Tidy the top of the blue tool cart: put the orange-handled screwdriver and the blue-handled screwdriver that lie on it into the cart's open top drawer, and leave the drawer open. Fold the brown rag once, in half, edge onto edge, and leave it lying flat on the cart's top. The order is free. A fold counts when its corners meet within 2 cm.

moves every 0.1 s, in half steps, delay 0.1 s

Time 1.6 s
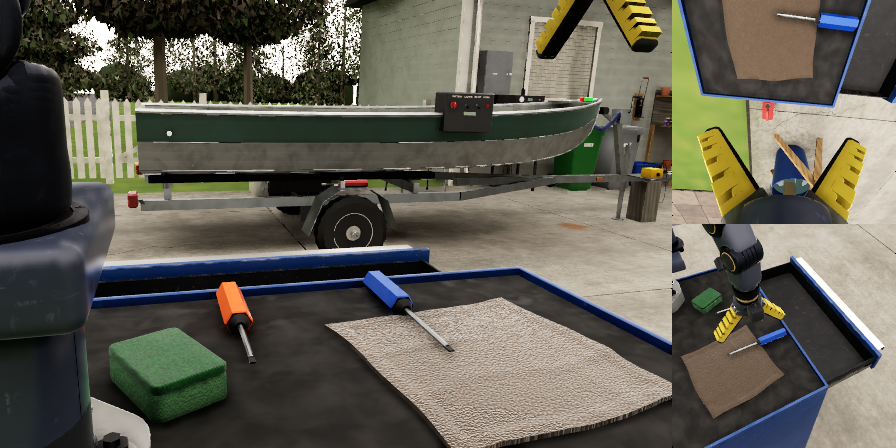C513 R563485392499600499470500595088e525424364

hold
R491504500500496500500
R477514501500488500493
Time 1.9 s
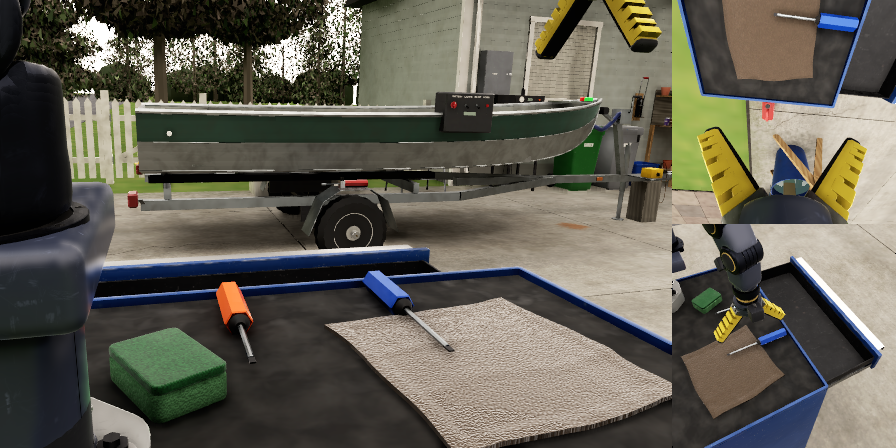C513 R562485392499600499470500595088e525424364

R458526501500478500500
R440538500500470500495
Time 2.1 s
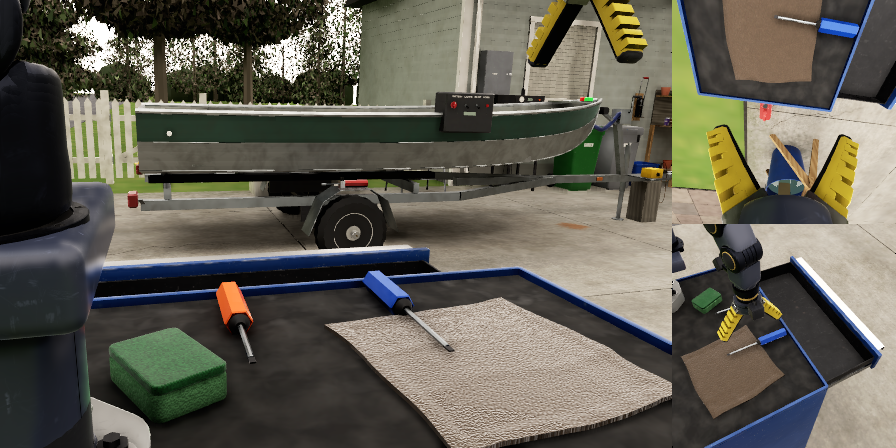C513 R559487392499600499464500593082e524423364

R430540502500466500500
R428544501500464500494
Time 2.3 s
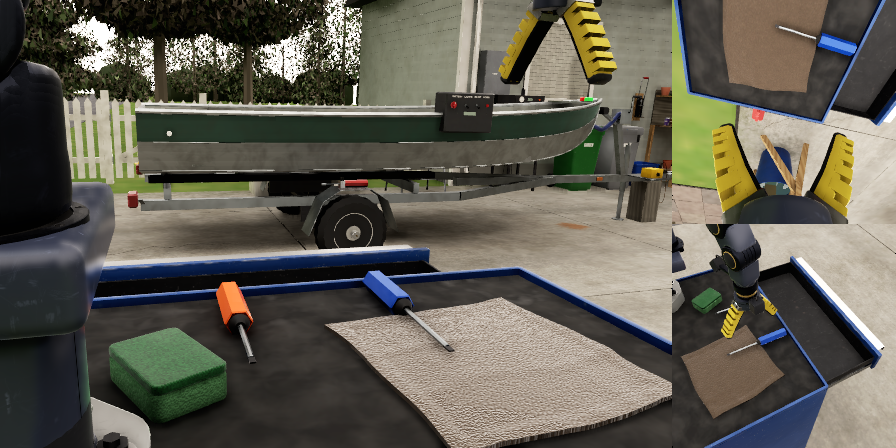C513 R552491392500600500453500588078e519422365

R426544502500462500500
R424546501500462500494
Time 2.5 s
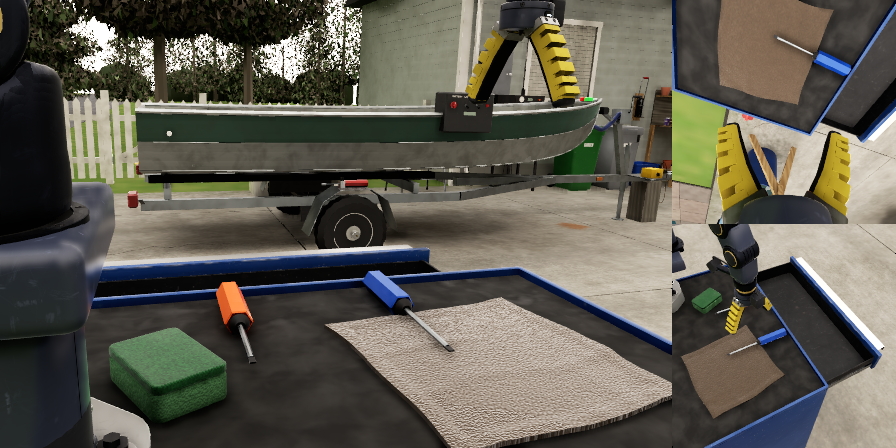C513 R544496392500600500441500581073e514421365

R424546501500462500500
R426544502500462500494
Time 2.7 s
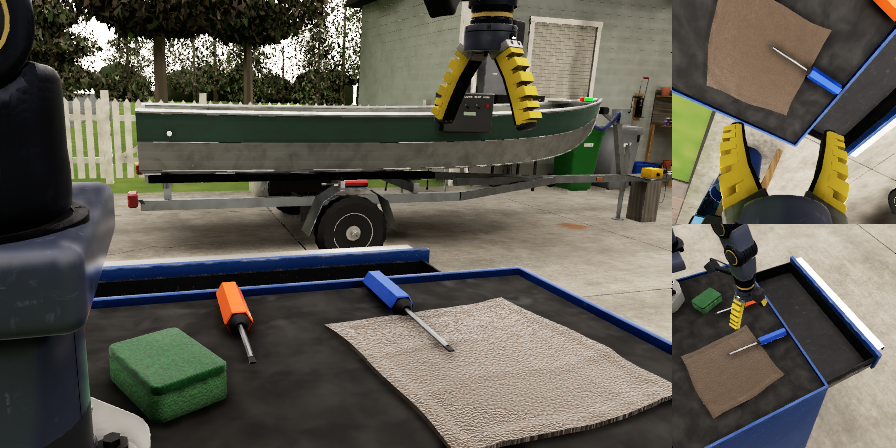C513 R536502392500600500430500572068e509421367

R426544502500462500500
R424546501500462500494
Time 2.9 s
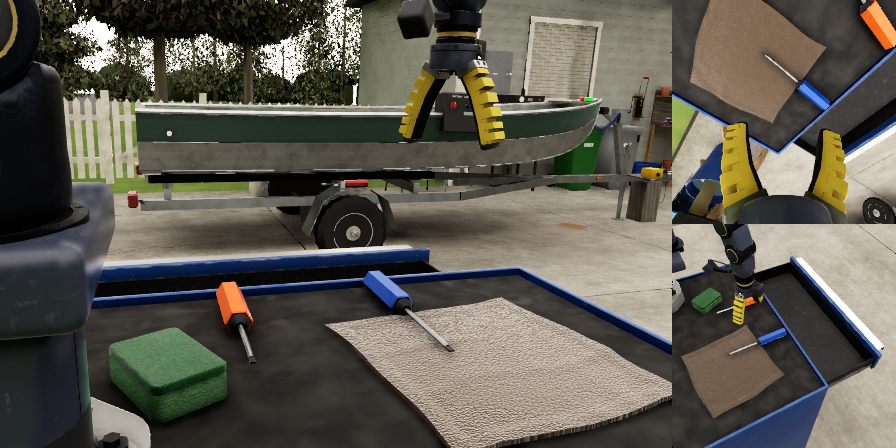C513 R528506392500600500421500561064e504421368

R424546501500462500500
R426546502500462500494
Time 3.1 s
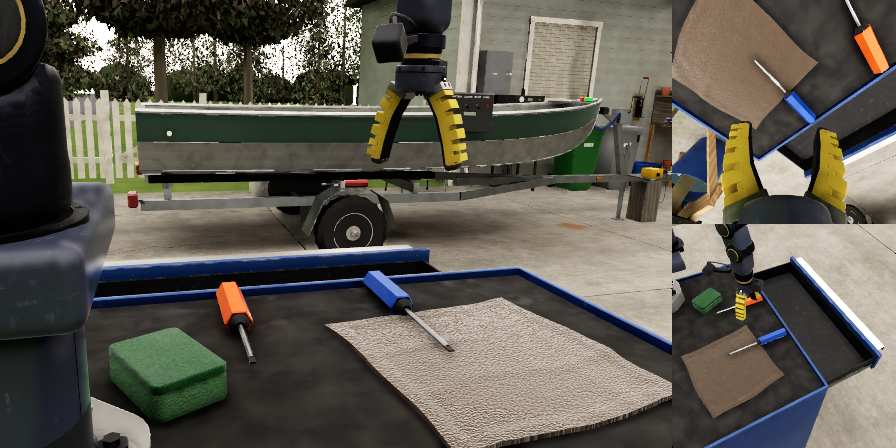C513 R519511392500600500413500549060e500423370

R426546502500462500500
R426544502500462500493
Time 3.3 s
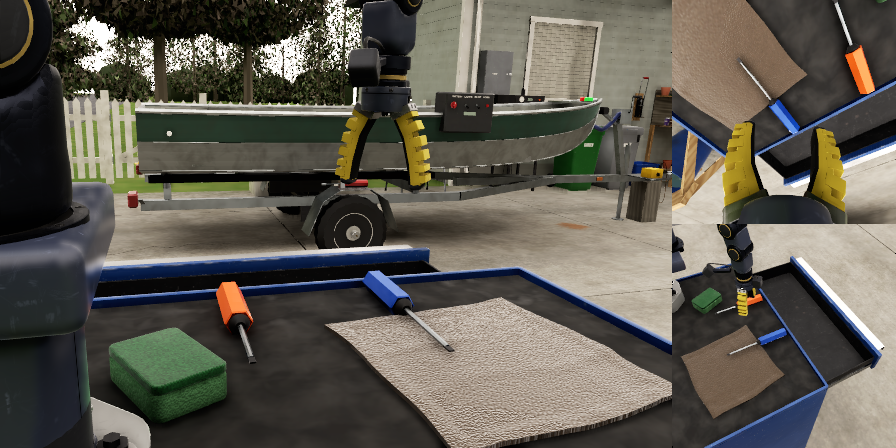C513 R511517392500600500407500536055e496425371

R422546500499462502500
R425544503500462500496
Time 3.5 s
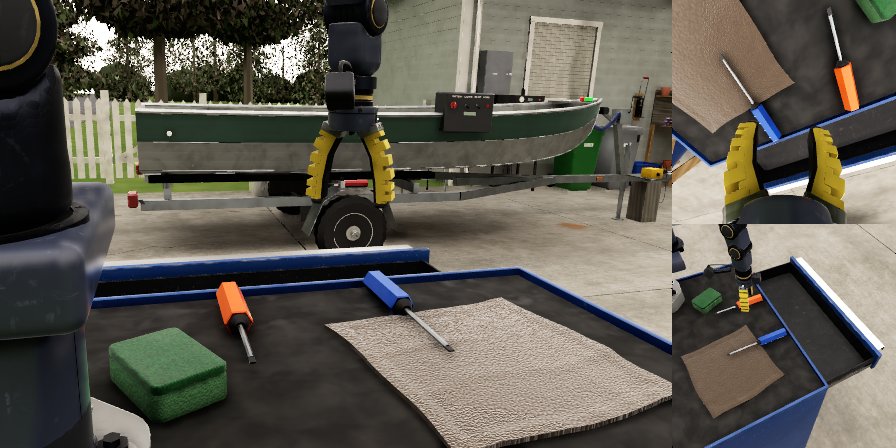C513 R503522392500600500402500522050e492427374

R424546501500462500500
R426546502500462500500
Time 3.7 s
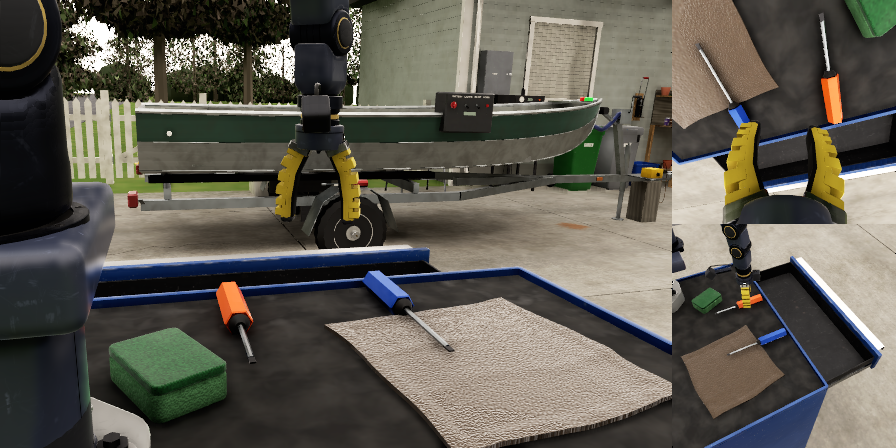C513 R495526393500600500400500507048e487430377

R430546502500464500500
R436546498500466500500
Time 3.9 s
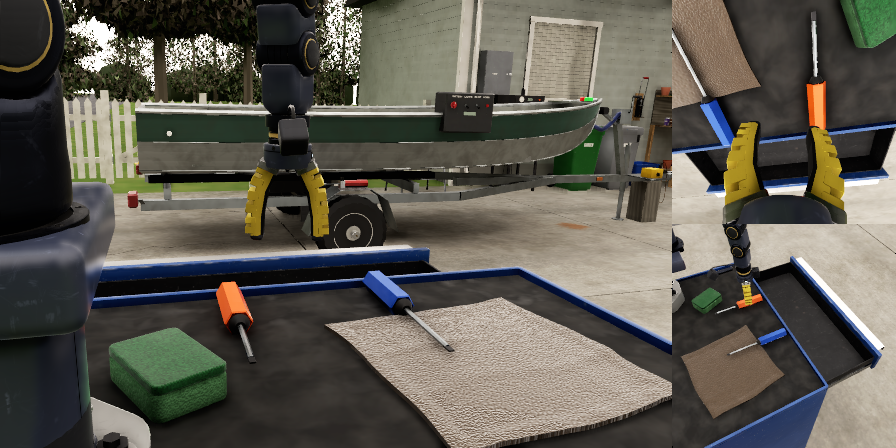C513 R487532393500600500400500493048e483433380

R449544501500470500500
R463540500500476500500
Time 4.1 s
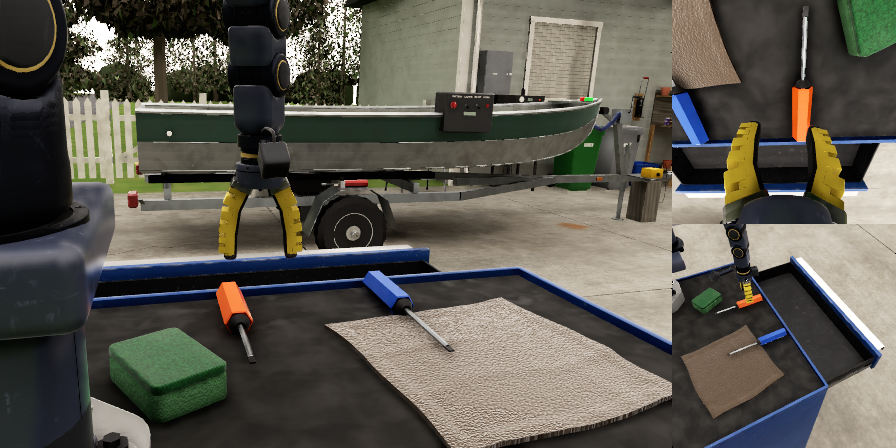C513 R480537392500600500402500481048e478437383

R477534501502482501500
R487526499500488500500
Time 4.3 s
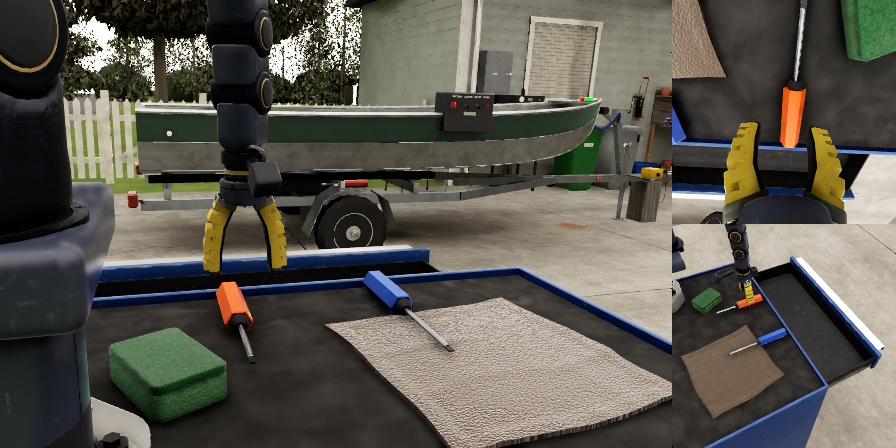C513 R477541393500600500404500473048e475441386

R496516500500492500500
R499506502
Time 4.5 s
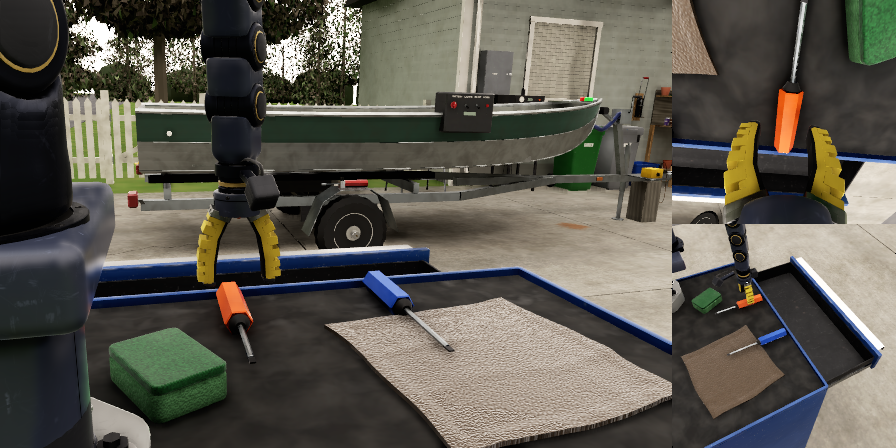C513 R476543392500600499405500469048e474444387

hold
hold
R498502499
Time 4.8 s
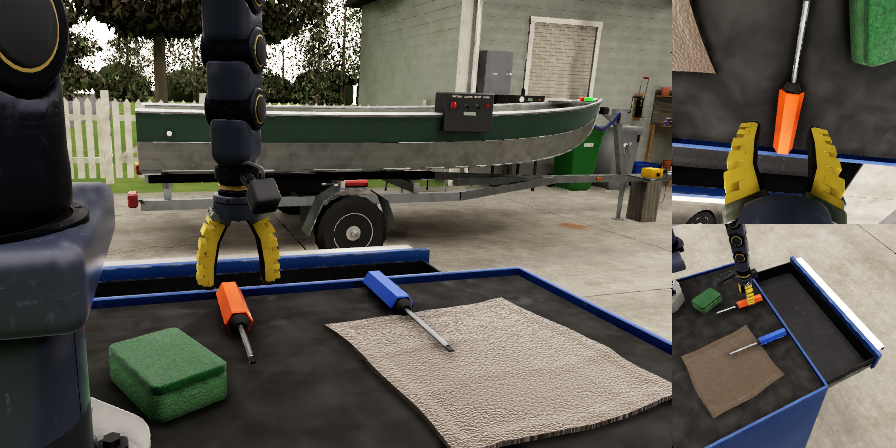C513 R476544393500600500405500468048e474445388

R493514501
R490528501
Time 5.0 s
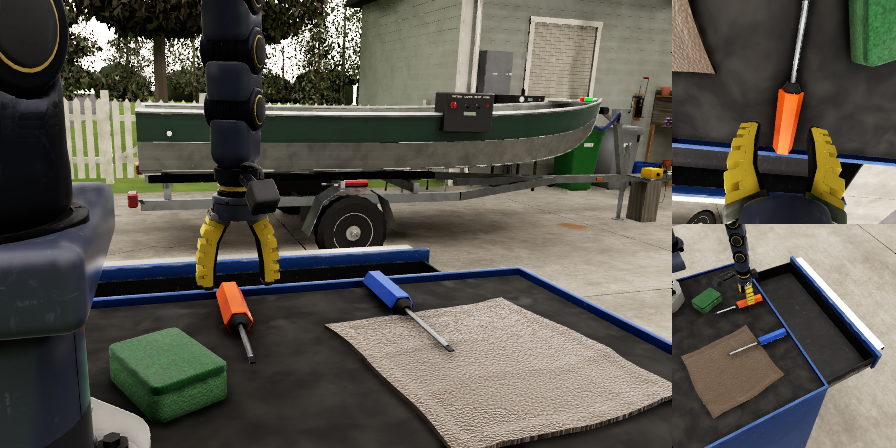C513 R475544393500600500405500468048e474445388

R493538501
R498540499
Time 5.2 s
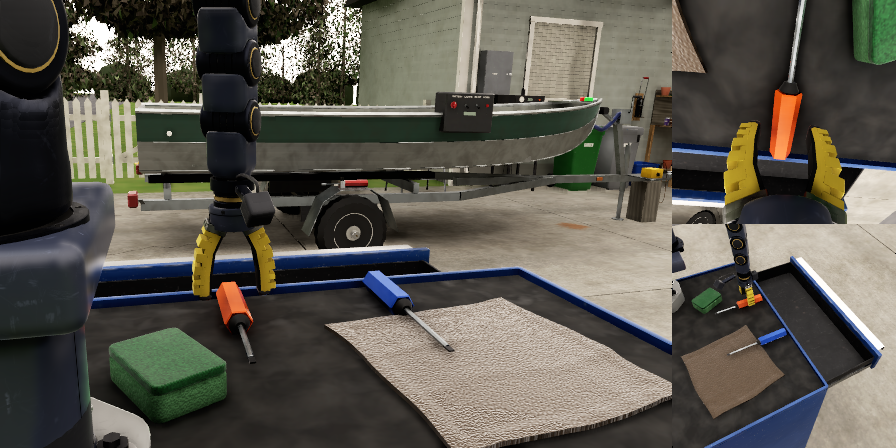C513 R474548393500600500405500468048e473448389

R500532500500502500500
R500522500
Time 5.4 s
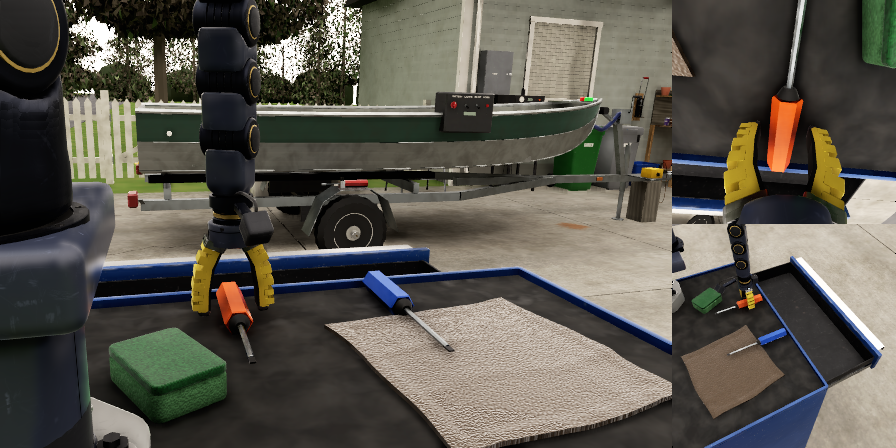C513 R474552393500600500405500468048e474452391

R500512500
hold
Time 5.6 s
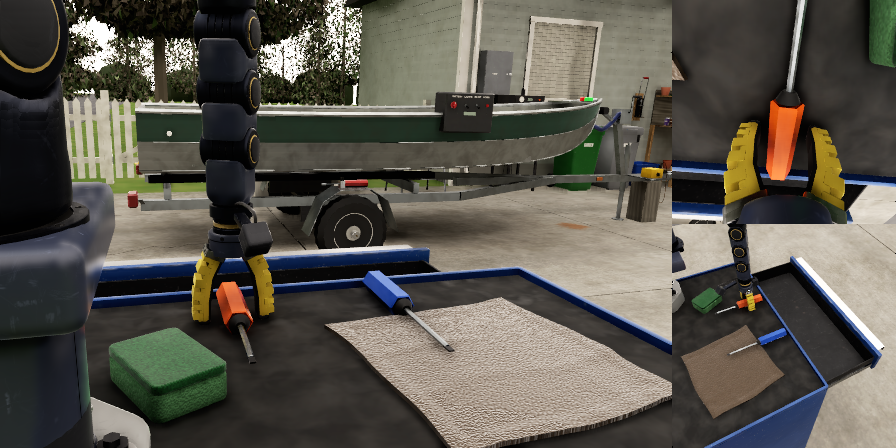C513 R474554393500600500405500469048e474455392

hold
R500502500500500500490
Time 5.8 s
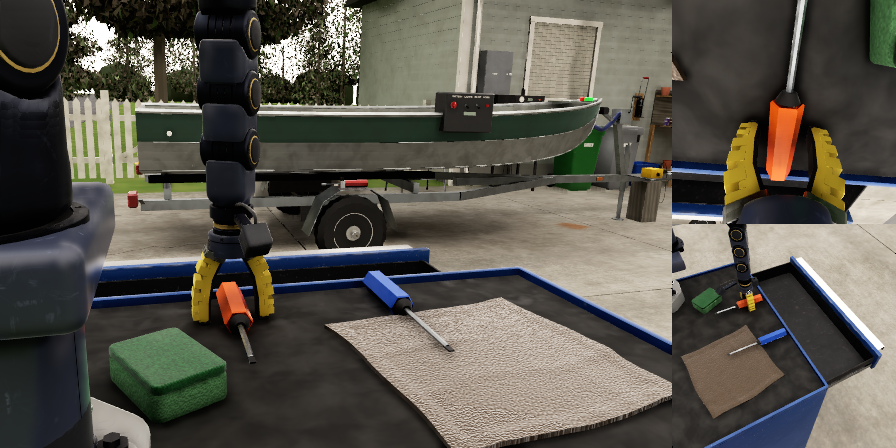C513 R474554393500600500405500469048e474455392

R500502500500500500490
R500502500500500500490
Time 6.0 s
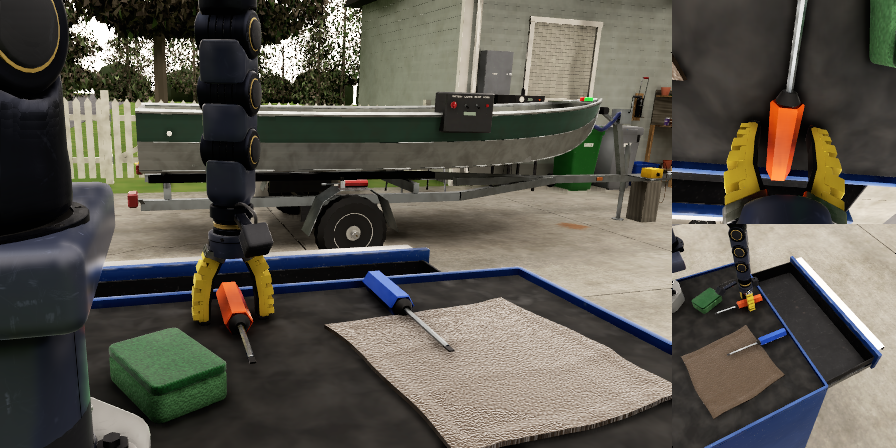C513 R474554393500600499405500469044e474455392

R502504501501500498460
hold
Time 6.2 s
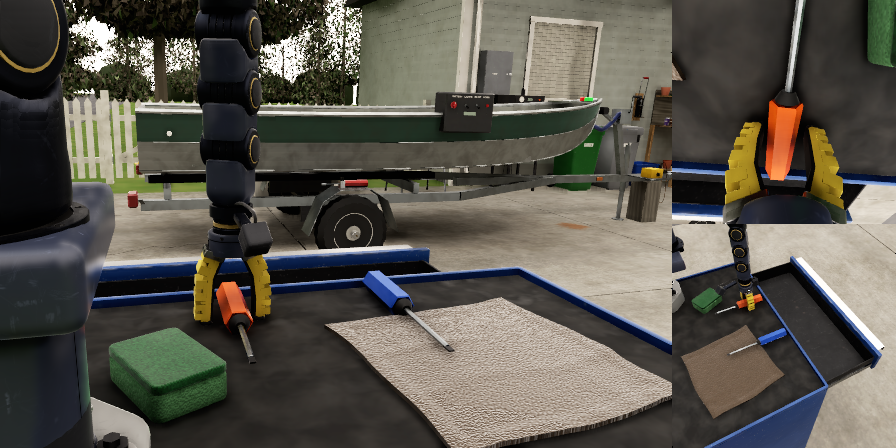C513 R474554393500600499405499469039e474455392

hold
hold
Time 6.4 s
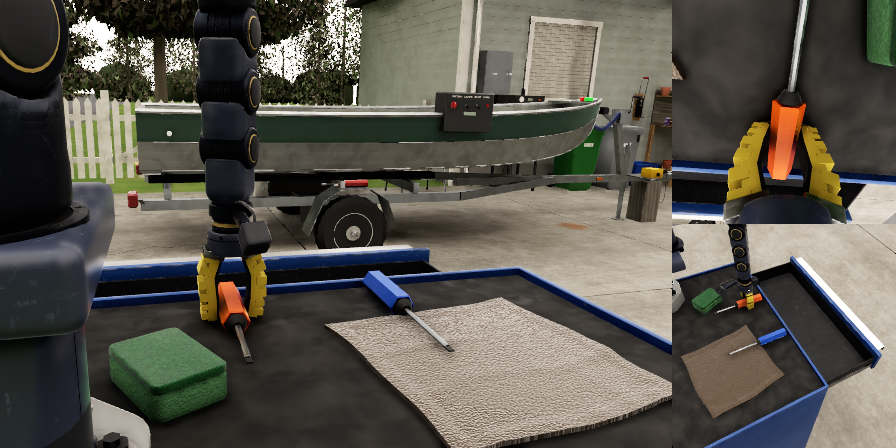C513 R474554393500600499405500469027e474455392

hold
hold
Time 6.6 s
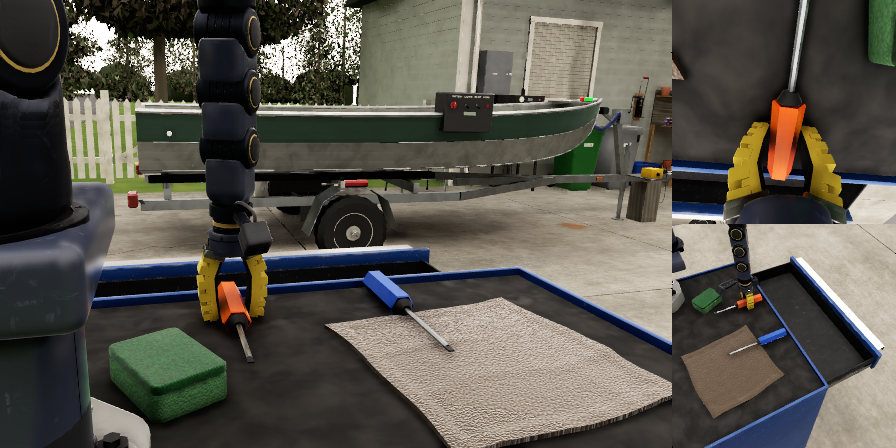C513 R474554393500600500405500469027e474455392

hold
R500486500500502500500
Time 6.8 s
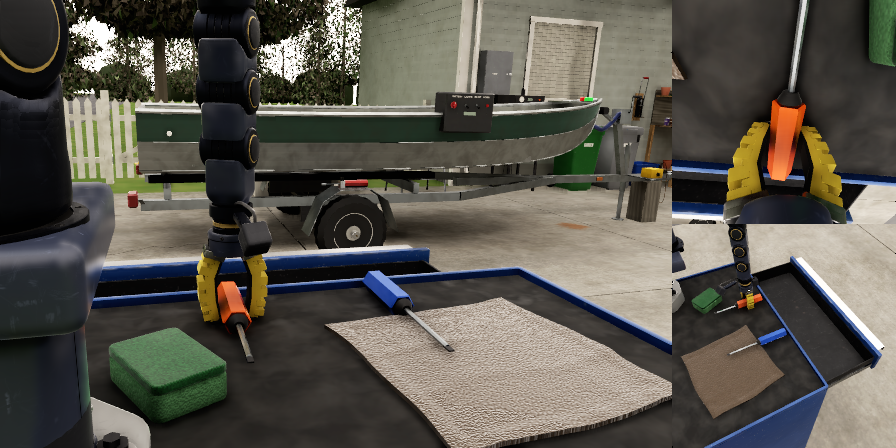C513 R474554393500600500405500469027e474455392

R501466503500508500500
R501452510500518500500
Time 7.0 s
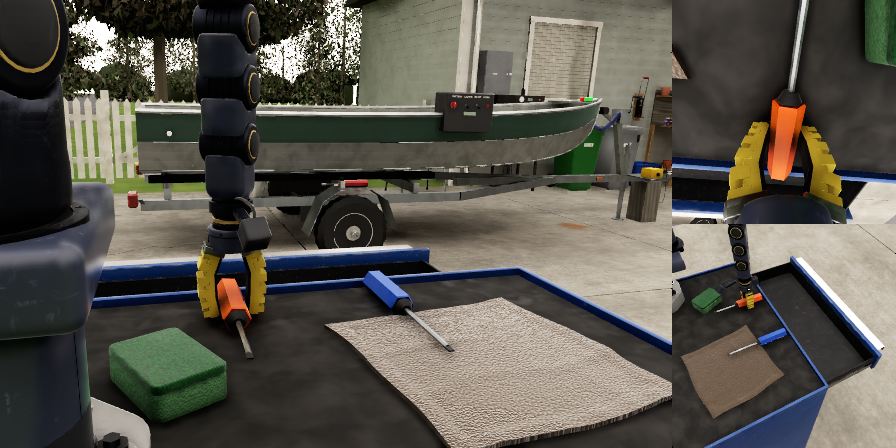C513 R474552393500600500405500470026e473454392

R502446517500528500500
R500450532500534500500
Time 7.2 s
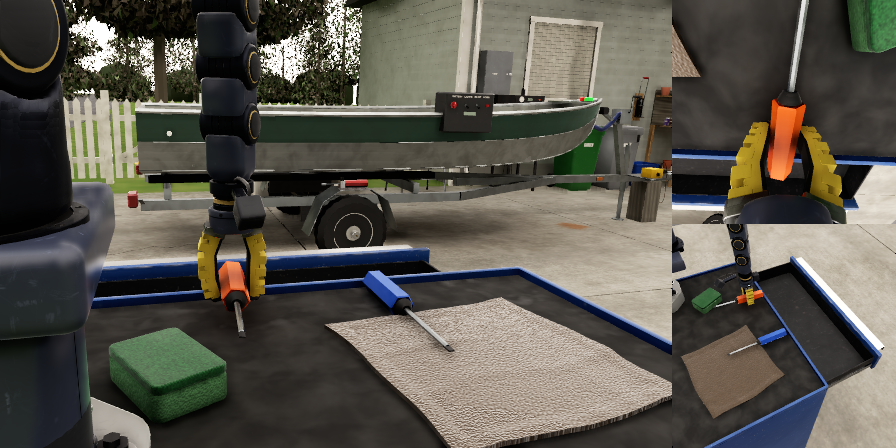C513 R474546394500600500402500478026e473449390

R499460546500538500500
R501474556499538502500
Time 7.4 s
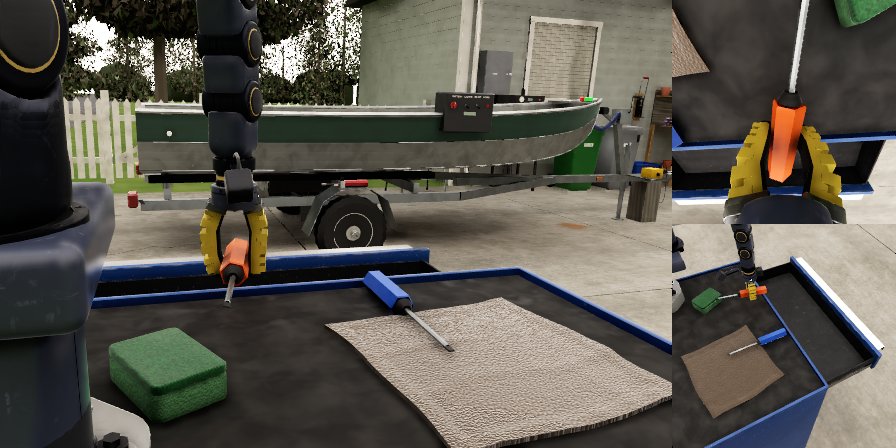C513 R474541398501600500400501491025e471444389

R501486563501538503500
R502496565500538500500
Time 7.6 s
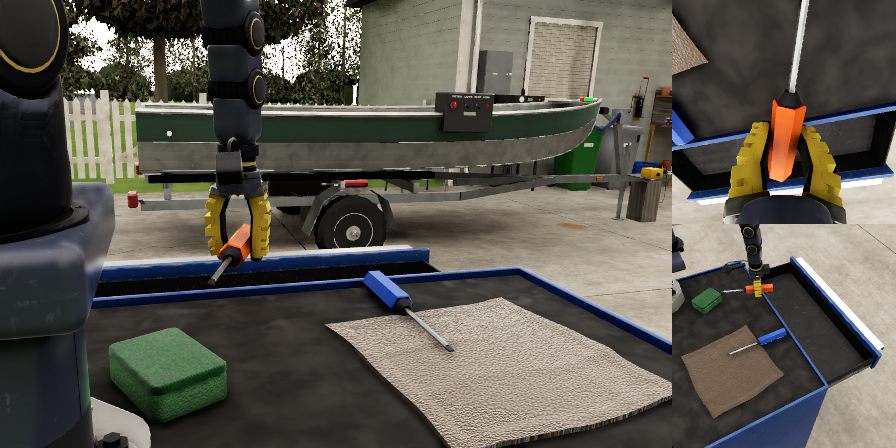C513 R474539405500600500400500506025e470442390

R502498565500538500500
R500500564500536500500
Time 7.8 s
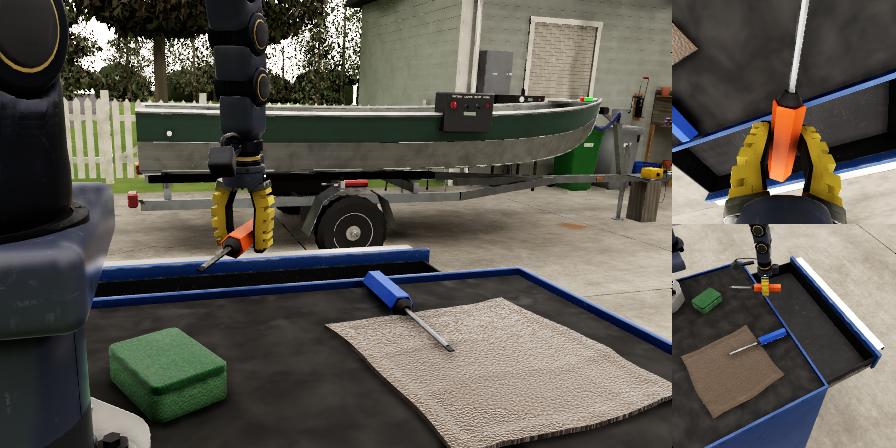C513 R475539412500600499402500520025e468443394

R501498567503536499500
R500500564502538501500
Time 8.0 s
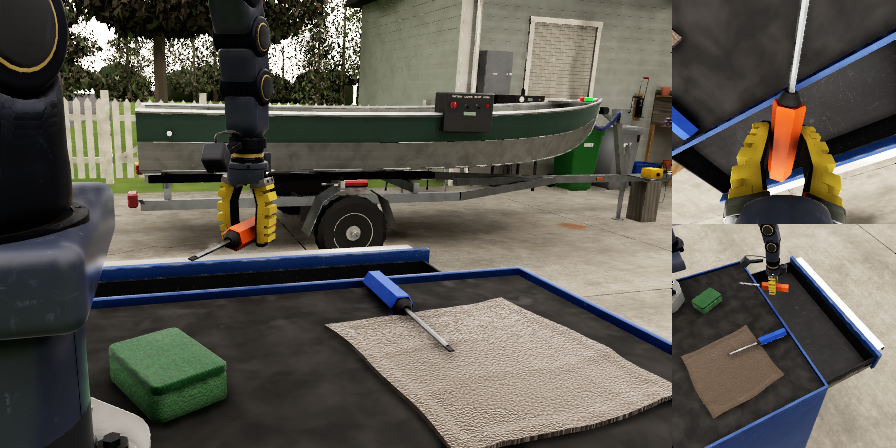C513 R475538419500600499406500534025e467445397

R500500564502538501500
R500502564500538500500
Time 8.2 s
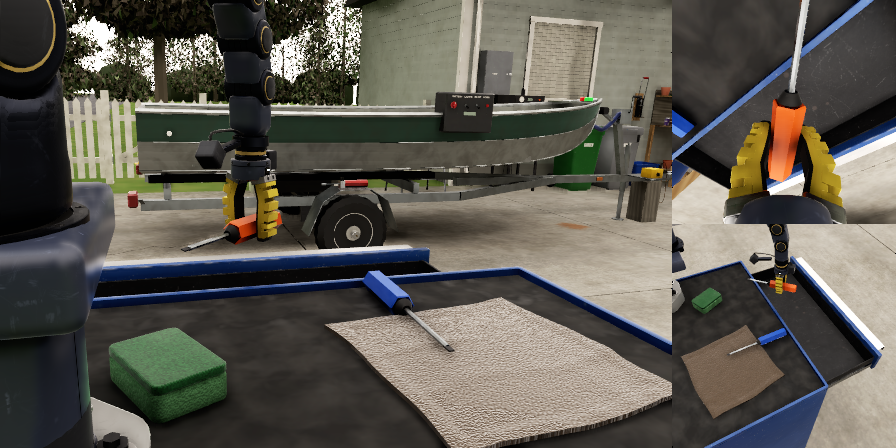C513 R475539426500600499412500547025e467447399

R500506564500538500500
R501514563502538501500
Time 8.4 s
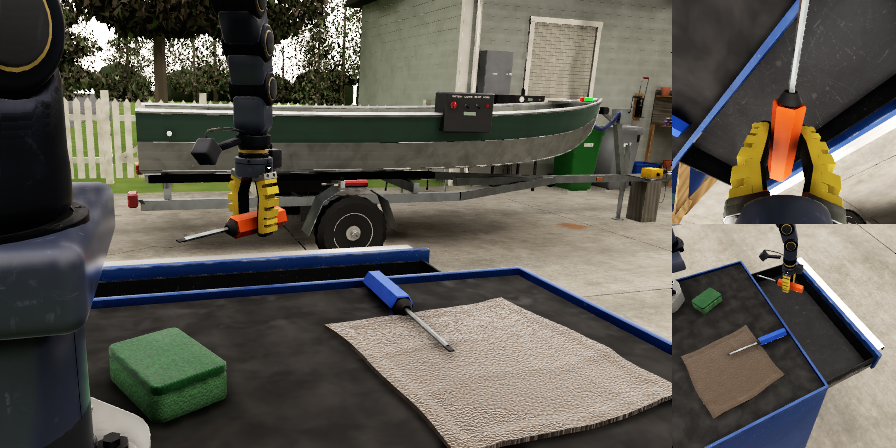C513 R474539433500600499419501559025e468450402

R502526557502538501500
R502538549502538501500
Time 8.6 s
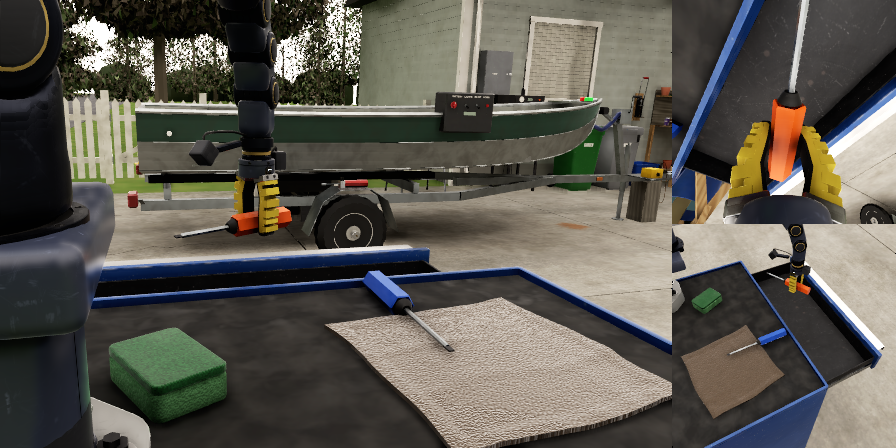C513 R475541440500600500428500570025e470455405

R502550540500538500500
R502558529500538500500
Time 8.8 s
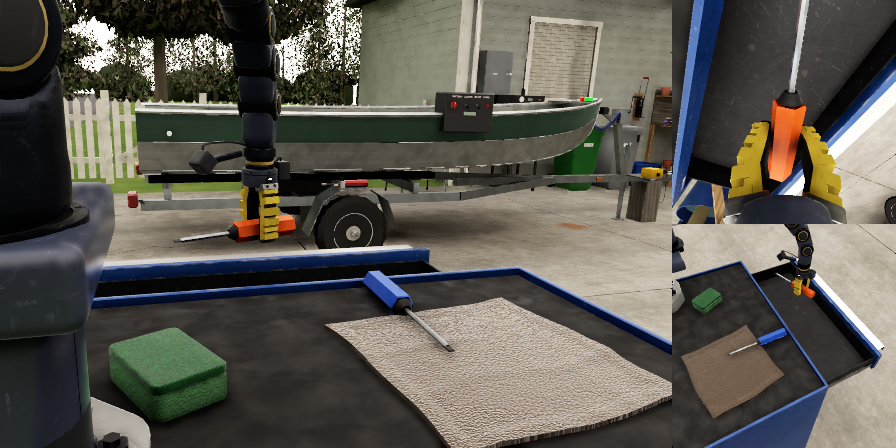C513 R475545445500600500439500579025e472461408

R500562516500538500500
R498564508502536501500
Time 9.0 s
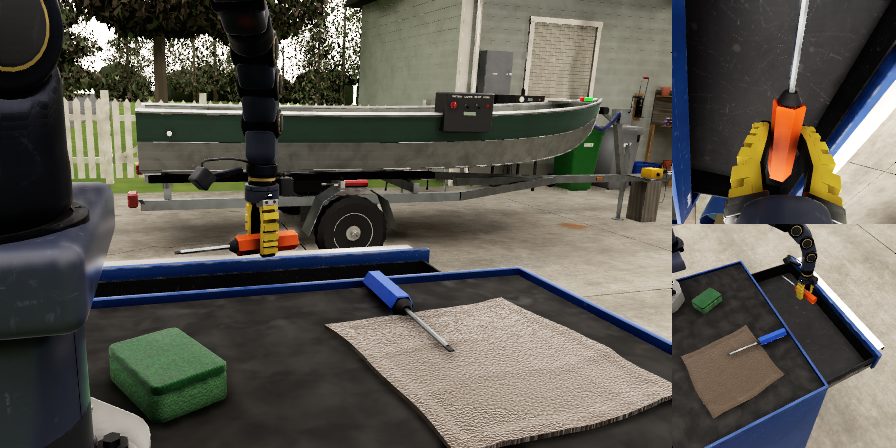C513 R475552448500600499451501587024e474469411

R502566501503534499500
R501574498501522498500
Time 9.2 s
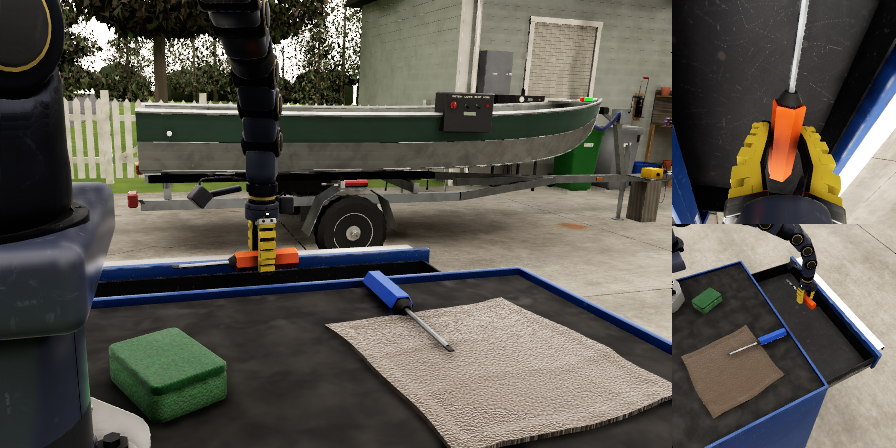C513 R475559448499600500463500593024e474475412

R500580500500508500500
R500574500
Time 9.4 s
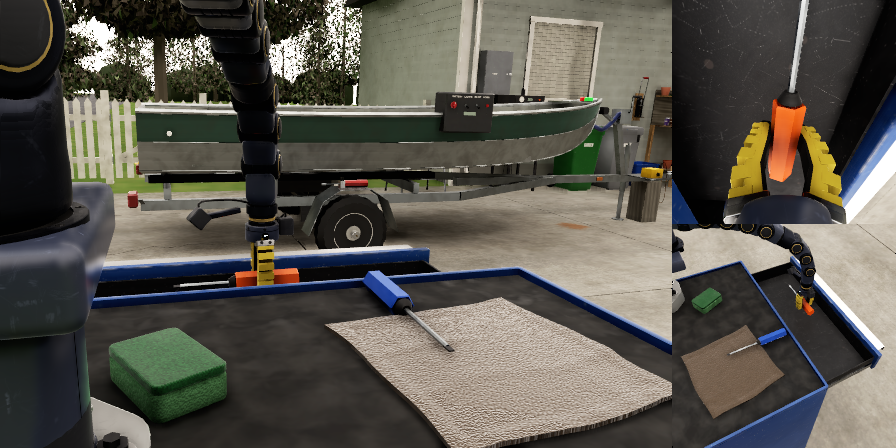C513 R475568448500600499470500595024e474482413

R500562500
R499544502
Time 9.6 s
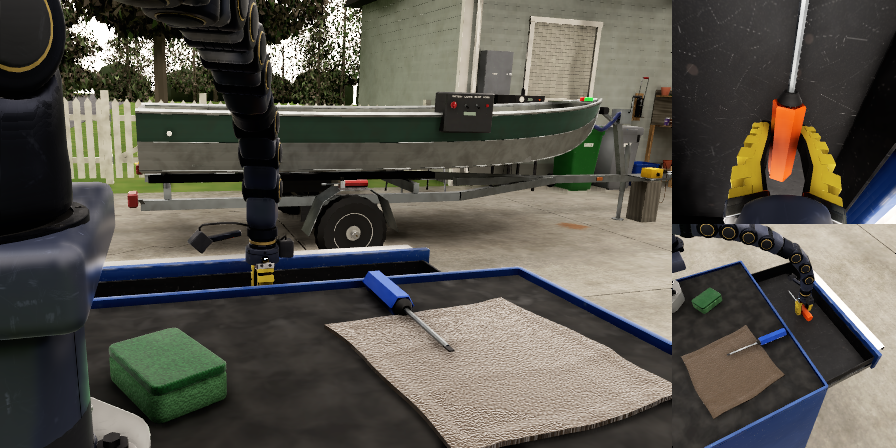C513 R475575448500600499470501595024e474491413

R499532497
R501514498
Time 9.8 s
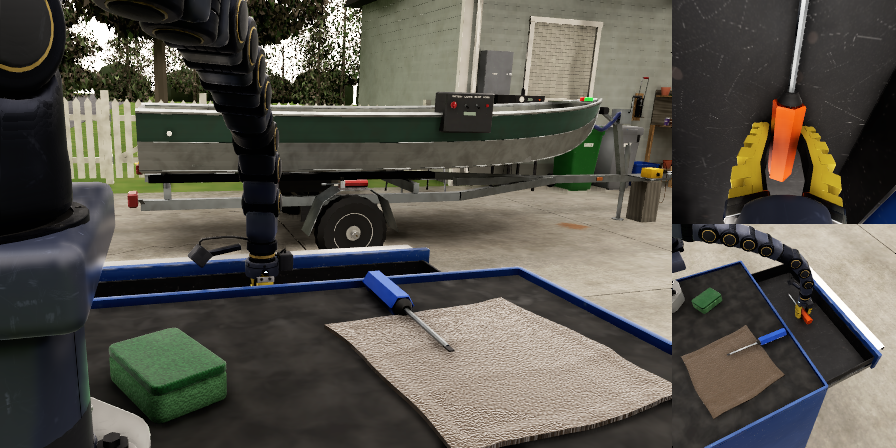C513 R475580448500600500470500595024e474496412

hold
hold
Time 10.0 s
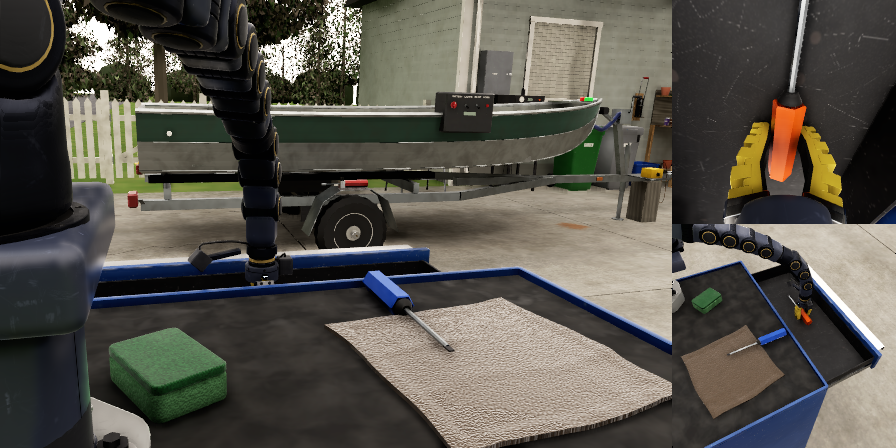C513 R475581448500600500470500595025e474498412

R500500500
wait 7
R500500500500500500524
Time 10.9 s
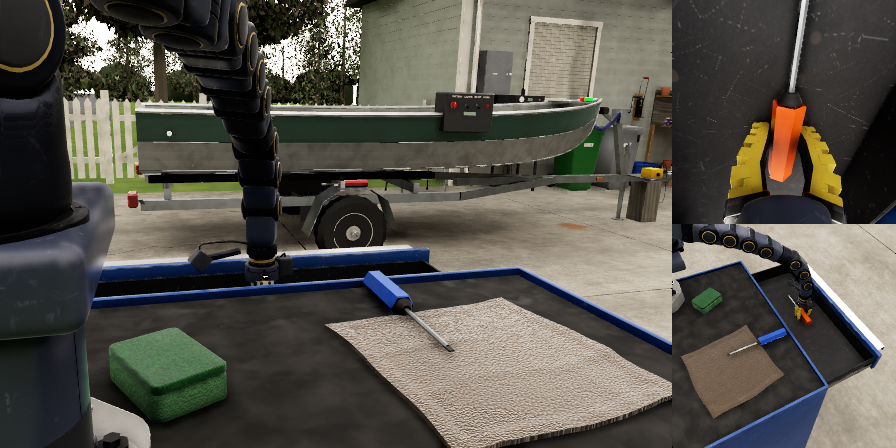C513 R475581448500600500469500595025e474498412

hold
hold
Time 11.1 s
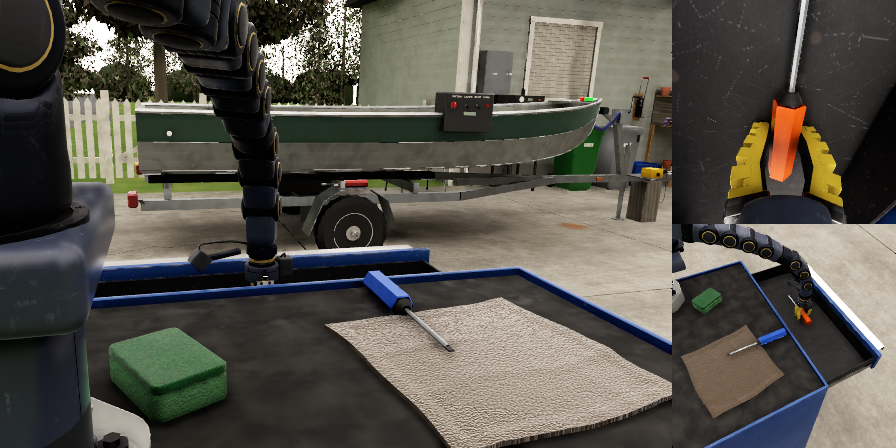C513 R475581448500600500470500595032e474498412

hold
hold
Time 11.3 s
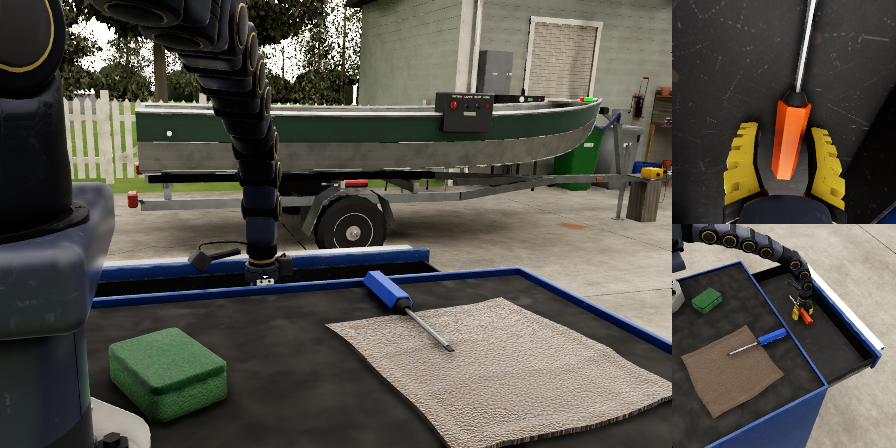C513 R475581448500600500469500595048e474498412

hold
R500480500
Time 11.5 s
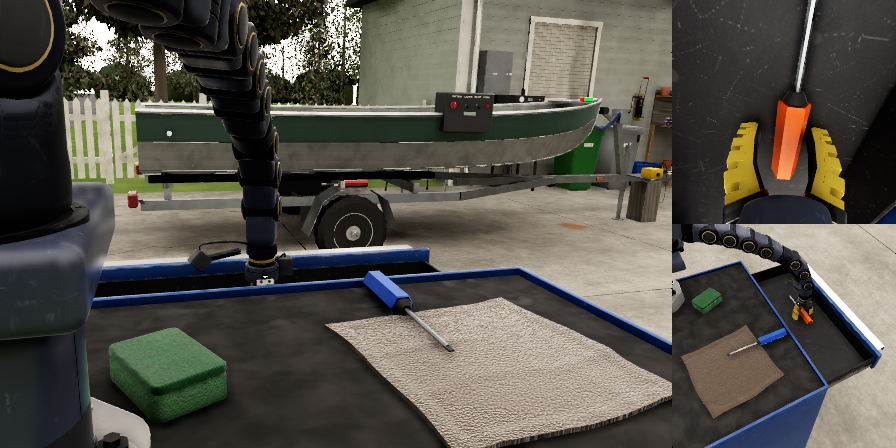C513 R475581448500600500469500595048e474498412

R501456503
R501430503
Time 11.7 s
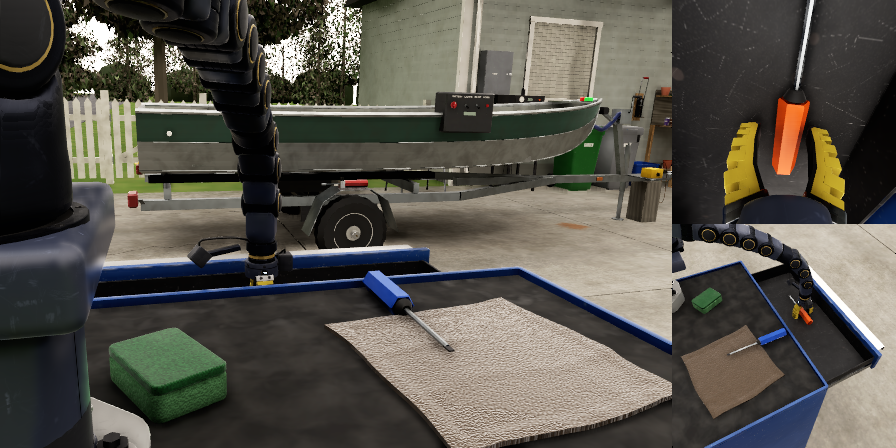C513 R475578448500600500469500595048e474496412

R498418499
R500416500500486500500
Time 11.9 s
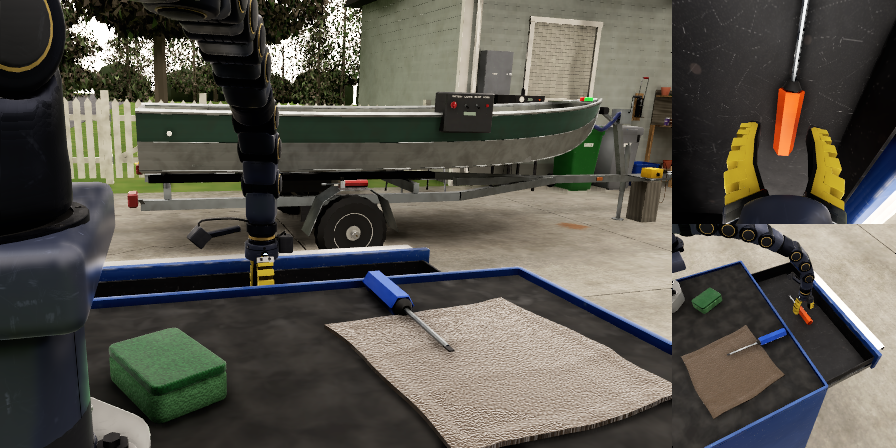C513 R475569448500600500469500595048e474489413

R501426498500472500500
R500432500500466500500
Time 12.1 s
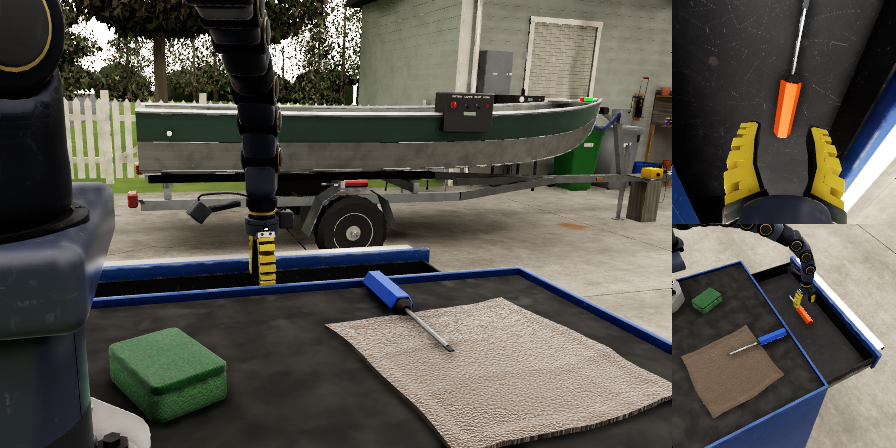C513 R475561448500600500463500593048e474480412

R503434499498464499500
R507438492498462499500
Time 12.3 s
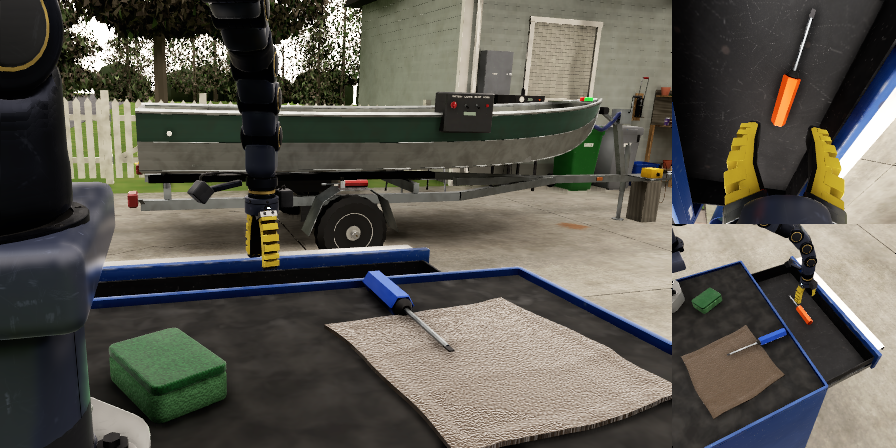C513 R475553448500600501451499587048e474473411

R514440487500462500500
R524448477500462500500
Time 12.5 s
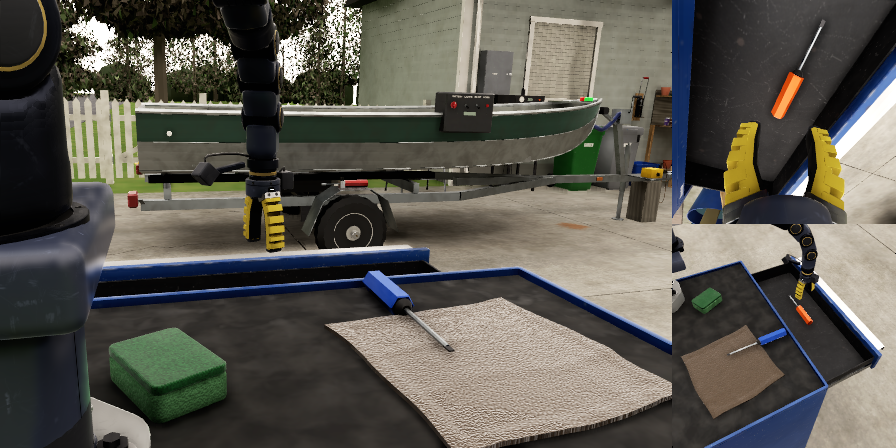C513 R476547447500600500439500579048e474467410

R533458470500462500500
R541472464498464499500
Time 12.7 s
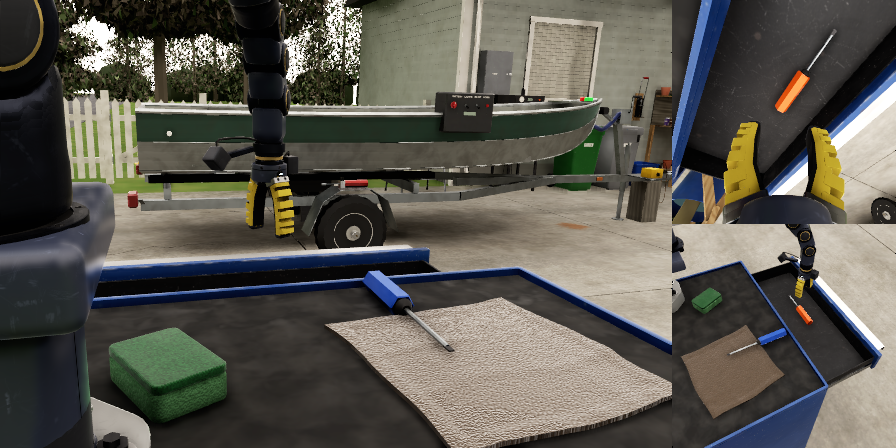C513 R479541445500600501428500570048e475461408

R543482460498462499500
R547492458498462499500
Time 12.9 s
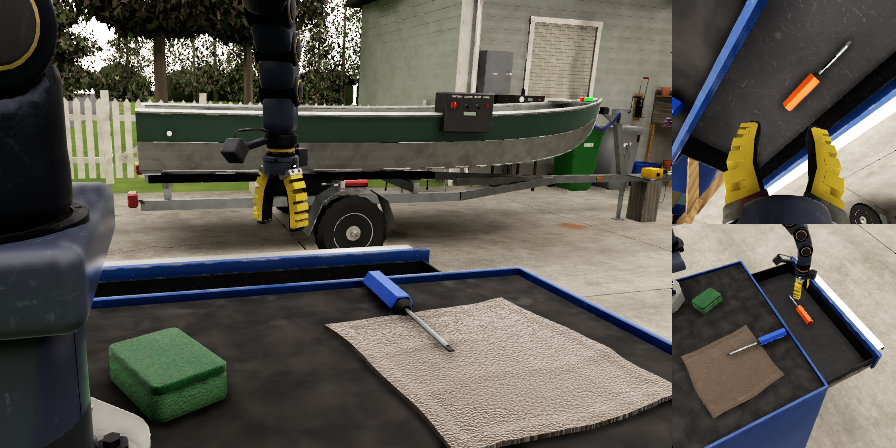C513 R484539441500600500420500559048e477457405

R548498456500462500500
R550498457500462500500
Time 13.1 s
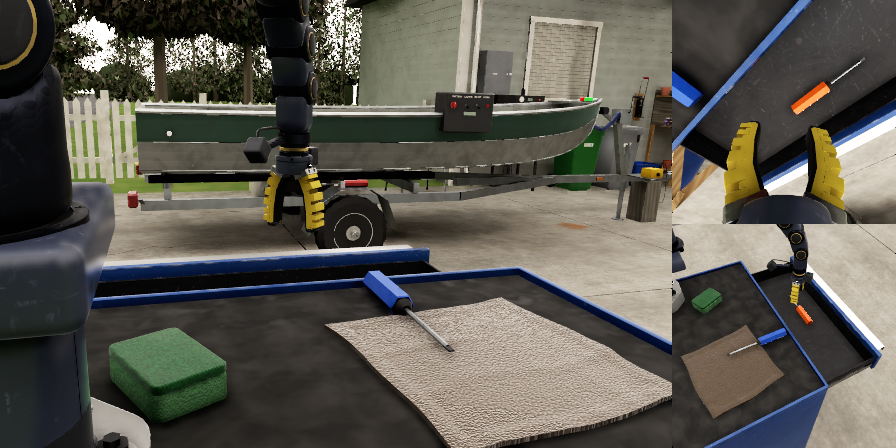C513 R489538436500600500412500547048e479454403

R548500456498462499500
R547500458498462499500
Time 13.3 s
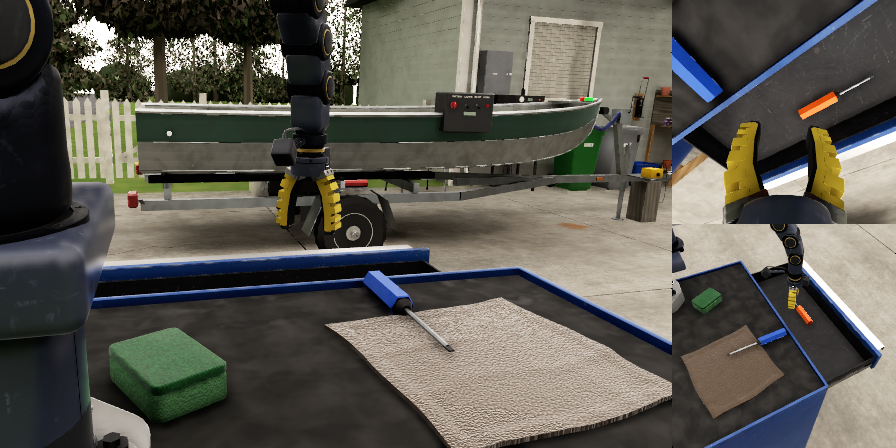C513 R494538431500600500406500534048e482452400

R548500456500462500500
R548500456500464500500
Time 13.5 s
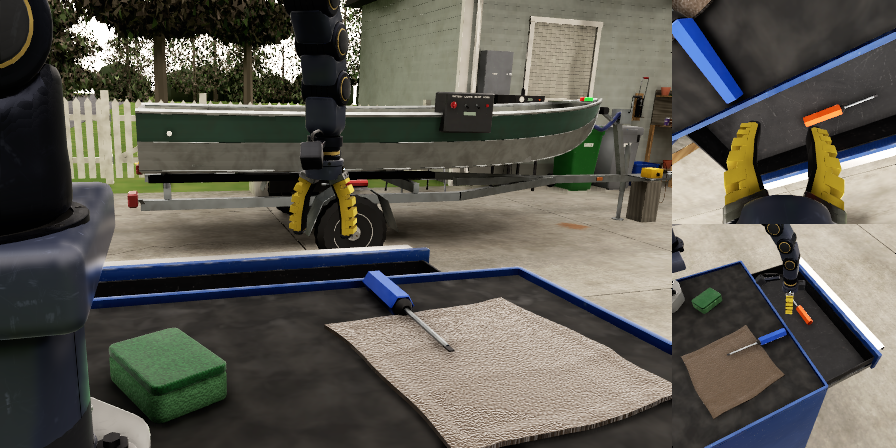C513 R499538426500600500402500521048e485451398

R548500456498464499500
R547500458498462499500
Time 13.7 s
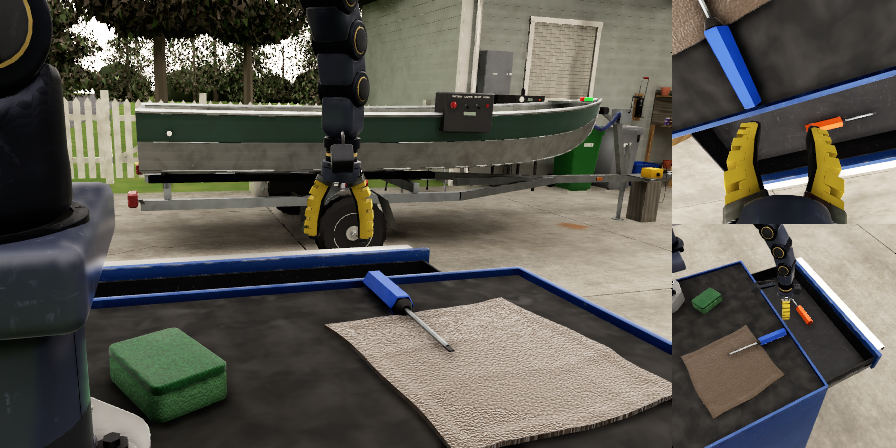C513 R504538421500600500400500507048e489449396

R547502458500462500500
R543508460500466500500
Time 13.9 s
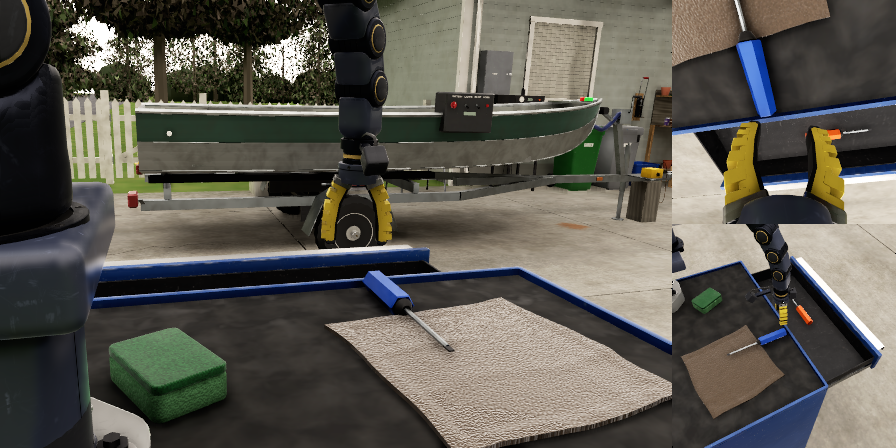C513 R510538417500600500400500493048e493448394

R540512463498468499500
R533514470499474497500
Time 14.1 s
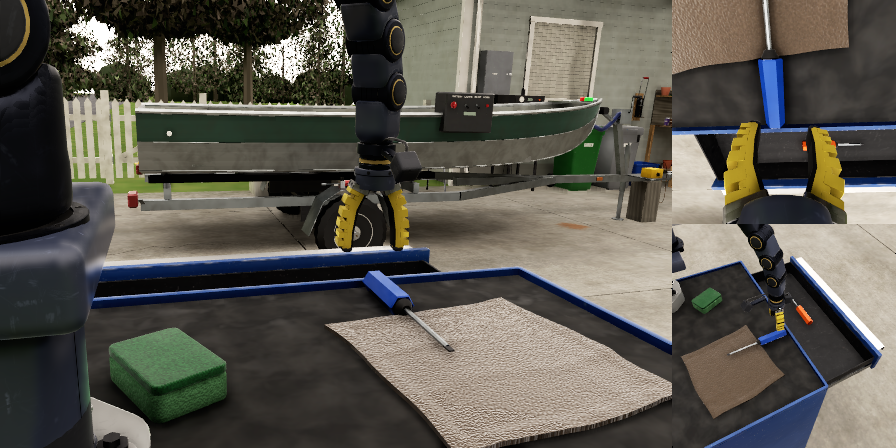C513 R514539413500600500402499481048e497448391

R523516479501480498500
R515518486500488500500
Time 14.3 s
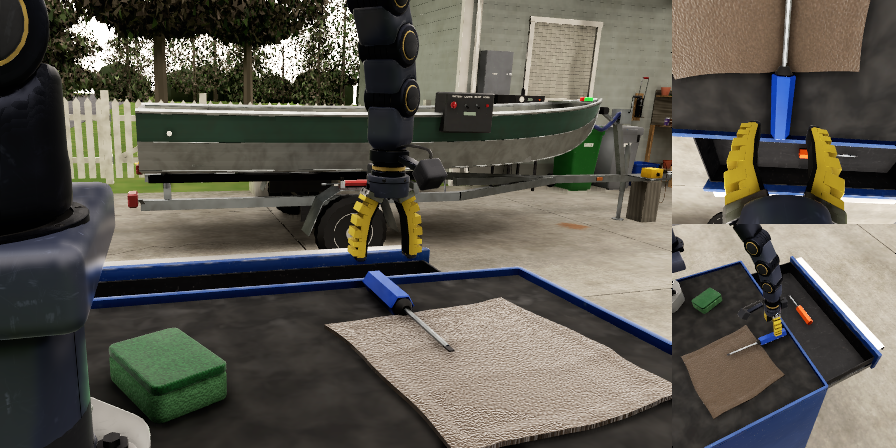C513 R517541410500600500404500472048e501449390

R509520492
R505514496
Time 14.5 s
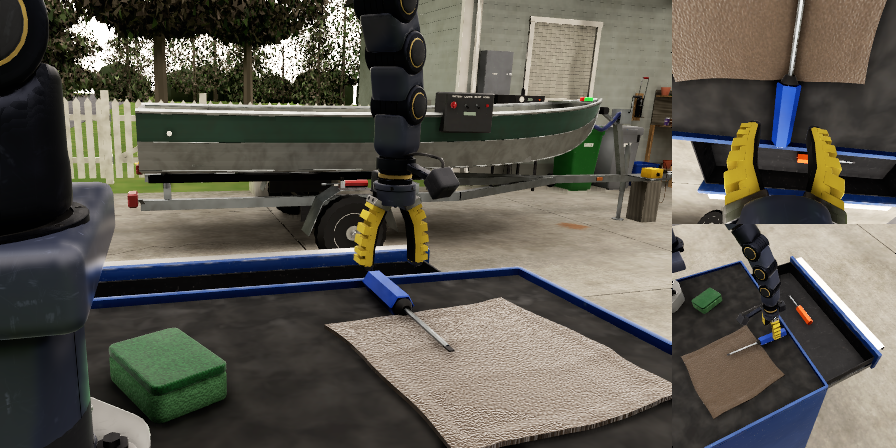C513 R519543408500600500405500468048e503450389

hold
hold
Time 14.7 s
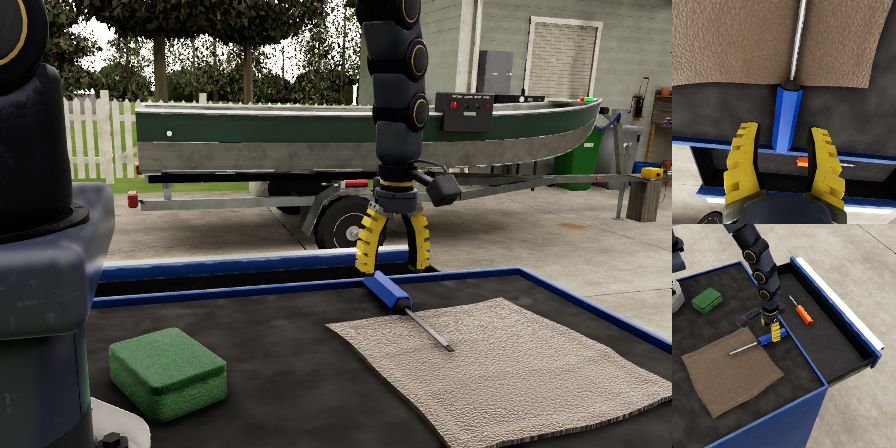C513 R519544408500600500405500468048e504452389

hold
R497514501
R497530498
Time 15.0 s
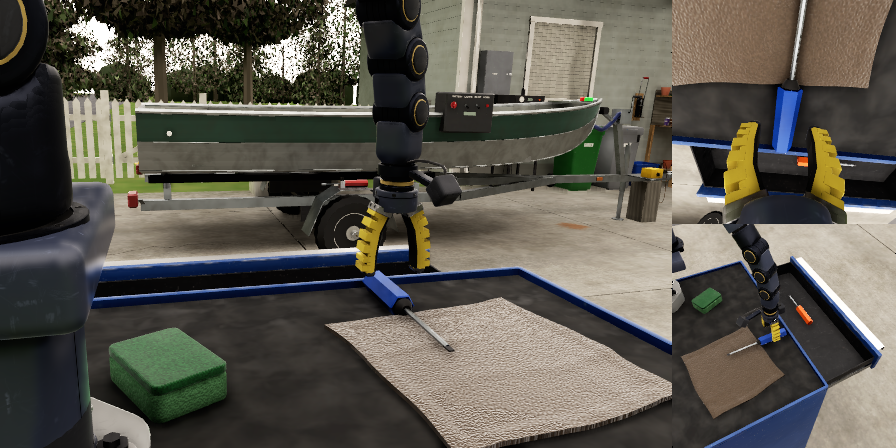C513 R519544408500600500405500468048e504452389

R497536498
R498534499
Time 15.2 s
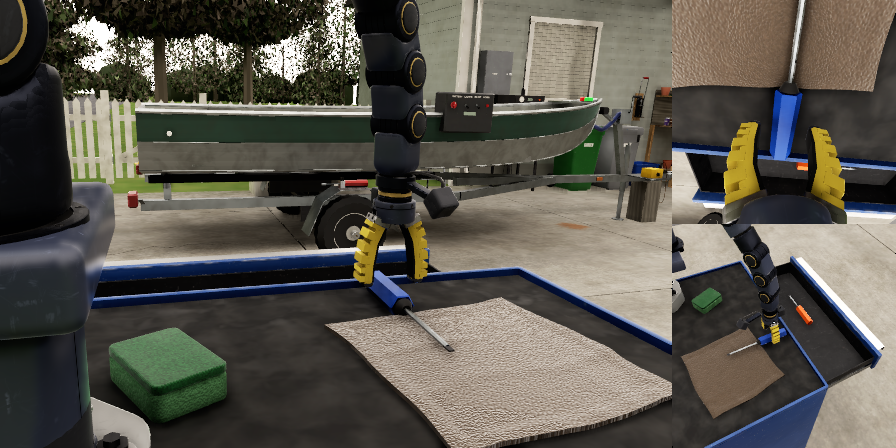C513 R519548408500600499405500468048e504454390

R498530499
R498522499500502500500
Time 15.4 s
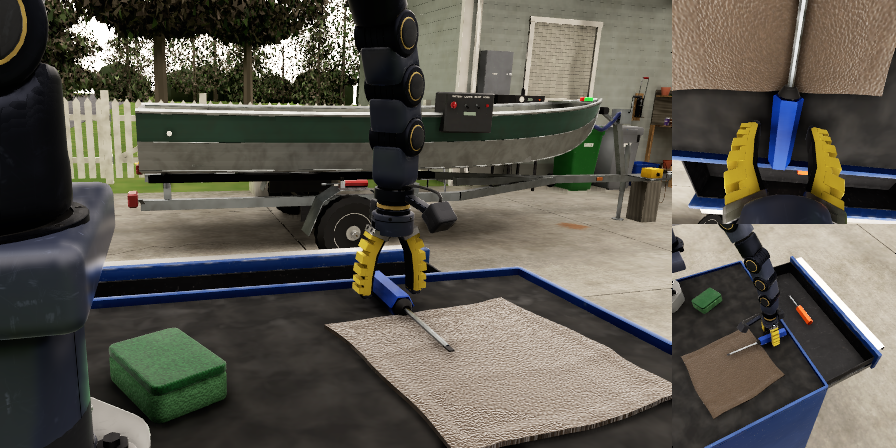C513 R518552408500600500405500468048e504457390

R500510500
hold
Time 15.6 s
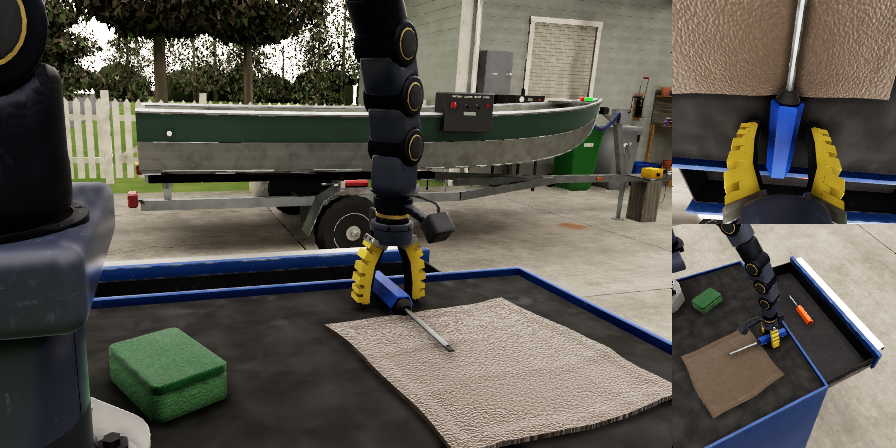C513 R518554407500600500405500469048e505459391

hold
R500500500500500500460
R500500500500500500460
R500500500500500500460
hold
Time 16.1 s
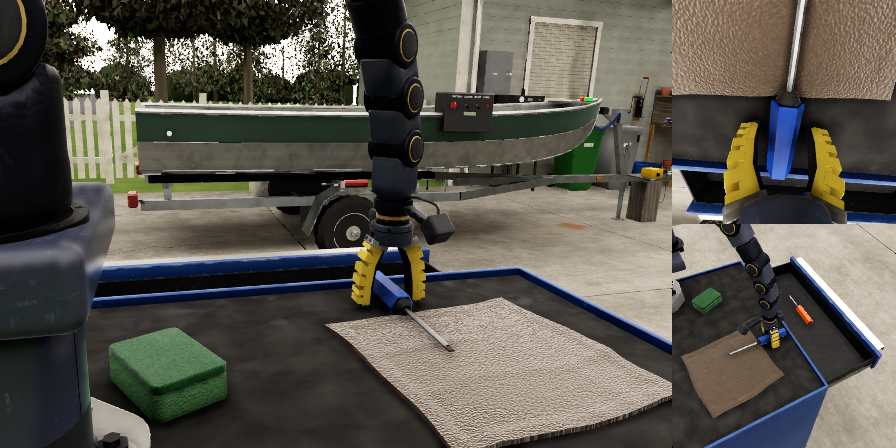C513 R518554407500600500405500469048e505460391

hold
R500500500500500500460
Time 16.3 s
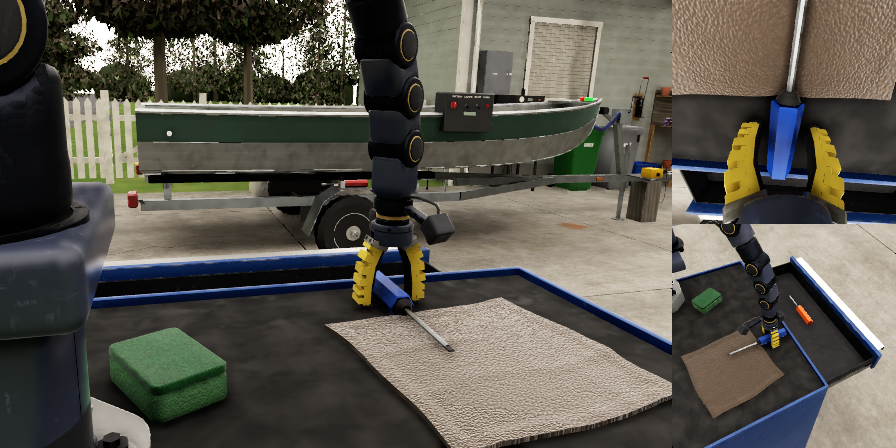C513 R518554407500600500405500469038e505460391

R500500500500500500473
hold
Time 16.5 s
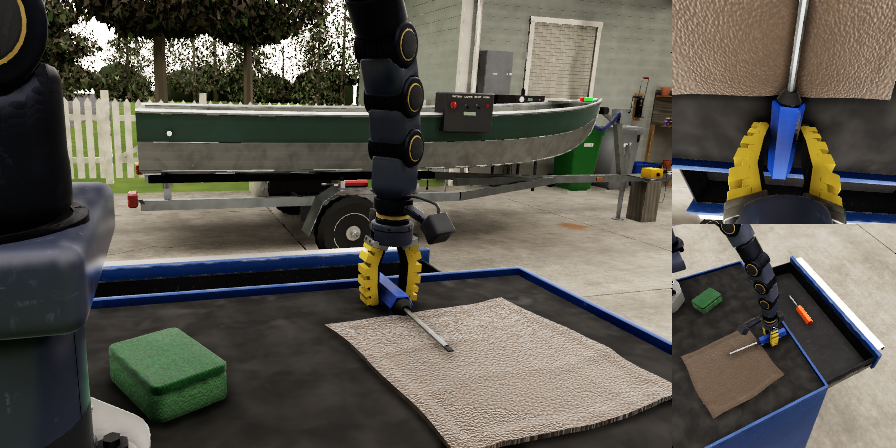C513 R518554407500600500405500469027e505460391

hold
hold
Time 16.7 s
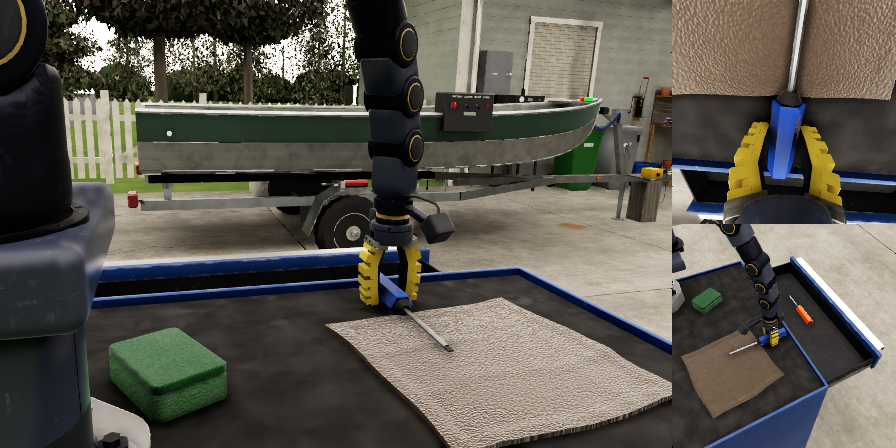C513 R518554407500600500405500469027e505460391

hold
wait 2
R500484500500502500500
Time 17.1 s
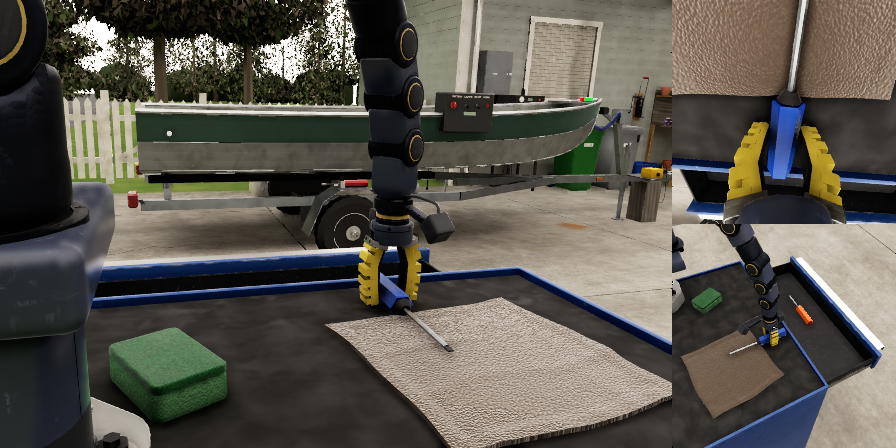C513 R518554407500600500405500469027e505460391

R499466502500508500500
R496456507500518500500
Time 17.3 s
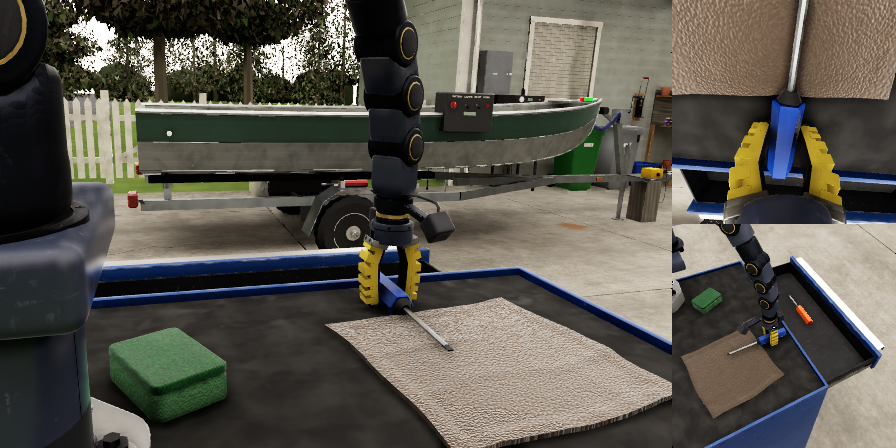C513 R518552407500600500405500470027e505459390

R494458510500528500500
R494460519500534500500
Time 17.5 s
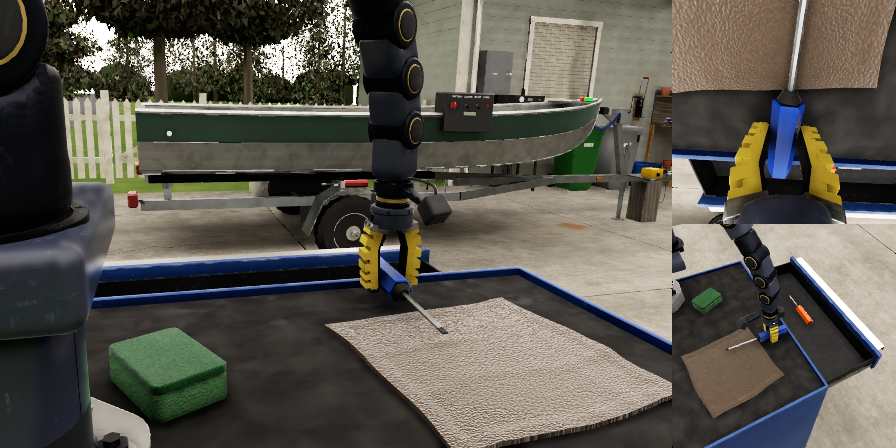C513 R518548408500600500403500475027e503455390

R490462529500538500500
R484470537502538501500
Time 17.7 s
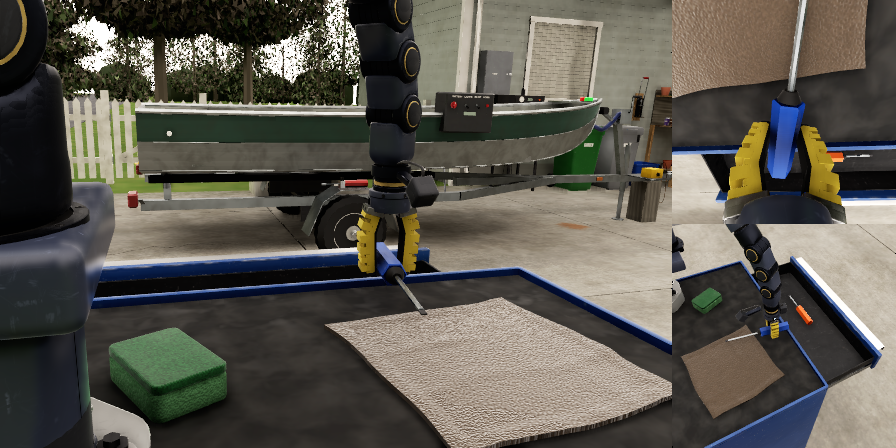C513 R517543410500600500401500488027e501451390

R482480540502538501500
R481490542499538502500
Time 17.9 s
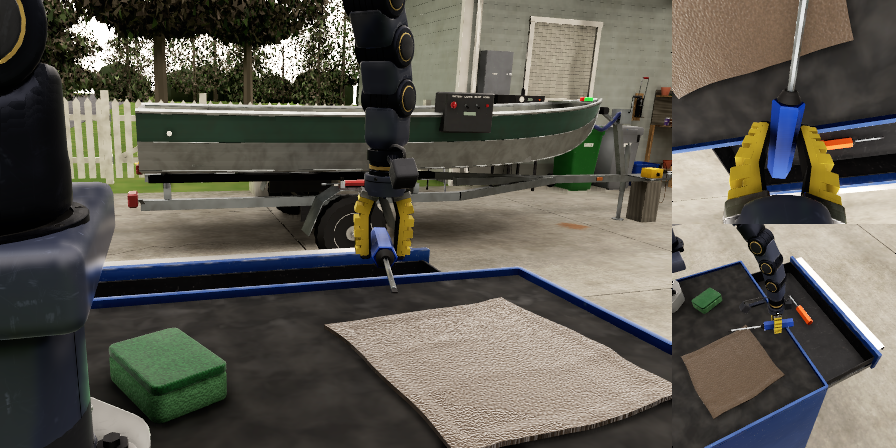C513 R516540414501600500400501503027e499450391

R481496546499538502500
R481498546502536501500
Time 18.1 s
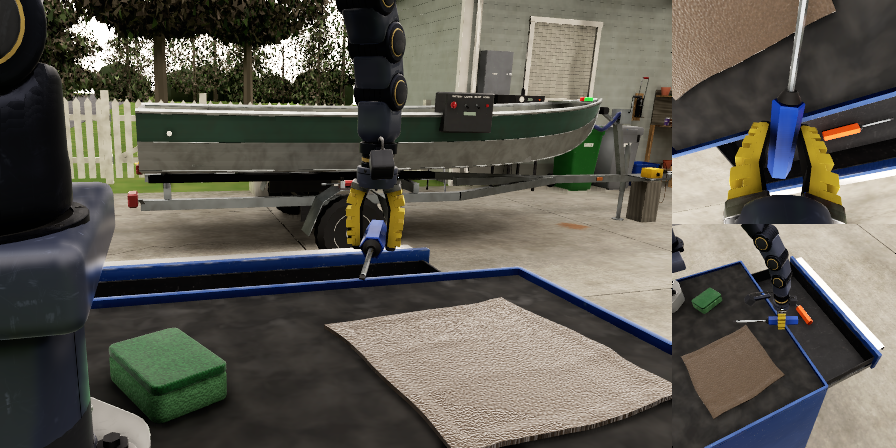C513 R514539418500600499401500517027e497450393

R482500545502538501500
R482504545500538500500
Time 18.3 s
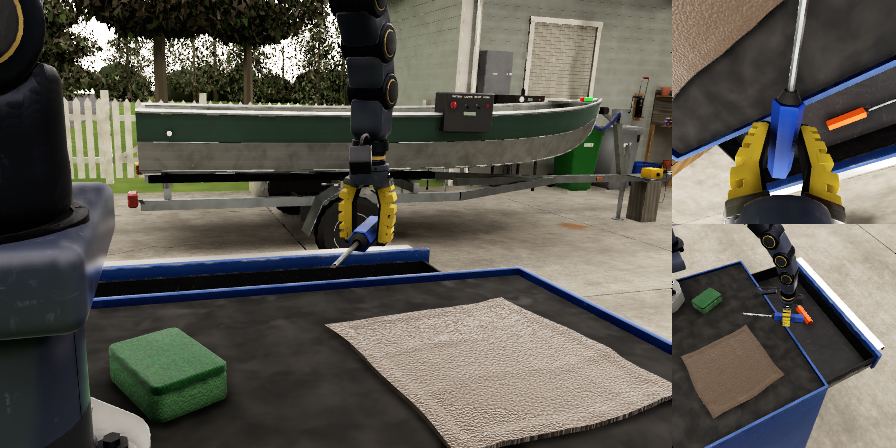C513 R511538424500600500405500530027e496452395

R482510545500538500500
R483514543500538500500
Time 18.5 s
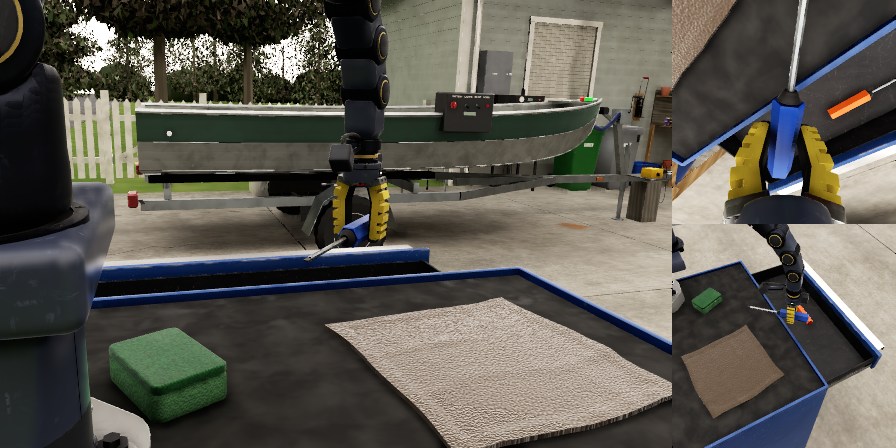C513 R509539429500600499410500544027e495454397

R484520541502538501500
R485528535502538501500
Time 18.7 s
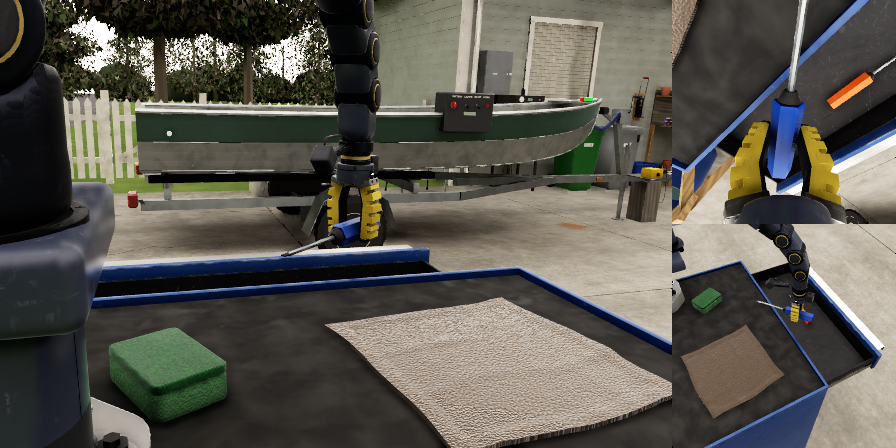C513 R508540433500600499417500556027e495458400

R487534532500538500500
R489542524500538500500
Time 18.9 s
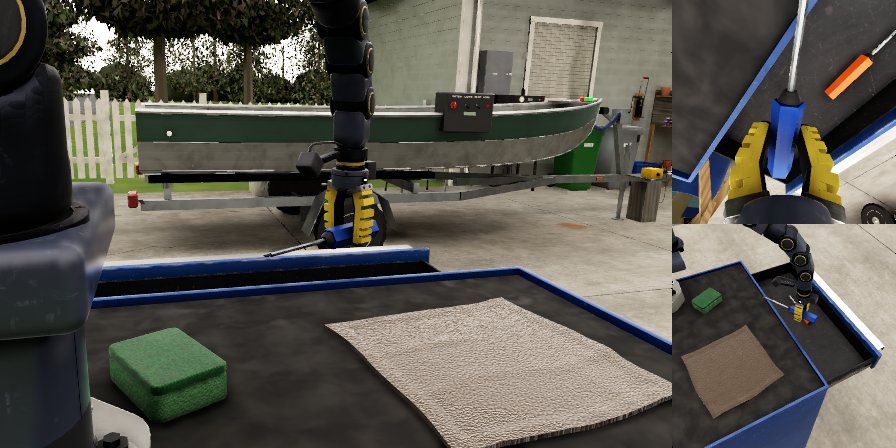C513 R506543437500600500426500567027e495462402

R494544519503538499500
R498548512501538498500
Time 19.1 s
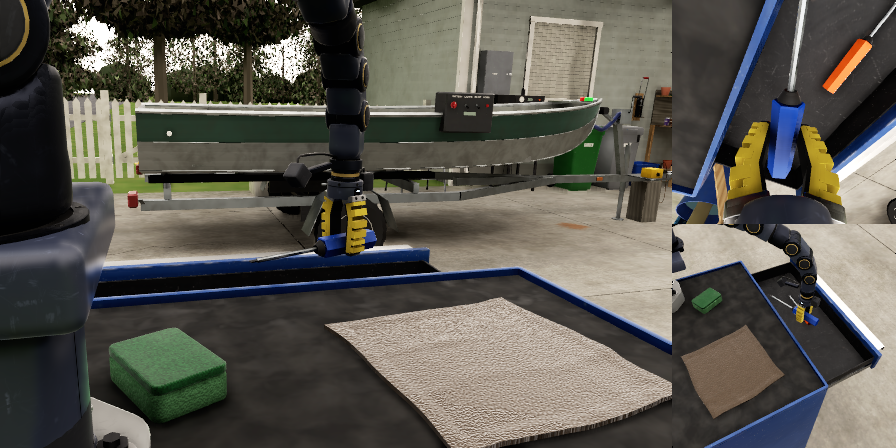C513 R505548440500600499436500577027e495467404

R497548505500536500500
R499548502500536500500
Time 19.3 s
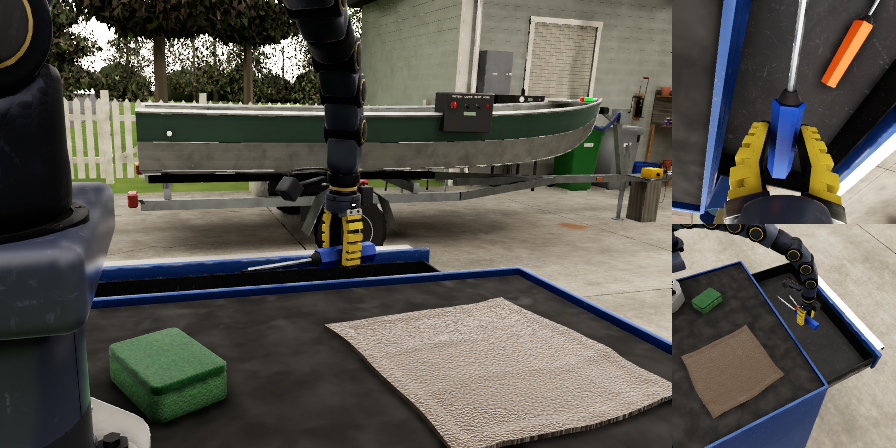C513 R504553442500600500448500585027e495472405

R500552500500534500500
R500564500502522501500
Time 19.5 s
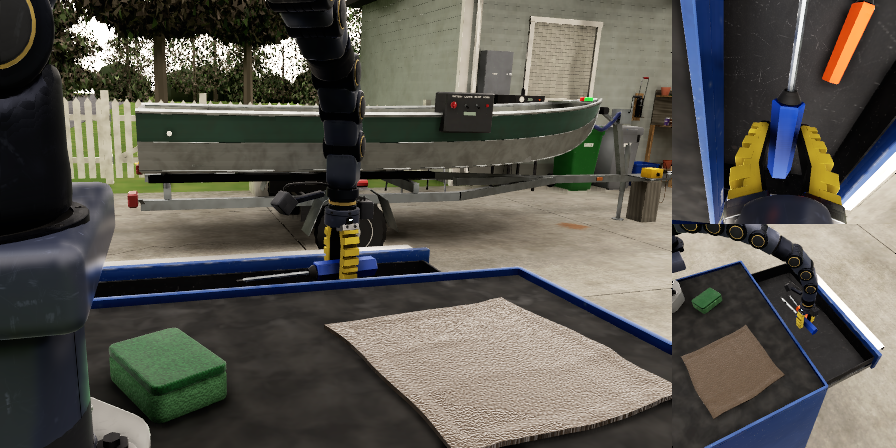C513 R504559442500600499460500592027e495477406

R500578500500510500500
R498576499500502500500
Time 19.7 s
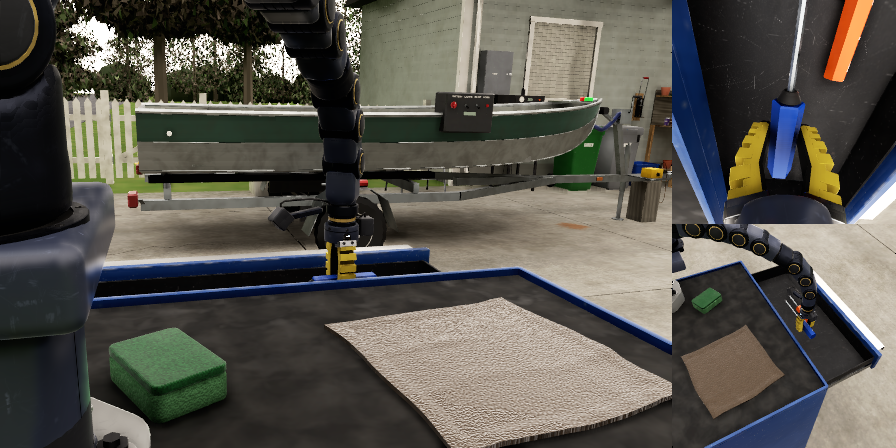C513 R504565442500600500469500595027e495483407

R498562499
R500542500
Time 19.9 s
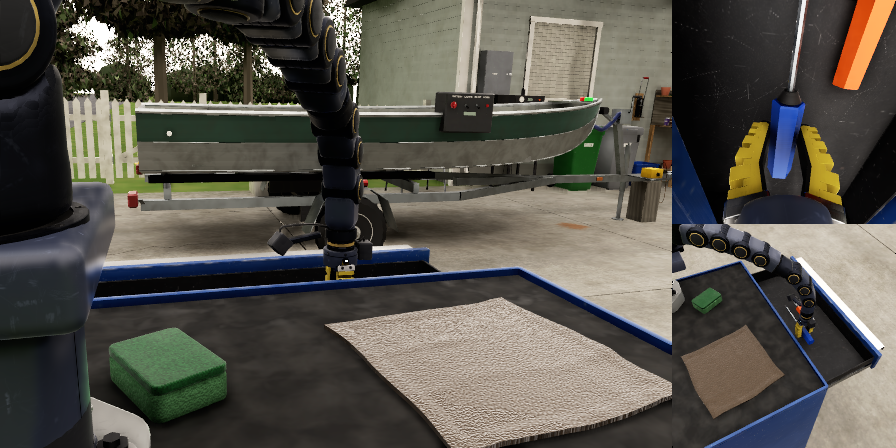C513 R504574442500600499470500595027e495491407

R499530497
R502514501
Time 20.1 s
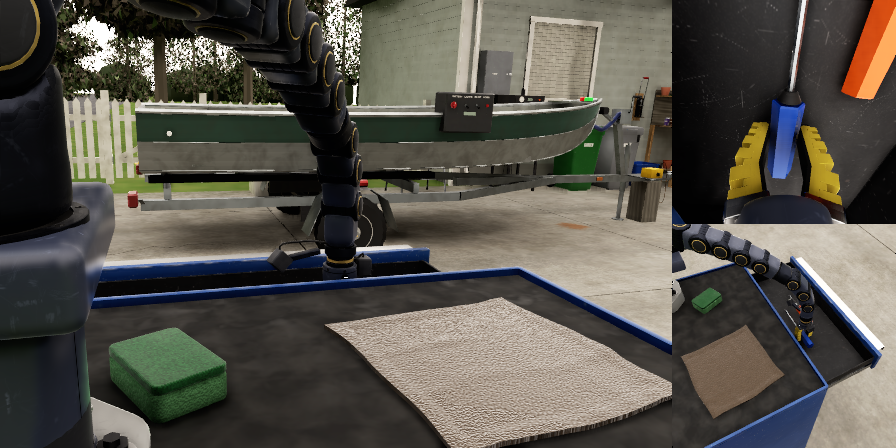C513 R504579442500600500470500595027e495497406

hold
hold
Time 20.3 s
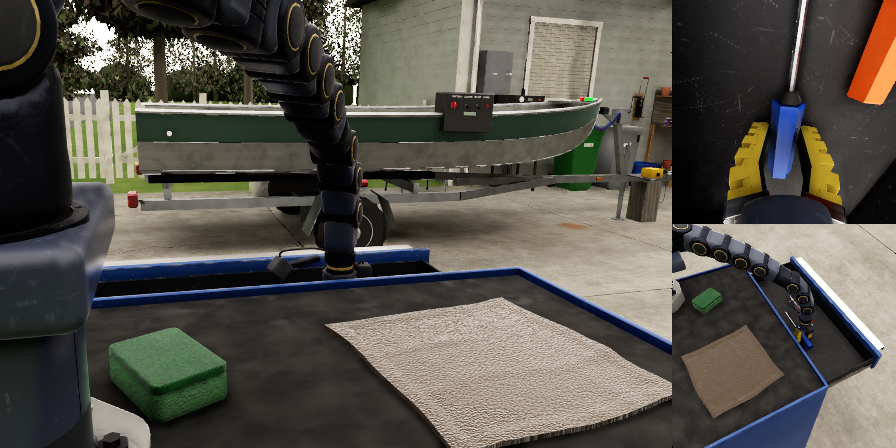C513 R504581442500600500470500595027e495499406

hold
R501502498500500500523
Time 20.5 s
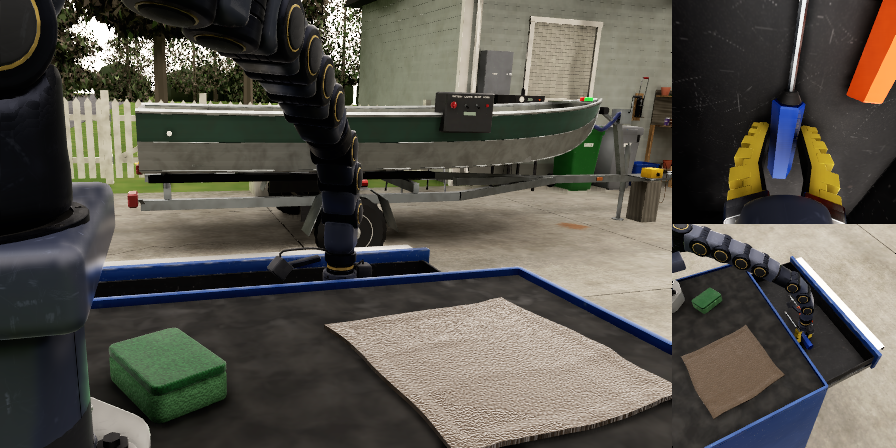C513 R504581442500600500470500595027e495499406

hold
hold
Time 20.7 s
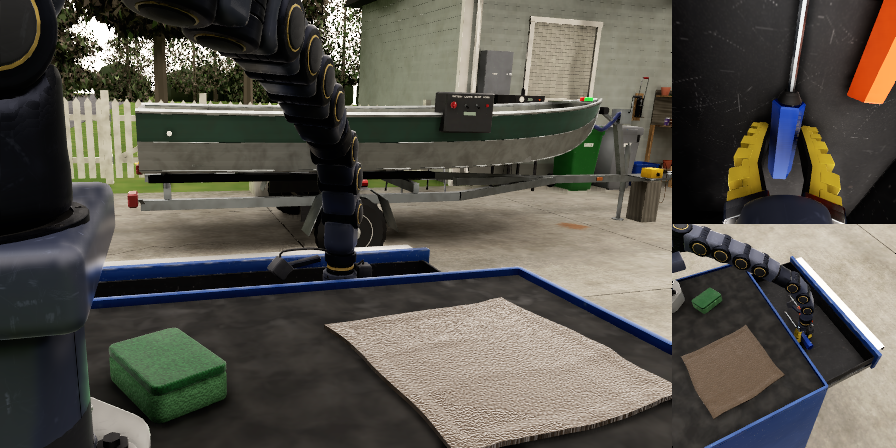C513 R504581442500600500470500595035e495499406

hold
hold
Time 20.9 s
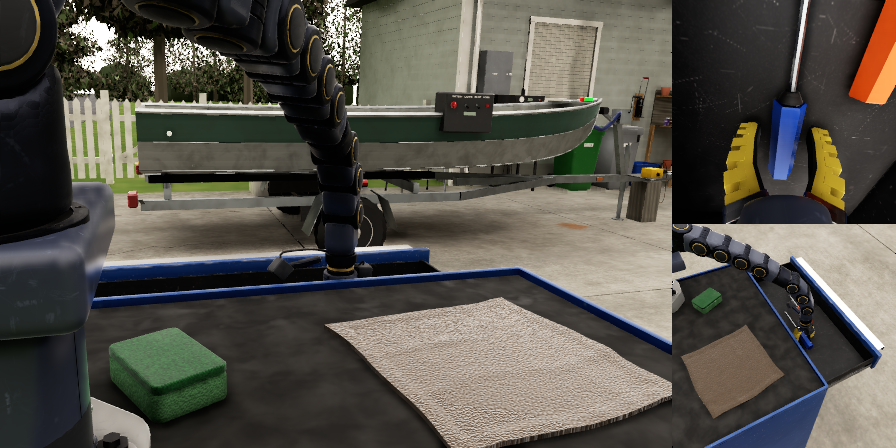C513 R504581442500600500470500595048e495499406

hold
R500478500
R499452502
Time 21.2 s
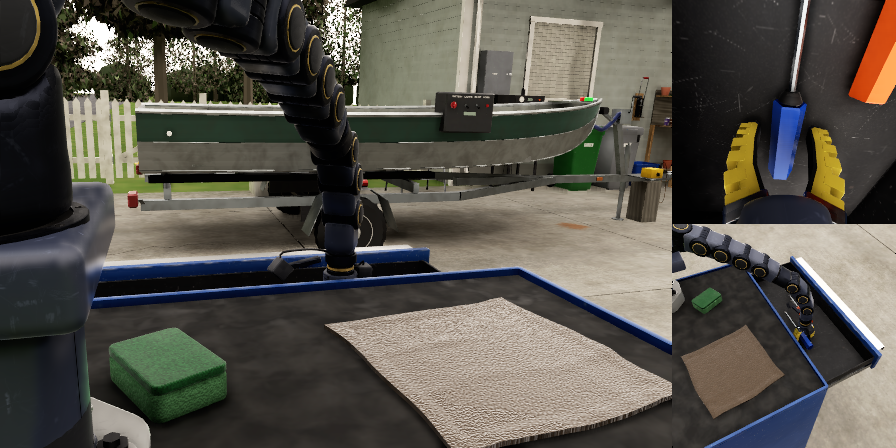C513 R504581442500600500470500595048e495499406

R501424503
R498410499500502500500
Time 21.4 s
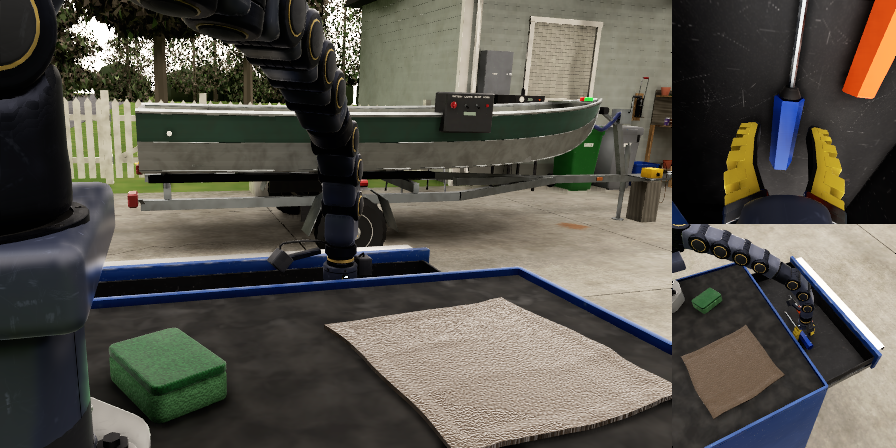C513 R504576442500600500470500595048e495493407

R499396502500512500500
R499394497499522502495
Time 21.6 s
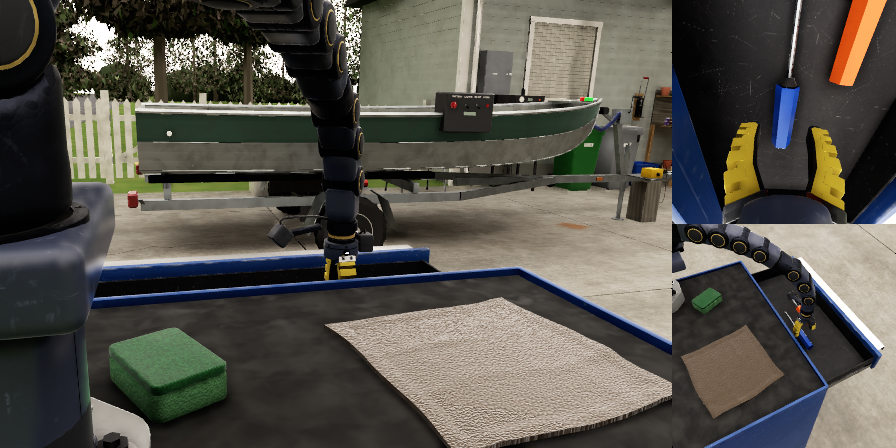C513 R504566442500600501470500596048e495483407

R500394484499528502500
R500404463497528501493
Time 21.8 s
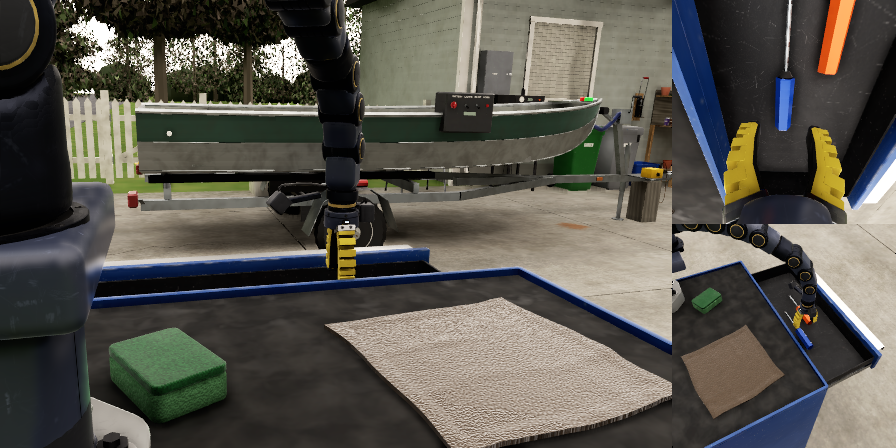C513 R504555442500600501478499598047e494472406

R500428436498528499500
R502456411500528500494
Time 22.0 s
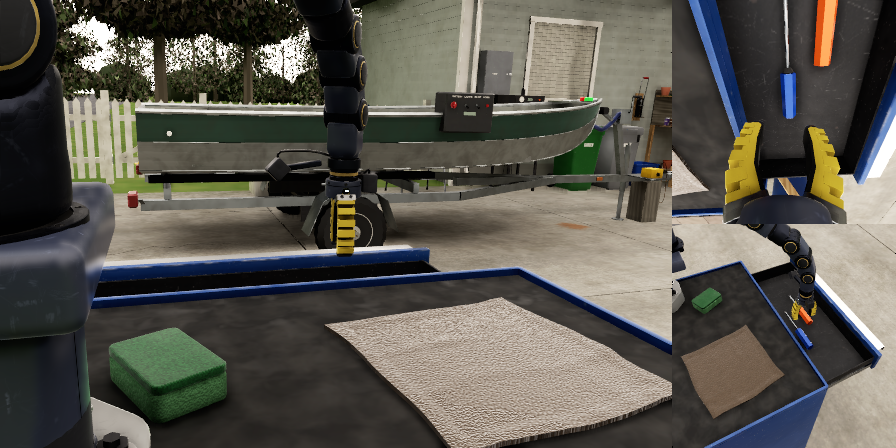C513 R504544438500600500488500599041e493461404

R504478396500528500500
R504492392500528500495
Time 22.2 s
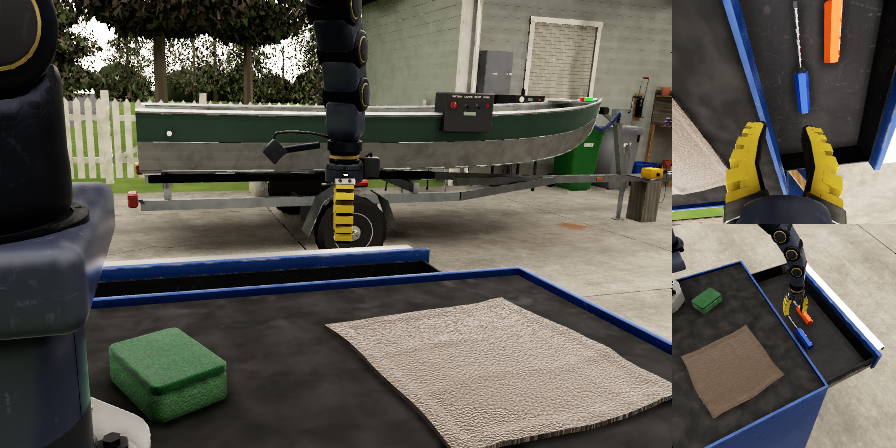C513 R504539428500600500499500600037e491452399

R502500391499528502500
R504504392499528502500
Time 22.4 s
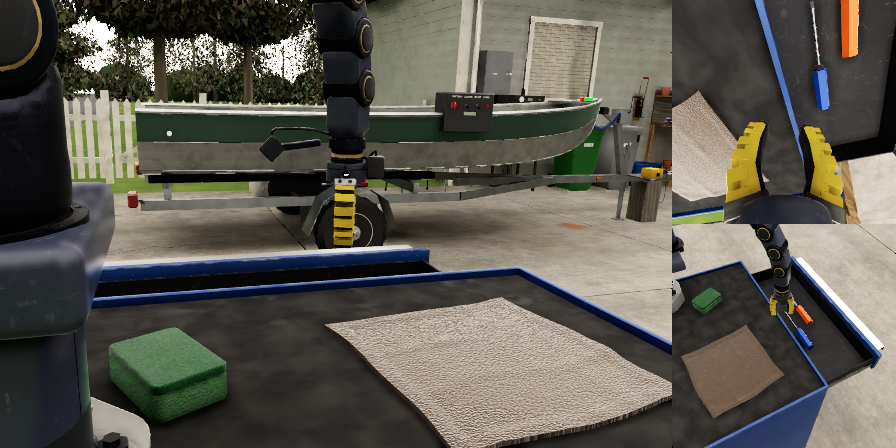C513 R505538416500600501509499600034e492446393

R503508401498526499500
R503514410498524499500
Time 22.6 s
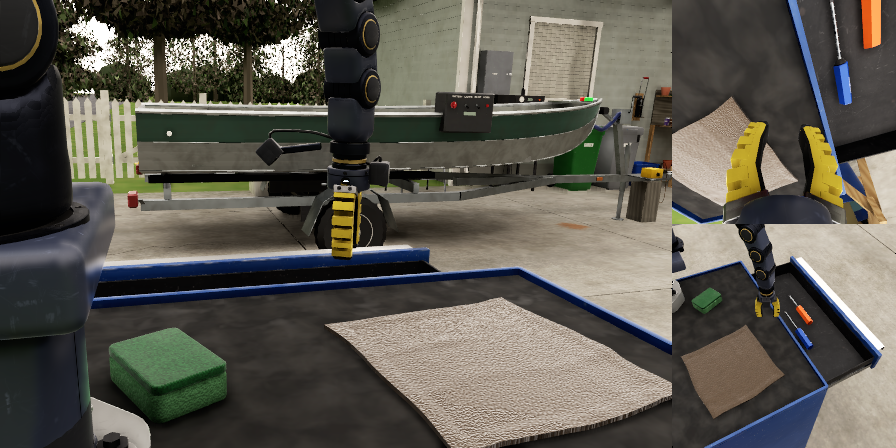C513 R505538405499600501520500598034e494444388

R503524430500520500500
R502536453500516500500
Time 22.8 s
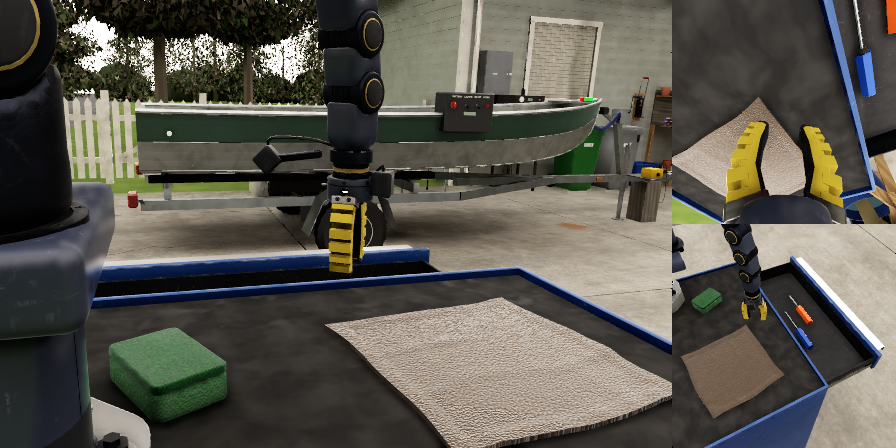C513 R505539395500600500529500596034e496443383

R501536473498510499500
R499528486
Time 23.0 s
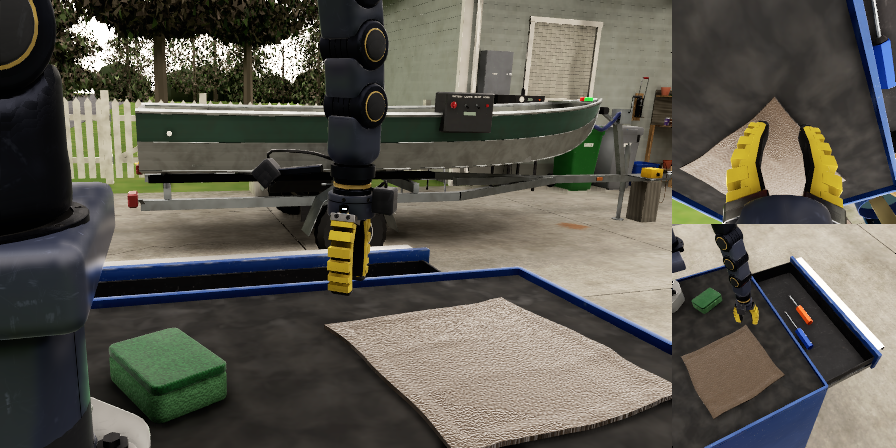C513 R506543389500600501535499594034e498445381

R499514497500500500500
hold
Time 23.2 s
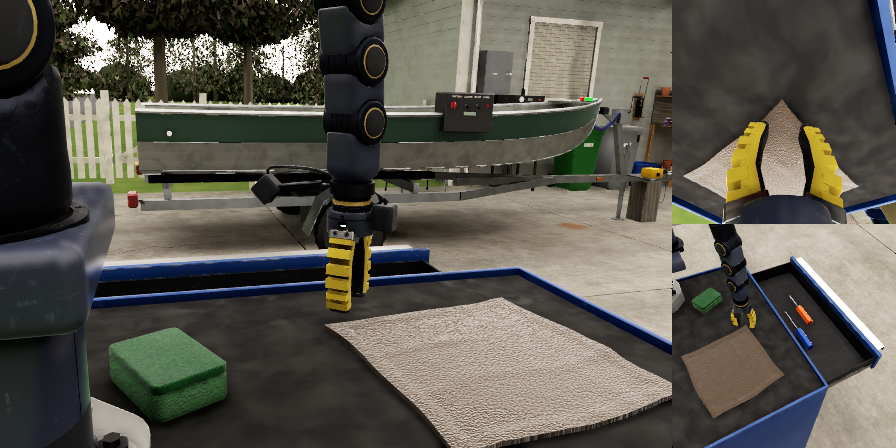C513 R505547387500600500536500593034e499448381

hold
hold
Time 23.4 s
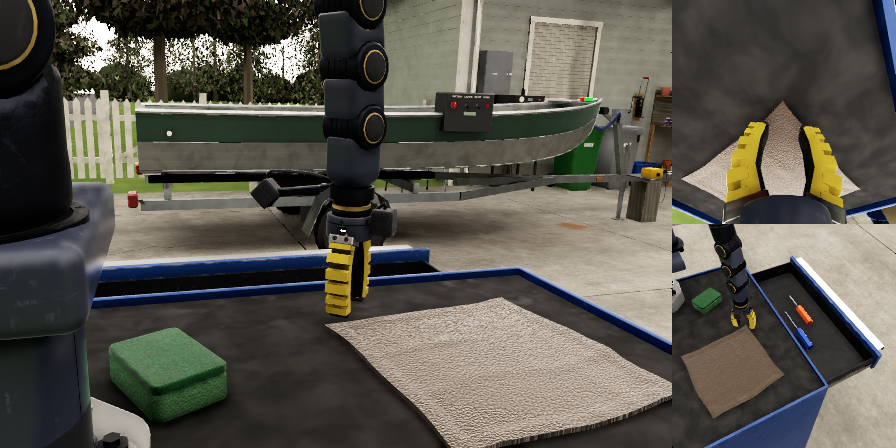C513 R505547387500600500536500593034e499449381

R499514497
R498528492500502500500
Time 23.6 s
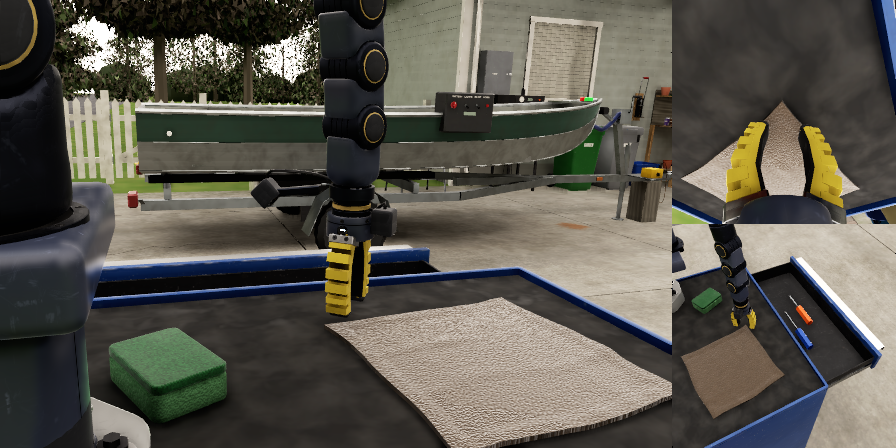C513 R505547388500600500536500593034e499449381

R498528492
R498522495
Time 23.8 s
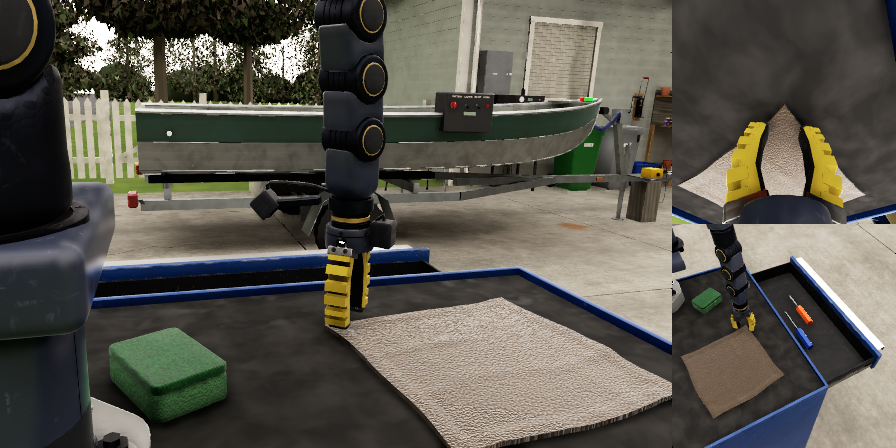C513 R505551387500600500537500593034e500451382

R498512499
hold
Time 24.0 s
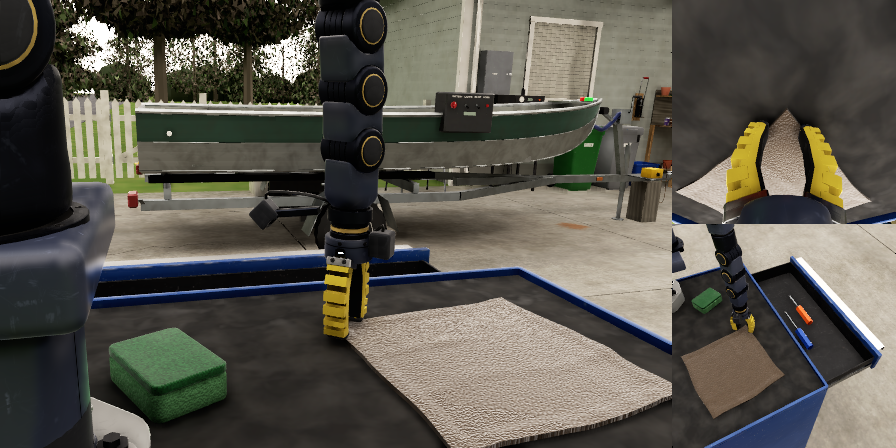C513 R505553386500600500537500593034e501454382

R500500500500500500497
hold
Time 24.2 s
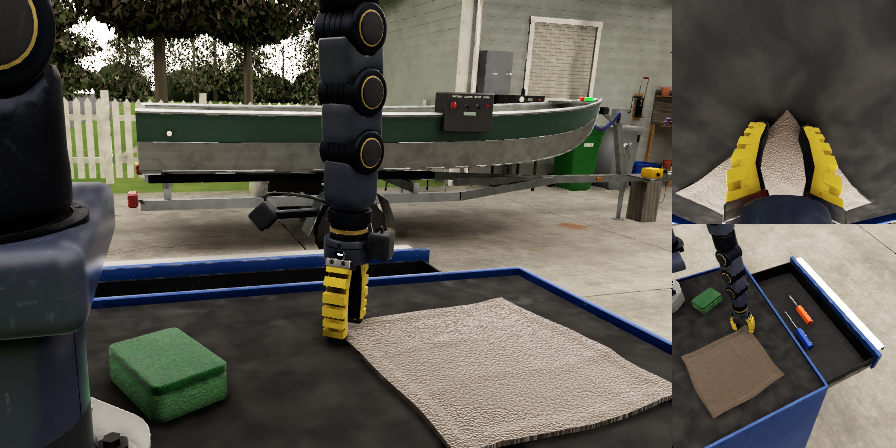C513 R505553386500600500537500593034e501454382

hold
hold
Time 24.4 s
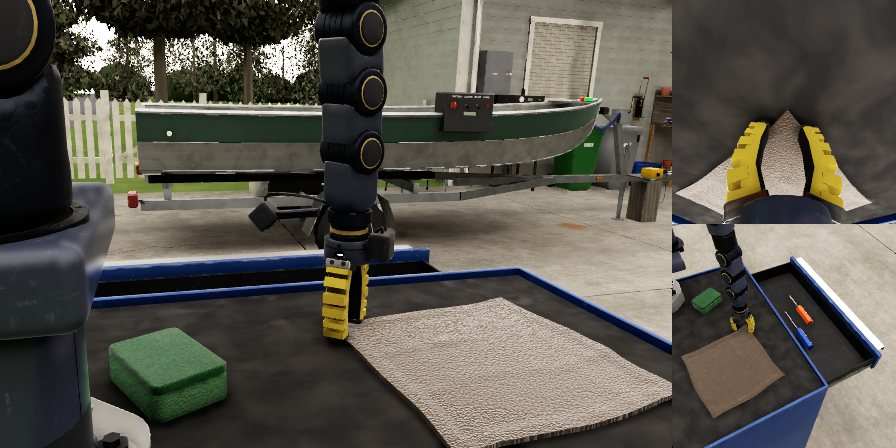C513 R505553386500600500537500593033e501454382

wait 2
R502502501
R502504501500500500490
R500504500
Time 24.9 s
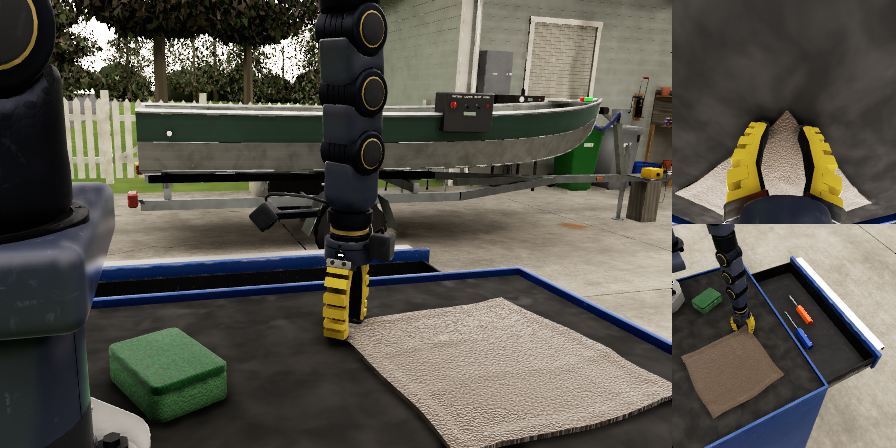C513 R505553386500600500537500593033e501454382

R498504499500500500490
R498504499500500500490
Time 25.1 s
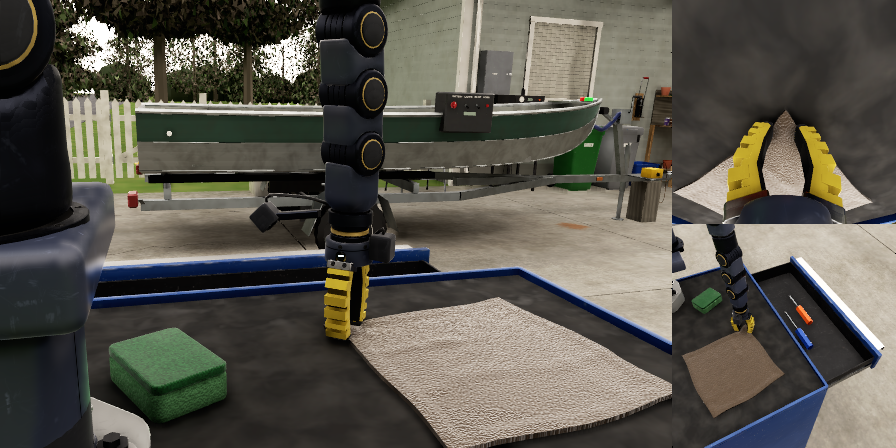C513 R505553386500600500537500593025e501454383

R500504500500500500490
R500504500500500500491
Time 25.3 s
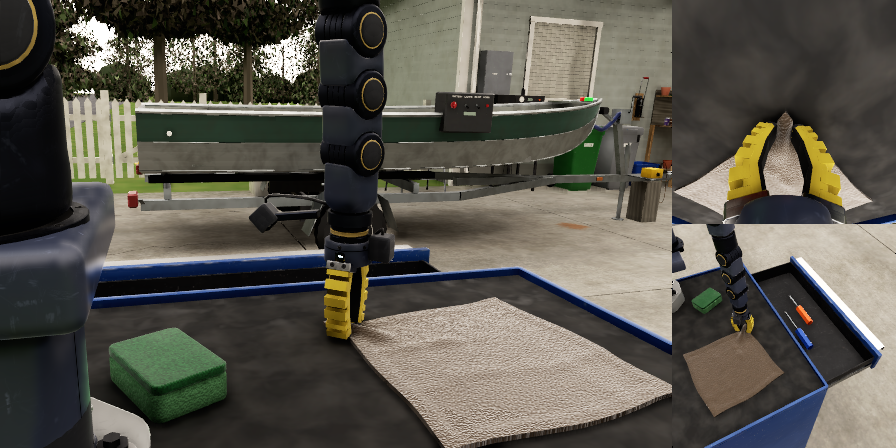C513 R505553386500600500537500593017e501455383

R498502499500500500491
R498502499500500500495
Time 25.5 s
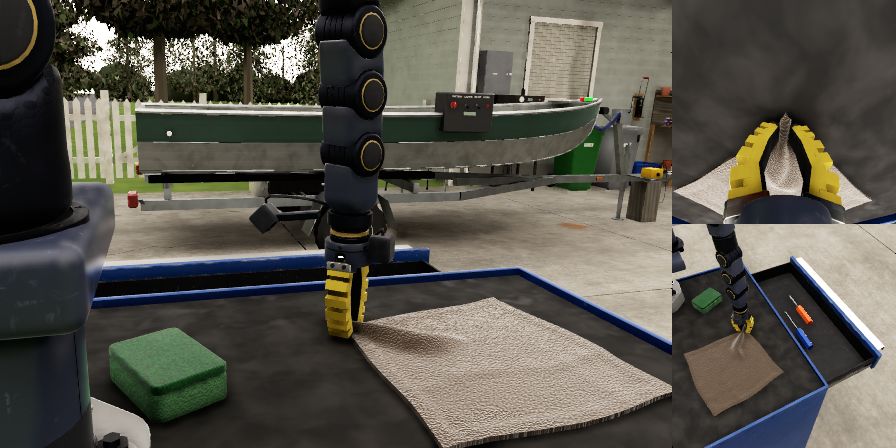C513 R505553386500600500537500593009e501455383

R500504500500500500495
hold
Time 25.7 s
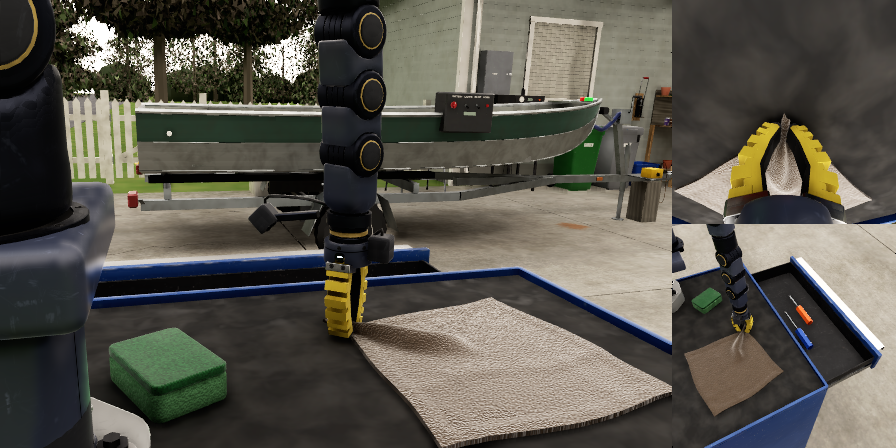C513 R505553386500600500537500593005e501455383

R500504500
hold
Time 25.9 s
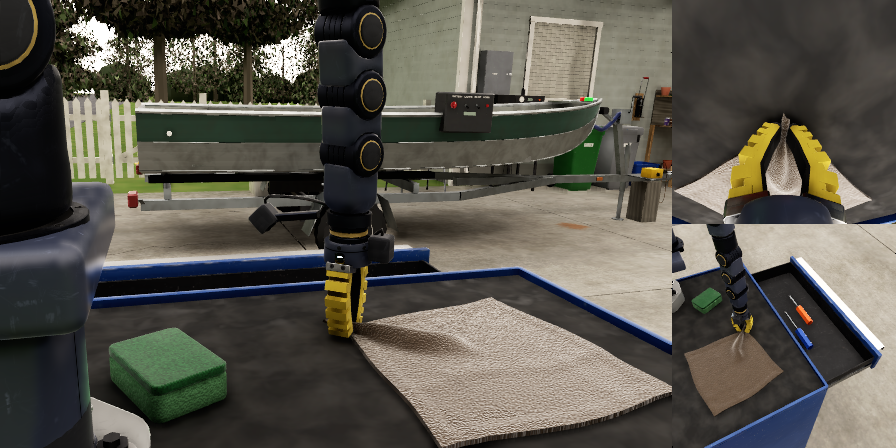C513 R505553386500600500537500593005e501455383

hold
R513490494
R528474486
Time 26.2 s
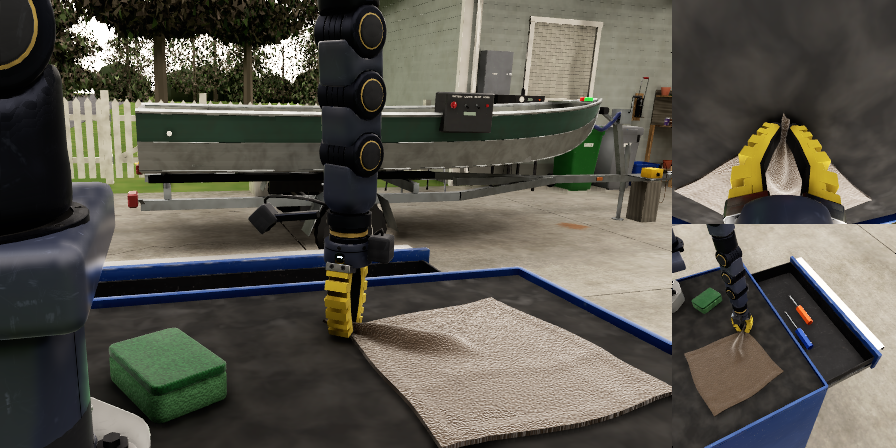C513 R505553386500600500537500593005e501455383

R550466480
R566468473
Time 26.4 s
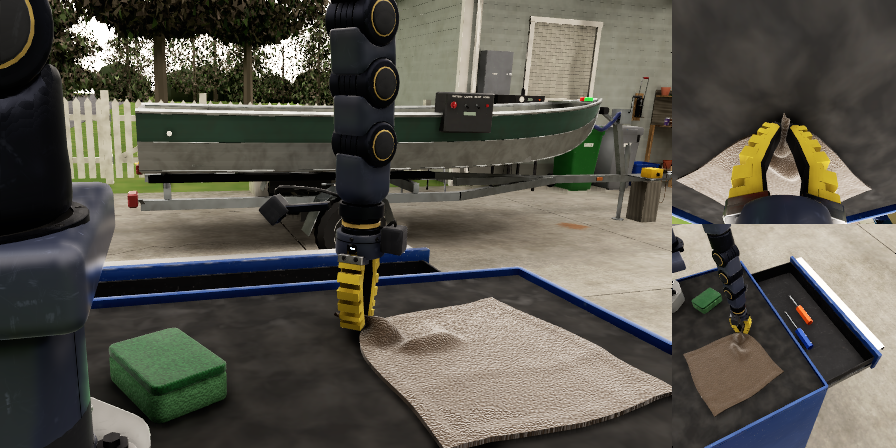C513 R509550384500600500537500593005e503452380

R574476464497502501500
R575482462498506499500
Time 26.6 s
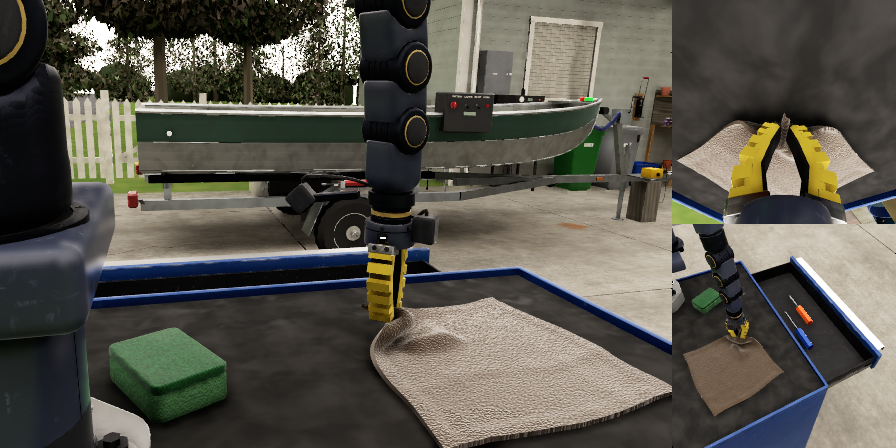C513 R517547381500600500537500593005e508449376

R555488464500518500500
R535492471500528500500
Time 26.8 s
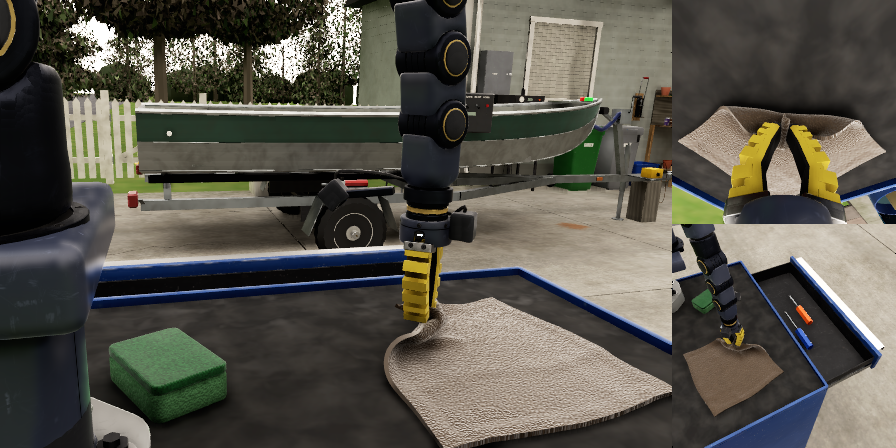C513 R525545377500600500540500591005e514448371

R522496478500534500500
R517496482500536500500
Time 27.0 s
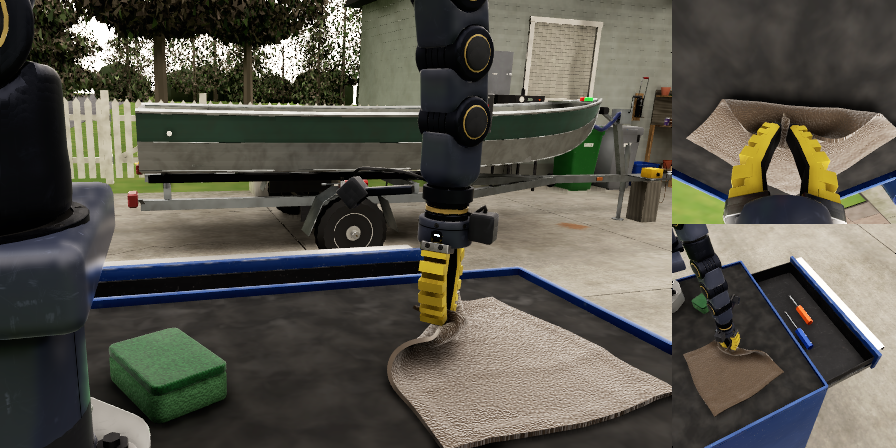C513 R527544374500600500551500586005e517447368

R514496483500538500500
R514494480500538500500
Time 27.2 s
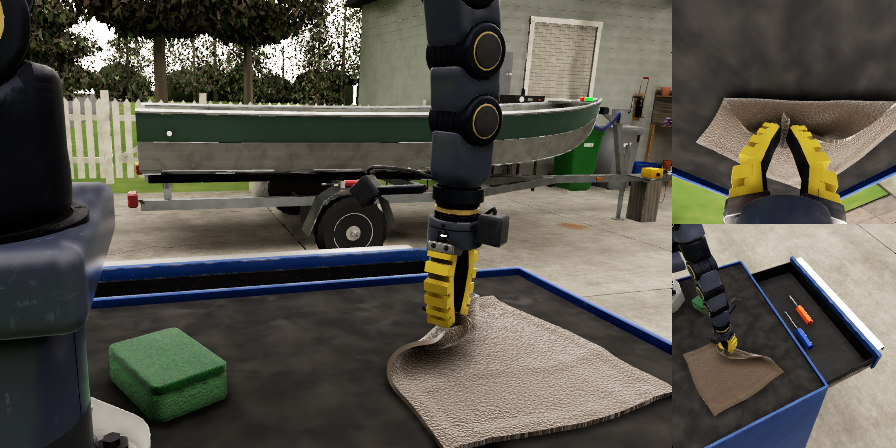C513 R529544372499600500562501578005e518447366

R513494477500536500500
R512492475500536500500
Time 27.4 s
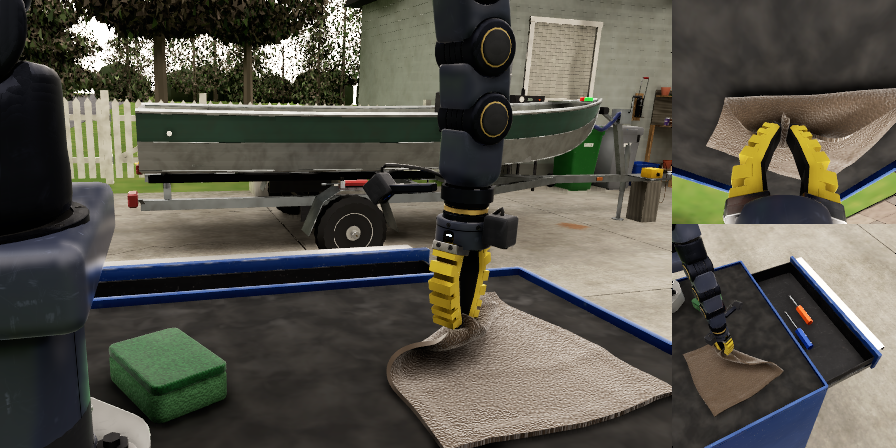C513 R530543370499600500573501569004e519446365

R511492472500536500500
R512490470500536500500
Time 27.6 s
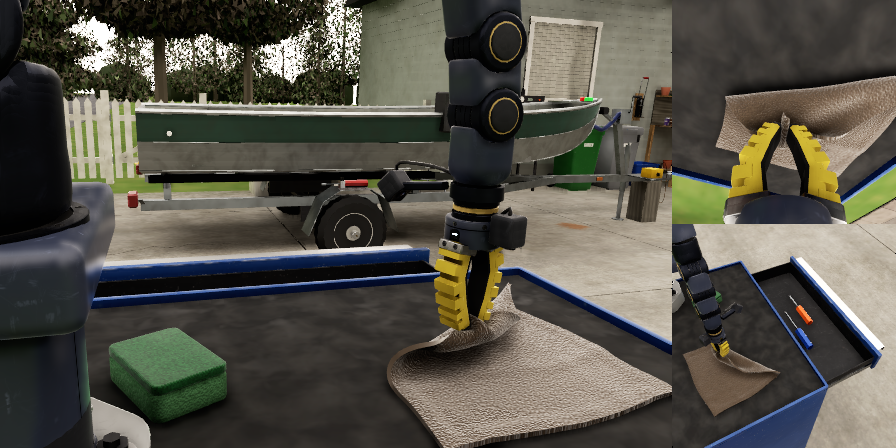C513 R532542367499600500581500558004e520445363

R511490469500536500500
R510492471500536500500
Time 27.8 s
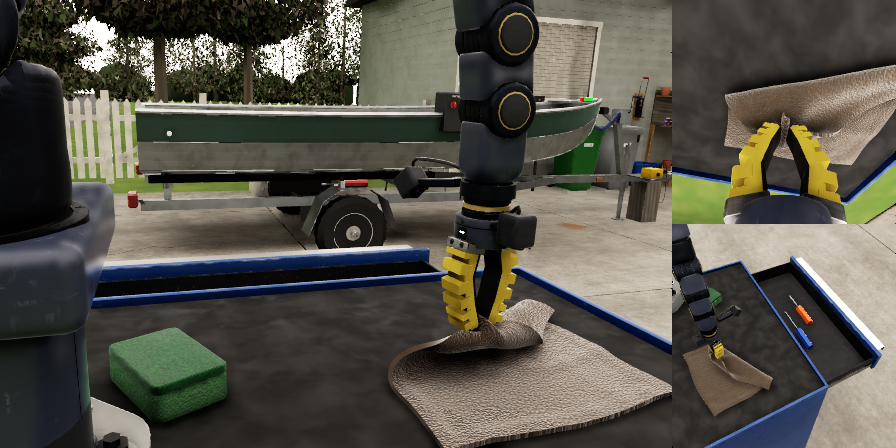C513 R533541364500600500589500547004e520444360

R508492470500536500500
R506492469500536500500
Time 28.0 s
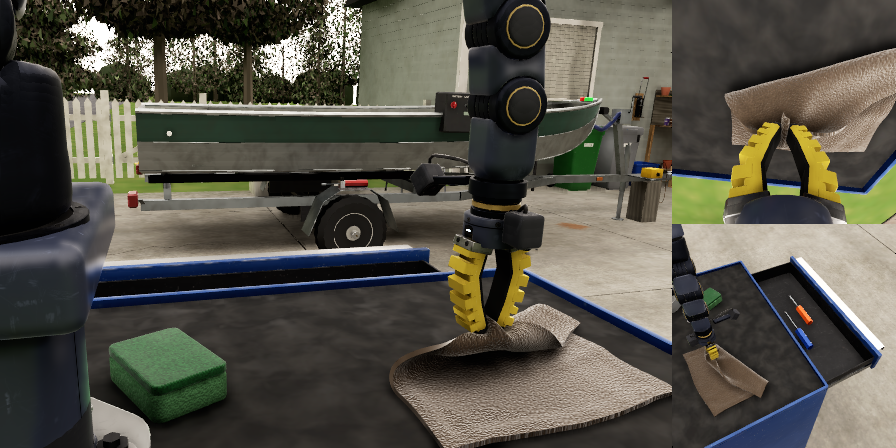C513 R534540361500600500594500534004e521443358

R504492468500536500500
R504494468500536500500
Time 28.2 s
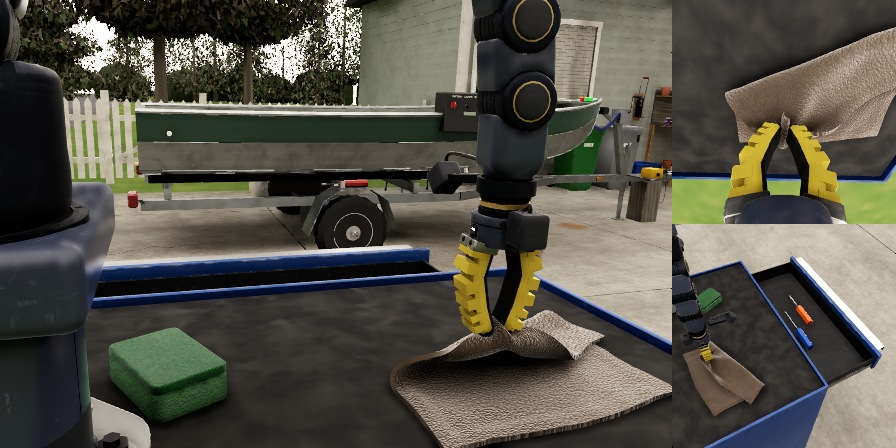C513 R535540357500600500598500521004e522442356

R502494471498536499500
R498496476498536499500
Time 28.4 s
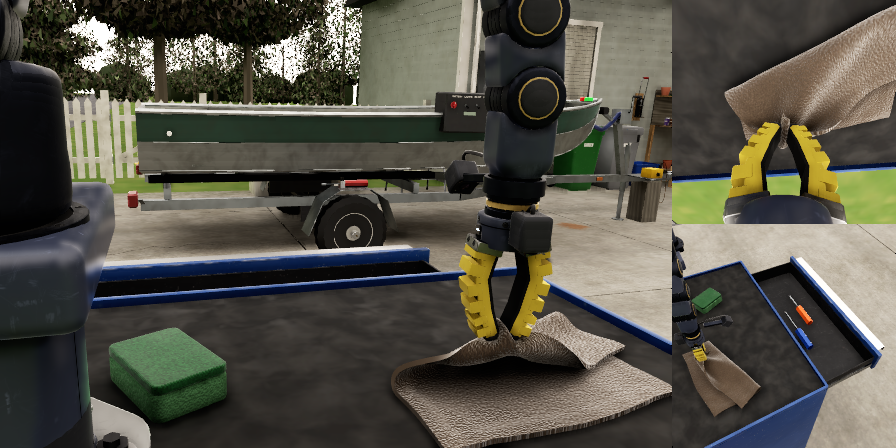C513 R535539354500600500600500507004e522442353

R492500482500536500500
R487508486502536501500
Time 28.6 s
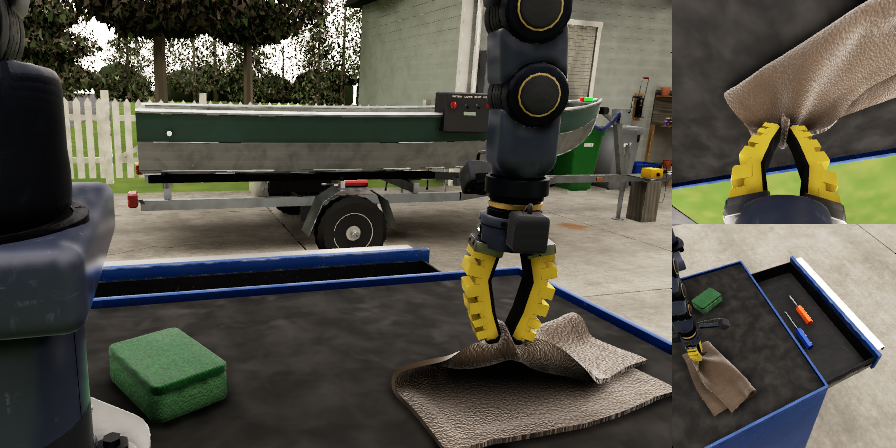C513 R535539351500600500600500494004e522441352

R484516488500534500500
R478524490499532502500
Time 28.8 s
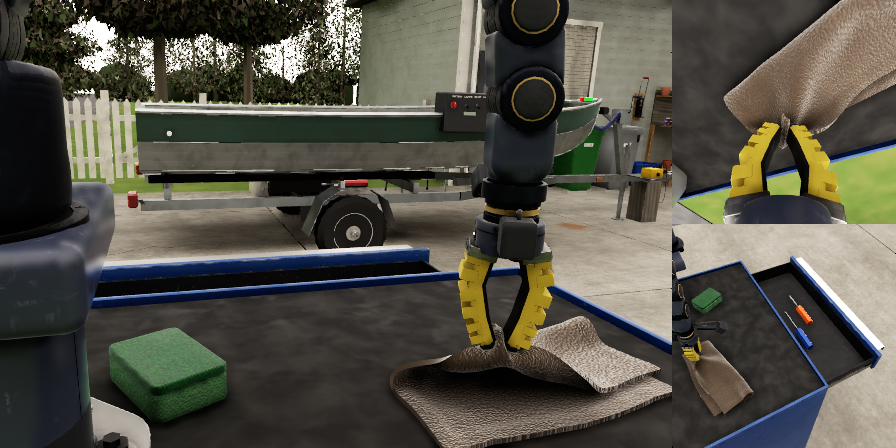C513 R533540350500600501598500480004e522441350

R475532500500526500500
R475536511500518500500
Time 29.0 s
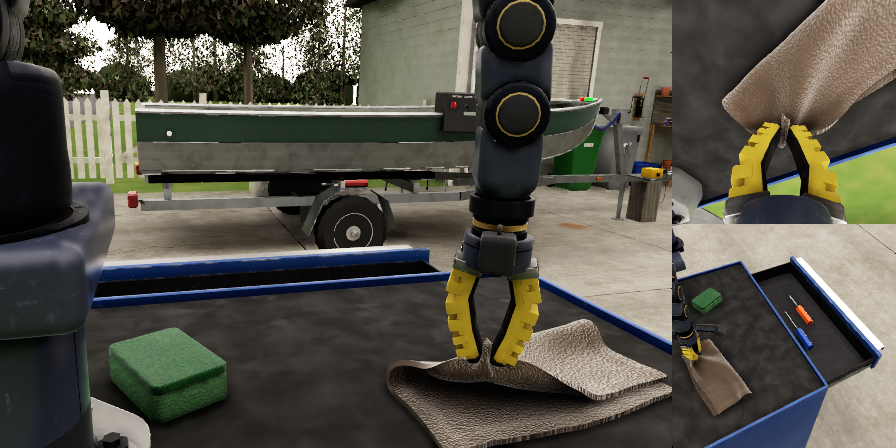C513 R531543349499600500595501469004e523443350

R478530515500510500500
R486520513
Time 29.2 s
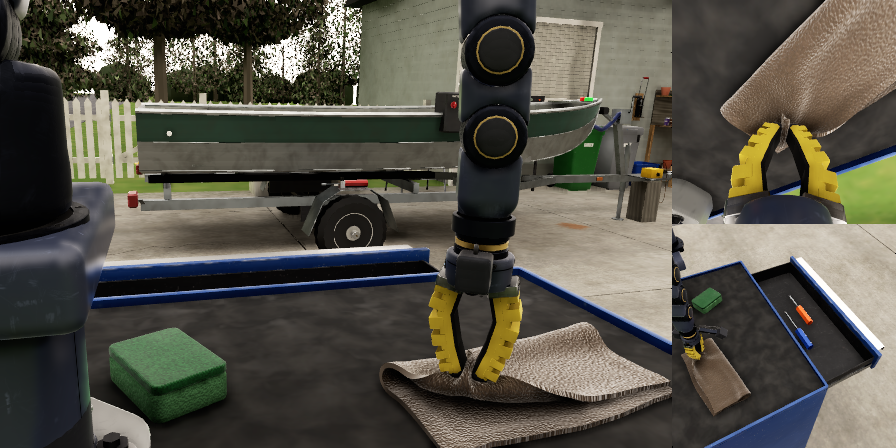C513 R528546351500600500593500464004e523447351

R493510508500502500500
hold
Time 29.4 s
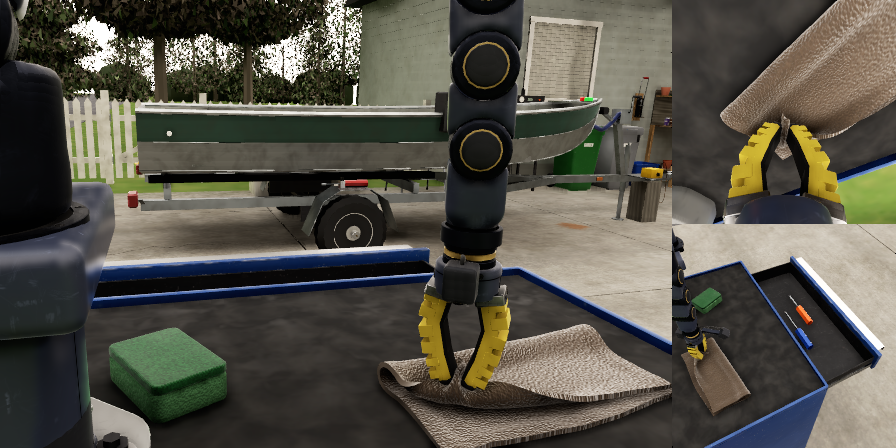C513 R527548352500600500593500463004e524449352

R499500502
hold
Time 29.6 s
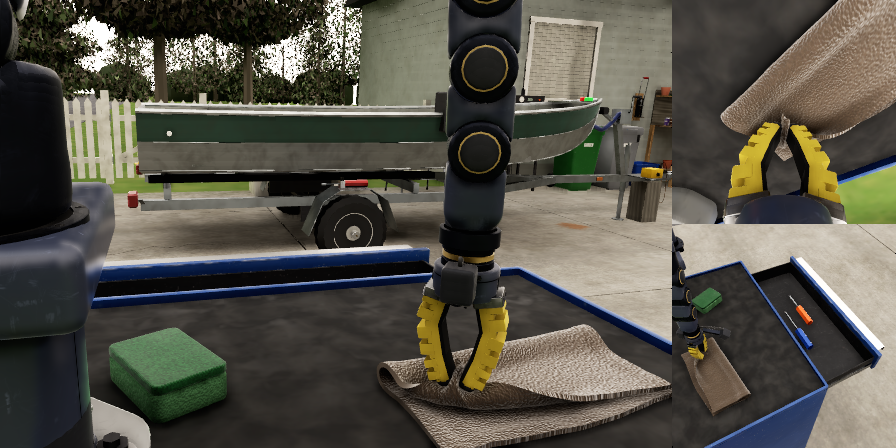C513 R527548352500600500593500462004e524449353

hold
hold
R500500500500500500540
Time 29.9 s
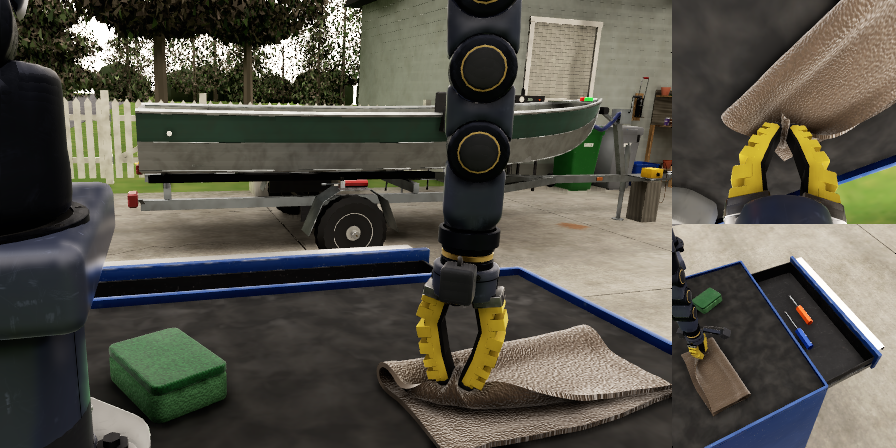C513 R527548352500600500593500462004e524449353

R500500500500500500540
R500500500500500500540
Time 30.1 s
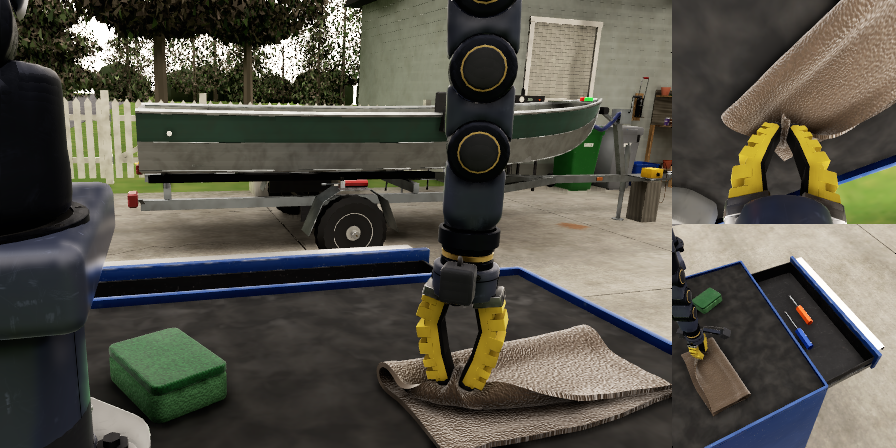C513 R527548352500600500593500463012e524449353

R500500500500500500523
hold
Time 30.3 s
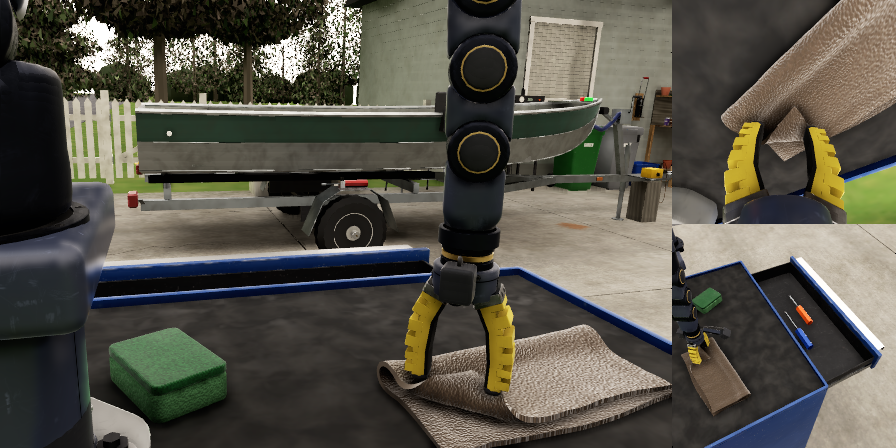C513 R527548352500600500593500463047e524449353

hold
hold
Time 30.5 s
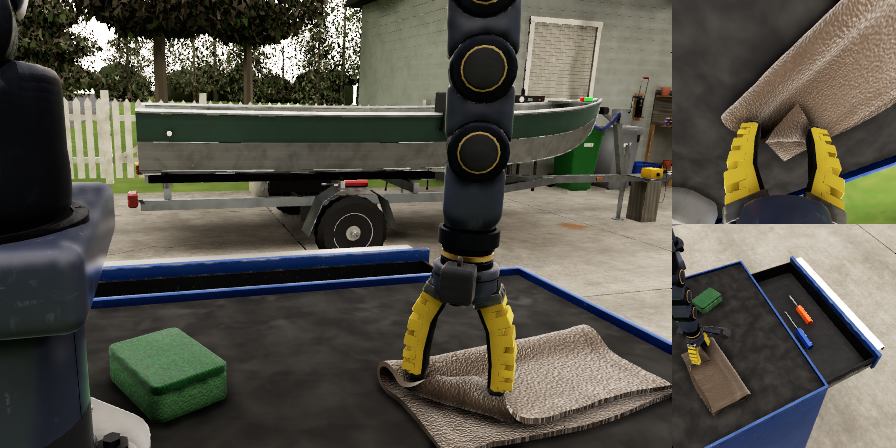C513 R527548352500600500593500462047e524449353

hold
R500480500
R502458501
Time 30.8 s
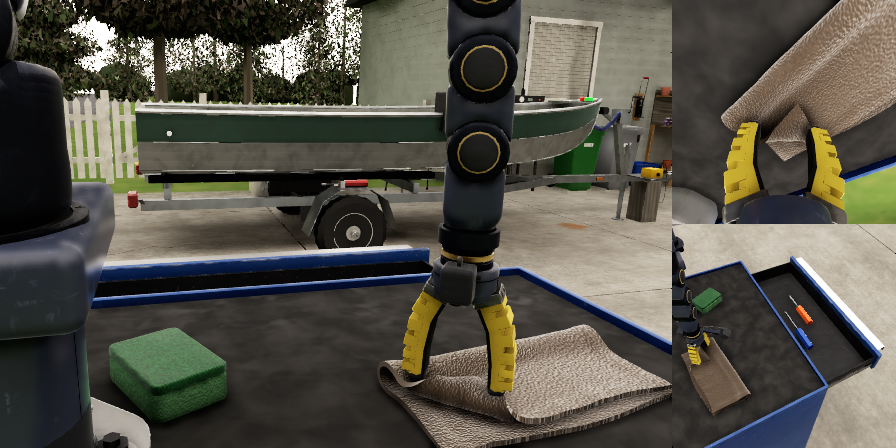C513 R527548352500600500593500463047e524449353

R505436503
R510422506
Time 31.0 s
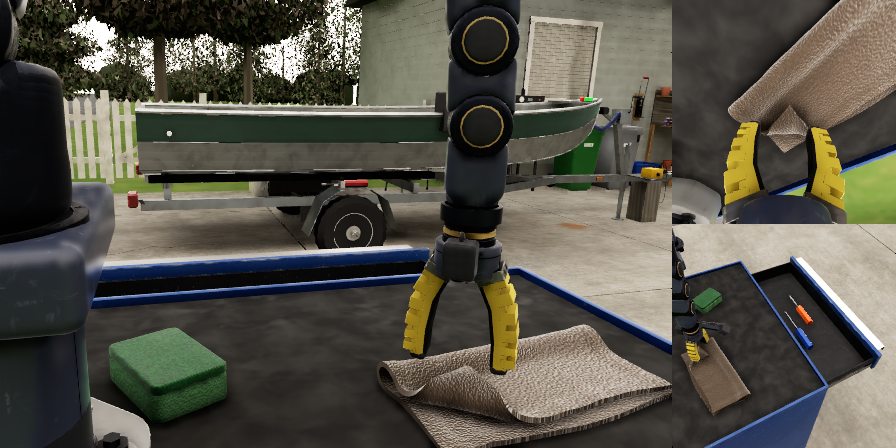C513 R527542352500600500593500462047e521445353

R516420509
R519426511
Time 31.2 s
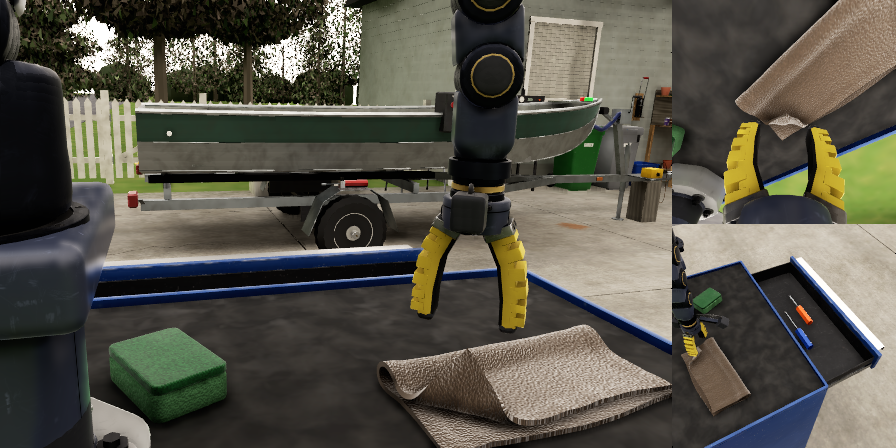C513 R528533353500600500593500462047e516438354

R519438511
R518450508
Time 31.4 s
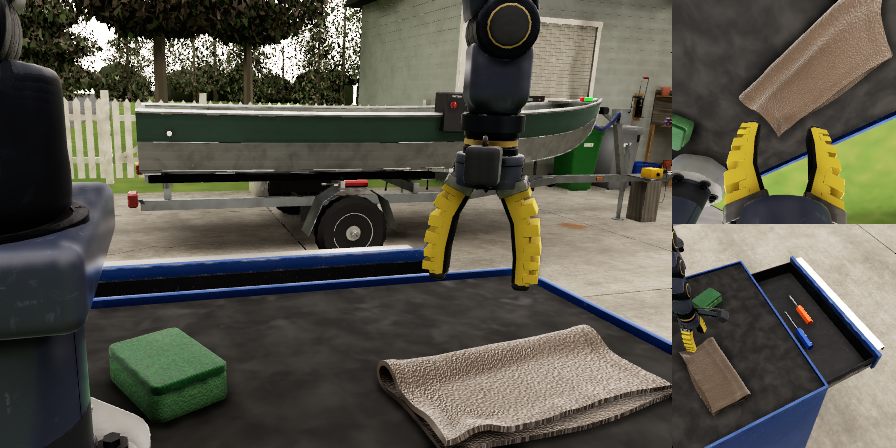C513 R530526354500600500593500462047e511432355

R512464507
R510476506e497484494
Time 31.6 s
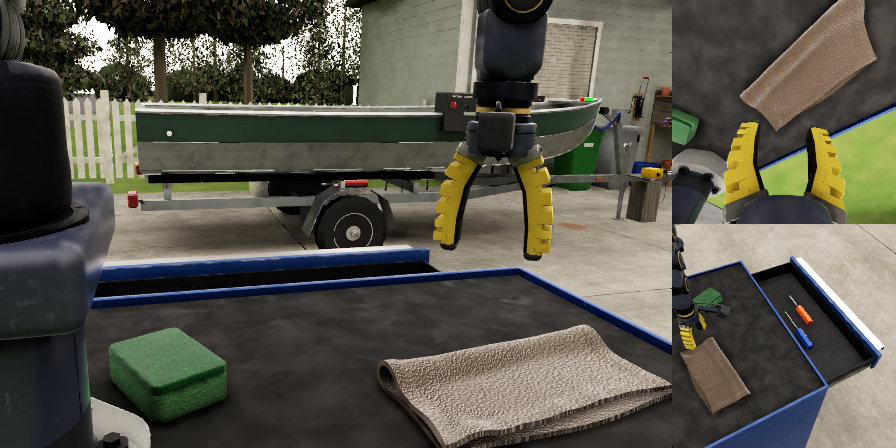C513 R532521355500600500593500462047e508429356

R505488503e501490494
R502496501
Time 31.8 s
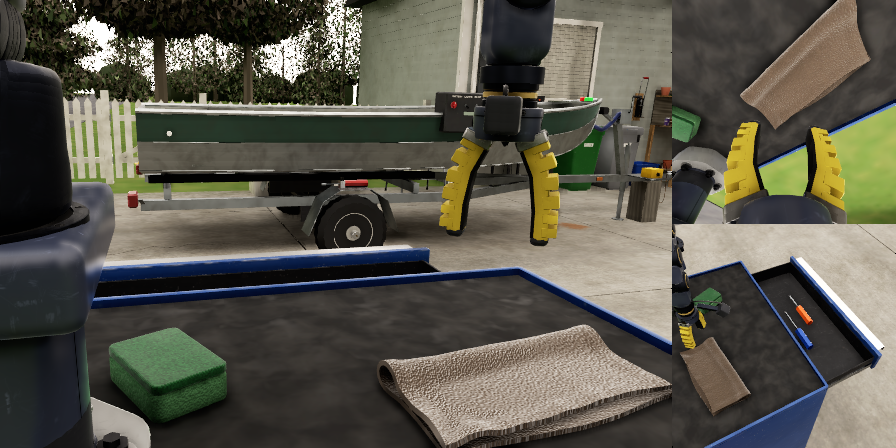C513 R533519356500600500593500462047e507427355

hold
hold
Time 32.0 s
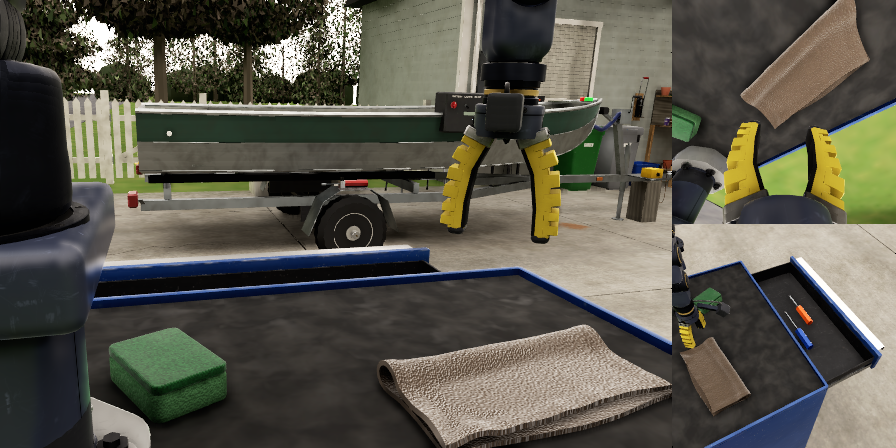C513 R533518355500600500593500462047e507427355

hold
hold
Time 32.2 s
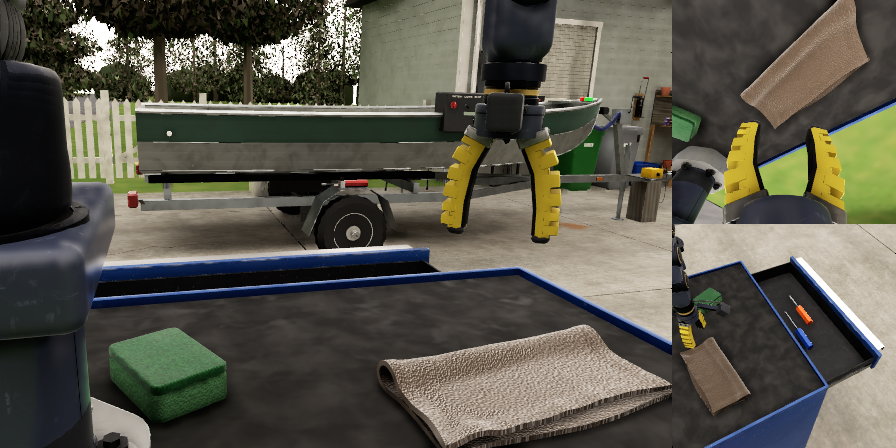C513 R533518355500600500593500462047e508427355

hold
hold
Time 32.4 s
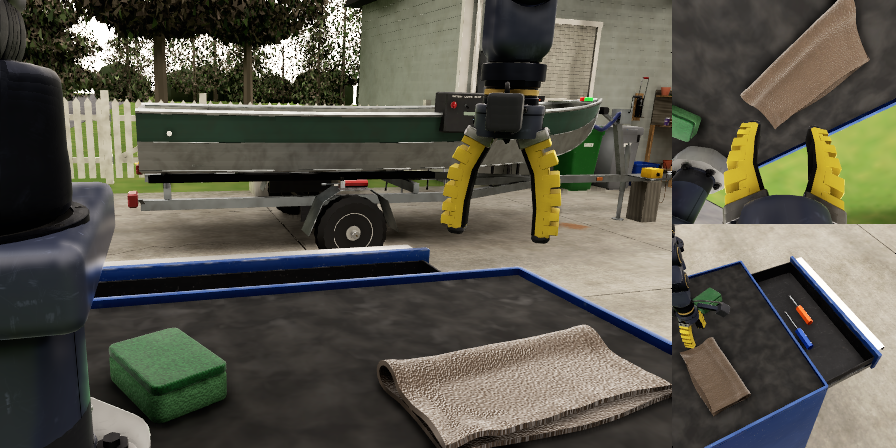C513 R533518355500600500593500462047e508427355

hold
hold
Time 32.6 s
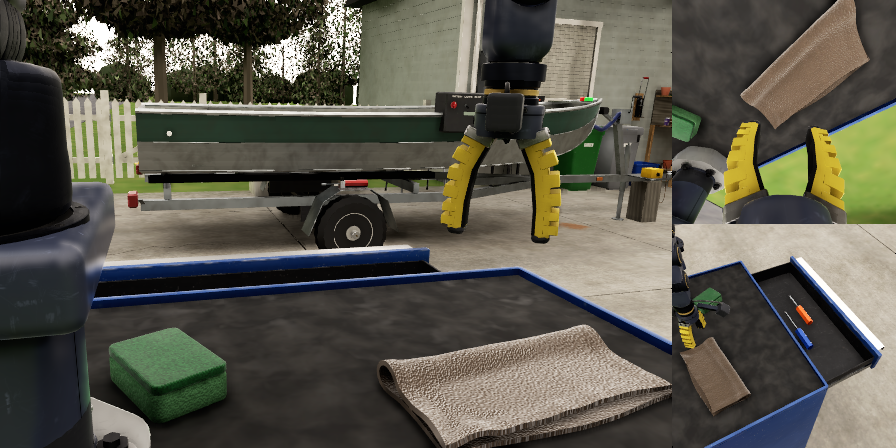C513 R533518355500600500593500462047e508427355

done
